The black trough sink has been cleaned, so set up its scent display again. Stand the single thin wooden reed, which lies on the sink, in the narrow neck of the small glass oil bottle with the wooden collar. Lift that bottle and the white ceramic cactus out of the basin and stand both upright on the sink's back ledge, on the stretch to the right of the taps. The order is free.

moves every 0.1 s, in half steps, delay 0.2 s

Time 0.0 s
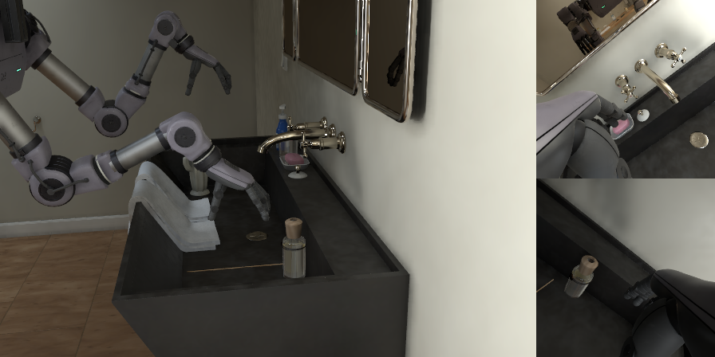C518 R480619554500600500599500514096t515488623i526605624m505606625r484606622l460602603e380596552 L452569681500600500401500486096t515512623i526395624m505394625r484394622l460398603e383585662

hold
B502504500
B507514500
B515527500
B521539500
B525547500
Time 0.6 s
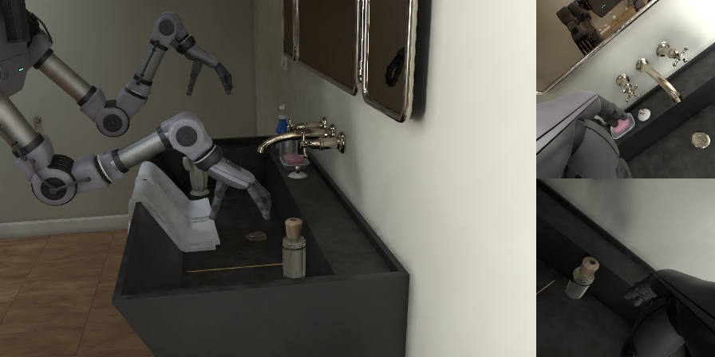C518 R481619557500600500599500514096t515488623i526605624m505606625r484606622l460602603e381596554 L453569684500600500401500486096t515512623i526395624m505394625r484394622l460398603e384585665

B527550500
B527549500
B524544500
B518534500
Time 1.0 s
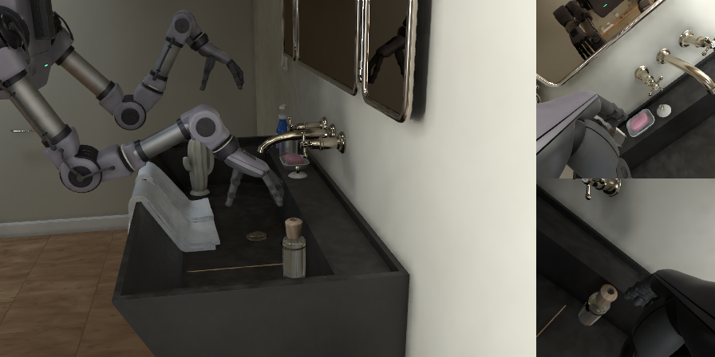C518 R489619580500600500599500514096t515488623i526605624m505606625r484606622l460602603e389596574 L462569707500600500401500486096t515512623i526395624m505394625r484394622l460398603e392585685

B512522499
B505509500
hold
hold
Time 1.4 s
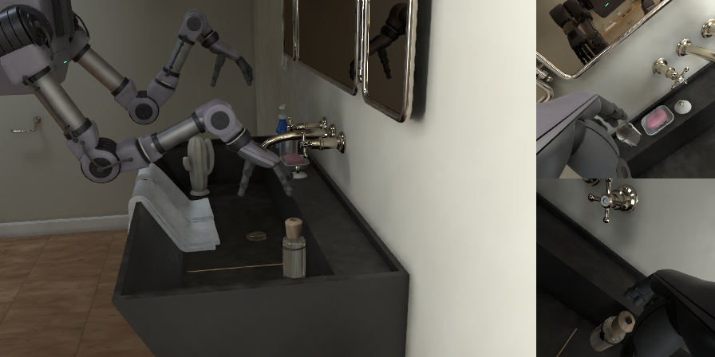C518 R495619595500600500599500514096t515488623i526605624m505606625r484606622l460602603e395596591 L467569721500600500401500486096t515512623i526395624m505394625r484394622l460398603e398585702

hold
hold
hold
hold
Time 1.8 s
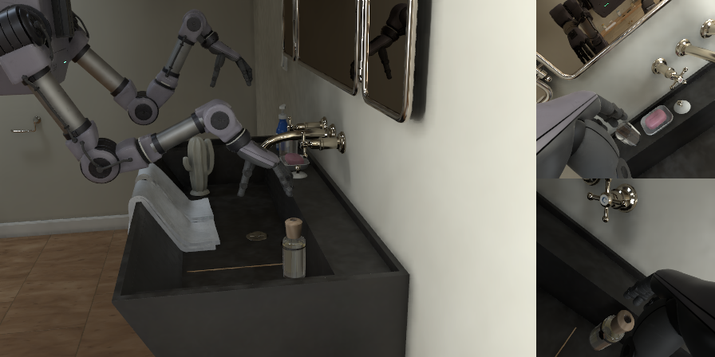C518 R494619594500600500599500514096t515488623i526605624m505606625r484606622l460602603e395596591 L467569720500600500401500486096t515512623i526395624m505394625r484394622l460398603e398585702

Rm500499500
Rm500485500r501492501l500499501
Rm500453485r503462496l504480506
Rm500446465r505438470l511449497
Ri500499500m500461454r504449450l512440470
Rm500484466r501476457l507462452
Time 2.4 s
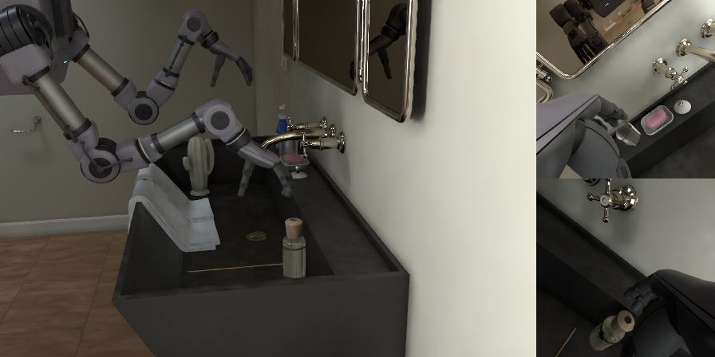C518 R494619594500600500599500514091t515488623i526605624m505583623r485591623l462596606e395596591 L467569721500600500401500486096t515512623i526395624m505394625r484394622l460398603e398585702

Rr500496478l502488465
Ri500501500r500499493l500500486
Rr500500495l500500496
R498500500500498500500t500503501i499492501r500501496l500501497
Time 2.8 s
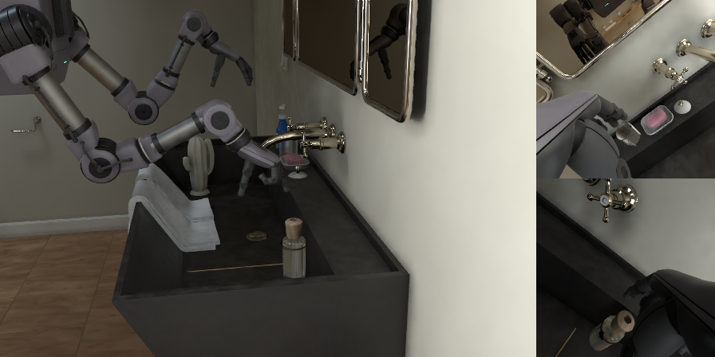C518 R494619594500600500599500514071t515488623i526604625m505544576r489539572l473537565e395596591 L467569721500600500401500486096t515512623i526395624m505394625r484394622l460398603e398585702

R494500499500492500500t500507501i499488501
R490500499500486500500t500509501i499489500
R486502499500482500500t500510501i499491498
R482504500500478500500t500510498i499491493
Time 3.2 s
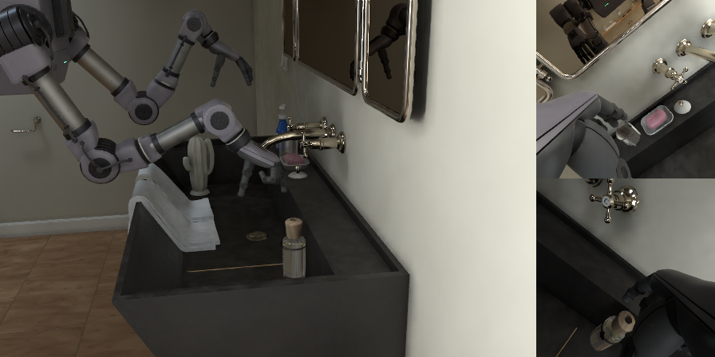C518 R494619594500600500599500517064t515491624i525597626m505543575r489540566l473538560e394597591 L467569721500600500401500486096t515512623i526395624m505394625r484394622l460398603e398585702

R476504502500472500500t500511493i499490489
R474506502500470500500t500511489i499491487
R472508500500468500500t500510486i499491491
R472508500502468500500t500509491i499491496
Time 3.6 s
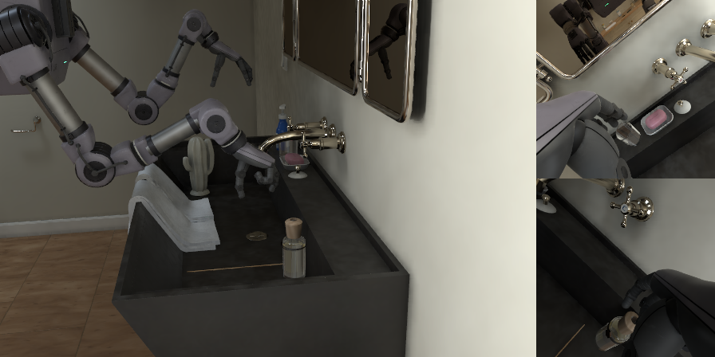C518 R490619594500600500594500533042t515506622i524583618m505543575r489540566l473538560e392598588 L467569721500600500401500486096t515512623i526395624m505394625r484394622l460398603e398585702

R474510502502468502500t500509495i499490499
R474514502500468502500t500510499i499490500
R476514502500470500500t500510499i499495500
R474516502500468500500t500510500i499495500
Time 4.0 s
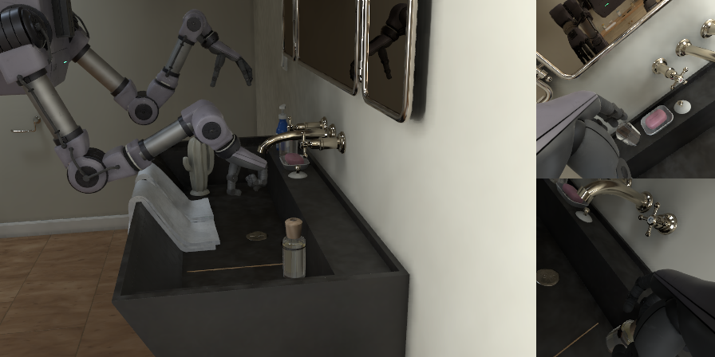C518 R484622594500600500584500555024t515518609i523570610m505543575r489540566l473538560e390600582 L467569721500600500401500486096t515512623i526395624m505394625r484394622l460398603e398585702

R472516504502468500500i500496500
R472518504502468500500t500496499i500497499m500500499l500500499
R472520504500470502500t501501497i500491496m500500497r500500497l500500498
R472520502500470502500t500498500i500499500m500500499r500499500l500500499
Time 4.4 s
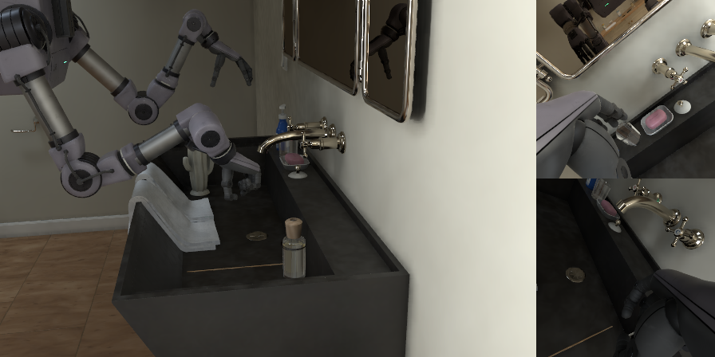C518 R478625595501600500568500573008t515530609i522562610m505543575r489540566l473538560e387601577 L467569721500600500401500486096t515512623i526395624m505394625r484394622l460398603e398585702

R472522502500468500500t500502501i500502501m500500501r500500501l500500501
R472522502500470500500t500499501i500503502l500500501
R470524503502468502500t501506498i500495498m500500499r500501498l500500499
R472526504502468500500t500502500i500501500m500501500r500500499l500499500
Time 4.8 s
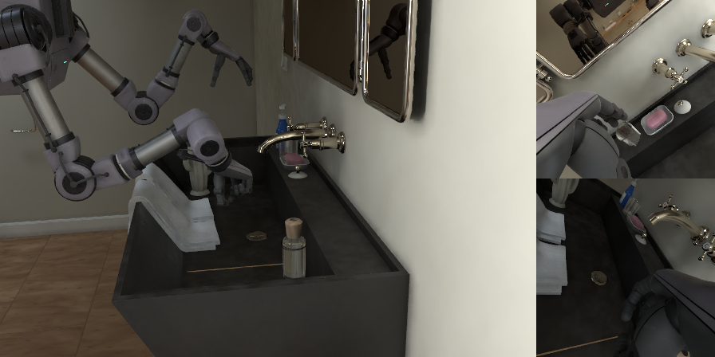C518 R472629595501600500549500587008t516529608i522559609m505543573r489540566l473538559e385602573 L467569721500600500401500486096t515512623i526395624m505394625r484394622l460398603e398585702

R472530502500468500500t499502501m500500501r500500501l500500501
R470536503500470502500t499500501m500500501l500500501
R470544503500470502500r500500501
R470554503500468500500
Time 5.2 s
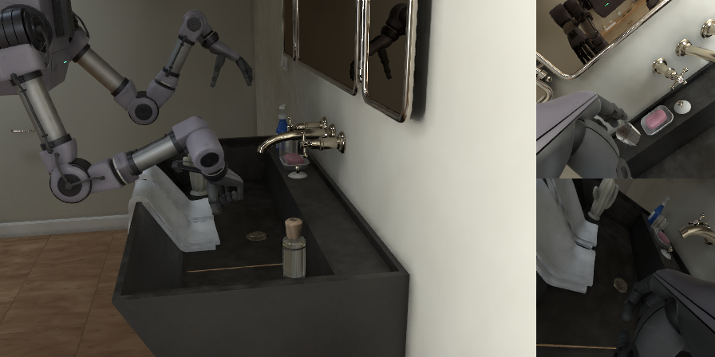C518 R465635596501600500527500596005t516532608i522560609m505544574r489540565l473537559e383602571 L467569721500600500401500486096t515512623i526395624m505394625r484394622l460398603e398585702

R470560501500468500500
R470562503500470500500
R476556504500476500500
R482546504500482500500
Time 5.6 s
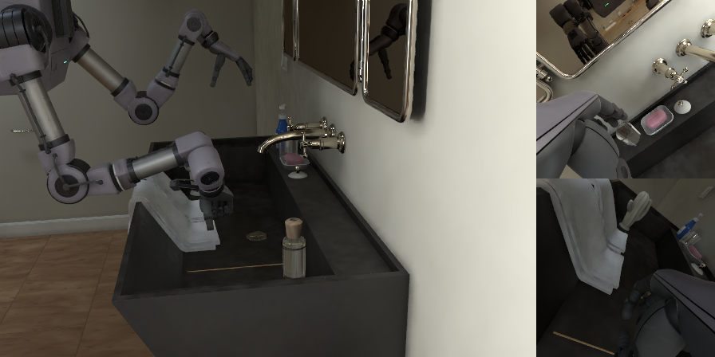C518 R459647596500600500503500600005t515532608i522561609m505544574r489540566l473537560e382603571 L467569721500600500401500486096t515512623i526395624m505394625r484394622l460398603e398585702

R488534501500486500500
R492522501500490500500
hold
R500502500
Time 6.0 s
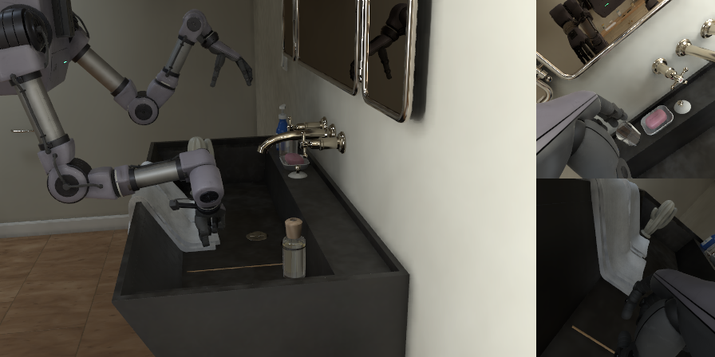C518 R454657597500600500488500599005t515532608i522561609m505544574r489540566l473537560e381603573 L467569721500600500401500486096t515512623i526395624m505394625r484394622l460398603e398585702

hold
hold
hold
R500520498
R500540498
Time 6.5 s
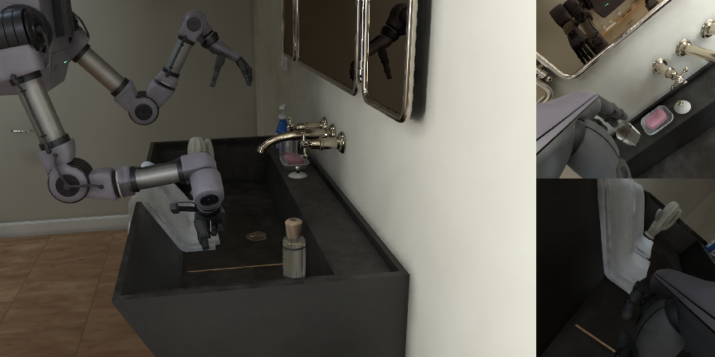C518 R454658597500600500486500599005t515532608i522561609m505544574r489540566l473537560e382603573 L467569721500600500401500486096t515512623i526395624m505394625r484394622l460398603e398585702

R500546498
R500544498
R500536498
R500528500
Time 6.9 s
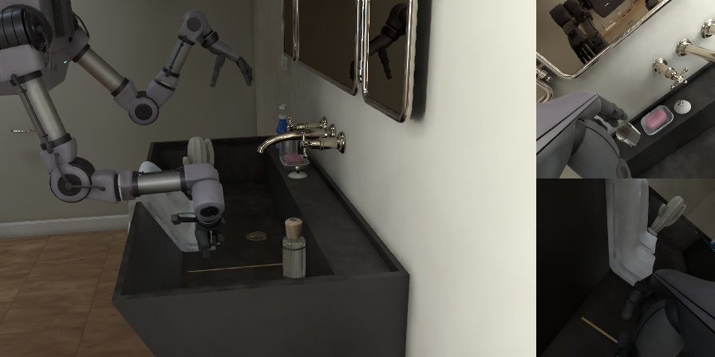C518 R454666597500600500486500599005t515532608i522561609m505544574r489540566l473537560e383603573 L467569721500600500401500486096t515512623i526395624m505394625r484394622l460398603e398585702

R500520500
R498512500
R498506500
hold
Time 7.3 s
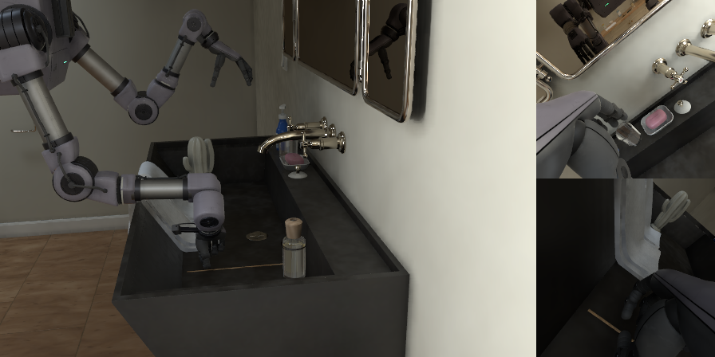C518 R454672597500600500486500599005t515532608i522561609m505544574r489540566l473537560e384602574 L467569721500600500401500486096t515512623i526395624m505394625r484394622l460398603e398585702

hold
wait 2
R500502500
hold
R500502500
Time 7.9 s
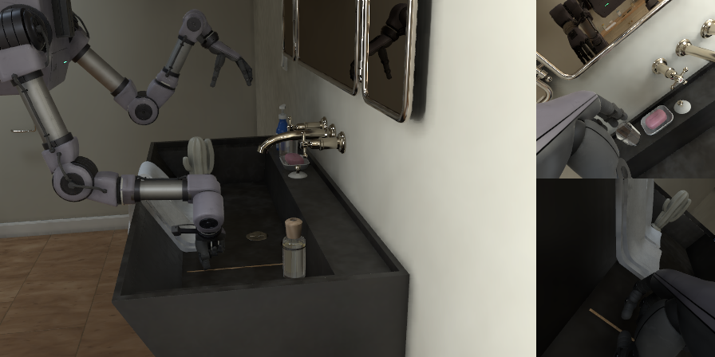C518 R454672597500600500486500599005t515532608i522561609m505544574r489540566l473537560e384602574 L467569721500600500401500486096t515512623i526395624m505394625r484394622l460398603e398585702

R500504500
hold
R500502500
R500502500
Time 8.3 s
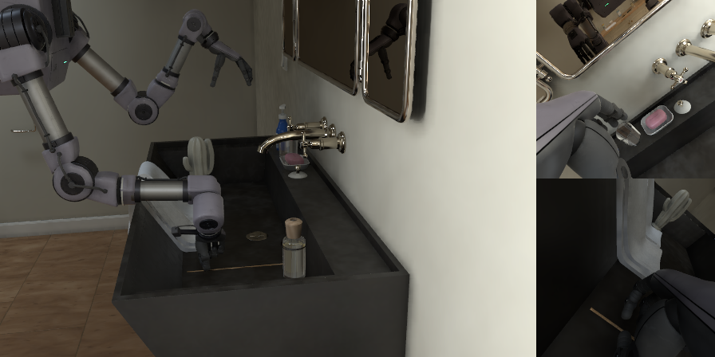C518 R454673597500600500486500599005t515532608i522561609m505544574r489540566l473537560e384602574 L467569721500600500401500486096t515512623i526395624m505394625r484394622l460398603e398585702

hold
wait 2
R500502500
hold
R500502500
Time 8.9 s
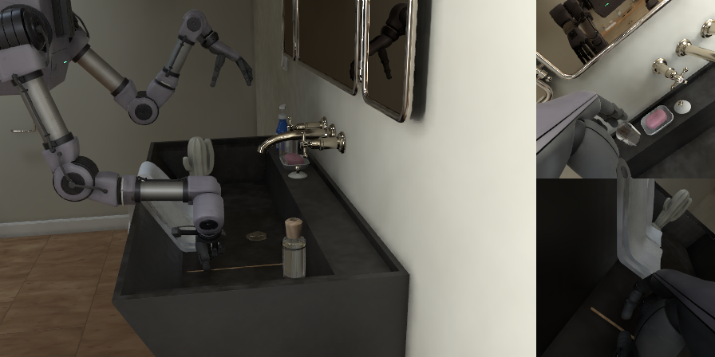C518 R454674597500600500486500599005t515532608i522561609m505544574r489540566l473537560e384602574 L467569721500600500401500486096t515512623i526395624m505394625r484394622l460398603e398585702

hold
R500502500
hold
R500502500
R500504500
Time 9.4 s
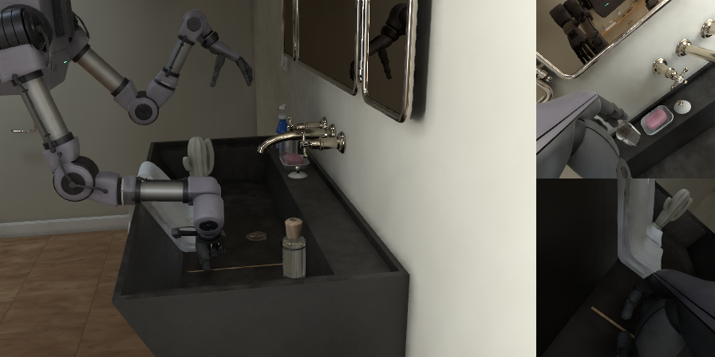C518 R454674597500600500486500599005t515532608i522561609m505544574r489540566l473537560e385602574 L467569721500600500401500486096t515512623i526395624m505394625r484394622l460398603e398585702

hold
R500502500
hold
hold
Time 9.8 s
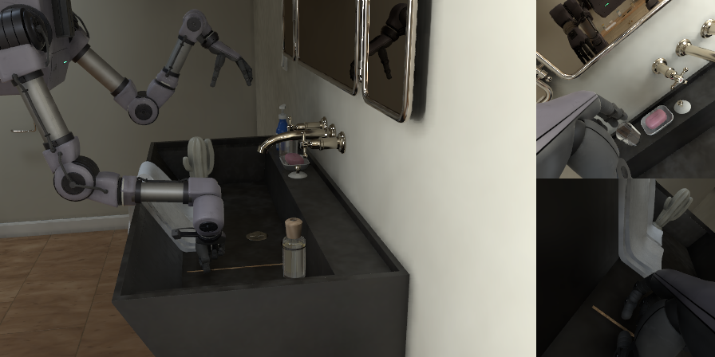C518 R454675597500600500486500599005t515532608i522561609m505544574r489540566l473537560e385602574 L467569721500600500401500486096t515512623i526395624m505394625r484394622l460398603e398585702

hold
R500502500
hold
R500502500
R500502500
R500502500
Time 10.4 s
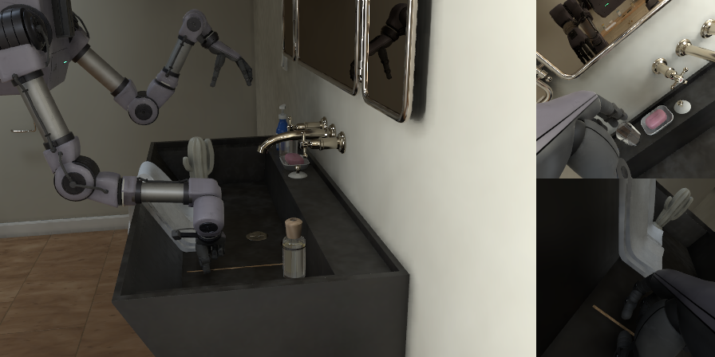C518 R454675597500600500486500599005t515532608i522561609m505544574r489540566l473537560e385602574 L467569721500600500401500486096t515512623i526395624m505394625r484394622l460398603e398585702

R500502500
R500502500
R500502500
R502502500
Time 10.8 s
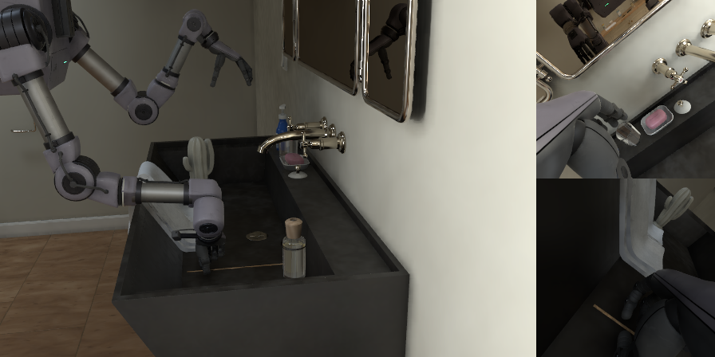C518 R454676597500600500486500599005t515532608i522561609m505544574r489540566l473537560e385602574 L467569721500600500401500486096t515512623i526395624m505394625r484394622l460398603e398585702

R502502500
R500502500
R498504500
hold
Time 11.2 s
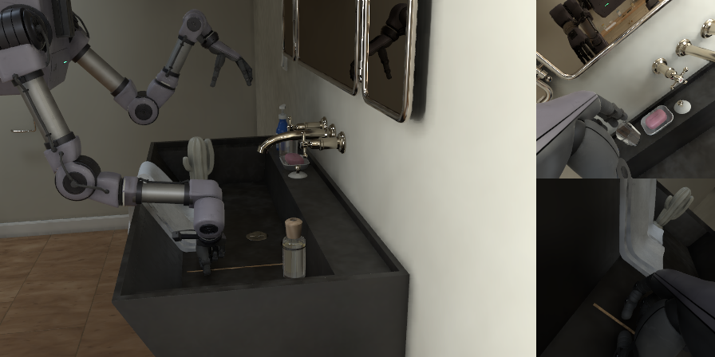C518 R454676597500600500486500599005t515532608i522561609m505544574r489540566l473537560e385602574 L467569721500600500401500486096t515512623i526395624m505394625r484394622l460398603e398585702

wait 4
R502502500
R502504500
hold
hold
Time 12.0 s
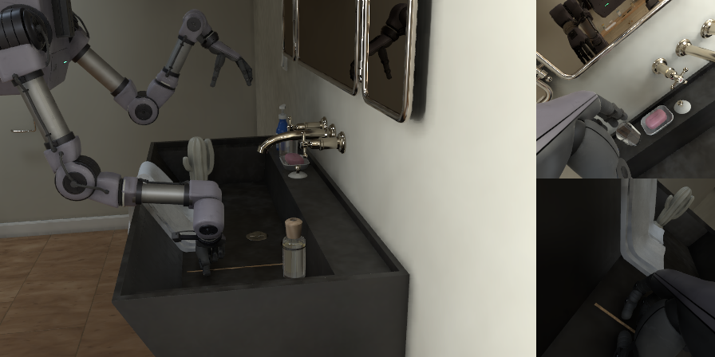C518 R454677597500600500486500599005t515532608i522561609m505544574r489540566l473537560e386602574 L467569721500600500401500486096t515512623i526395624m505394625r484394622l460398603e398585702

Rt500499501i500500501
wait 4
R500502500t499499501
hold
hold
Rt500503500i500497500
Rt500504500i500495500
Rt500504500
R498500500t500503500i500495500
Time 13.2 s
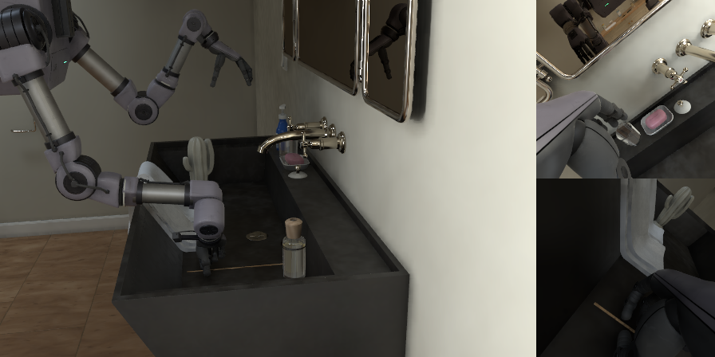C518 R454677597500600500486500599003t516533608i522559609m505544574r489540566l473537560e386602574 L467569721500600500401500486096t515512623i526395624m505394625r484394622l460398603e398585702

R498502500t500503500i500496500
Rt500503500i500495500
Rt500503500i500496500
Rt500503500
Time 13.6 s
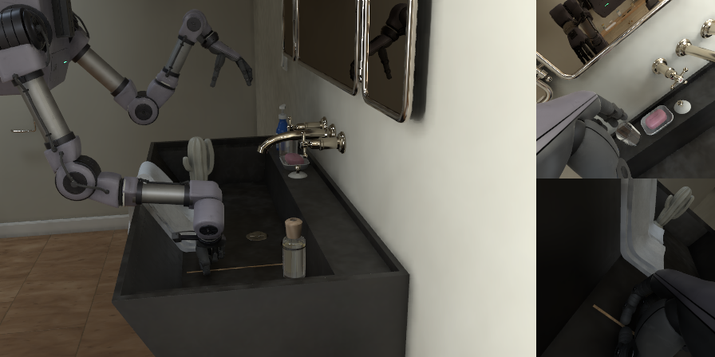C518 R454677597500600500486500599000t516537608i521553609m505544574r489540566l473537560e386602574 L467569721500600500401500486096t515512623i526395624m505394625r484394622l460398603e398585702

Rt500500499i500499500r500500499
Rt500503498i500497498m500500497r500500497l500500498
hold
Ri500497498m500500497r500500497l500500497
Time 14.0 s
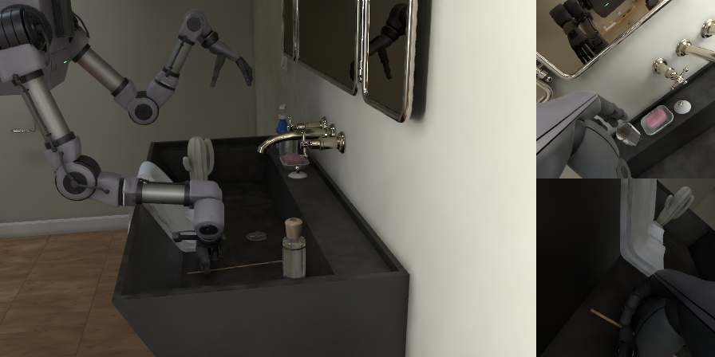C518 R454677597500600500486500599000t516538608i521551609m505544574r489540566l473537560e386602574 L467569721500600500401500486096t515512623i526395624m505394625r484394622l460398603e398585702

Rm500500497r500500497
Rm500500497r500500497l500500498
Rm500500497r500500497l500500498
R500496500
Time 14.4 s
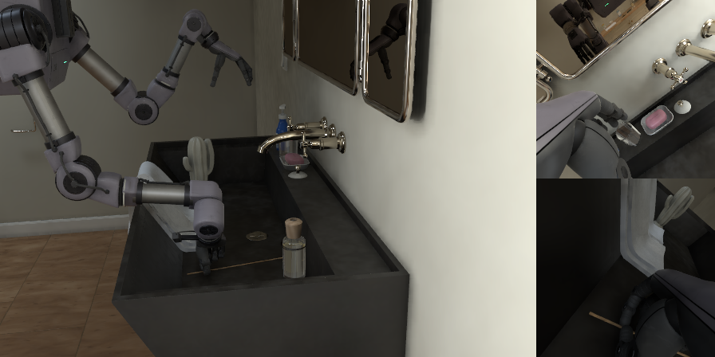C518 R454677597500600500486500599000t515539608i521551609m505544570r489540562l473537556e386602574 L467569721500600500401500486096t515512623i526395624m505394625r484394622l460398603e398585702

R500488500m500500497r500501498l500501498
R500484500
R500482500
R498482500t501503499m500501498r500501499l500501499
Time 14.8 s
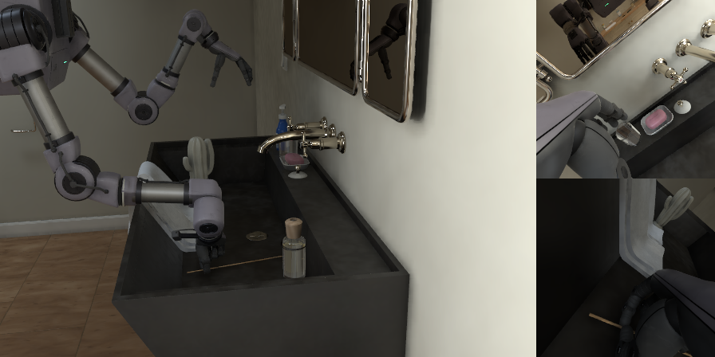C518 R454675597500600500486500599000t515539607i521551609m505544566r488541559l473538554e385602574 L467569721500600500401500486096t515512623i526395624m505394625r484394622l460398603e398585702

R500482500
R500482500
R500482500
R500486500
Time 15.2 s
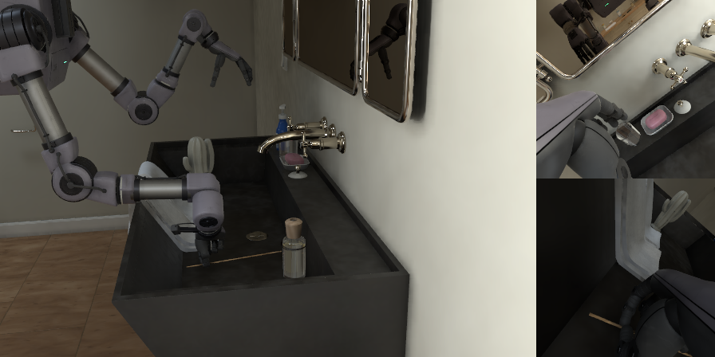C518 R454671597500600500486500599000t515539607i521551609m505545564r488542558l473539553e384602574 L467569721500600500401500486096t515512623i526395624m505394625r484394622l460398603e398585702

hold
hold
hold
R500490500
R500480500502500500500
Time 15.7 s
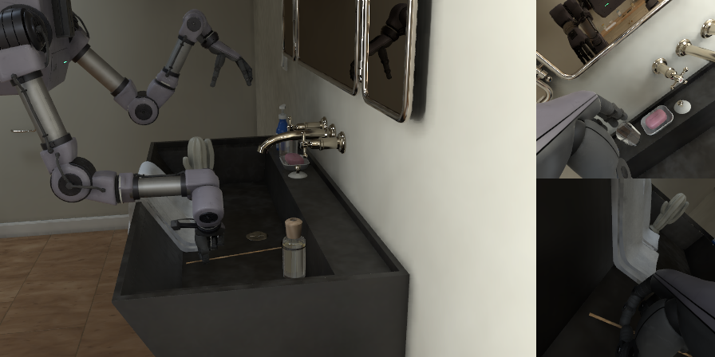C518 R454669597500600500486500599000t515539607i521551609m505545564r488542558l473539553e383603574 L467569721500600500401500486096t515512623i526395624m505394625r484394622l460398603e398585702

R500470500504502500500
R500460498506502501500
R501452494508502503500
R501446492508502503500
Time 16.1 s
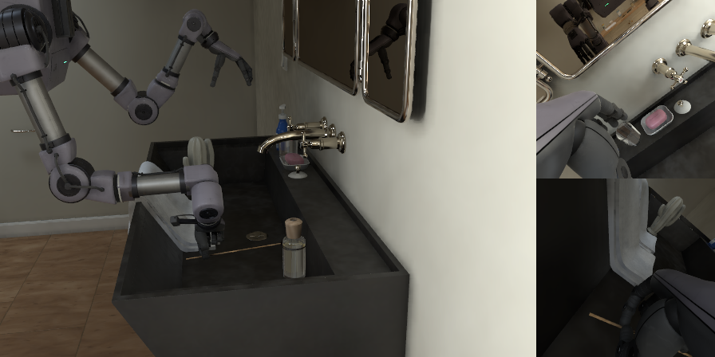C518 R454665597500600501486499599000t515539607i521551609m505545564r488542558l473539553e382603573 L467569721500600500401500486096t515512623i526395624m505394625r484394622l460398603e398585702

R501442492508502501500
R499440490508502501500
R499440488508502503500
R501440488510502503500
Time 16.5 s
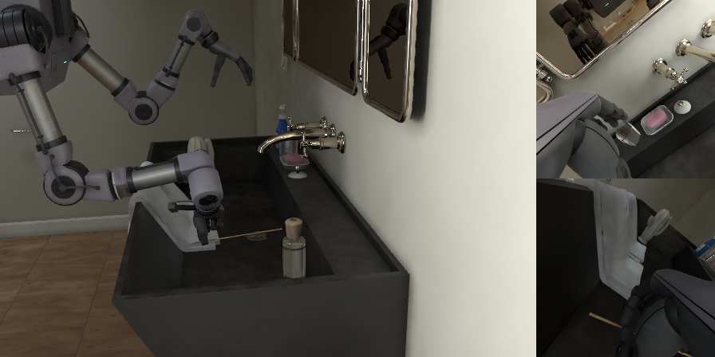C518 R454653596500600507488493599000t515539607i521551609m505545564r488542558l473539553e381603568 L467569721500600500401500486096t515512623i526395624m505394625r484394622l460398603e398585702

R501442488510508501500
R501444484510512501500
R500444480512514501500
R500444476512516501500
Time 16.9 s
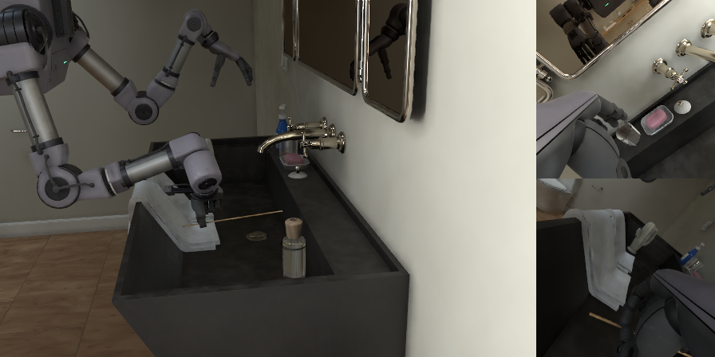C518 R454640593499599513491487599000t515539607i521551609m505545564r488542558l473539553e380602559 L467569721500600500401500486096t515512623i526395624m505394625r484394622l460398603e398585702

R500452476510514501500
R502464480510510501500
R503472484508508501500
R501480488504506500500
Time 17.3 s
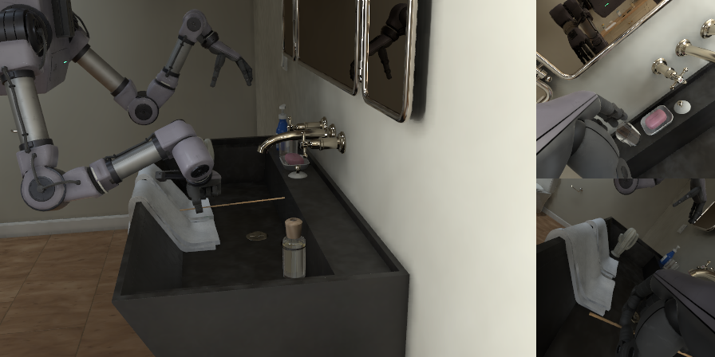C518 R454628589501598520502480598000t516539607i521551609m505545564r488542558l473539553e378599545 L467569720500600500401500486096t515512623i526395624m505394625r484394622l460398603e398585702

hold
R500498498
R500500500502500500500
hold
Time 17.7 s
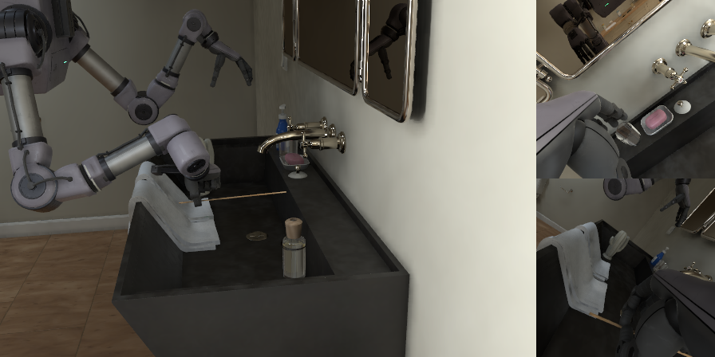C518 R454623586501597524506476597000t516539607i521551609m505545564r488542558l473539553e377596538 L467569720500600500401500486096t515512623i526395624m505394625r484394622l460398603e398585702

hold
R507496509504502498500
R513492517508506497500
R518484524512508495500
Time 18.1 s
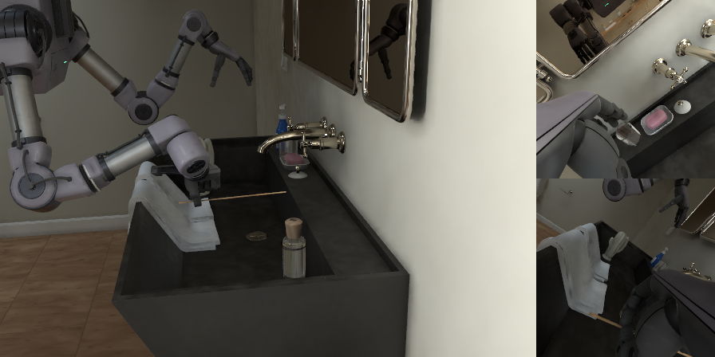C518 R454623586501597524506475597000t516539607i521551609m505545564r488542558l473539553e377596538 L467569721500600500401500486096t515512623i526395624m505394625r484394622l460398603e398585702

R521478530517510493500
R527472537523512492500
R532468543527514490500
R534464543527514490500
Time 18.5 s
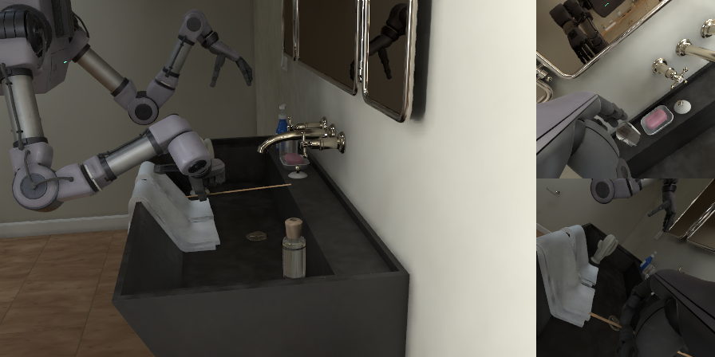C518 R458620592506594533511467594000t516539607i521551609m505545564r488542558l473539553e377597539 L467569721500600500401500486096t515512623i526395624m505394625r484394622l460398603e398585702

R534462541527514492500
R533460539527516494500
R535456535529516493500
R533456533529516493500
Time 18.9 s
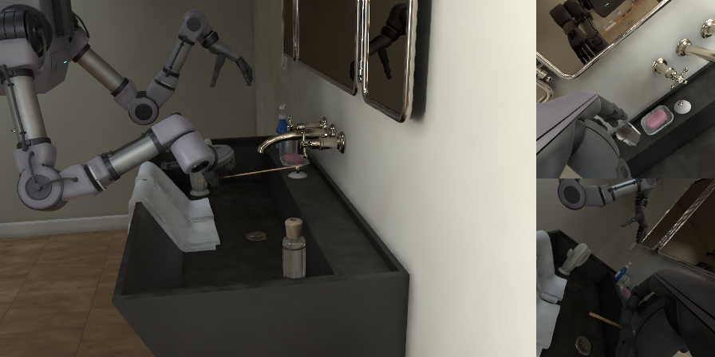C518 R466612602516585550517448584000t516539607i521551609m505545564r488542558l473539553e379598543 L467569721500600500401500486096t515512623i526395624m505394625r484394622l460398603e398585702

R530458527527516494500
R528454525528516496500
R528454523528516496500
R528454519528516496500
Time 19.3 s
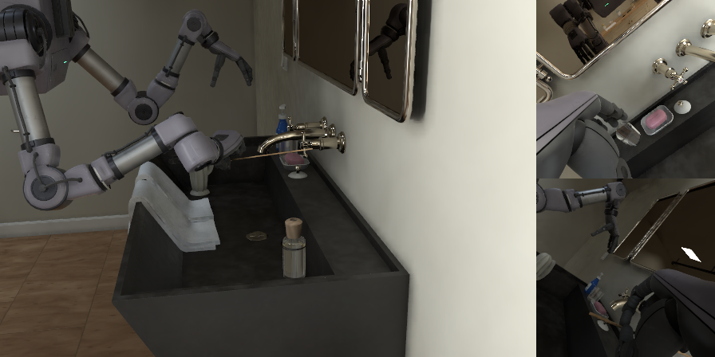C518 R473602609526573563524431569000t516539607i521551609m505545564r488542558l473539553e379599547 L467569721500600500401500486096t515512623i526395624m505394625r484394622l460398603e398585702

R529454515528516496500
R529456511528516496500
R529454509528516496500
R530452505528518498500
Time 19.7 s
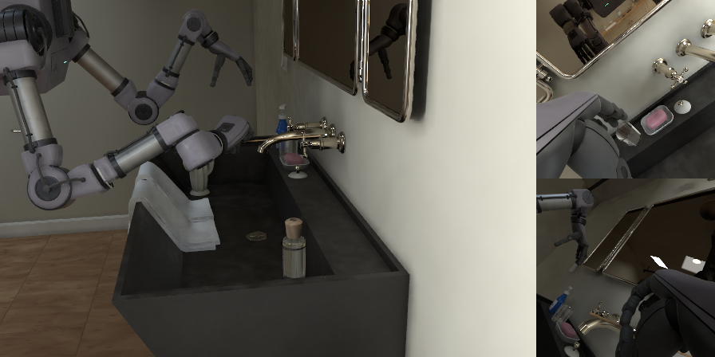C518 R480591614536557574529418549000t516539607i521551609m505545564r488542558l473539553e380600550 L467569721500600500401500486096t515512623i526395624m505394625r484394622l460398603e398585702

R530452503528518500500
R528456498528516500500
R526458496528516500500i500496498l500501499
R525462494528516500500
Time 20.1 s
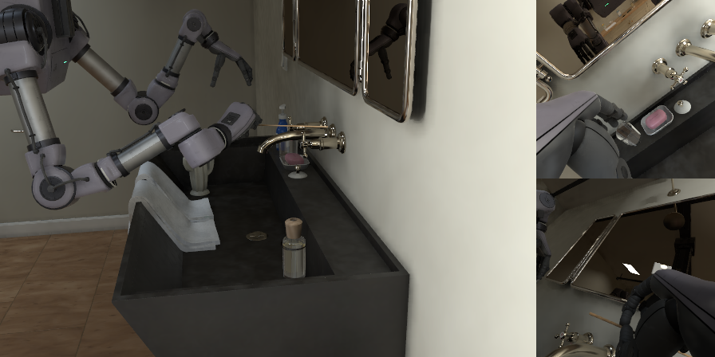C518 R487580615546541579533410527000t516539607i521551609m505545564r488542558l473539553e381601554 L467569721500600500401500486096t515512623i526395624m505394625r484394622l460398603e398585702

R525462492528516500500
R525464488526516502500
R523466488528516502500
R521470488528516502500
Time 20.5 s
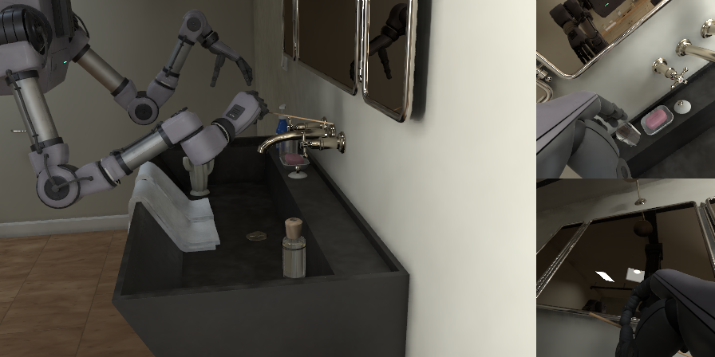C518 R493570614555524580536407503000t516539608i521550609m505545564r488542558l472540552e382601557 L467569721500600500401500486096t515512623i526395624m505394625r484394622l460398603e398585702

R524472484528516504500
R522474482528516504500
R520478482528516504500
R520480480528514506500
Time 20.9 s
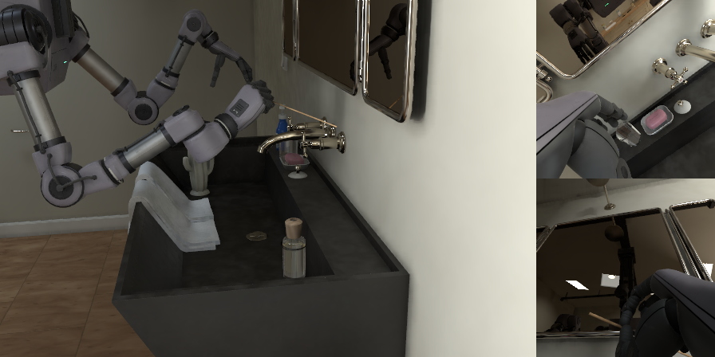C518 R499563610564509576537409480000t516539608i521550609m505545564r488542558l472540552e383602561 L467569721500600500401500486096t515512623i526395624m505394625r484394622l460398603e398585702

R520480480528514506500
R520482480527516508500e501502530
R518486479527514508500
R516488477528514506500
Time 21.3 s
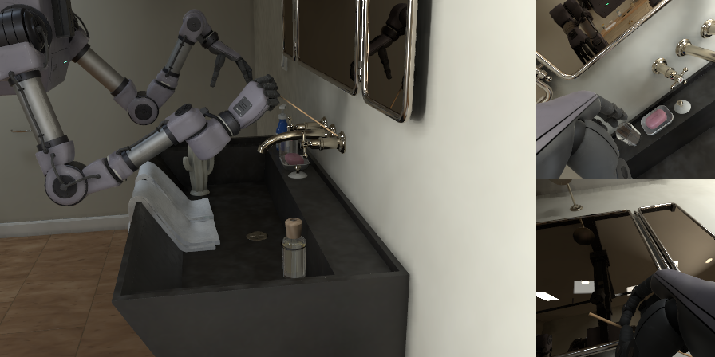C518 R503558606572497569538418457000t516539608i521550609m505545564r488542558l472540552e384602564 L467569721500600500401500486096t515512623i526395624m505394625r484394622l460398603e398585702

R516492477528514506500
R514496477527514508500
R514500477527514510500
R512502477525514510500
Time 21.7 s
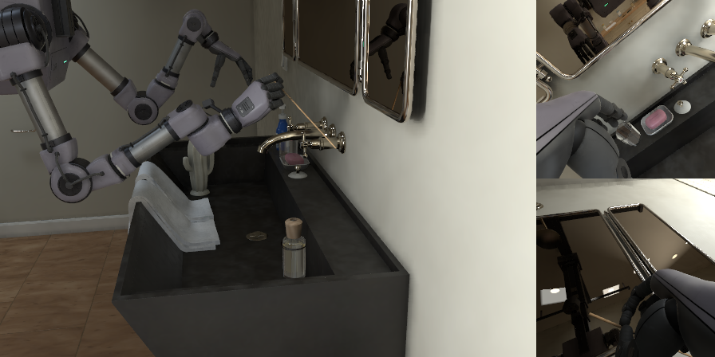C518 R507555600579488560537431438000t516539608i521550609m505545564r488542558l472540552e385602570 L467569720500600500401500486096t515512623i526395624m505394625r484394622l460398603e398584702

R512504479527514510500
R512508481527514512500
R510510481525512512500
R510512481525512512500
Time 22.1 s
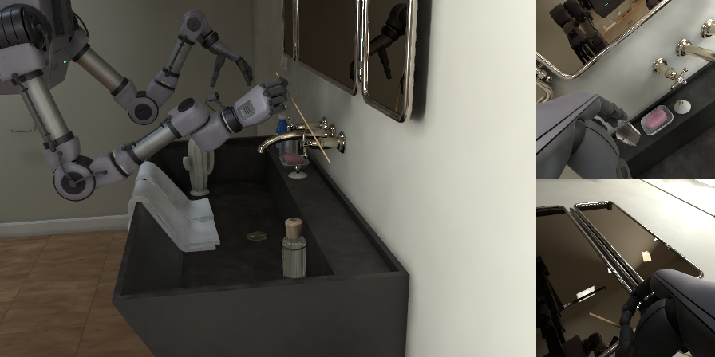C518 R510555595586483549534449421000t516539608i521550609m505545564r488542558l472540552e385602573 L467569721500600500401500486096t515512623i526395624m505394625r484394622l460398603e398584702

R509516485527512512500
R507518487527512514500
R505520488525512514500
R503522488525510514500
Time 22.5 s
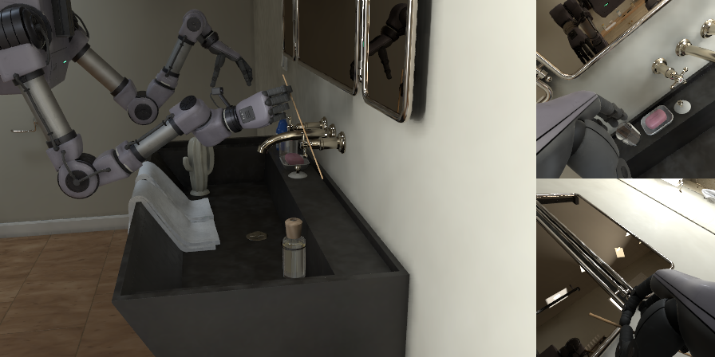C518 R513558590591483537531468410000t516539608i521550609m505545564r488542558l472540552e386601577 L467569721500600500401500486096t515512623i526395624m505394625r484394622l460398603e398584702

R503524490525510514500
R501526492525510516500
R500528496525510516500
R498528498525510516500
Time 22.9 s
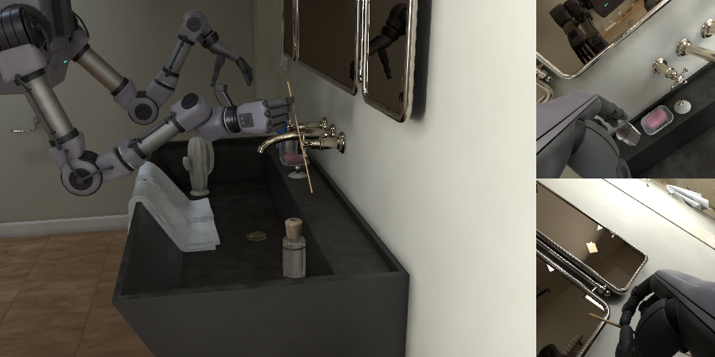C518 R514563587595487527525489404000t516539608i521550609m505545564r488542558l472540552e387601581 L467569721500600500401500486096t515512623i526395624m505394625r484394622l460398603e398584702

R496528500523508516500
R496526502521508516500
R498524504517506514500
R497518506513504511500
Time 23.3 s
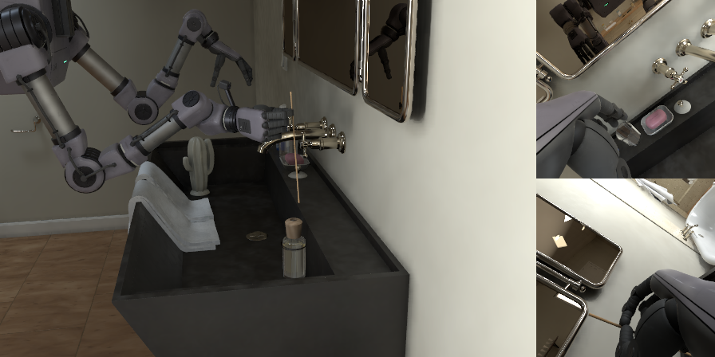C518 R513569586598494518519510402000t516539608i521550609m505545564r488542558l472540552e388600584 L467569721500600500401500486096t515512623i526395624m505394625r484394622l460398603e398584702

R498512504509502509500
R498506502
R500502500
hold
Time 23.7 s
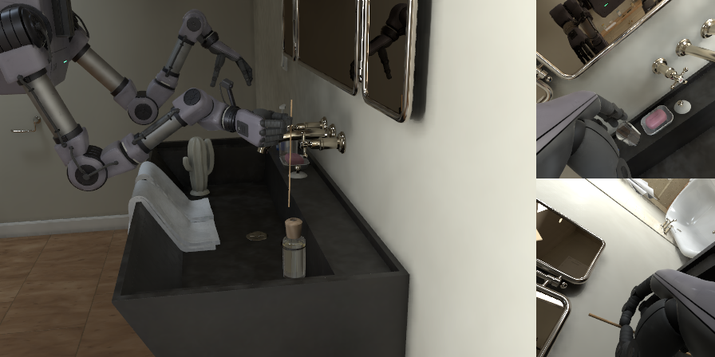C518 R513574587599501515514522403000t516539608i521550609m505545564r488542558l472540552e388600587 L467569721500600500401500486096t515512623i526395624m505394625r484394622l460398603e398584702

hold
R502502500
R502506500502500498500
R502510502504500496500
R502512502504500496500
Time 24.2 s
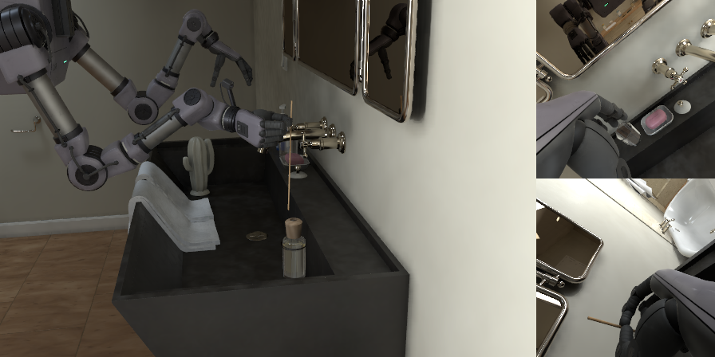C518 R513574587599501515514522404000t516539608i521550609m505545564r488542558l472540552e388600586 L467569721500600500401500486096t515512623i526395624m505394625r484394622l460398603e398584702

R502514500506502499500
R502516500506500497500
R502516500506500497500
R500514500504500498500
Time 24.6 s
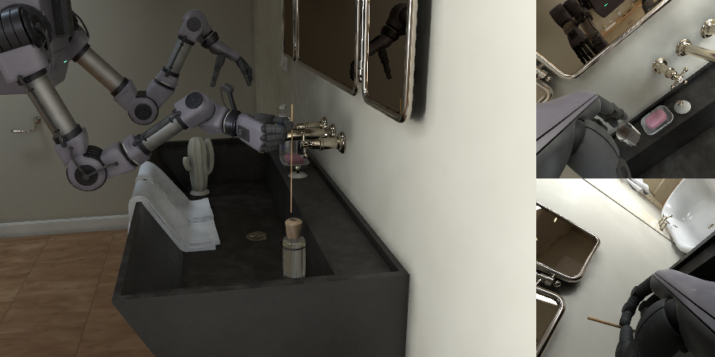C518 R513577587599499514514526404000t516539608i521550609m505545564r488542558l472540552e388600587 L467569721500600500401500486096t515512623i526395624m505394625r484394622l460398603e398584702

R500510500504500498500
R502506500
hold
hold
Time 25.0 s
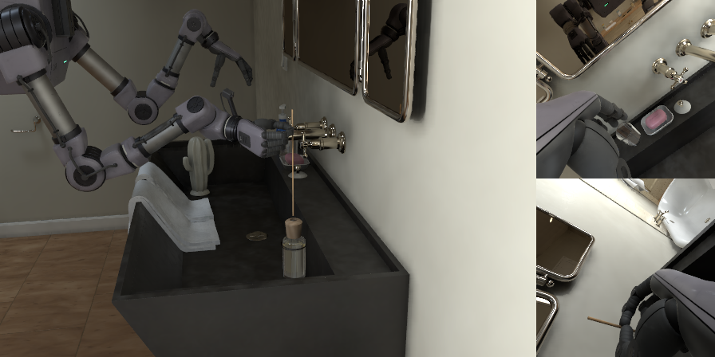C518 R514579588599496514515529405000t516539608i521550609m505545564r488542558l472540552e387600586 L467569721500600500401500486096t515512623i526395624m505394625r484394622l460398603e398584702

hold
R498502500
R498504502
R498508504
R500510504
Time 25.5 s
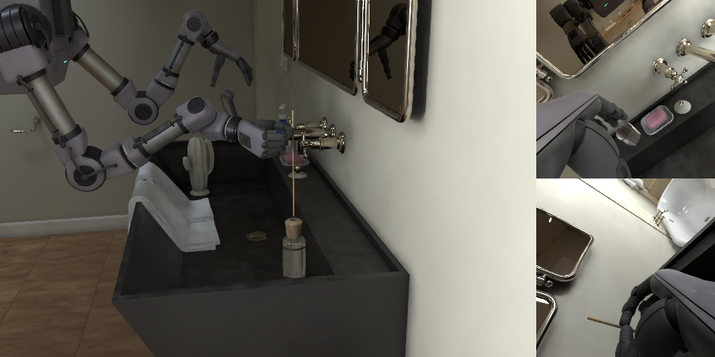C518 R514580588599496514515529405000t516539608i521550609m505545564r488542558l472540552e387600586 L467569721500600500401500486096t515512623i526395624m505394625r484394622l460398603e398584702

R500510502
R500510502
R500512500
R500512500
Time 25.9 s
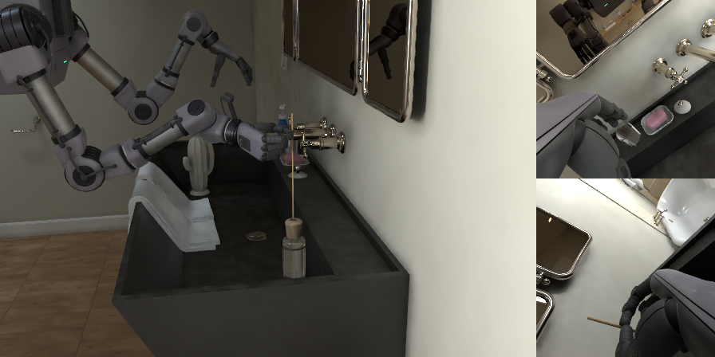C518 R513582588599496514515529405000t516539608i521550609m505545564r488542558l472540552e386600587 L467569721500600500401500486096t515512623i526395624m505394625r484394622l460398603e398584702

R500512500
R500510500
hold
hold
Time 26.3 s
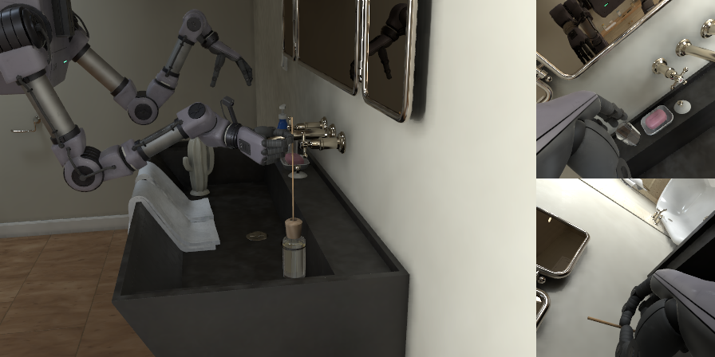C518 R513584588599496514515529405000t516539608i521550609m505545564r488542558l472540552e386600587 L467569721500600500401500486096t515512623i526395624m505394625r484394622l460398603e398584702

R500506500
R500512500
R500520500
R500524500
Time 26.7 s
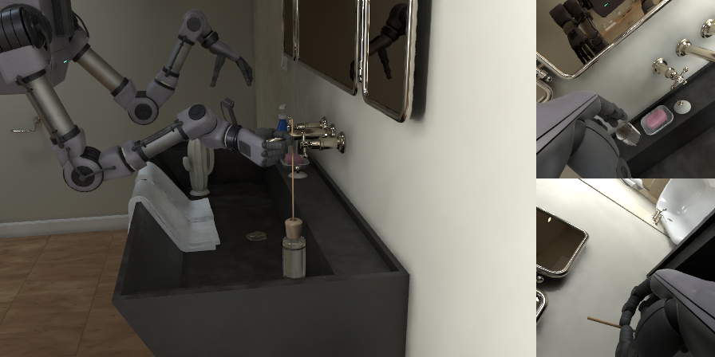C518 R513586588599496514515529405000t516539608i521550609m505545564r488542558l472540552e385600587 L467569721500600500401500486096t515512623i526395624m505394625r484394622l460398603e398584702

R498530500
R498534500
R498536500
R500538500
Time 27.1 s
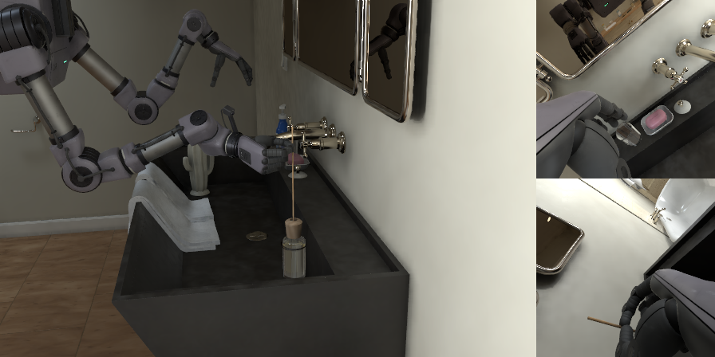C518 R513591588599496514515529405000t516539608i521550609m505545564r488542558l472540552e384601587 L467569721500600500401500486096t515512623i526395624m505394625r484394622l460398603e398584702

R500538500
R500536502
R500536500
R500536500
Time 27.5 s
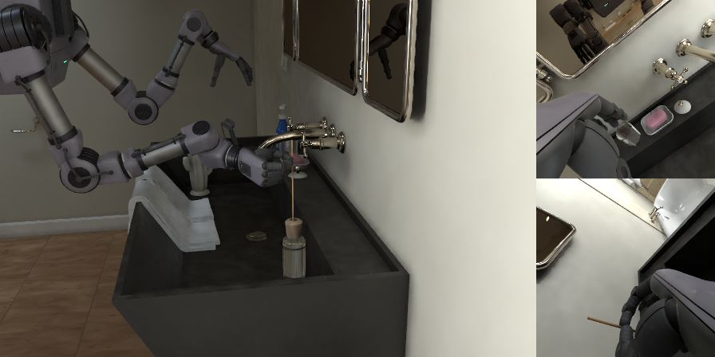C518 R513599588599496514515529405000t516539608i521550609m505545564r488542558l472540552e383601587 L467569721500600500401500486096t515512623i526395624m505394625r484394622l460398603e398584702

R500536498
R500536500
R500538500
R502536502
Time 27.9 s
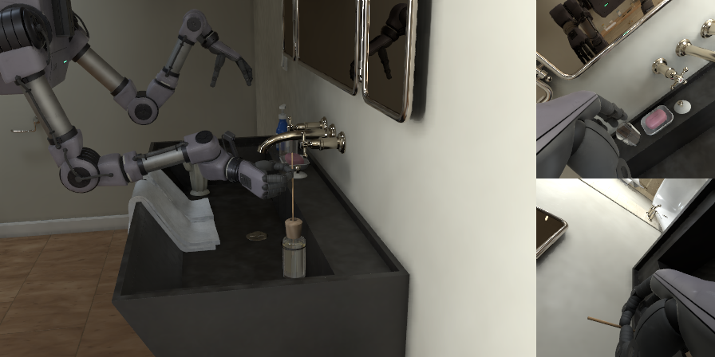C518 R513607588599496514515529405000t516539608i521550609m505545564r488542558l472540552e383601587 L467569721500600500401500486096t515512623i526395624m505394625r484394622l460398603e398584702

R500532500
R500526500
R500520500
R500514500
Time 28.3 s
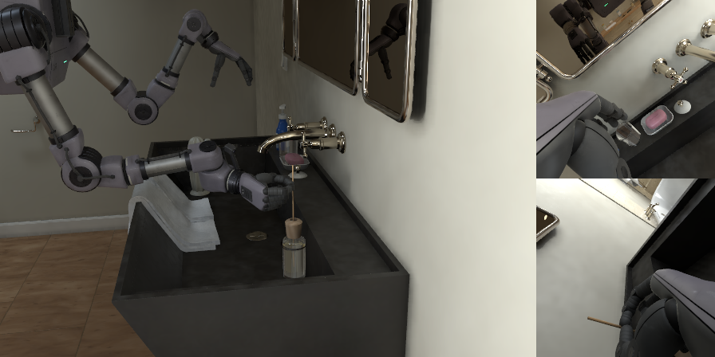C518 R513615588599496514515529406000t516539608i521550609m505545564r488542558l472540552e384601588 L467569721500600500401500486096t515512623i526395624m505394625r484394622l460398603e398584702

R500508500
hold
hold
hold
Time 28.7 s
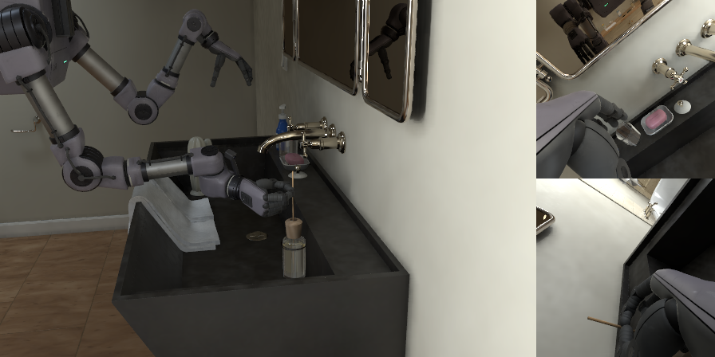C518 R513618588599496514515529406000t516539608i521550609m505545564r488542558l472540552e385600588 L467569721500600500401500486096t515512623i526395624m505394625r484394622l460398603e398584702

Rt501502500i500498499
Rt500501500i500499500
Rt500499500i500501500
hold
Rt500498500i500502500
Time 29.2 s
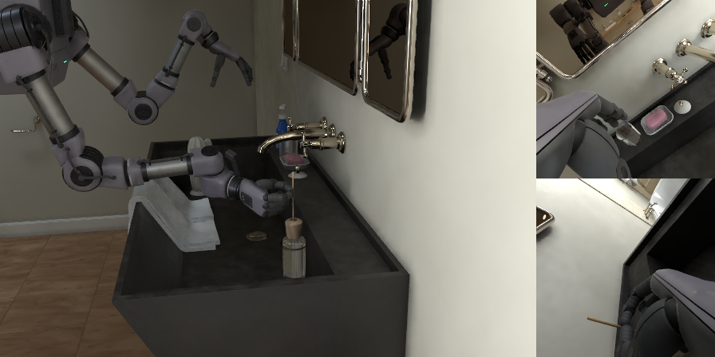C518 R513618588599496514515529405000t516539608i521550609m505545564r488542558l472540552e385600588 L467569721500600500401500486096t515512623i526395624m505394625r484394622l460398603e398584702

Rt500498500i500502500m500500501
Rt500494500i501508500m500499505r500499504l500498504
Rt500491500i501511500m500500506r500499505l501498505
Rt500489502i501512501m500500506r500499505l500498505
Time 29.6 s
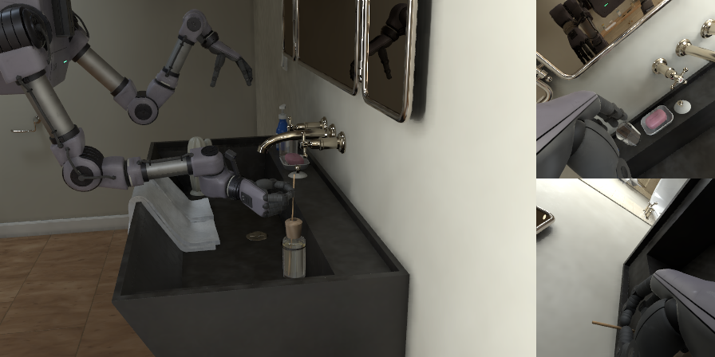C518 R513618588599496514515529405000t515537608i521552609m505545564r488542558l472540552e385600588 L467569721500600500401500486096t515512623i526395624m505394625r484394622l460398603e398584702

Rt500489501i501511501m500499505r500499504l500499504
Rt500489500i501511500m500499504r500499503
Rt500490501i501511500
Rt500489506i501511503r500500501
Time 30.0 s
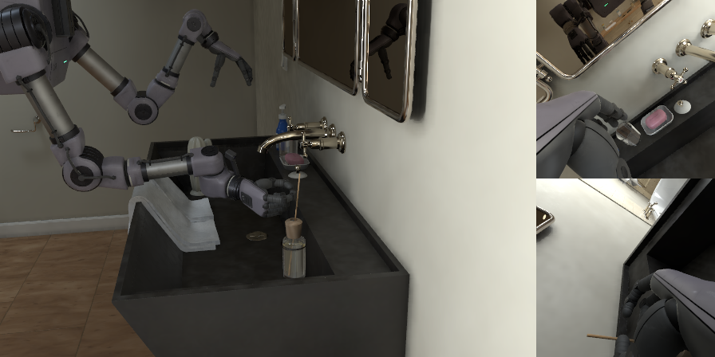C518 R513618588599496514515529405014t515525609i523566610m505544572r489541564l473537558e385600588 L467569721500600500401500486096t515512623i526395624m505394625r484394622l460398603e398584702

Rt500489511i501510508r500500501
Rt500493507
Rt500497502i500503504
Rt500501498
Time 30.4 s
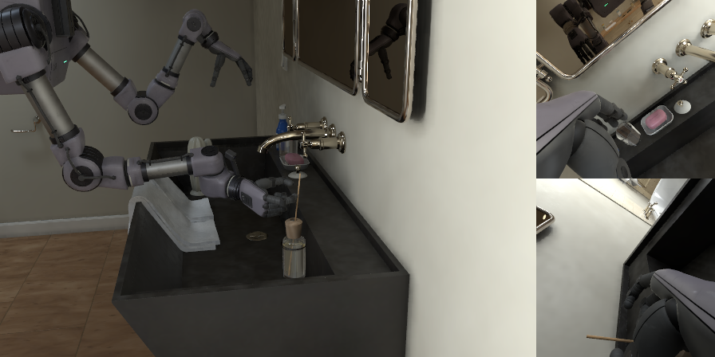C518 R513618588599496514515529405036t515511615i524580614m505543574r489540566l473537559e385600588 L467569721500600500401500486096t515512623i526395624m505394625r484394622l460398603e398584702

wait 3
R496500500
R488500497498500502500
R480500496495498508500
R472502496493498511500
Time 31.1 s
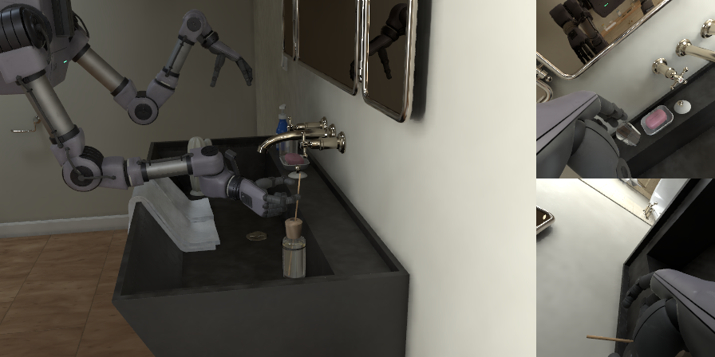C518 R513618588599496514515529405039t515510616i524583618m505543574r489540566l473537559e384601588 L467569721500600500401500486096t515512623i526395624m505394625r484394622l460398603e398584702

R464504495491498513500
R460506494489498515500
R463508493486498519500
R470512493484496519500
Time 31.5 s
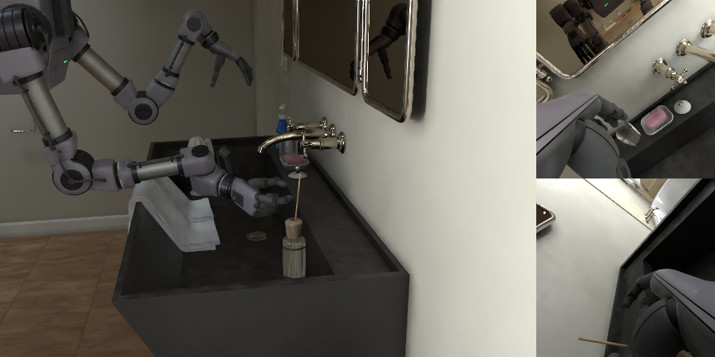C518 R507619587599504515514525404039t515510616i524583618m505543574r489540566l473537559e378602587 L467569721500600500401500486096t515512623i526395624m505394625r484394622l460398603e398584702

R480514494484496519500
R488516497486498519500
R494518497486498519500
R498524500486496519500
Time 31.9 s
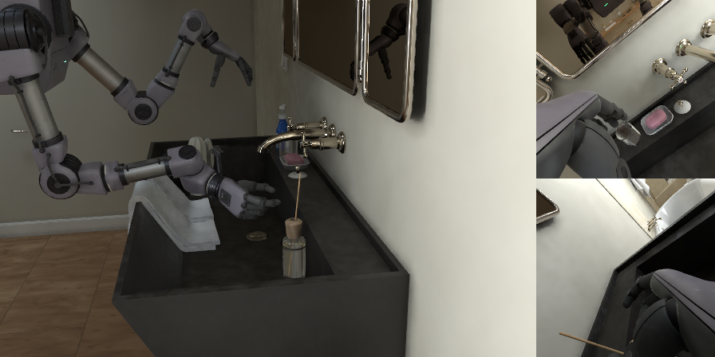C518 R500622586597520516513517402039t515510616i524583618m505543574r489540566l473537559e372604584 L467569721500600500401500486096t515512623i526395624m505394625r484394622l460398603e398584702

R498528500486496519500
R498528500486498519500
R500530500488498519500
R502530502488498517500
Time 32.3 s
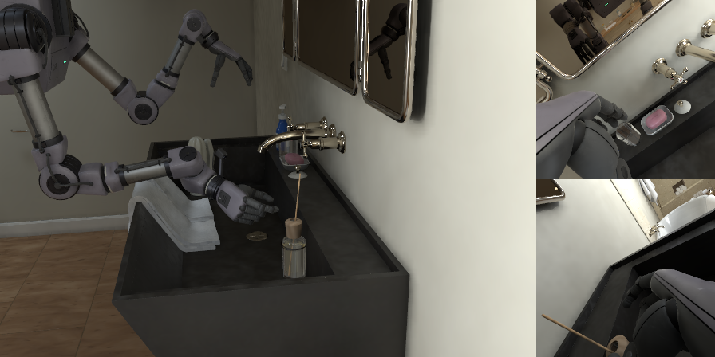C518 R499627586592536515513508401039t515510616i524583618m505543574r489540566l473537559e372604584 L467569721500600500401500486096t515512623i526395624m505394625r484394622l460398603e398584702

R500524500491498511500
R500518502493498509500
R500512500
R500506500
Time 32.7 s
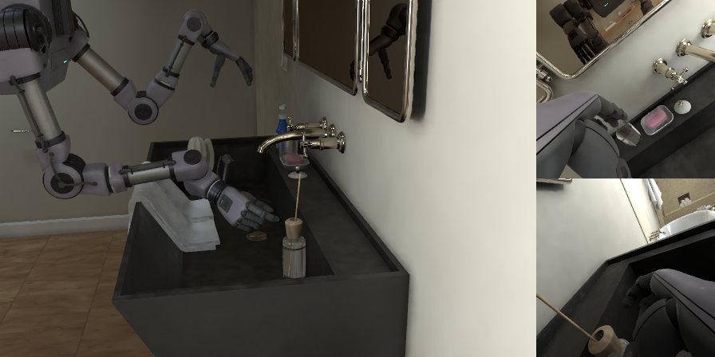C518 R499634586587547513514501401039t515510616i524583618m505543574r489540566l473537559e374603584 L467569721500600500401500486096t515512623i526395624m505394625r484394622l460398603e398584702

hold
hold
Rt500499501i500501501m500500501
Rt500495504i500506505m500501512
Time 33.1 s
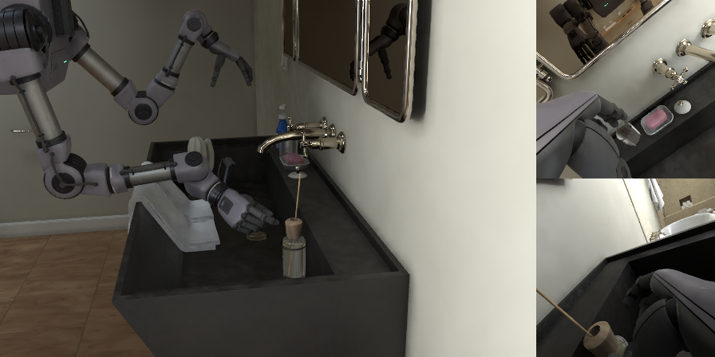C518 R499636586586550513514500401039t515510616i524583618m505543574r489540566l473537559e375603584 L467569721500600500401500486096t515512623i526395624m505394625r484394622l460398603e398584702

Rt500488507i501514507m500510532
Rt500483506i501517505m500538546
Rt500486502i501513501m500559535
Rm500543517
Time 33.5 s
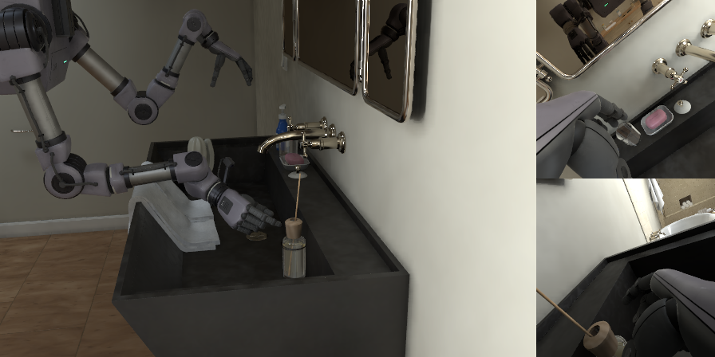C518 R499636586586550513514500401057t515500623i525596625m505548599r489540566l473537559e375603584 L467569721500600500401500486096t515512623i526395624m505394625r484394622l460398603e398584702

Rt500496499i500502499m500524501
Rm500510499
Ri500501500
hold
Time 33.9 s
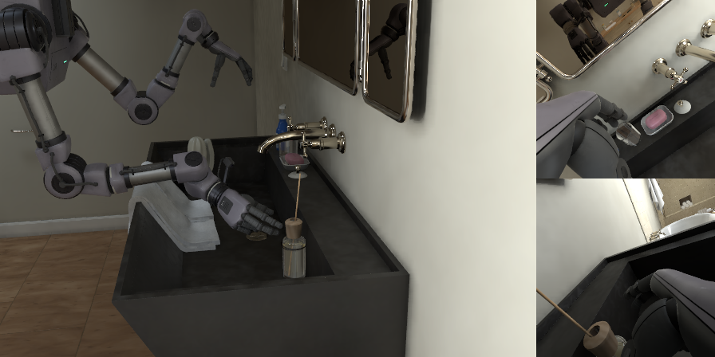C518 R499636586586550513514500401096t515489623i526605624m505601626r489540566l473537559e375603584 L467569721500600500401500486096t515512623i526395624m505394625r484394622l460398603e398584702

hold
hold
hold
R504502500t500508501i500497501m500496500
R510506501t500512501i499493501m500493500
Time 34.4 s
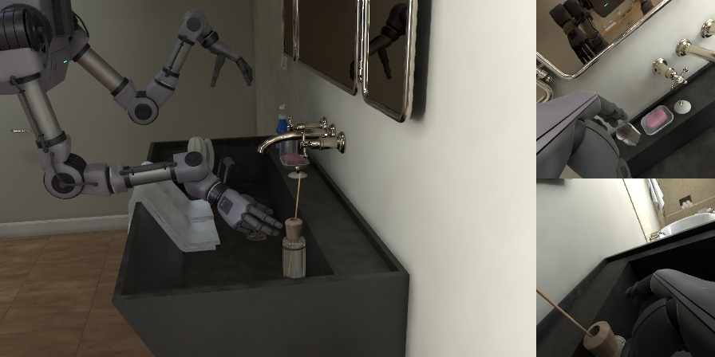C518 R499636586586550513514500401096t515488623i526606624m505606625r489540566l473537559e375603584 L467569721500600500401500486096t515512623i526395624m505394625r484394622l460398603e398584702

R516508501t500513501i499491501m500490500
R518510504i499491500m500489500
R524512506t500505500i499491500m500489500
R528516506t500504500i500496500m500495500
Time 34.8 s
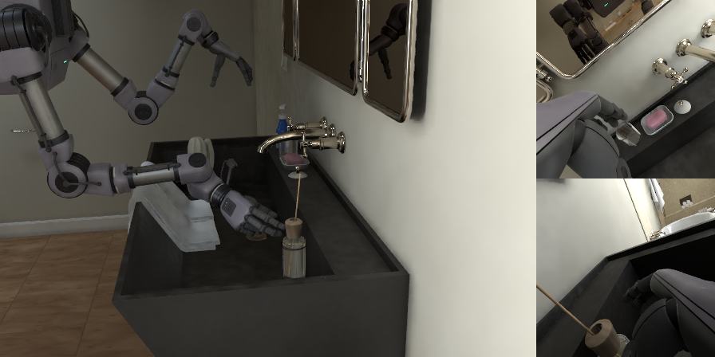C518 R501637586586550513514500401081t515501624i525597626m505597625r489540566l473537559e377603584 L467569721500600500401500486096t515512623i526395624m505394625r484394622l460398603e398584702

R528514506i500496500m500496500
R528514504t500503500i500500499m500499500
R524514506t500507500i500498500m500497500r500500498l500500499
R520510504t500501500m500499500r500500501l500500501
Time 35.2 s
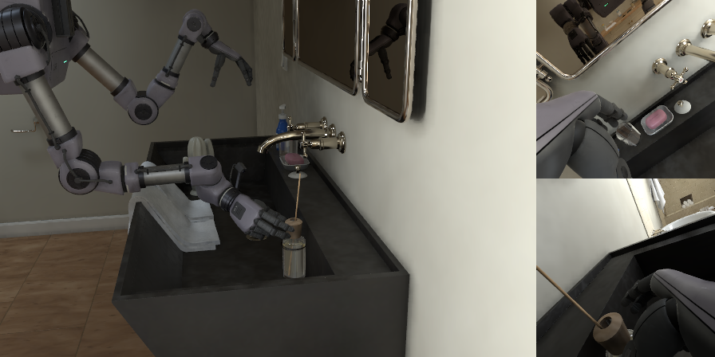C518 R507640587586549513514500401068t515506624i524589626m505588625r489540566l473537559e384601585 L467569721500600500401500486096t515512623i526395624m505394625r484394622l460398603e398584702

R514506503t500498500i500498500r500500501l500500501
R510506503t500497500r500500501
hold
hold
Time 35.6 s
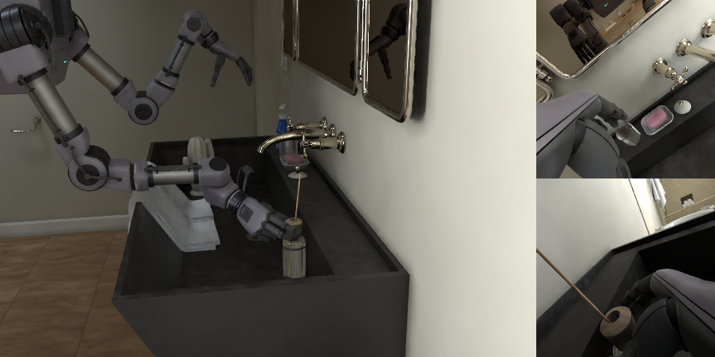C518 R511642588586549513514500401065t515507624i524588625m505587625r489540566l473537560e389599586 L467569721500600500401500486096t515512623i526395624m505394625r484394622l460398603e398584702

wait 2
R500502498t500502500i500498500m500498500
R498504496t500505500i499494500m500495500
hold
Rt500505500i499495500m500495500
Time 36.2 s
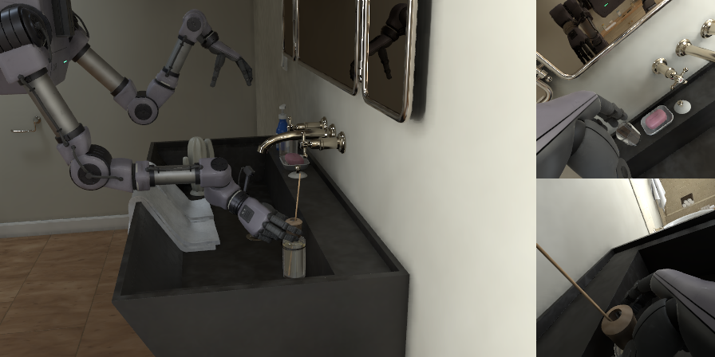C518 R512643588586550513514500401065t515507624i524587625m505587625r489540566l473537560e390599586 L467569721500600500401500486096t515512623i526395624m505394625r484394622l460398603e398584702

Rt500504500i500495500m500495500
Rt500504500i500495500m500495500
Rt500504500i500495500m500495500
Rt500504500i500495500m500495500
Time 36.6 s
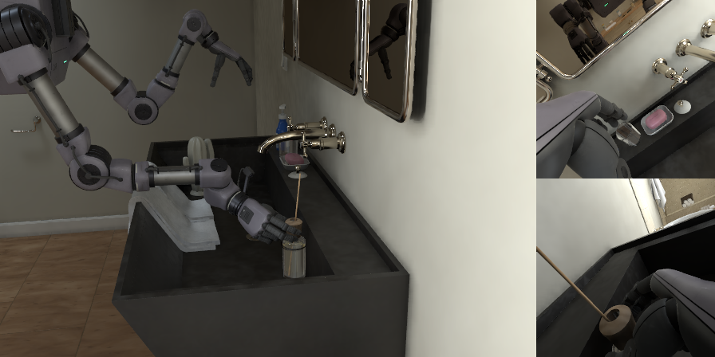C518 R511643588586550513514500401052t515513624i523580625m505580625r489540566l473537560e390599586 L467569721500600500401500486096t515512623i526395624m505394625r484394622l460398603e398584702

Rt500504500i500495500m500495500
Rt500504500i500495500m500495500
Rt500504500i500495500m500495500
Rt500504500i500501500m500495500
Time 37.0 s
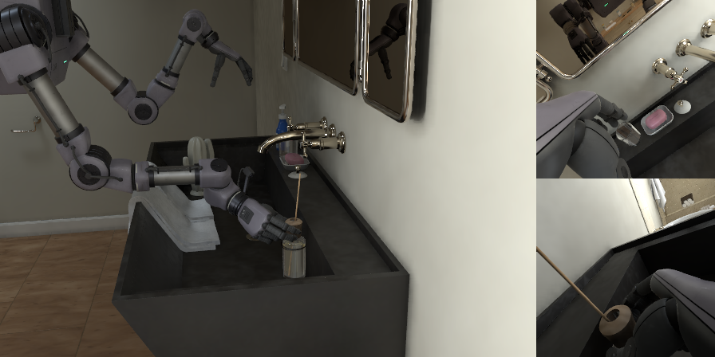C518 R511643588586550513514500401041t515518624i523573625m505574625r489540566l473537560e390599586 L467569721500600500401500486096t515512623i526395624m505394625r484394622l460398603e398584702

Rt500501500i500502500m500499500
Rt500509498i500495499m500496498r500500499l500500499
Rt501518496i499489498m500492497r500500497l500500497
Rt501514497i499492498
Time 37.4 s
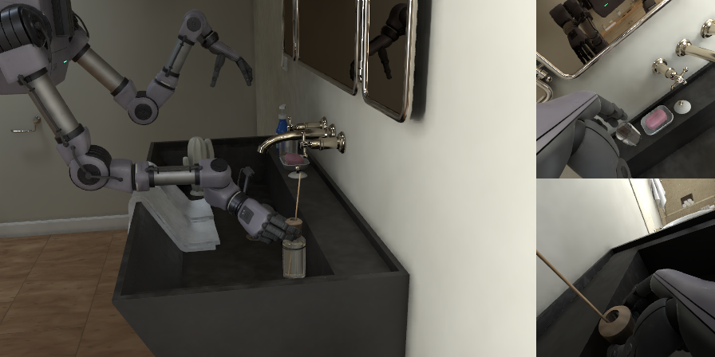C518 R511643588586550513514500401036t515521625i523573625m505571626r489540566l473537560e390599586 L467569721500600500401500486096t515512623i526395624m505394625r484394622l460398603e398584702

Rt501516496i499491498m500491497r500500497l500500497
Rt502516496r500500497l500500498
R500498500t502517496r500500497l500500498
R498496500m500491497r500500497l500500498
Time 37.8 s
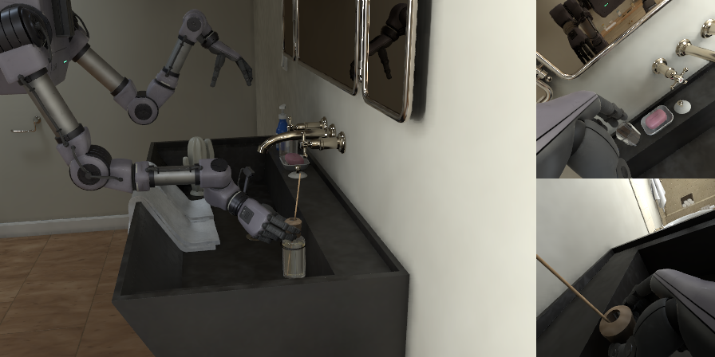C518 R511643588586550513514500401032t515523624i523570625m505569625r489540563l473537556e390599586 L467569721500600500401500486096t515512623i526395624m505394625r484394622l460398603e398584702

R498492500t502518496r500501497l500500498
R496484500i499491498r500501497l500501498
R496478500t503521494i499490497m500489496l500501498
R494474499500500500500t503523493i499488497m500488496r500501498
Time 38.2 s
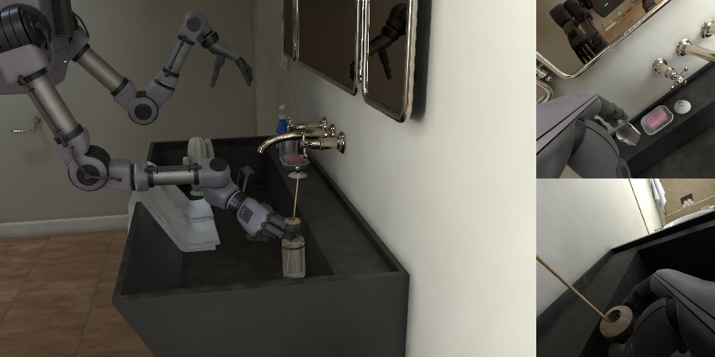C518 R511642588586550513514500401032t514523624i523570625m505569625r488541559l473537554e389599586 L467569721500600500401500486096t515512623i526395624m505394625r484394622l460398603e398584702

R492472497l500501499
R494474497r500501499l500501499
R496478498t504522494r500501499
R500486500
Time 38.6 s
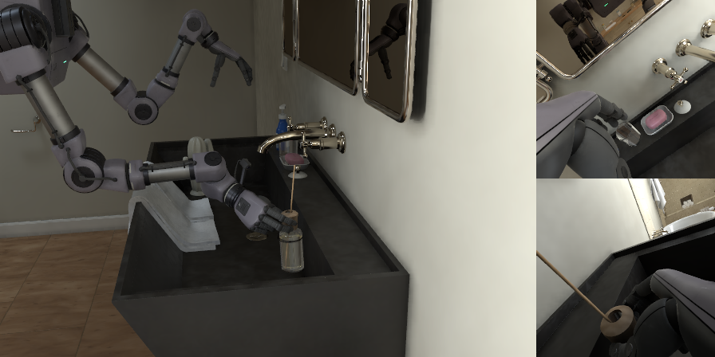C518 R509637588586550512514500401031t514524624i523570625m505569625r488542556l473539552e386600585 L467569721500600500401500486096t515512623i526395624m505394625r484394622l460398603e398584702

hold
hold
R500498500
hold
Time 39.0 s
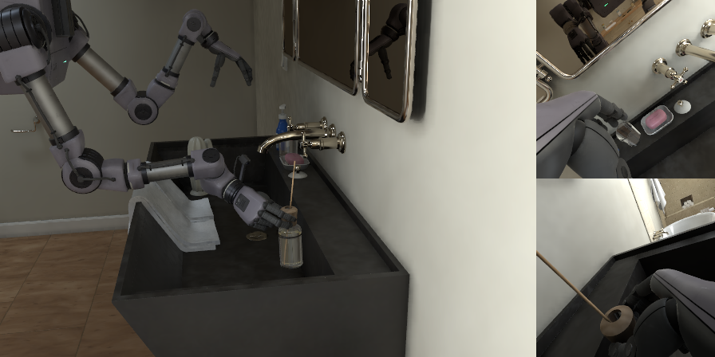C518 R509635588586550512514500401031t515523624i523569625m505569625r488543556l472539551e385601585 L467569721500600500401500486096t515512623i526395624m505394625r484394622l460398603e398584702

R498492500
R498484498
R499474494500502500500
R501466490
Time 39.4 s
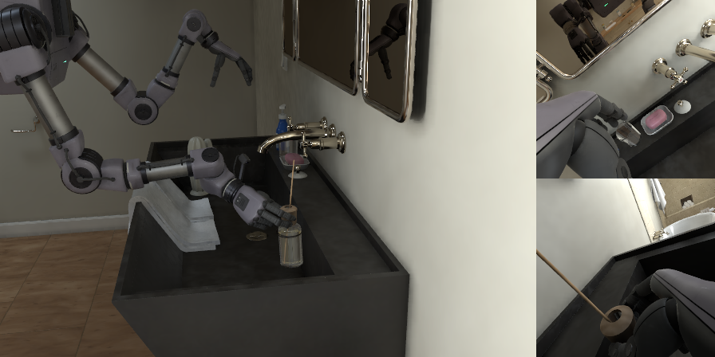C518 R509634588586550512514500401031t515523624i523569625m505569625r488543556l472539551e385601585 L467569721500600500401500486096t515512623i526395624m505394625r484394622l460398603e398584702

R501458488
R499454486500502500500
R500452482
R502452478500502500500
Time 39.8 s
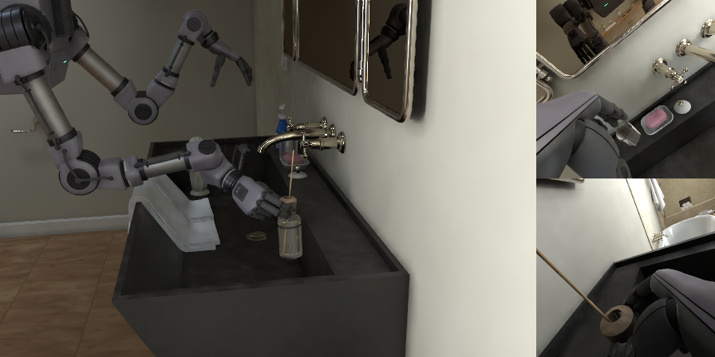C518 R508626585586550512513500401031t515523624i523569625m505569625r488543556l472539551e384601584 L467569721500600500401500486096t515512623i526395624m505394625r484394622l460398603e398584702

R504454476500502500500
R504454472500504498500
R505456470
R507454468498502500500
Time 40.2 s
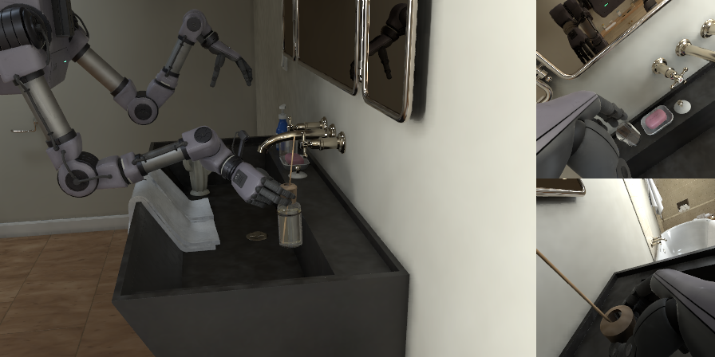C518 R509616581586550510511500401031t515523624i522569625m505569625r488543556l472539551e385601580 L467569721500600500401500486096t515512623i526395624m505394625r484394622l460398603e398584702

R507458464498502500500
R509466463500504500500
R513472461
R519472462500504500500
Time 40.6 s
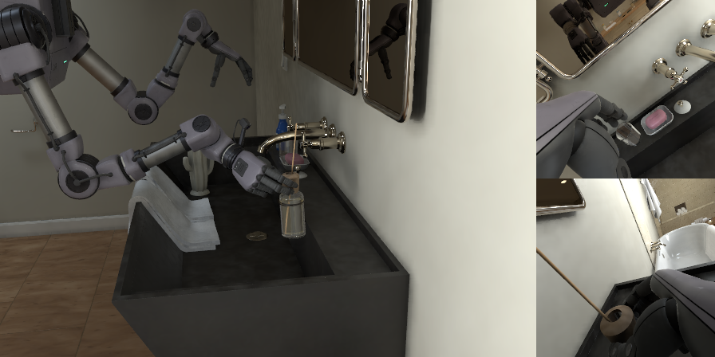C518 R510608573586550508509500400031t515523624i522569625m505569625r488543556l472539551e387601574 L467569721500600500401500486096t515512623i526395624m505394625r484394622l460398603e398584702

R523476462500504500500
R527478464500504500500
R529482464500504500500
R531486465500504500500
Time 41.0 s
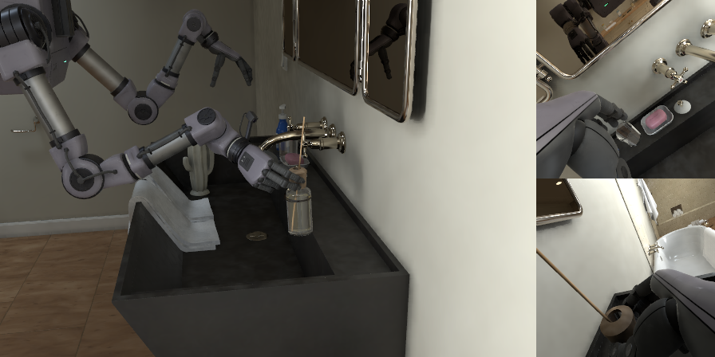C518 R514602565586550506506500400031t515523624i522569625m505569625r488543556l472539551e393599566 L467569721500600500401500486096t515512623i526395624m505394625r484394622l460398603e398584702

R533492463500504500500
R535496465
R539498467500502500500
R541498469500504500500
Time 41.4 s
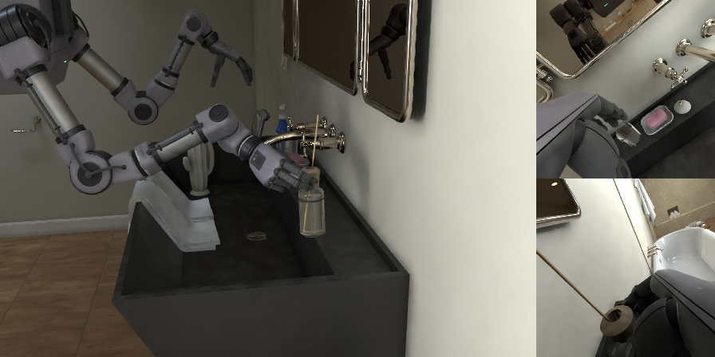C518 R521600557586550503504500400031t515523624i522569625m505569625r488543556l472539551e400595561 L467569721500600500401500486096t515512623i526395624m505394625r484394622l460398603e398584702

R543498472
R542498474
R544500474500502500500
R544502476
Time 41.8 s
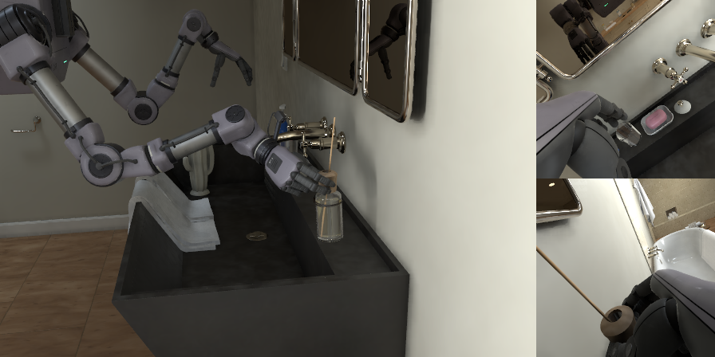C518 R530601550586550502502500400031t515523624i522569625m505569625r488543556l472539551e408590559 L467569721500600500401500486096t515512623i526395624m505394625r484394622l460398603e398584702

R538508483500502500500
R527512488
R517516491
R508514495
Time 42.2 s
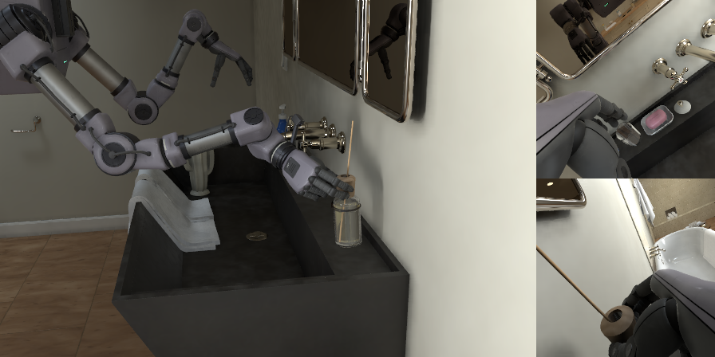C518 R539602546586550501501500400031t515523624i522569625m505569625r488543556l472539551e416584559 L467569721500600500401500486096t515512623i526395624m505394625r484394622l460398603e398584702

R502506498
hold
R500500500
hold
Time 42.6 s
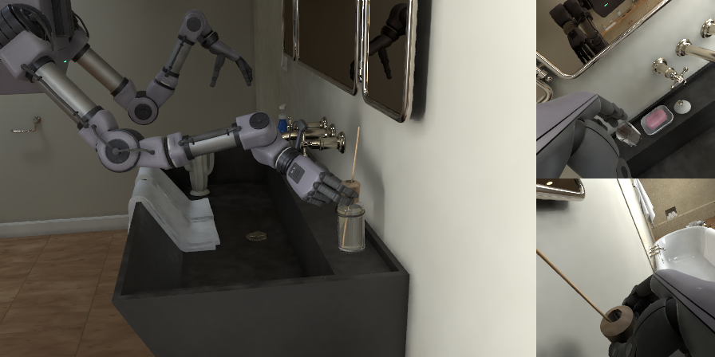C518 R541605545586550501501500400031t515523624i522569625m505569625r488543556l472539551e418582559 L467569721500600500401500486096t515512623i526395624m505394625r484394622l460398603e398584702

hold
R500498500500500502500
R500500500497500506500
R500502500497500506500
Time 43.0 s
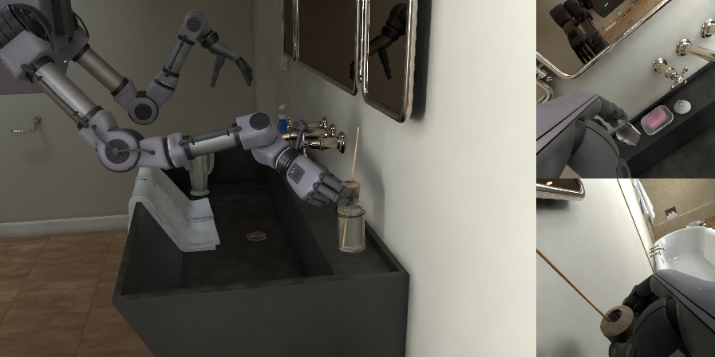C518 R541605545586550500501500400031t515523624i522569625m505569625r488543556l472539551e418582559 L467569721500600500401500486096t515512623i526395624m505394625r484394622l460398603e398584702

R500504500499500506500
R500504500
R502502498
R500502500
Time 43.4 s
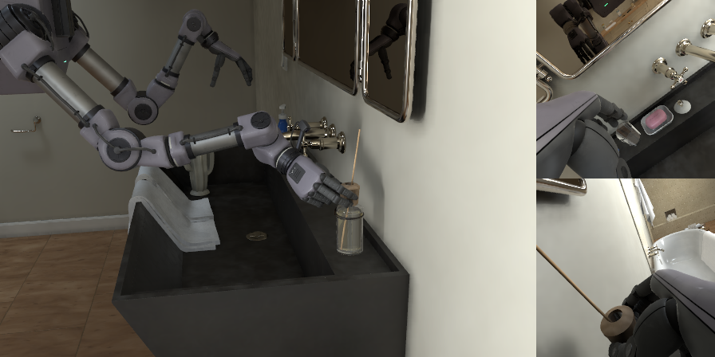C518 R541606545584554500501499400031t515523624i522569625m505569625r488543556l472539551e418581560 L467569721500600500401500486096t515512623i526395624m505394625r484394622l460398603e398584702

R500502500
R500502500
R500502500
R500502500
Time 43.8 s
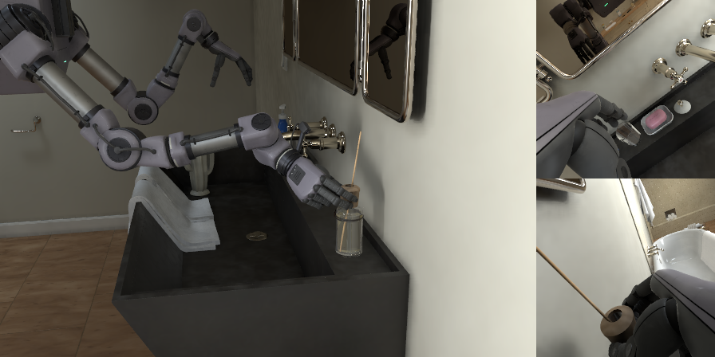C518 R541607545584554500500499400031t515523624i522569625m505569625r488543556l472539551e419581560 L467569721500600500401500486096t515512623i526395624m505394625r484394622l460398603e398584702

R500504500
hold
R500502500
R500506500
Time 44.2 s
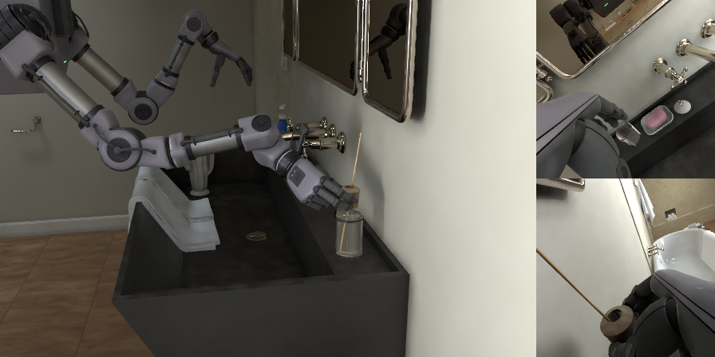C518 R541608545584554500501499400031t515523624i522569625m505569625r488543556l472539551e419581560 L467569721500600500401500486096t515512623i526395624m505394625r484394622l460398603e398584702

R500498500
hold
hold
hold
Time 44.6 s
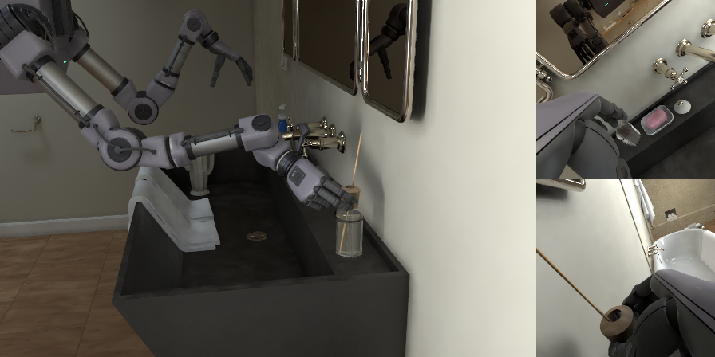C518 R541608545584554500501499400031t515523624i522569625m505569625r488543556l472539551e419581560 L467569721500600500401500486096t515512623i526395624m505394625r484394622l460398603e398584702

hold
hold
hold
R500500498
hold
R500500500
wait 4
R500502500t501512498i500494499m500494498
Rt499500500i500499500m500499500
Rt500499500i500501500m500501500
hold
Ri500501500m500501500
Rt500500499i500501500m500501500
Rt500496500i500505500m500506500r500500501
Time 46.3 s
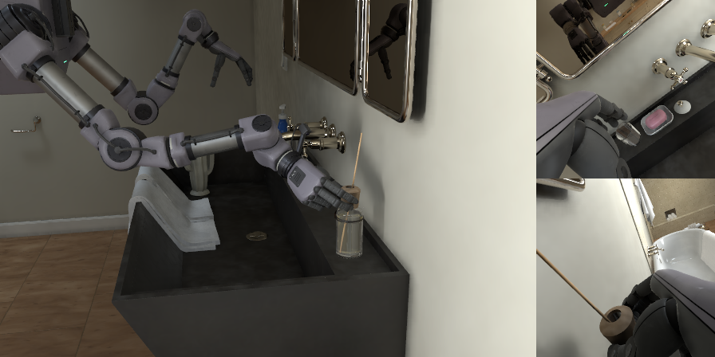C518 R541608545584554500501499400035t515521624i523571625m505570625r488543556l472539551e419581560 L467569721500600500401500486096t515512623i526395624m505394625r484394622l460398603e398584702

Rt500491500i501508500m500509500r500498505l500499504
Rt500489500i501511500m500511500r500497506l500498505
Rt500489500i501511500m500511500r500498507l500498505
Rt500490500i501511500m500511500r500499505l500500504
Rt500492500i501508500m500509500r500500504l500500503
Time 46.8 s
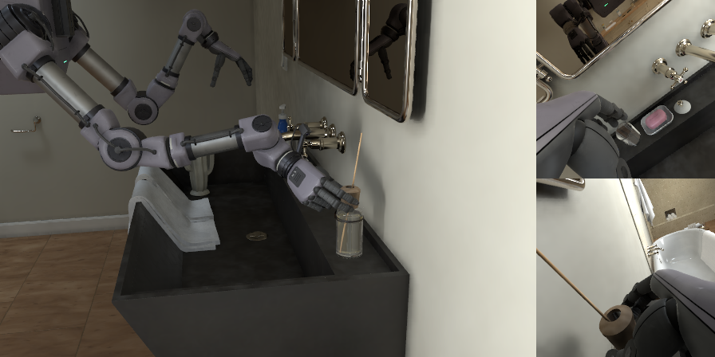C518 R541608545584554500500499400052t515513624i523579625m505580625r489541560l473538555e419581560 L467569721500600500401500486096t515512623i526395624m505394625r484394622l460398603e398584702

Rm500505500
hold
Ri500501500
hold
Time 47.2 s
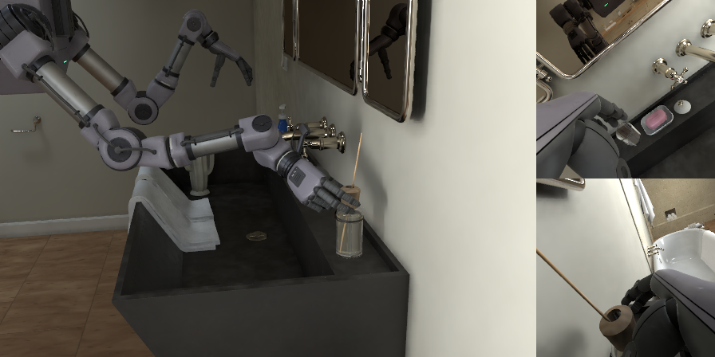C518 R541608545584554500501499400074t515502624i525591625m505592625r489540566l473537559e419581560 L467569721500600500401500486096t515512623i526395624m505394625r484394622l460398603e398584702

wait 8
R490496499
R478490500
R464484499
R456480500
R446476501
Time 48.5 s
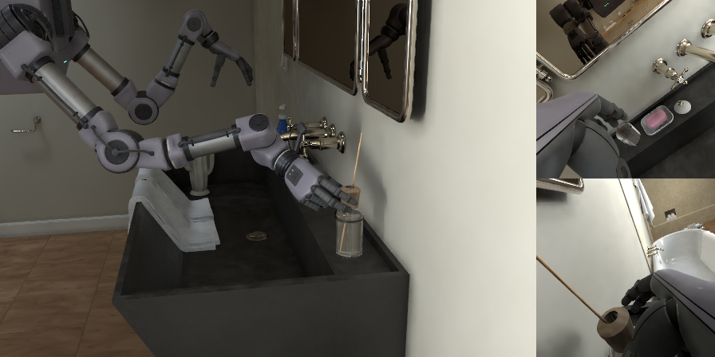C518 R539607545584554500501499400075t515502624i525592625m505592625r489540566l473537559e416583559 L467569721500600500401500486096t515512623i526395624m505394625r484394622l460398603e398584702

R436472502
R432472502
R434474502
R433474504
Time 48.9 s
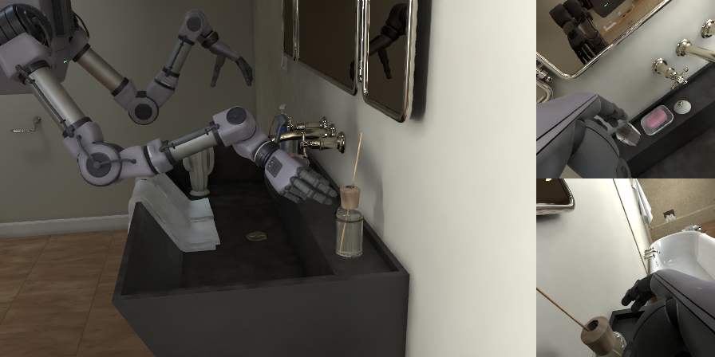C518 R527601545584554500500499400075t515502624i525592625m505592625r489540566l473537559e406589554 L467569721500600500401500486096t515512623i526395624m505394625r484394622l460398603e398584702

R433474506
R431476508
R433478508
R439480507
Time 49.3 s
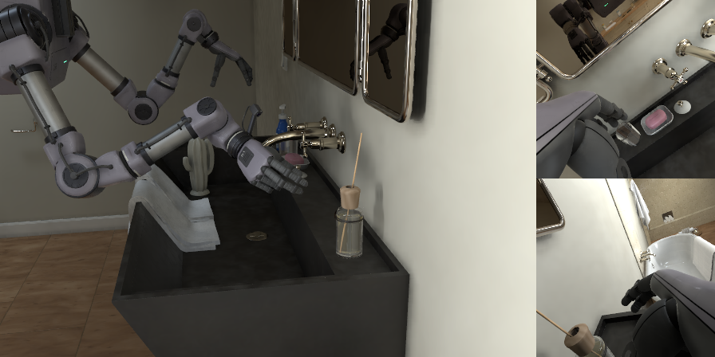C518 R512596546584554500501499400075t515502624i525592625m505592625r489540566l473537559e396593548 L467569721500600500401500486096t515512623i526395624m505394625r484394622l460398603e398584702

R449484506
R461488505
R472492504
R486496503
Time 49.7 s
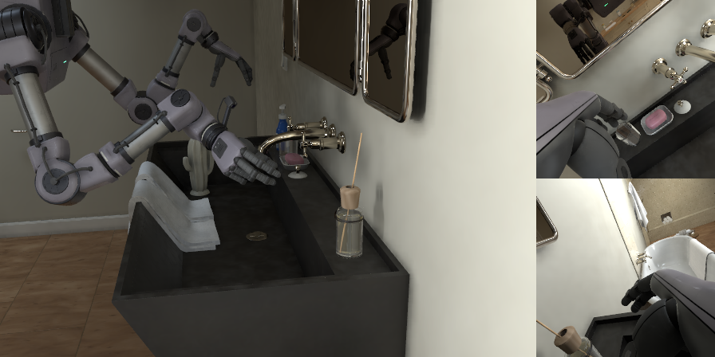C518 R499591548584554500501499400075t515502624i525592625m505592625r489540566l473537559e387595543 L467569721500600500401500486096t515512623i526395624m505394625r484394622l460398603e398584702

hold
hold
hold
L496504504500496498500
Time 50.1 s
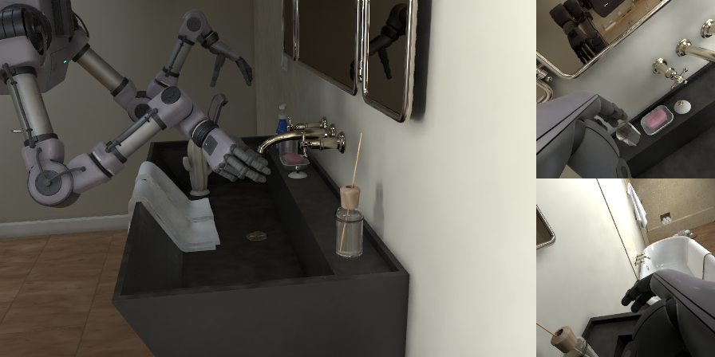C518 R495590548584554500500499400075t515502624i525592625m505592625r489540566l473537559e385595542 L467569721500600500401500486096t515512623i526395624m505394625r484394622l460398603e398584702

L493510509498492498500
L487518513496486496500
L482522517497480494500
L480526518495476493500
L476528520495474493500
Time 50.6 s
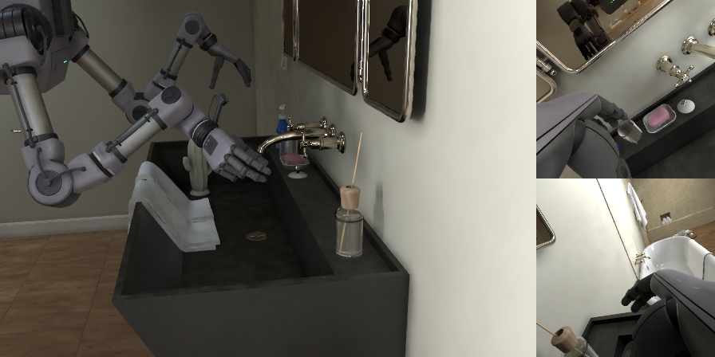C518 R495590548584554500501499400075t515502624i525592625m505592625r489540566l473537559e385595542 L465571722502600499402502480096t515512623i526395624m505394625r484394622l460398603e394587703

L474530522495474492500
L474532522495472492500
L474530522495472492500
L474530522495472492500
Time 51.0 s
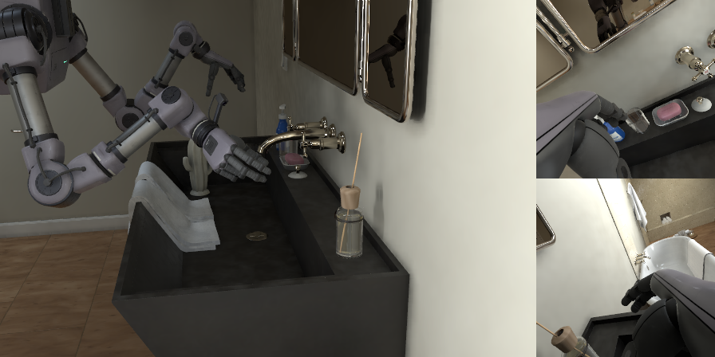C518 R495590548584554500501499400075t515502624i525592625m505592625r489540566l473537559e385595542 L461577726508600496408506462096t515512623i526395624m505394625r484394622l460398603e384592706

L472528522495472492500
L472528520495472492500
L474528520495472492500
L474530520495472492500
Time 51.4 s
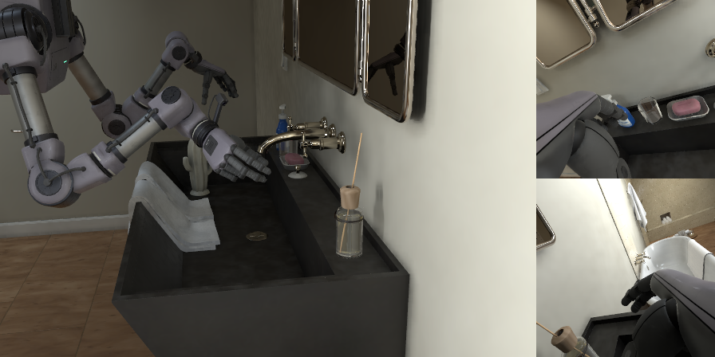C518 R495590548584554500501499400075t515502624i525592625m505592625r489540566l473537559e385595541 L455583731516599494419510442096t515512623i526395624m505394625r484394622l460398603e372597708

L472530520495472492500
L472530520495472493500
L472528520493472491500
L472526520495472492500
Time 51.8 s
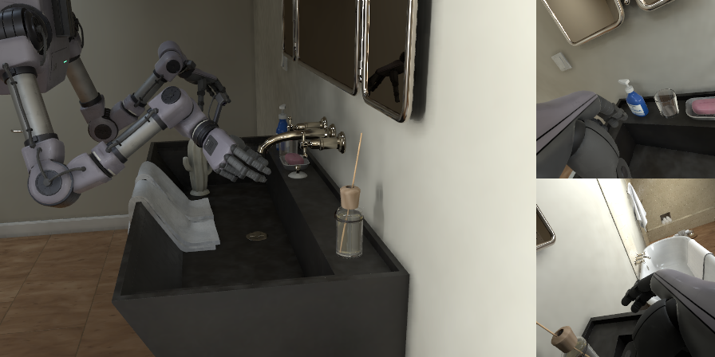C518 R495590548584554500501499400075t515502624i525592625m505592625r489540566l473537559e385595541 L450590735524597494434512426096t515512623i526395624m505394625r484394622l460398603e361600709

L472524520495472492500
L474522520495474492500
L472518522495474493500
L470518521495472493500
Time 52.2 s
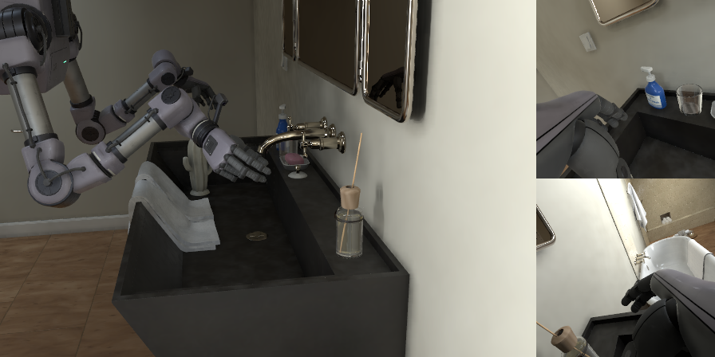C518 R495590548584554500501499400075t515502624i525592625m505592625r489540566l473537559e385595542 L444595740531595495452511413096t515512623i526395624m505394625r484394622l460398603e351601710

L470520519495472492500
L468522519495470492500
L468522519495472492500
L468524519495472492500
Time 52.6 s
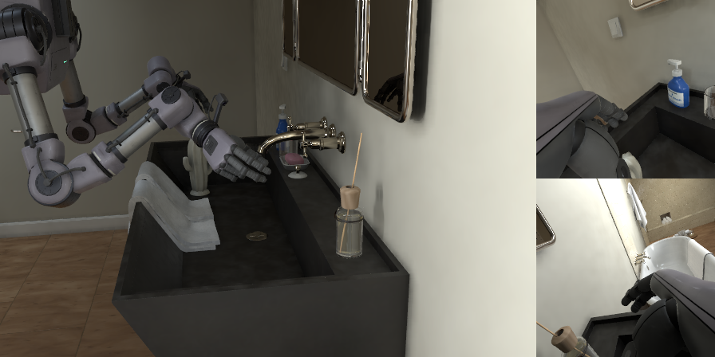C518 R495590548584554500501499400075t515502624i525592625m505592625r489540566l473537559e385595542 L438599744537593498472510405096t515512623i526395624m505394625r484394622l460398603e343600712

L466524517495472492500
L465524515495472493500
L465528515495472493500
L469532515495472492500
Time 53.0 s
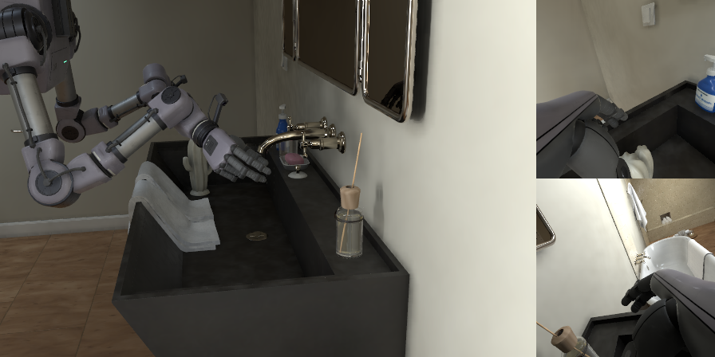C518 R495590548584554500501499400075t515502624i525592625m505592625r489540566l473537559e385595542 L431604749543590503493507400096t515512623i526395624m505394625r484394622l460398603e335600713

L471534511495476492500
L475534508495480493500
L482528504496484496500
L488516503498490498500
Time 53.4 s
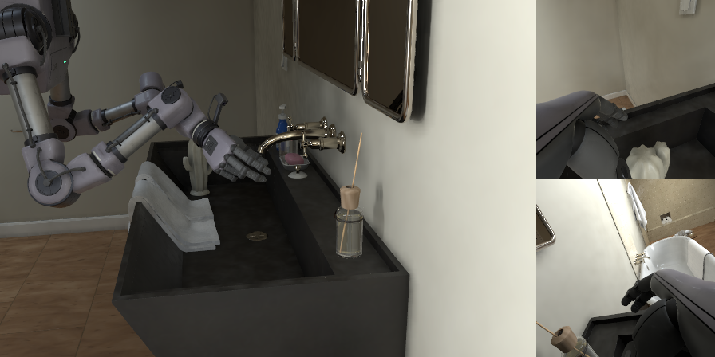C518 R495590548584554500501499400075t515502624i525592625m505592625r489540566l473537559e385595542 L424611752548587509514502401096t515512623i526395624m505394625r484394622l460398603e328599713

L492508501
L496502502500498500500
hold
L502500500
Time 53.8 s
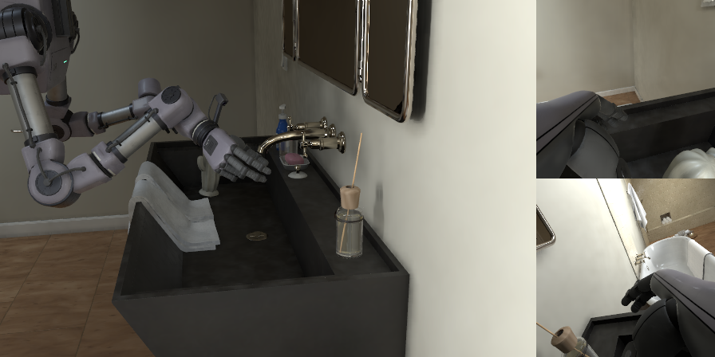C518 R495590548584554500501499400075t515502624i525592625m505592625r489540566l473537559e385595542 L421615753549587511522500402096t515512623i526395624m505394625r484394622l460398603e325598712

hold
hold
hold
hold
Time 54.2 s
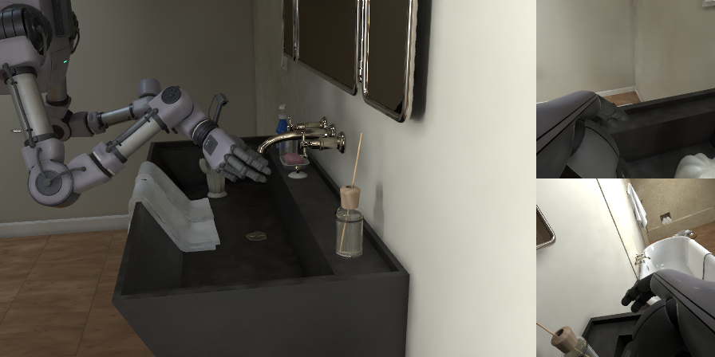C518 R495590548584554500500499400075t515502624i525592625m505592625r489540566l473537559e385595542 L421615753549587511523500403096t515512623i526395624m505394625r484394622l460398603e325598712

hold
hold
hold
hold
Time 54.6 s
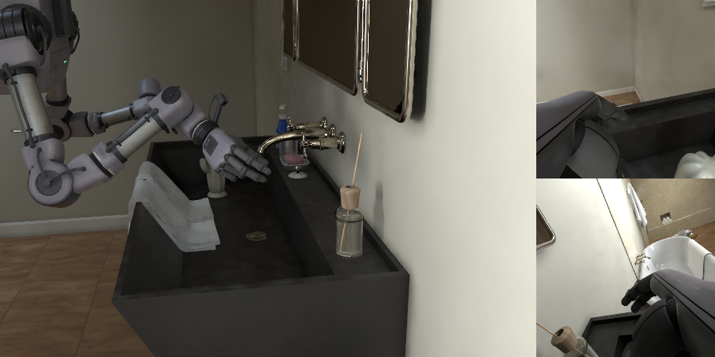C518 R495590548584554500500499400075t515502624i525592625m505592625r489540566l473537559e385595542 L421615753549587511523500403096t515512623i526395624m505394625r484394622l460398603e325598712

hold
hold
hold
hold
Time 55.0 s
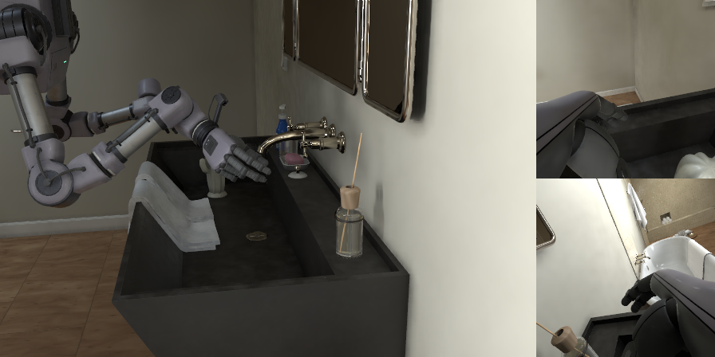C518 R495590548584554500501499400075t515502624i525592625m505592625r489540566l473537559e385595542 L421615753549587511523500403096t515512623i526395624m505394625r484394622l460398603e325598712

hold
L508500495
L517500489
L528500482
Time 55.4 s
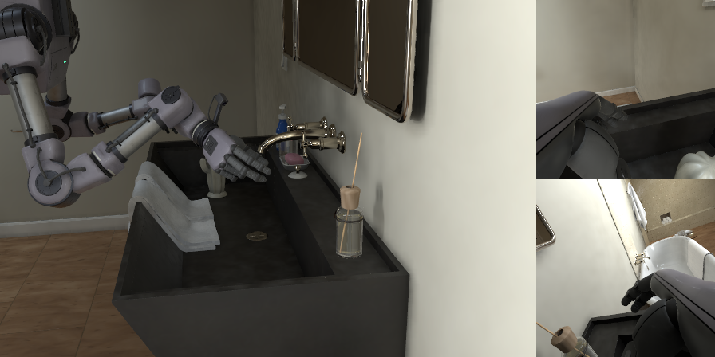C518 R495590548584554500501499400075t515502624i525592625m505592625r489540566l473537559e385595542 L421615753549587511523500403096t515512623i526395624m505394625r484394622l460398603e325598712

L536500481
L546500480
L552500481
L549506486
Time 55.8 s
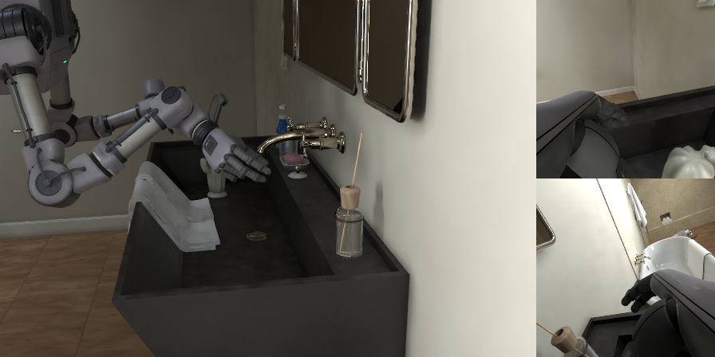C518 R495590548584554500500499400075t515502624i525592625m505592625r489540566l473537559e385596542 L426615750549587511523500403096t515512623i526395624m505394625r484394622l460398603e333602704

L543512492
L530514497
L520512500
L508506501
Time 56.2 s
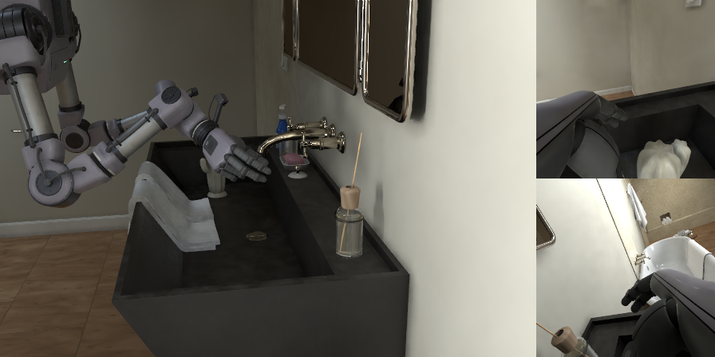C518 R495590548584554500500499400075t515502624i525592625m505592625r489540566l473537559e385596542 L437616747549587511523500403096t515512623i526395624m505394625r484394622l460398603e345604696

hold
hold
L502504500
L504510500
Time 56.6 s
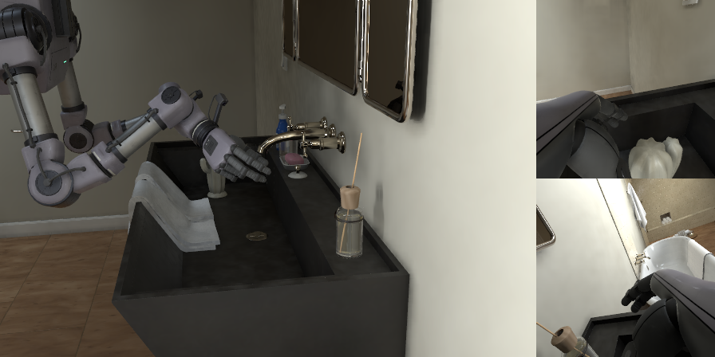C518 R495590548584554500500499400075t515502624i525592625m505592625r489540566l473537559e385595542 L439618747549587511523500403096t515512623i526395624m505394625r484394622l460398603e347604695

L508514503
L512518503
L514524503
L516528503
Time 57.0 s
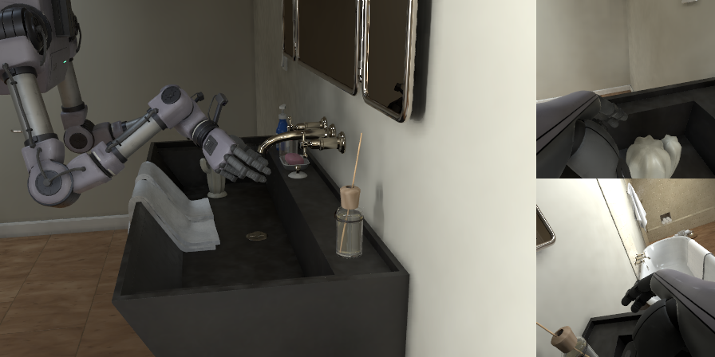C518 R495590548584554500500499400075t515502624i525592625m505592625r489540566l473537559e385595542 L441620747549587511523500403096t515512623i526395624m505394625r484394622l460398603e348604695

L516530503
L516530503
L516530503
L516528503
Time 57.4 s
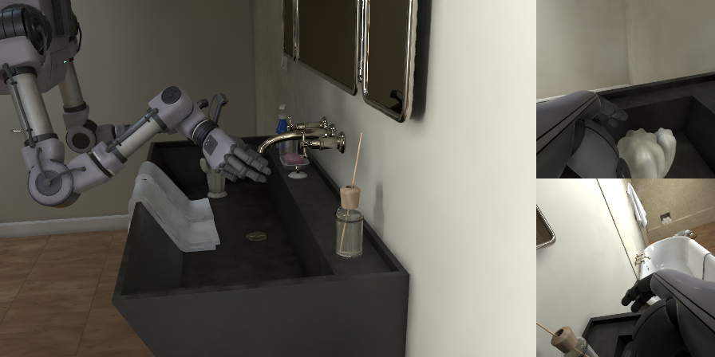C518 R495590548584554500500499400075t515502624i525592625m505592625r489540566l473537559e385595542 L444626748549587511523500403096t515512623i526395624m505394625r484394622l460398603e350604695

L512524503
L510520503
L508516503
L508510503
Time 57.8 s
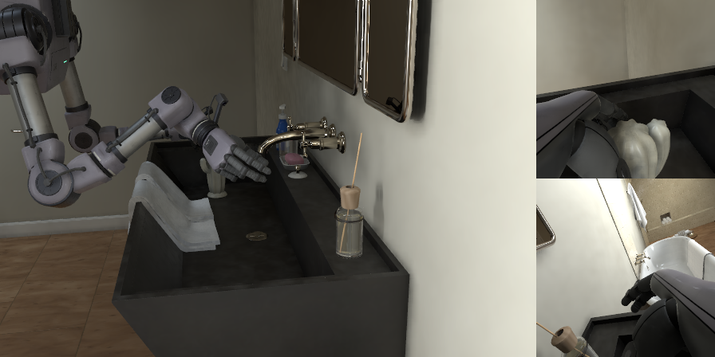C518 R495590548584554500500499400075t515502624i525592625m505592625r489540566l473537559e385595542 L447632748549587511523500403096t515512623i526395624m505394625r484394622l460398603e352604694

hold
L502502500
hold
L500500500
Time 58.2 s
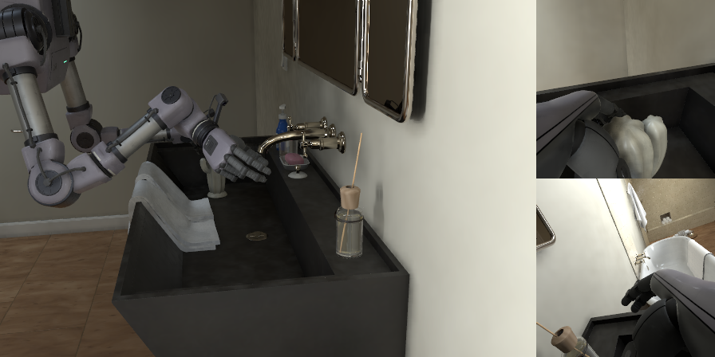C518 R495590548584554500500499400075t515502624i525592625m505592625r489540566l473537559e385595542 L448634749549587511523500403096t515512623i526395624m505394625r484394622l460398603e353604694

Lt500499501i500501501m500502500r500502500l500501501
L498500500t500496501i500505501m500505500r500505500l501503502
Lm500505500
L498500500t500495501i500503500m500505500r500505500l501503501
Lt500494500i500499499m500505500r500505500l501504502
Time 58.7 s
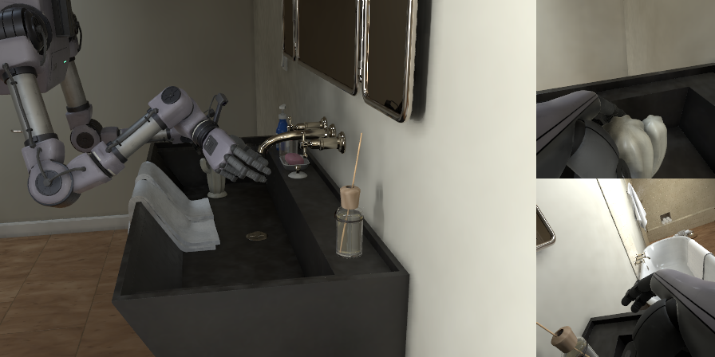C518 R495590548584554500501499400075t515502624i525592625m505592625r489540566l473537559e385595542 L448634749549587511523500403096t515510624i526398626m505396625r484396622l461399604e353604694

Lt500495500i500497498m500505500r500505500l501505502
Lt500496500m500505500r500505500l501505502
Lt500495500m500505500r500505500l501503501
Lt500495500i501495498m500505500r500505500l501503501
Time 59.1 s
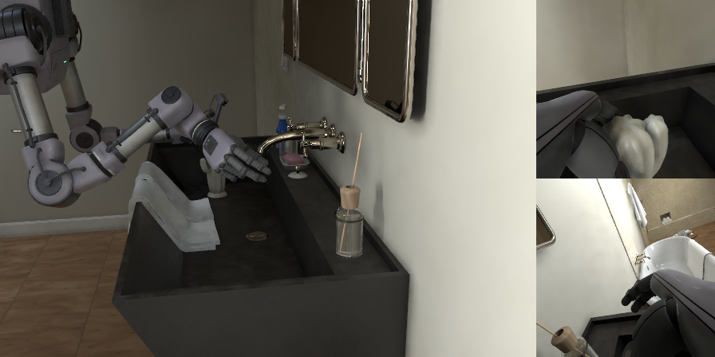C518 R495590548584554500501499400075t515502624i525592625m505592625r489540566l473537559e385595542 L448634749549587511523500403084t515503624i525405627m505403625r485403622l462406607e353604694

Lt500495500i501491498m500505500r500505500l501505501
Lt500495500m500505500r500505500l502507501
Lt500495500m500505500r500505500l501507501
Lt500495500m500505500r500505500l501505500
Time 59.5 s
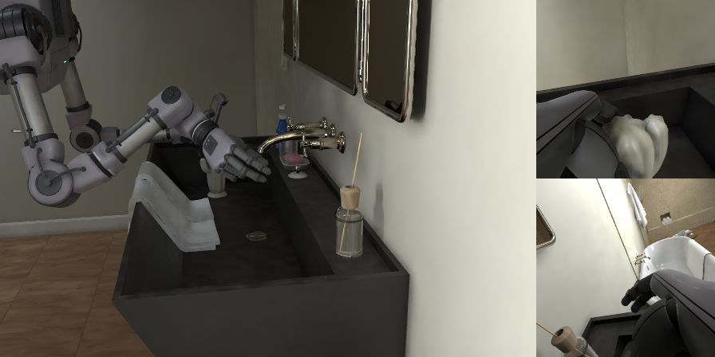C518 R495590548584554500500499400075t515502624i525592625m505592625r489540566l473537559e385595542 L448634749549587511523500403076t515497624i525403627m505409625r485409622l463411609e353604694

Lt500495500m500505500r500505500l501504500
Lt499500500m500501500r500496500l500501500
Lt500488500i500504502m500503500l498491499
Lt501476497i499511502m500506499
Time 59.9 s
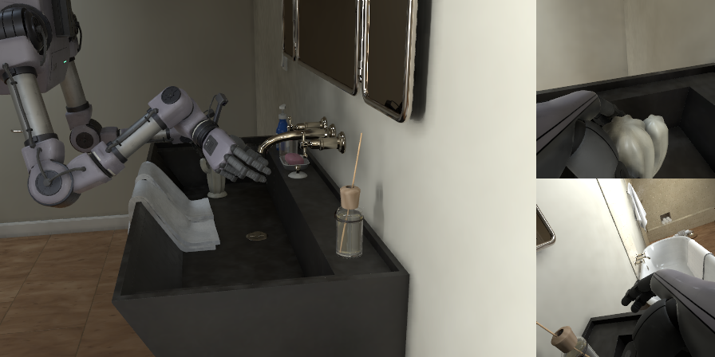C518 R495590548584554500501499400075t515502624i525592625m505592625r489540566l473537559e385595542 L448634749549587511523500403072t515493624i526398626m505413625r486416622l465419609e353604694

Lt502468495i499516503m500509499
Lt501473495m500513498
Lt501474495i499511501m500521497r500503500l500502501
L500500500t501473494l501503501
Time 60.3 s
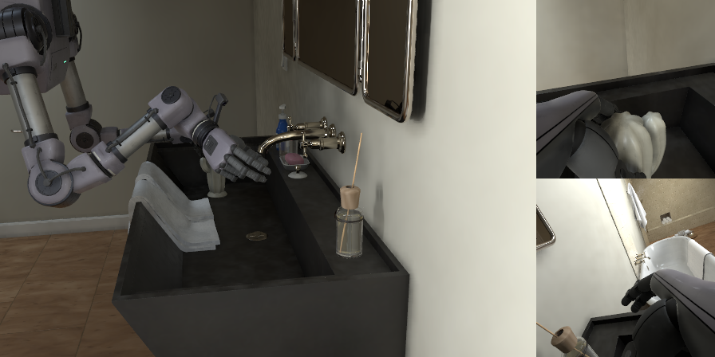C518 R495590548584554500500499400075t515502624i525592625m505592625r489540566l473537559e385595542 L448634749549587511523500403062t516485624i525408628m505409625r485410622l463411609e353604694

L500500498i500508500
L500500496t501472494i500505500
hold
L500500498
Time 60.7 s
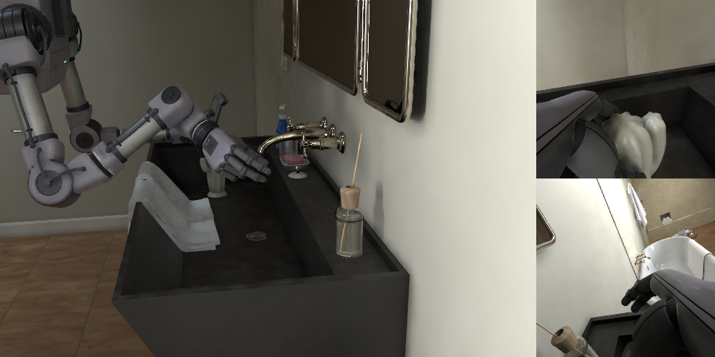C518 R495590548584554500500499400075t515502624i525592625m505592625r489540566l473537559e385595542 L448634748549587511523500403060t516486624i524411628m505410625r486413622l464414610e353604694

hold
L500496500
L500494502
L500488502
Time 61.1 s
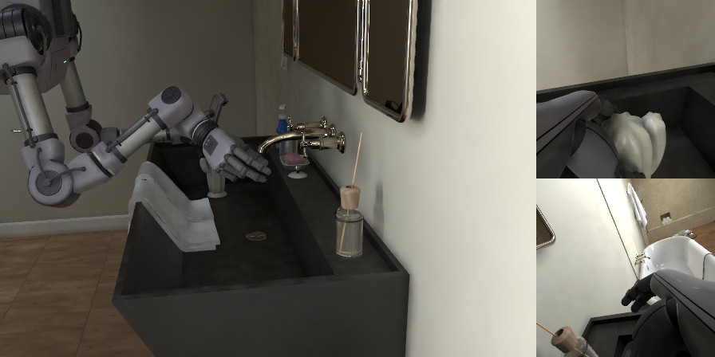C518 R495590548584554500500499400075t515502624i525592625m505592625r489540566l473537559e385595542 L448634748549587511523500403060t515486624i524411628m505410625r486413622l464414610e353604694

L500484502
L500480500
L500478500
L502482500
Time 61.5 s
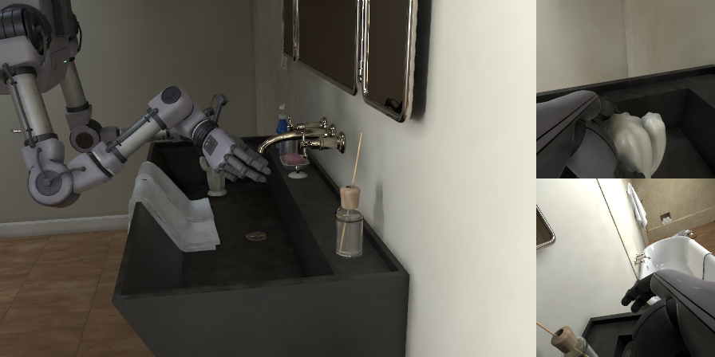C518 R495590548584554500501499400075t515502624i525592625m505592625r489540566l473537559e385595542 L448632748549587511523500403060t515486624i524411628m505410626r486413622l464414610e353604694

L502488502
L500492500
hold
hold
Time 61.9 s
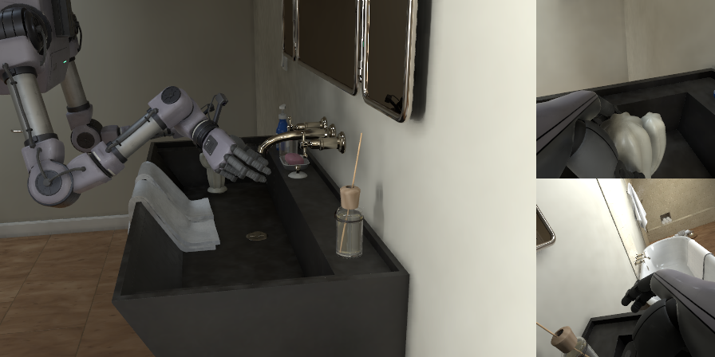C518 R495590548584554500501499400075t515502624i525592625m505592625r489540566l473537559e385595542 L448629748549587511523500403060t515486624i524411628m505410626r486413622l464414610e354604694

hold
L498490500500502500500
L496478498
L495466493500504500500
L495460490500506500500
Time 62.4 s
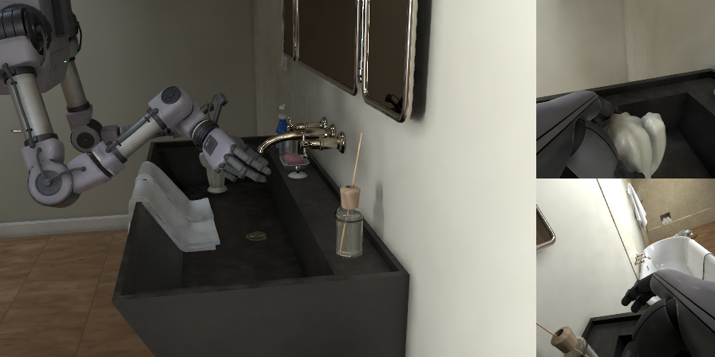C518 R495590548584554500501499400075t515502624i525592625m505592625r489540566l473537559e385595542 L448629748549587511522500402060t515486624i524411628m505410626r486413622l464414610e353604694

L491450487500510500500t504472494i500505500
L489444487500510500500
L489438487500510500500
L491438487500510500500
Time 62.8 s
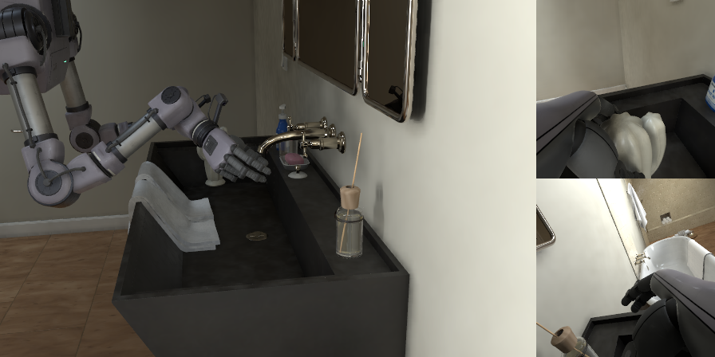C518 R495590548584554500501499400075t515502624i525592625m505592625r489540566l473537559e385595542 L446620746549587509518500402060t515486624i524411628m505410626r486413622l464414610e352604694

L491436487500510500500
L491436487500510500500
L489438489500510500500
L489442489500508500500
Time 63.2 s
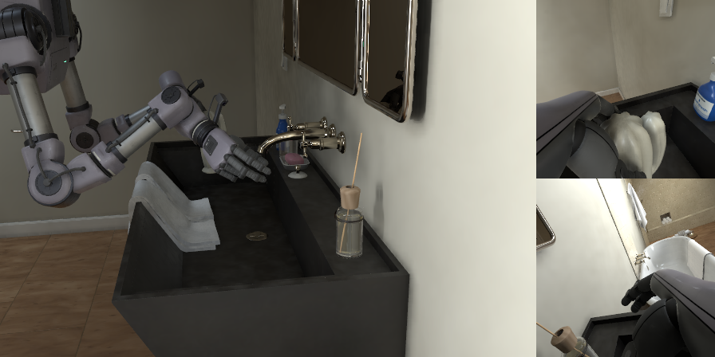C518 R495590548584554500501499400075t515502624i525592625m505592625r489540566l473537559e385595542 L444607742550587505510500401060t516486624i524411627m505410626r486413622l464414610e353604695

L489448489500508500500t501473494i500505501
L491456491500508500500
L494466495500506500500
L496476496500504500500
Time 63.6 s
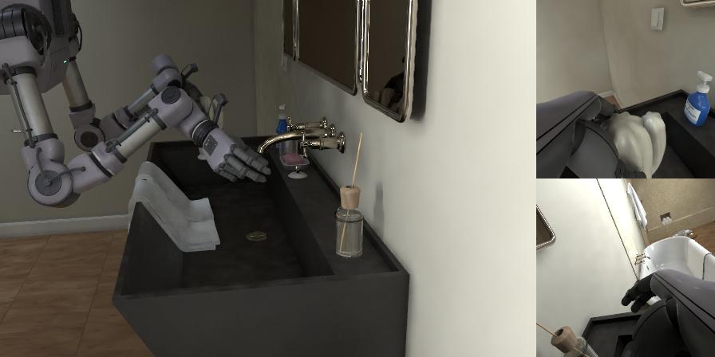C518 R495590548584554500501499400075t515502624i525592625m505592625r489540566l473537559e385595542 L442595740550587501504500400060t516486624i524411628m505410626r486413622l464414610e356604696

L498486496
hold
hold
hold
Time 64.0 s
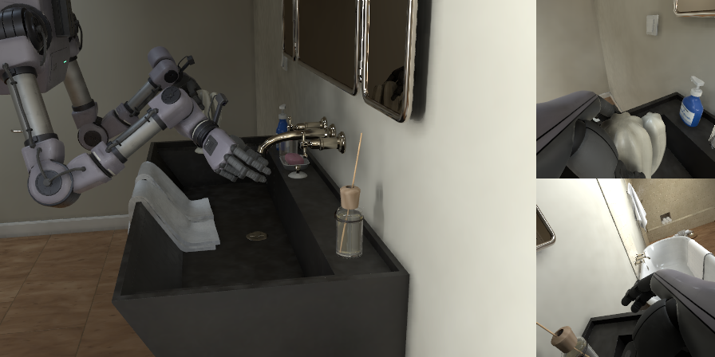C518 R495590548584554500501499400075t515502624i525592625m505592625r489540566l473537559e385595542 L440589738550587500500500400060t515486624i524411628m505410626r486413622l464414610e358603696

B500498500
B500493500
B501485500
B501477500
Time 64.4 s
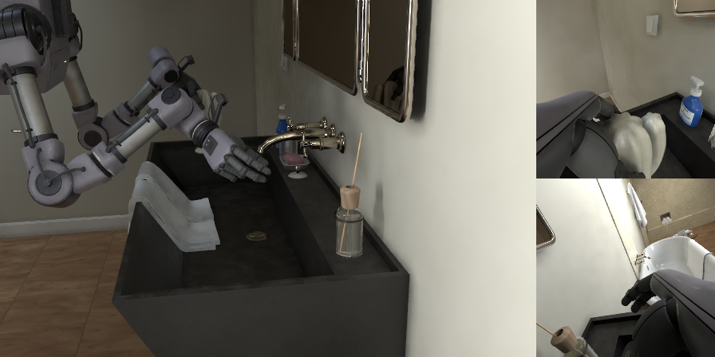C518 R495590548584554500500499400075t515502624i525592625m505592625r489540566l473537559e385595541 L441589738550587500500500400060t515486624i524411628m505410626r486413622l464414610e359603696

B501469501
R500498498 B501462501
B502456500
L502498500 B502450500
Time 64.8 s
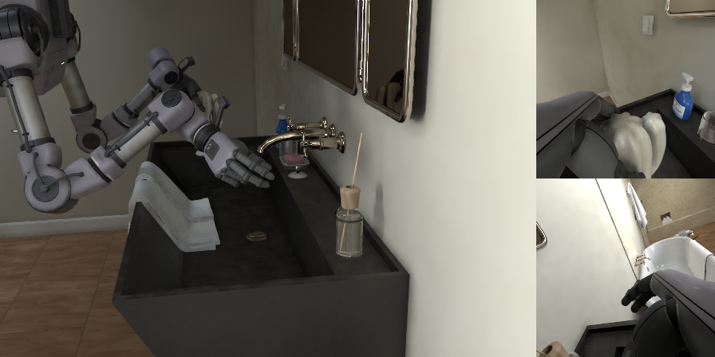C518 R497590537584554500501499400075t515502624i525592625m505592625r489540566l473537559e386596532 L442589727550587500500500400060t515486624i524411628m505410626r486413622l464414610e360603687

B502445501
B502440501
B502437501
B502433501
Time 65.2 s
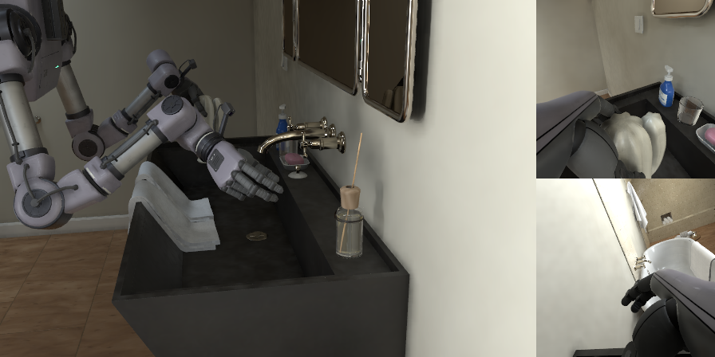C518 R501590515584554500501499400075t515502624i525592625m505592625r489540566l473537559e390595511 L446589705550587500501500400060t515486624i524411628m505410626r486413622l464414610e364603666

B503431501
B503430501
B503430501
B502431501
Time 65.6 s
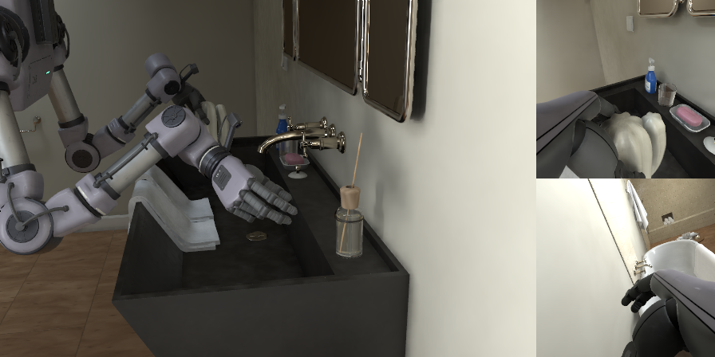C518 R507590486584554500501499400075t515502624i525592625m505592625r489540566l473537559e396595483 L451589676550587500501500400060t515486624i524411628m505410626r486413622l464414610e369603638

B502430501
B503432501
B503437501
B502440501
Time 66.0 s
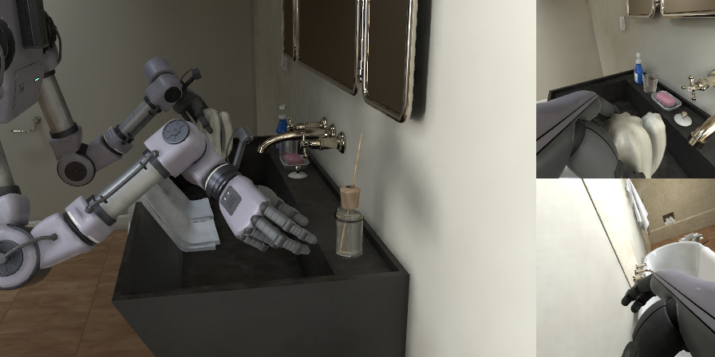C518 R512590456584554501501499400075t515502624i525592625m505592625r489540566l473537559e402595453 L457590646550587500501500400060t515486624i524411628m505410626r486413622l464414610e374603607

B502445501
B502451500
B501456500
Lt503473494i501506500 B501462500
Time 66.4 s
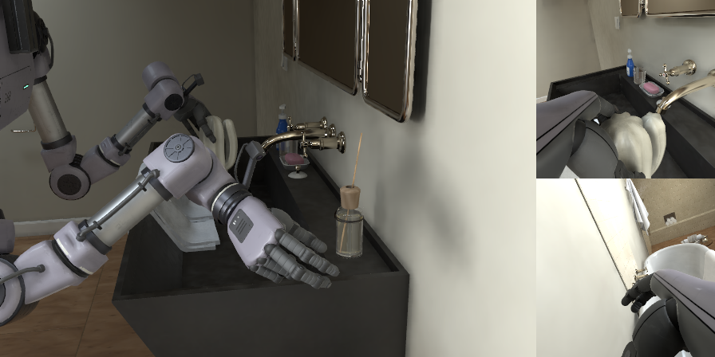C518 R518590432584554501502499400075t515502624i525592625m505592625r489540566l473537559e407595427 L461590621550587500501500400060t515486624i524411628m505410626r486413622l464414610e379603581

B501470501
B501477501
L500496504 B501485500
B500493500
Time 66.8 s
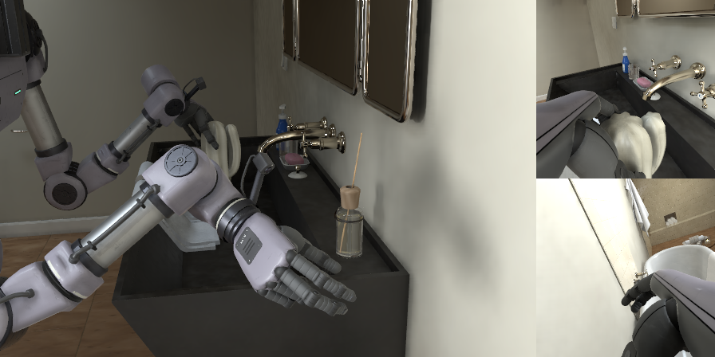C518 R521590417584554501502499400075t515502624i525592625m505592625r489540566l473537559e410595410 L464590606550587500502500400060t516485624i524411627m505410626r486413622l464414610e382603565

Li501505500
Li501505500
Li501505500
Li501505501m499521497
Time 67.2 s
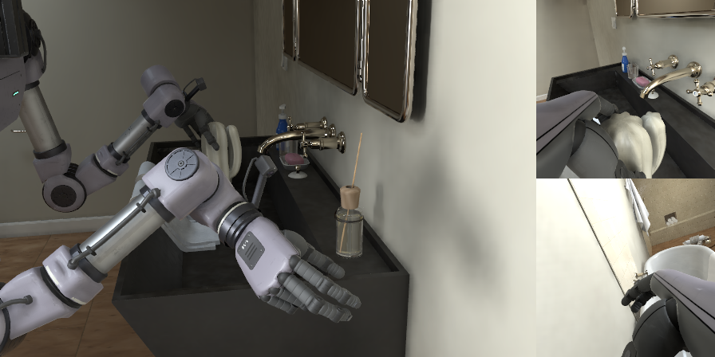C518 R521590414584554501502499400075t515502624i525592625m505592625r489540566l473537559e411595406 L464589604550587501502500400060t516485624i524411627m505410626r486413622l464414610e383603561

Li501505501m499521497
Li501505500m499521496
Li501506500m499521496
Li501506500m499521496
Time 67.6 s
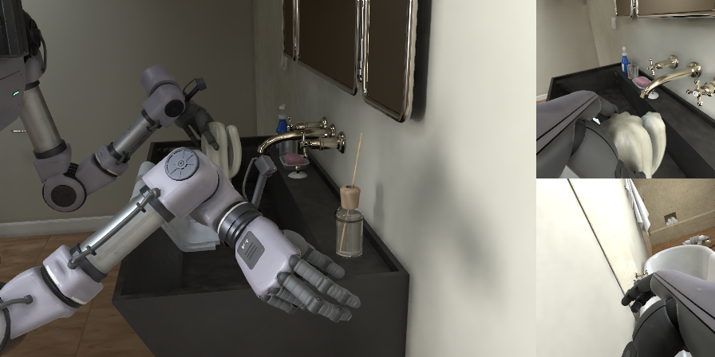C518 R521590414584554501502499400075t515502624i525592625m505592625r489540566l473537559e411595406 L464589604550587501502500400060t516485624i524411628m505410626r486413622l464414610e383603561

Li501505501m499521497
Li501505501m499521497
L504498498i501505500m499521496
L513496493500502500500i501506500m499521496
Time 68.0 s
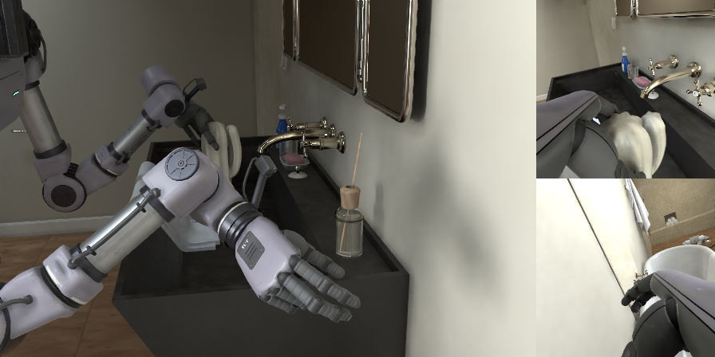C518 R521590414584554501502499400075t515502624i525592625m505592625r489540566l473537559e411595406 L464589604550587501502500400060t516485624i524411627m505410626r486413622l464414610e383603561

L523496490500504500500t502473494i501506500m499521496
L533498487500506500500i501505501m499521496
L542498484502508500500i501505501m499521496
L548498480502508500500i501505501m499521497
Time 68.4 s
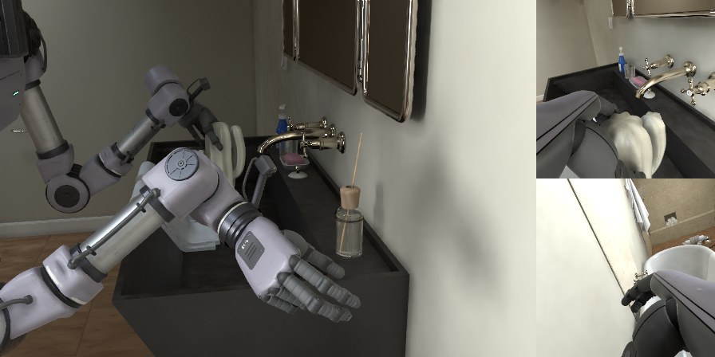C518 R521590414584554501502499400075t515502624i525592625m505592625r489540566l473537559e411595406 L468589602550587499500500400060t516485624i524411627m505410626r486413622l464414610e386603559

L552498479500508500500i501506500m499521496
L554498481500508500500i501506500m499521496
L554498483500508498500i501506500m499521496
L554498483500508498500i501505500m499521496
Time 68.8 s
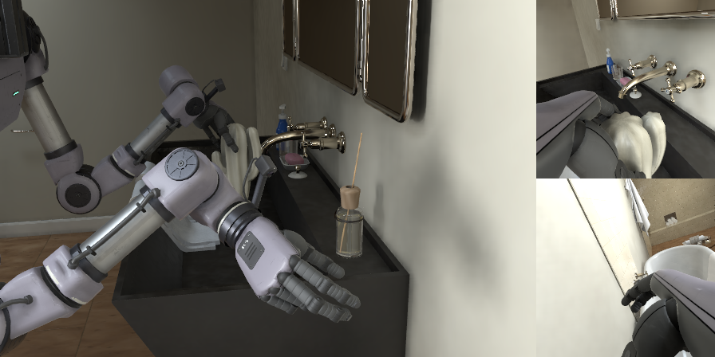C518 R521590414584554501502499400075t515502624i525592625m505592625r489540566l473537559e411595406 L479589598549587497493500400060t516485624i524411627m505410626r486413622l464414610e394601552

L554496483502510500500i501505501m499521497
L554494483502510500500i501505501m499521496
L552496484500508500500t501473494i501505500m499521496
L553498487500508500500i501506500m499521496
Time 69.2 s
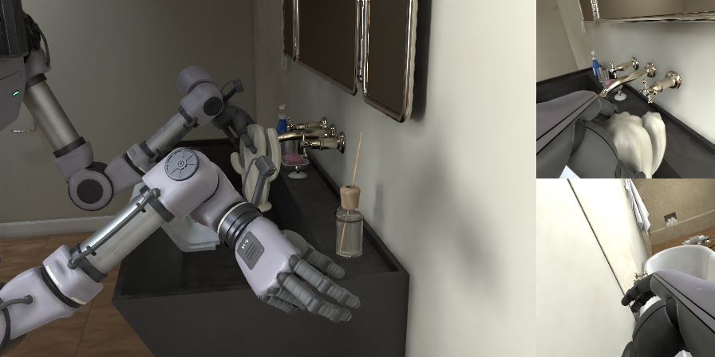C518 R521590414584554501502499400075t515502624i525592625m505592625r489540566l473537559e411595406 L491589594549587494486501401060t516485624i524411627m505410626r486413622l464414610e403598547

L555498489500508500500i501505500m499521496
L555496489500510498500i501505501m499521496
L553498489502510498500i501505501m499521496
L553500489502508500500i501505501
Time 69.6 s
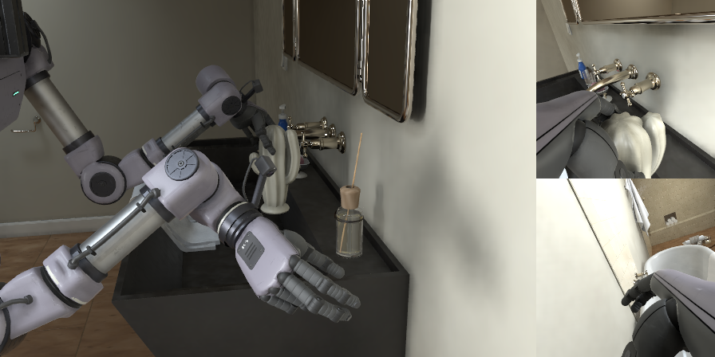C518 R521590414584554501502499400075t515502624i525592625m505592625r489540566l473537559e411595406 L503589591548587491480501402060t515485624i524411627m505409626r486413622l464414610e411594546

L555500489500508500500t503473494i501506500m499521496
L557500491500508500500i501506500m499521496
L555500491500508500500i501506500m499521496
L553500491500510498500i501505500m499521496
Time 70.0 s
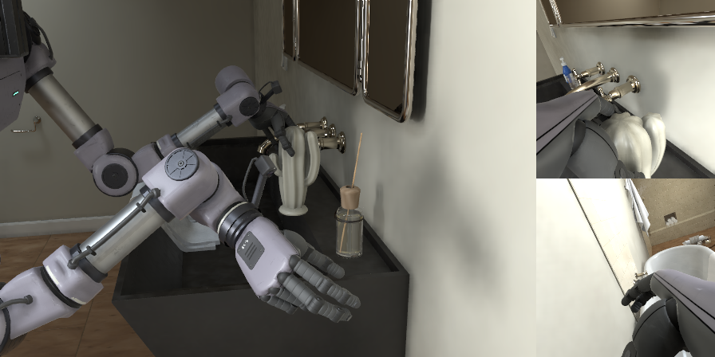C518 R521590414584554501502499400075t515502624i525592625m505592625r489540566l473537559e411595406 L515590588547587488474501404060t515485624i524411627m505410626r486413622l464414610e418590545

L553502493500510498500i501505501m499521497
L553502495502510500500i501505501m499521496
L547508496502508500500i501505501m499521496
L538514497i501506500m499521496
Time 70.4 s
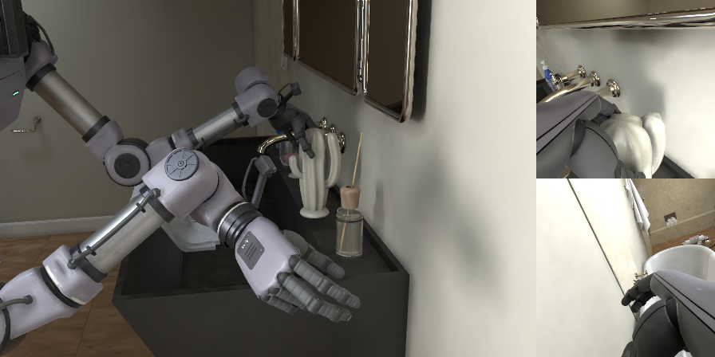C518 R521590414584554501502499400075t515502624i525592625m505592625r489540566l473537559e411595406 L526591586546587485467501406060t515485624i524411627m505410626r486413622l464414610e425585547

L526518500i501506500m499521496
L516514501i501506500m499521496
L508508503i502505500m499521496
Li502505501m499521496
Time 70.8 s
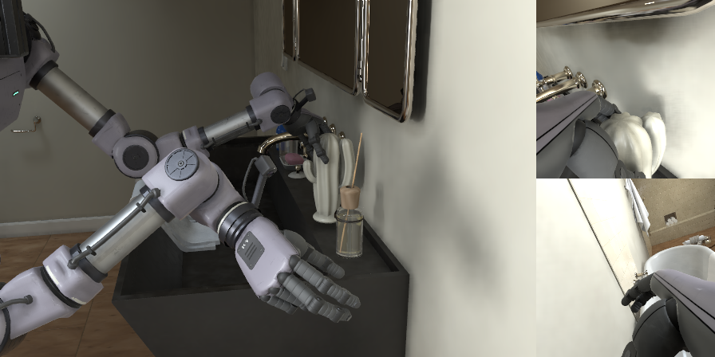C518 R521590414584554501502499400075t515502624i525592625m505592625r489540566l473537559e411595406 L534595585545588484464502407060t515485624i524411627m505410626r486413622l464414610e429581548

Li502505501m499521496
Li502505501m499521496
Li502506500m499521496
L500500500i502506500m499521496
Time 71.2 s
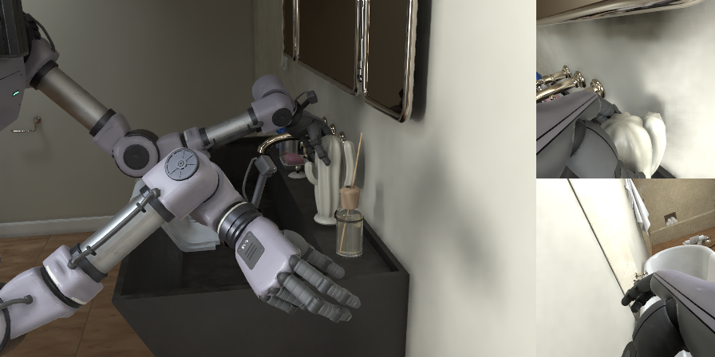C518 R521590414584554501502499400075t515502624i525592625m505592625r489540566l473537559e411595406 L535595586546588484464502407060t515485624i524411627m505410626r486413622l464414610e429581548

L500502502i502506500m499521496
L500504502i502505500m499521496
L502504502i502505501m499521496
L502504500i502505501m499521496
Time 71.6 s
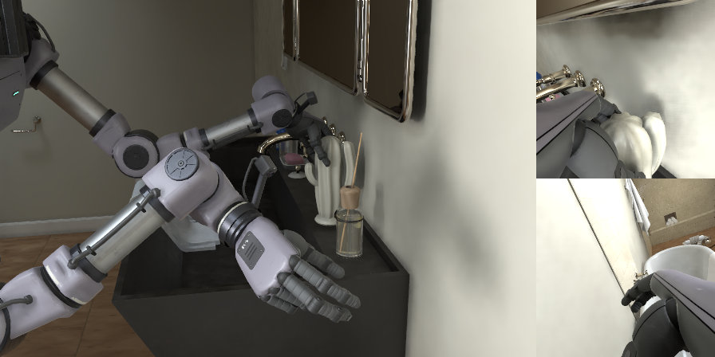C518 R521590414584554501502499400075t515502624i525592625m505592625r489540566l473537559e411595406 L534596586546588484464502407060t515485624i524411627m505410626r486413622l464414610e429581548

L500502500i502505501m499521496
L500502500i502506500m499521496
L500502500i502506500m499521496
L500502500i502505500m499521496
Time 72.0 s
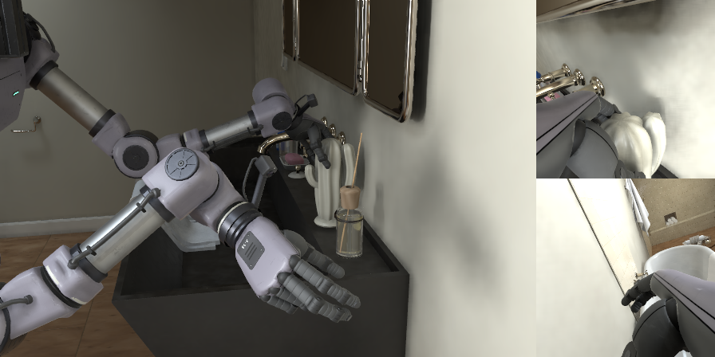C518 R521590414584554501502499400075t515502624i525592625m505592625r489540566l473537559e411595406 L535597586546588484464502407060t515485624i524411627m505410626r486413622l464414610e429581548

L500502500i502505501m499521496
L500502500i502505501m499521496
L500502500i502506500m499521496
L500502500i502506500m499521496
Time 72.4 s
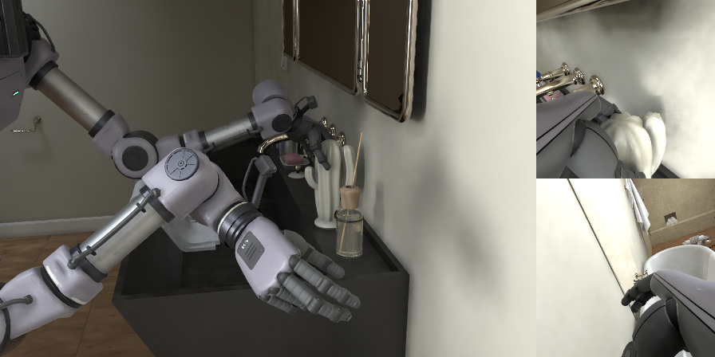C518 R521590414584554501502499400075t515502624i525592625m505592625r489540566l473537559e411595406 L535598586546588484464502407060t515485624i524411627m505410626r486413622l464414610e429581548

L500502502i502505500m499521496
L500502502i502505501m499521496
L500504502i502505501m499521496
L498506500t501473494i502505501m499521496
L498498500i502506500m499520496
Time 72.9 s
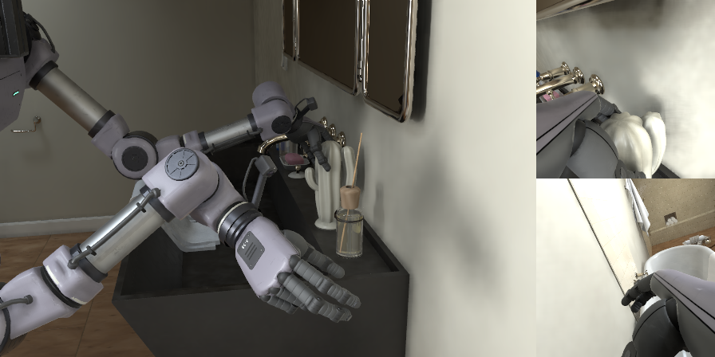C518 R521590414584554501502499400075t515502624i525592625m505592625r489540566l473537559e411595406 L535599586546587484464502407060t516485624i524411627m505410626r486413622l464414610e428582548

Li502506500m499520496
Li502505500m499521496
Li502505501m499521497
Li502505501m499521496
Li502505501m499521497
Li502506500m499521496
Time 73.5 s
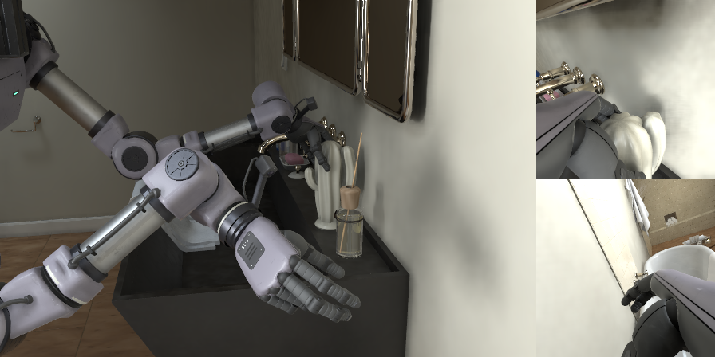C518 R521590414584554501502499400075t515502624i525592625m505592625r489540566l473537559e411595406 L534599586546588484464502407060t515485624i524411627m505410626r486413622l464414610e428582548

Li502506500m499521496
Li502506500m499521496
Li502505501m499521497
Li502505501m499521497
Li502505500m499521496
Li502506500m499521496
Li502506500m499521496
Li502505501m499521496
Li502505501m499521496
Li502505501m499521497
L500500500i502506500m499521496
L502502500i502506500m499521496
Li502505500m499521496
Li502505501m499521497
Li502505501m499521497
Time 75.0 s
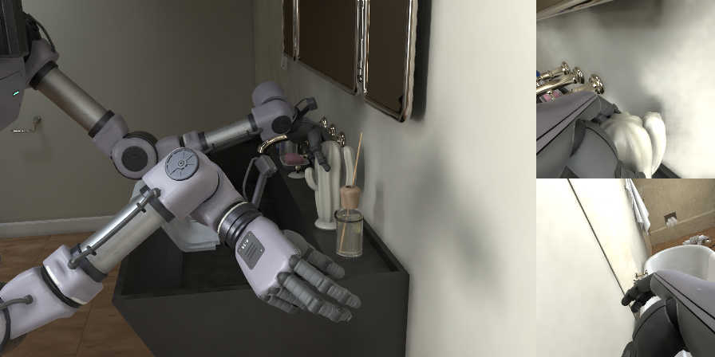C518 R521590414584554501502499400075t515502624i525592625m505592625r489540566l473537559e411595406 L535599586546588484464502407060t515485624i524411627m505410625r486413622l464414610e428582548

Li502505501m499521497
Li502506500m499521496
Li502506500m499521496
Li502505500m499521496
Li502505501m499521497
Li502505501m499521497
L500498500i502505501m499521497
Li502506500m499521496
Li502506500m499521496
Li502505500m499521496
Li503505500m499521496
Li503505501m499521497
Li503505501m499521496
Li503505501m499521497
L500500500t501480496i502504500m499514498
Lt500493499i501502500m499505499
Lt500501500i500499500m500499500
Lr500499500l500499500
Li500499500r500498500l500500501
Lt501500500i500499500m500499500l500499500
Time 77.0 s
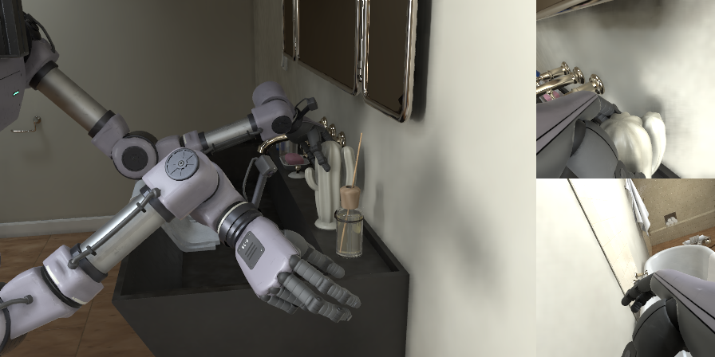C518 R521590414584554501502499400075t515502624i525592625m505592625r489540566l473537559e411595406 L535599586546588484464502407062t515487624i524410627m505408625r486413622l464414610e428582548

Lt500502500i500497500m500497500r500496500l499497499
Lt500508500i501492499m500493500r499494500l499493498
Lt500514500i501490498m500491500r499491500l498493497
Lt500517500i501491498m500490500r499491500l498492497
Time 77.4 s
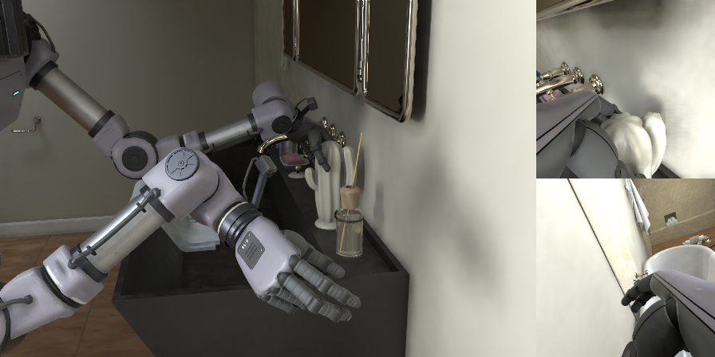C518 R521590414584554501502499400075t515502624i525592625m505592625r489540566l473537559e411595406 L535599586546588484464502407066t516488624i525408627m505406625r485411622l464413610e428582548

Lt500515499m500493500r499490500l498491496
Lt500510498i500497499r499492500
Ll499496498
hold
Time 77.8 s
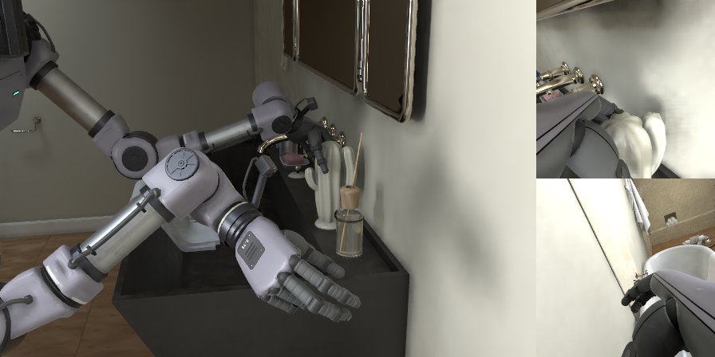C518 R521590414584554501502499400075t515502624i525592625m505592625r489540566l473537559e411595406 L535599586546588484464502407096t515507624i526396625m505395626r484399622l461402605e428582548

Li500499500
hold
hold
hold
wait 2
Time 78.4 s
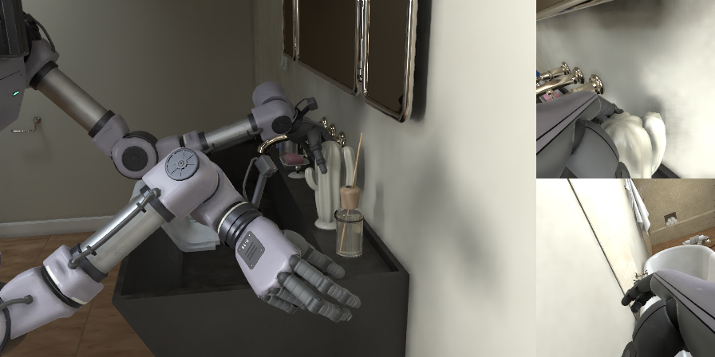C518 R521590414584554501502499400075t515502624i525592625m505592625r489540566l473537559e411595406 L535599586546588484464502407096t515512623i526396625m505394626r484394622l460398603e428582548

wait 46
L498492502
L494484503
L492472505
L490464505
L483454507
L475448510
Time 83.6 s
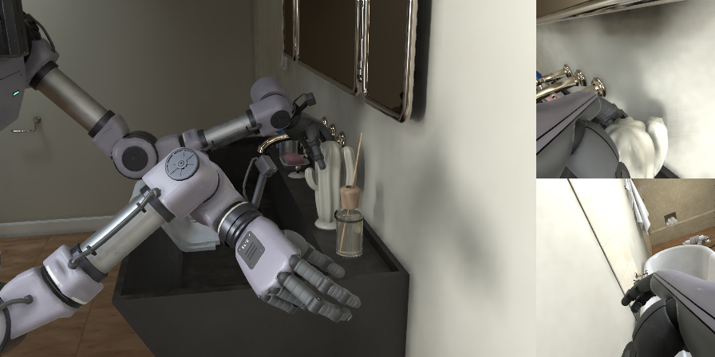C518 R521590414584554501502499400075t515502624i525592625m505592625r489540566l473537559e411595406 L533595586546588484464502407096t515512623i526396625m505394626r484394622l460398603e428582548

L467450513
L461454513
L455466514
L448474516
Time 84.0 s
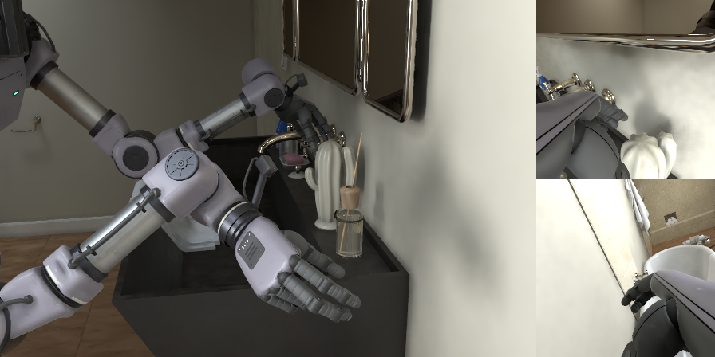C518 R521590414584554501502499400075t515502624i525592625m505592625r489540566l473537559e411595406 L528585588546587484464502407096t515512623i526396625m505394626r484394622l460398603e428582549

L442478515
L443482513
L443486511
L443488511
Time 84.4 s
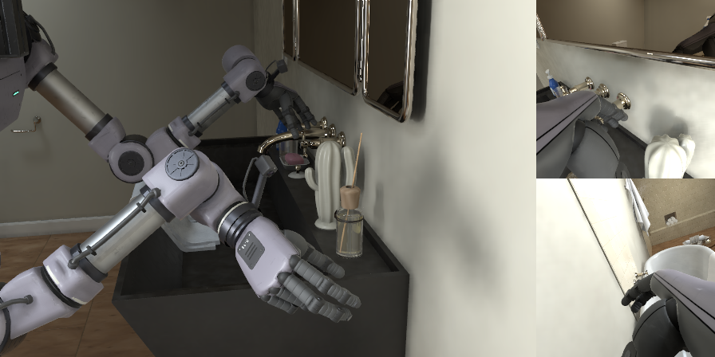C518 R521590414584554501502499400075t515502624i525592625m505592625r489540566l473537559e411595406 L517578591546587485464502407096t515512623i526396625m505394626r484394622l460398603e424585552

L443492511
L443494511
L449496510
L457498508
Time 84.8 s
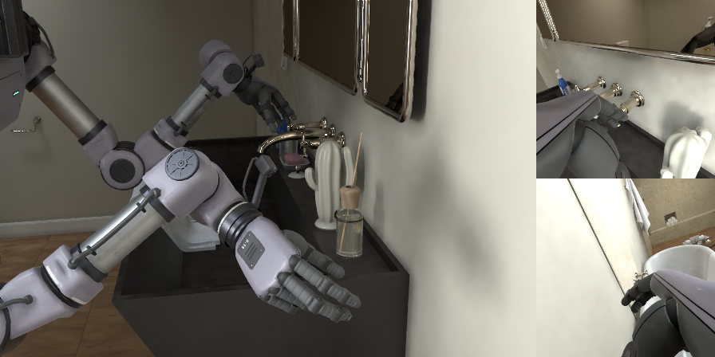C518 R521590414584554501502499400075t515502624i525592625m505592625r489540566l473537559e411595406 L504576594546587484464502407096t515512623i526396625m505394626r484394622l460398603e418590555

L465498507
L476498504
hold
hold
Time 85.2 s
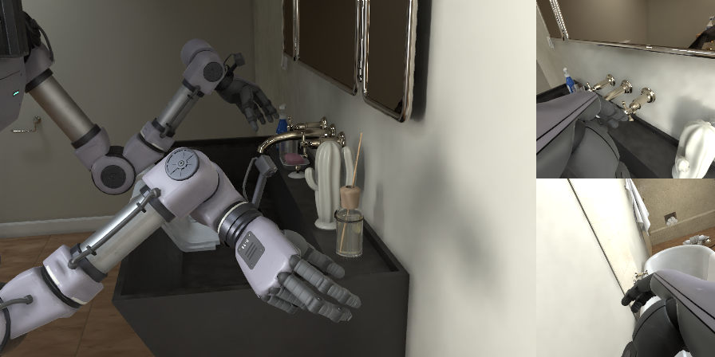C518 R521590414584554501502499400075t515502624i525592625m505592625r489540566l473537559e411595406 L494575596546587484464502407096t515512623i526396625m505394626r484394622l460398603e412593559

L500500500
hold
hold
hold
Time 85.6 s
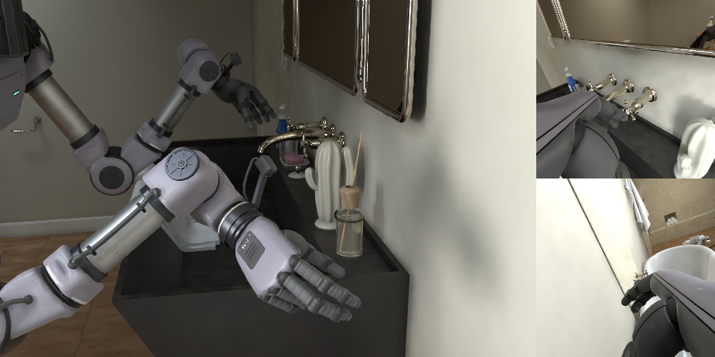C518 R521590414584554501502499400075t515502624i525592625m505592625r489540566l473537559e411595406 L493575596546588484464502407096t515512623i526396625m505394626r484394622l460398603e411594560

hold
hold
hold
hold
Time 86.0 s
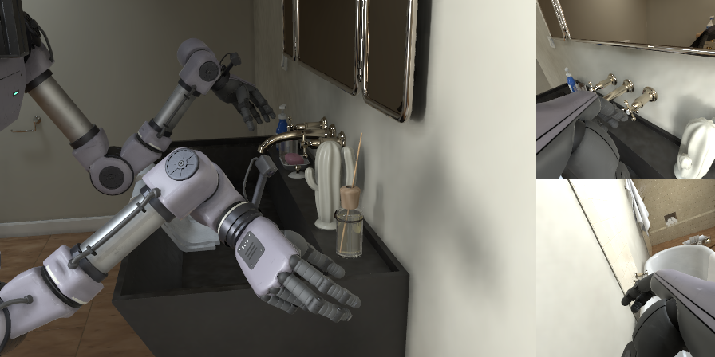C518 R521590414584554501502499400075t515502624i525592625m505592625r489540566l473537559e411595406 L493575596546588484464502407096t515512623i526396625m505394626r484394622l460398603e411594560

hold
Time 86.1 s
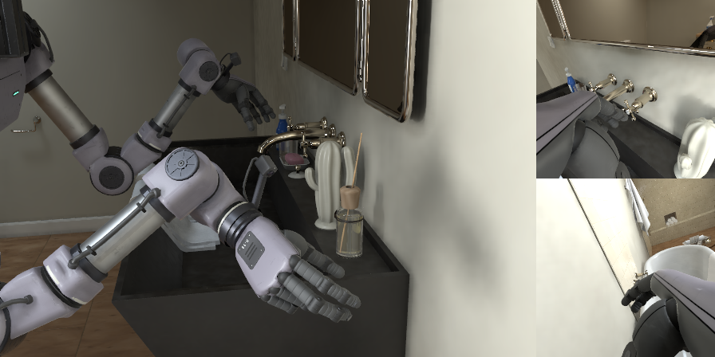C518 R521590414584554501502499400075t515502624i525592625m505592625r489540566l473537559e411595406 L493575596546588484464502407096t515512623i526396625m505394626r484394622l460398603e411594560

hold
hold
hold
hold
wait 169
done
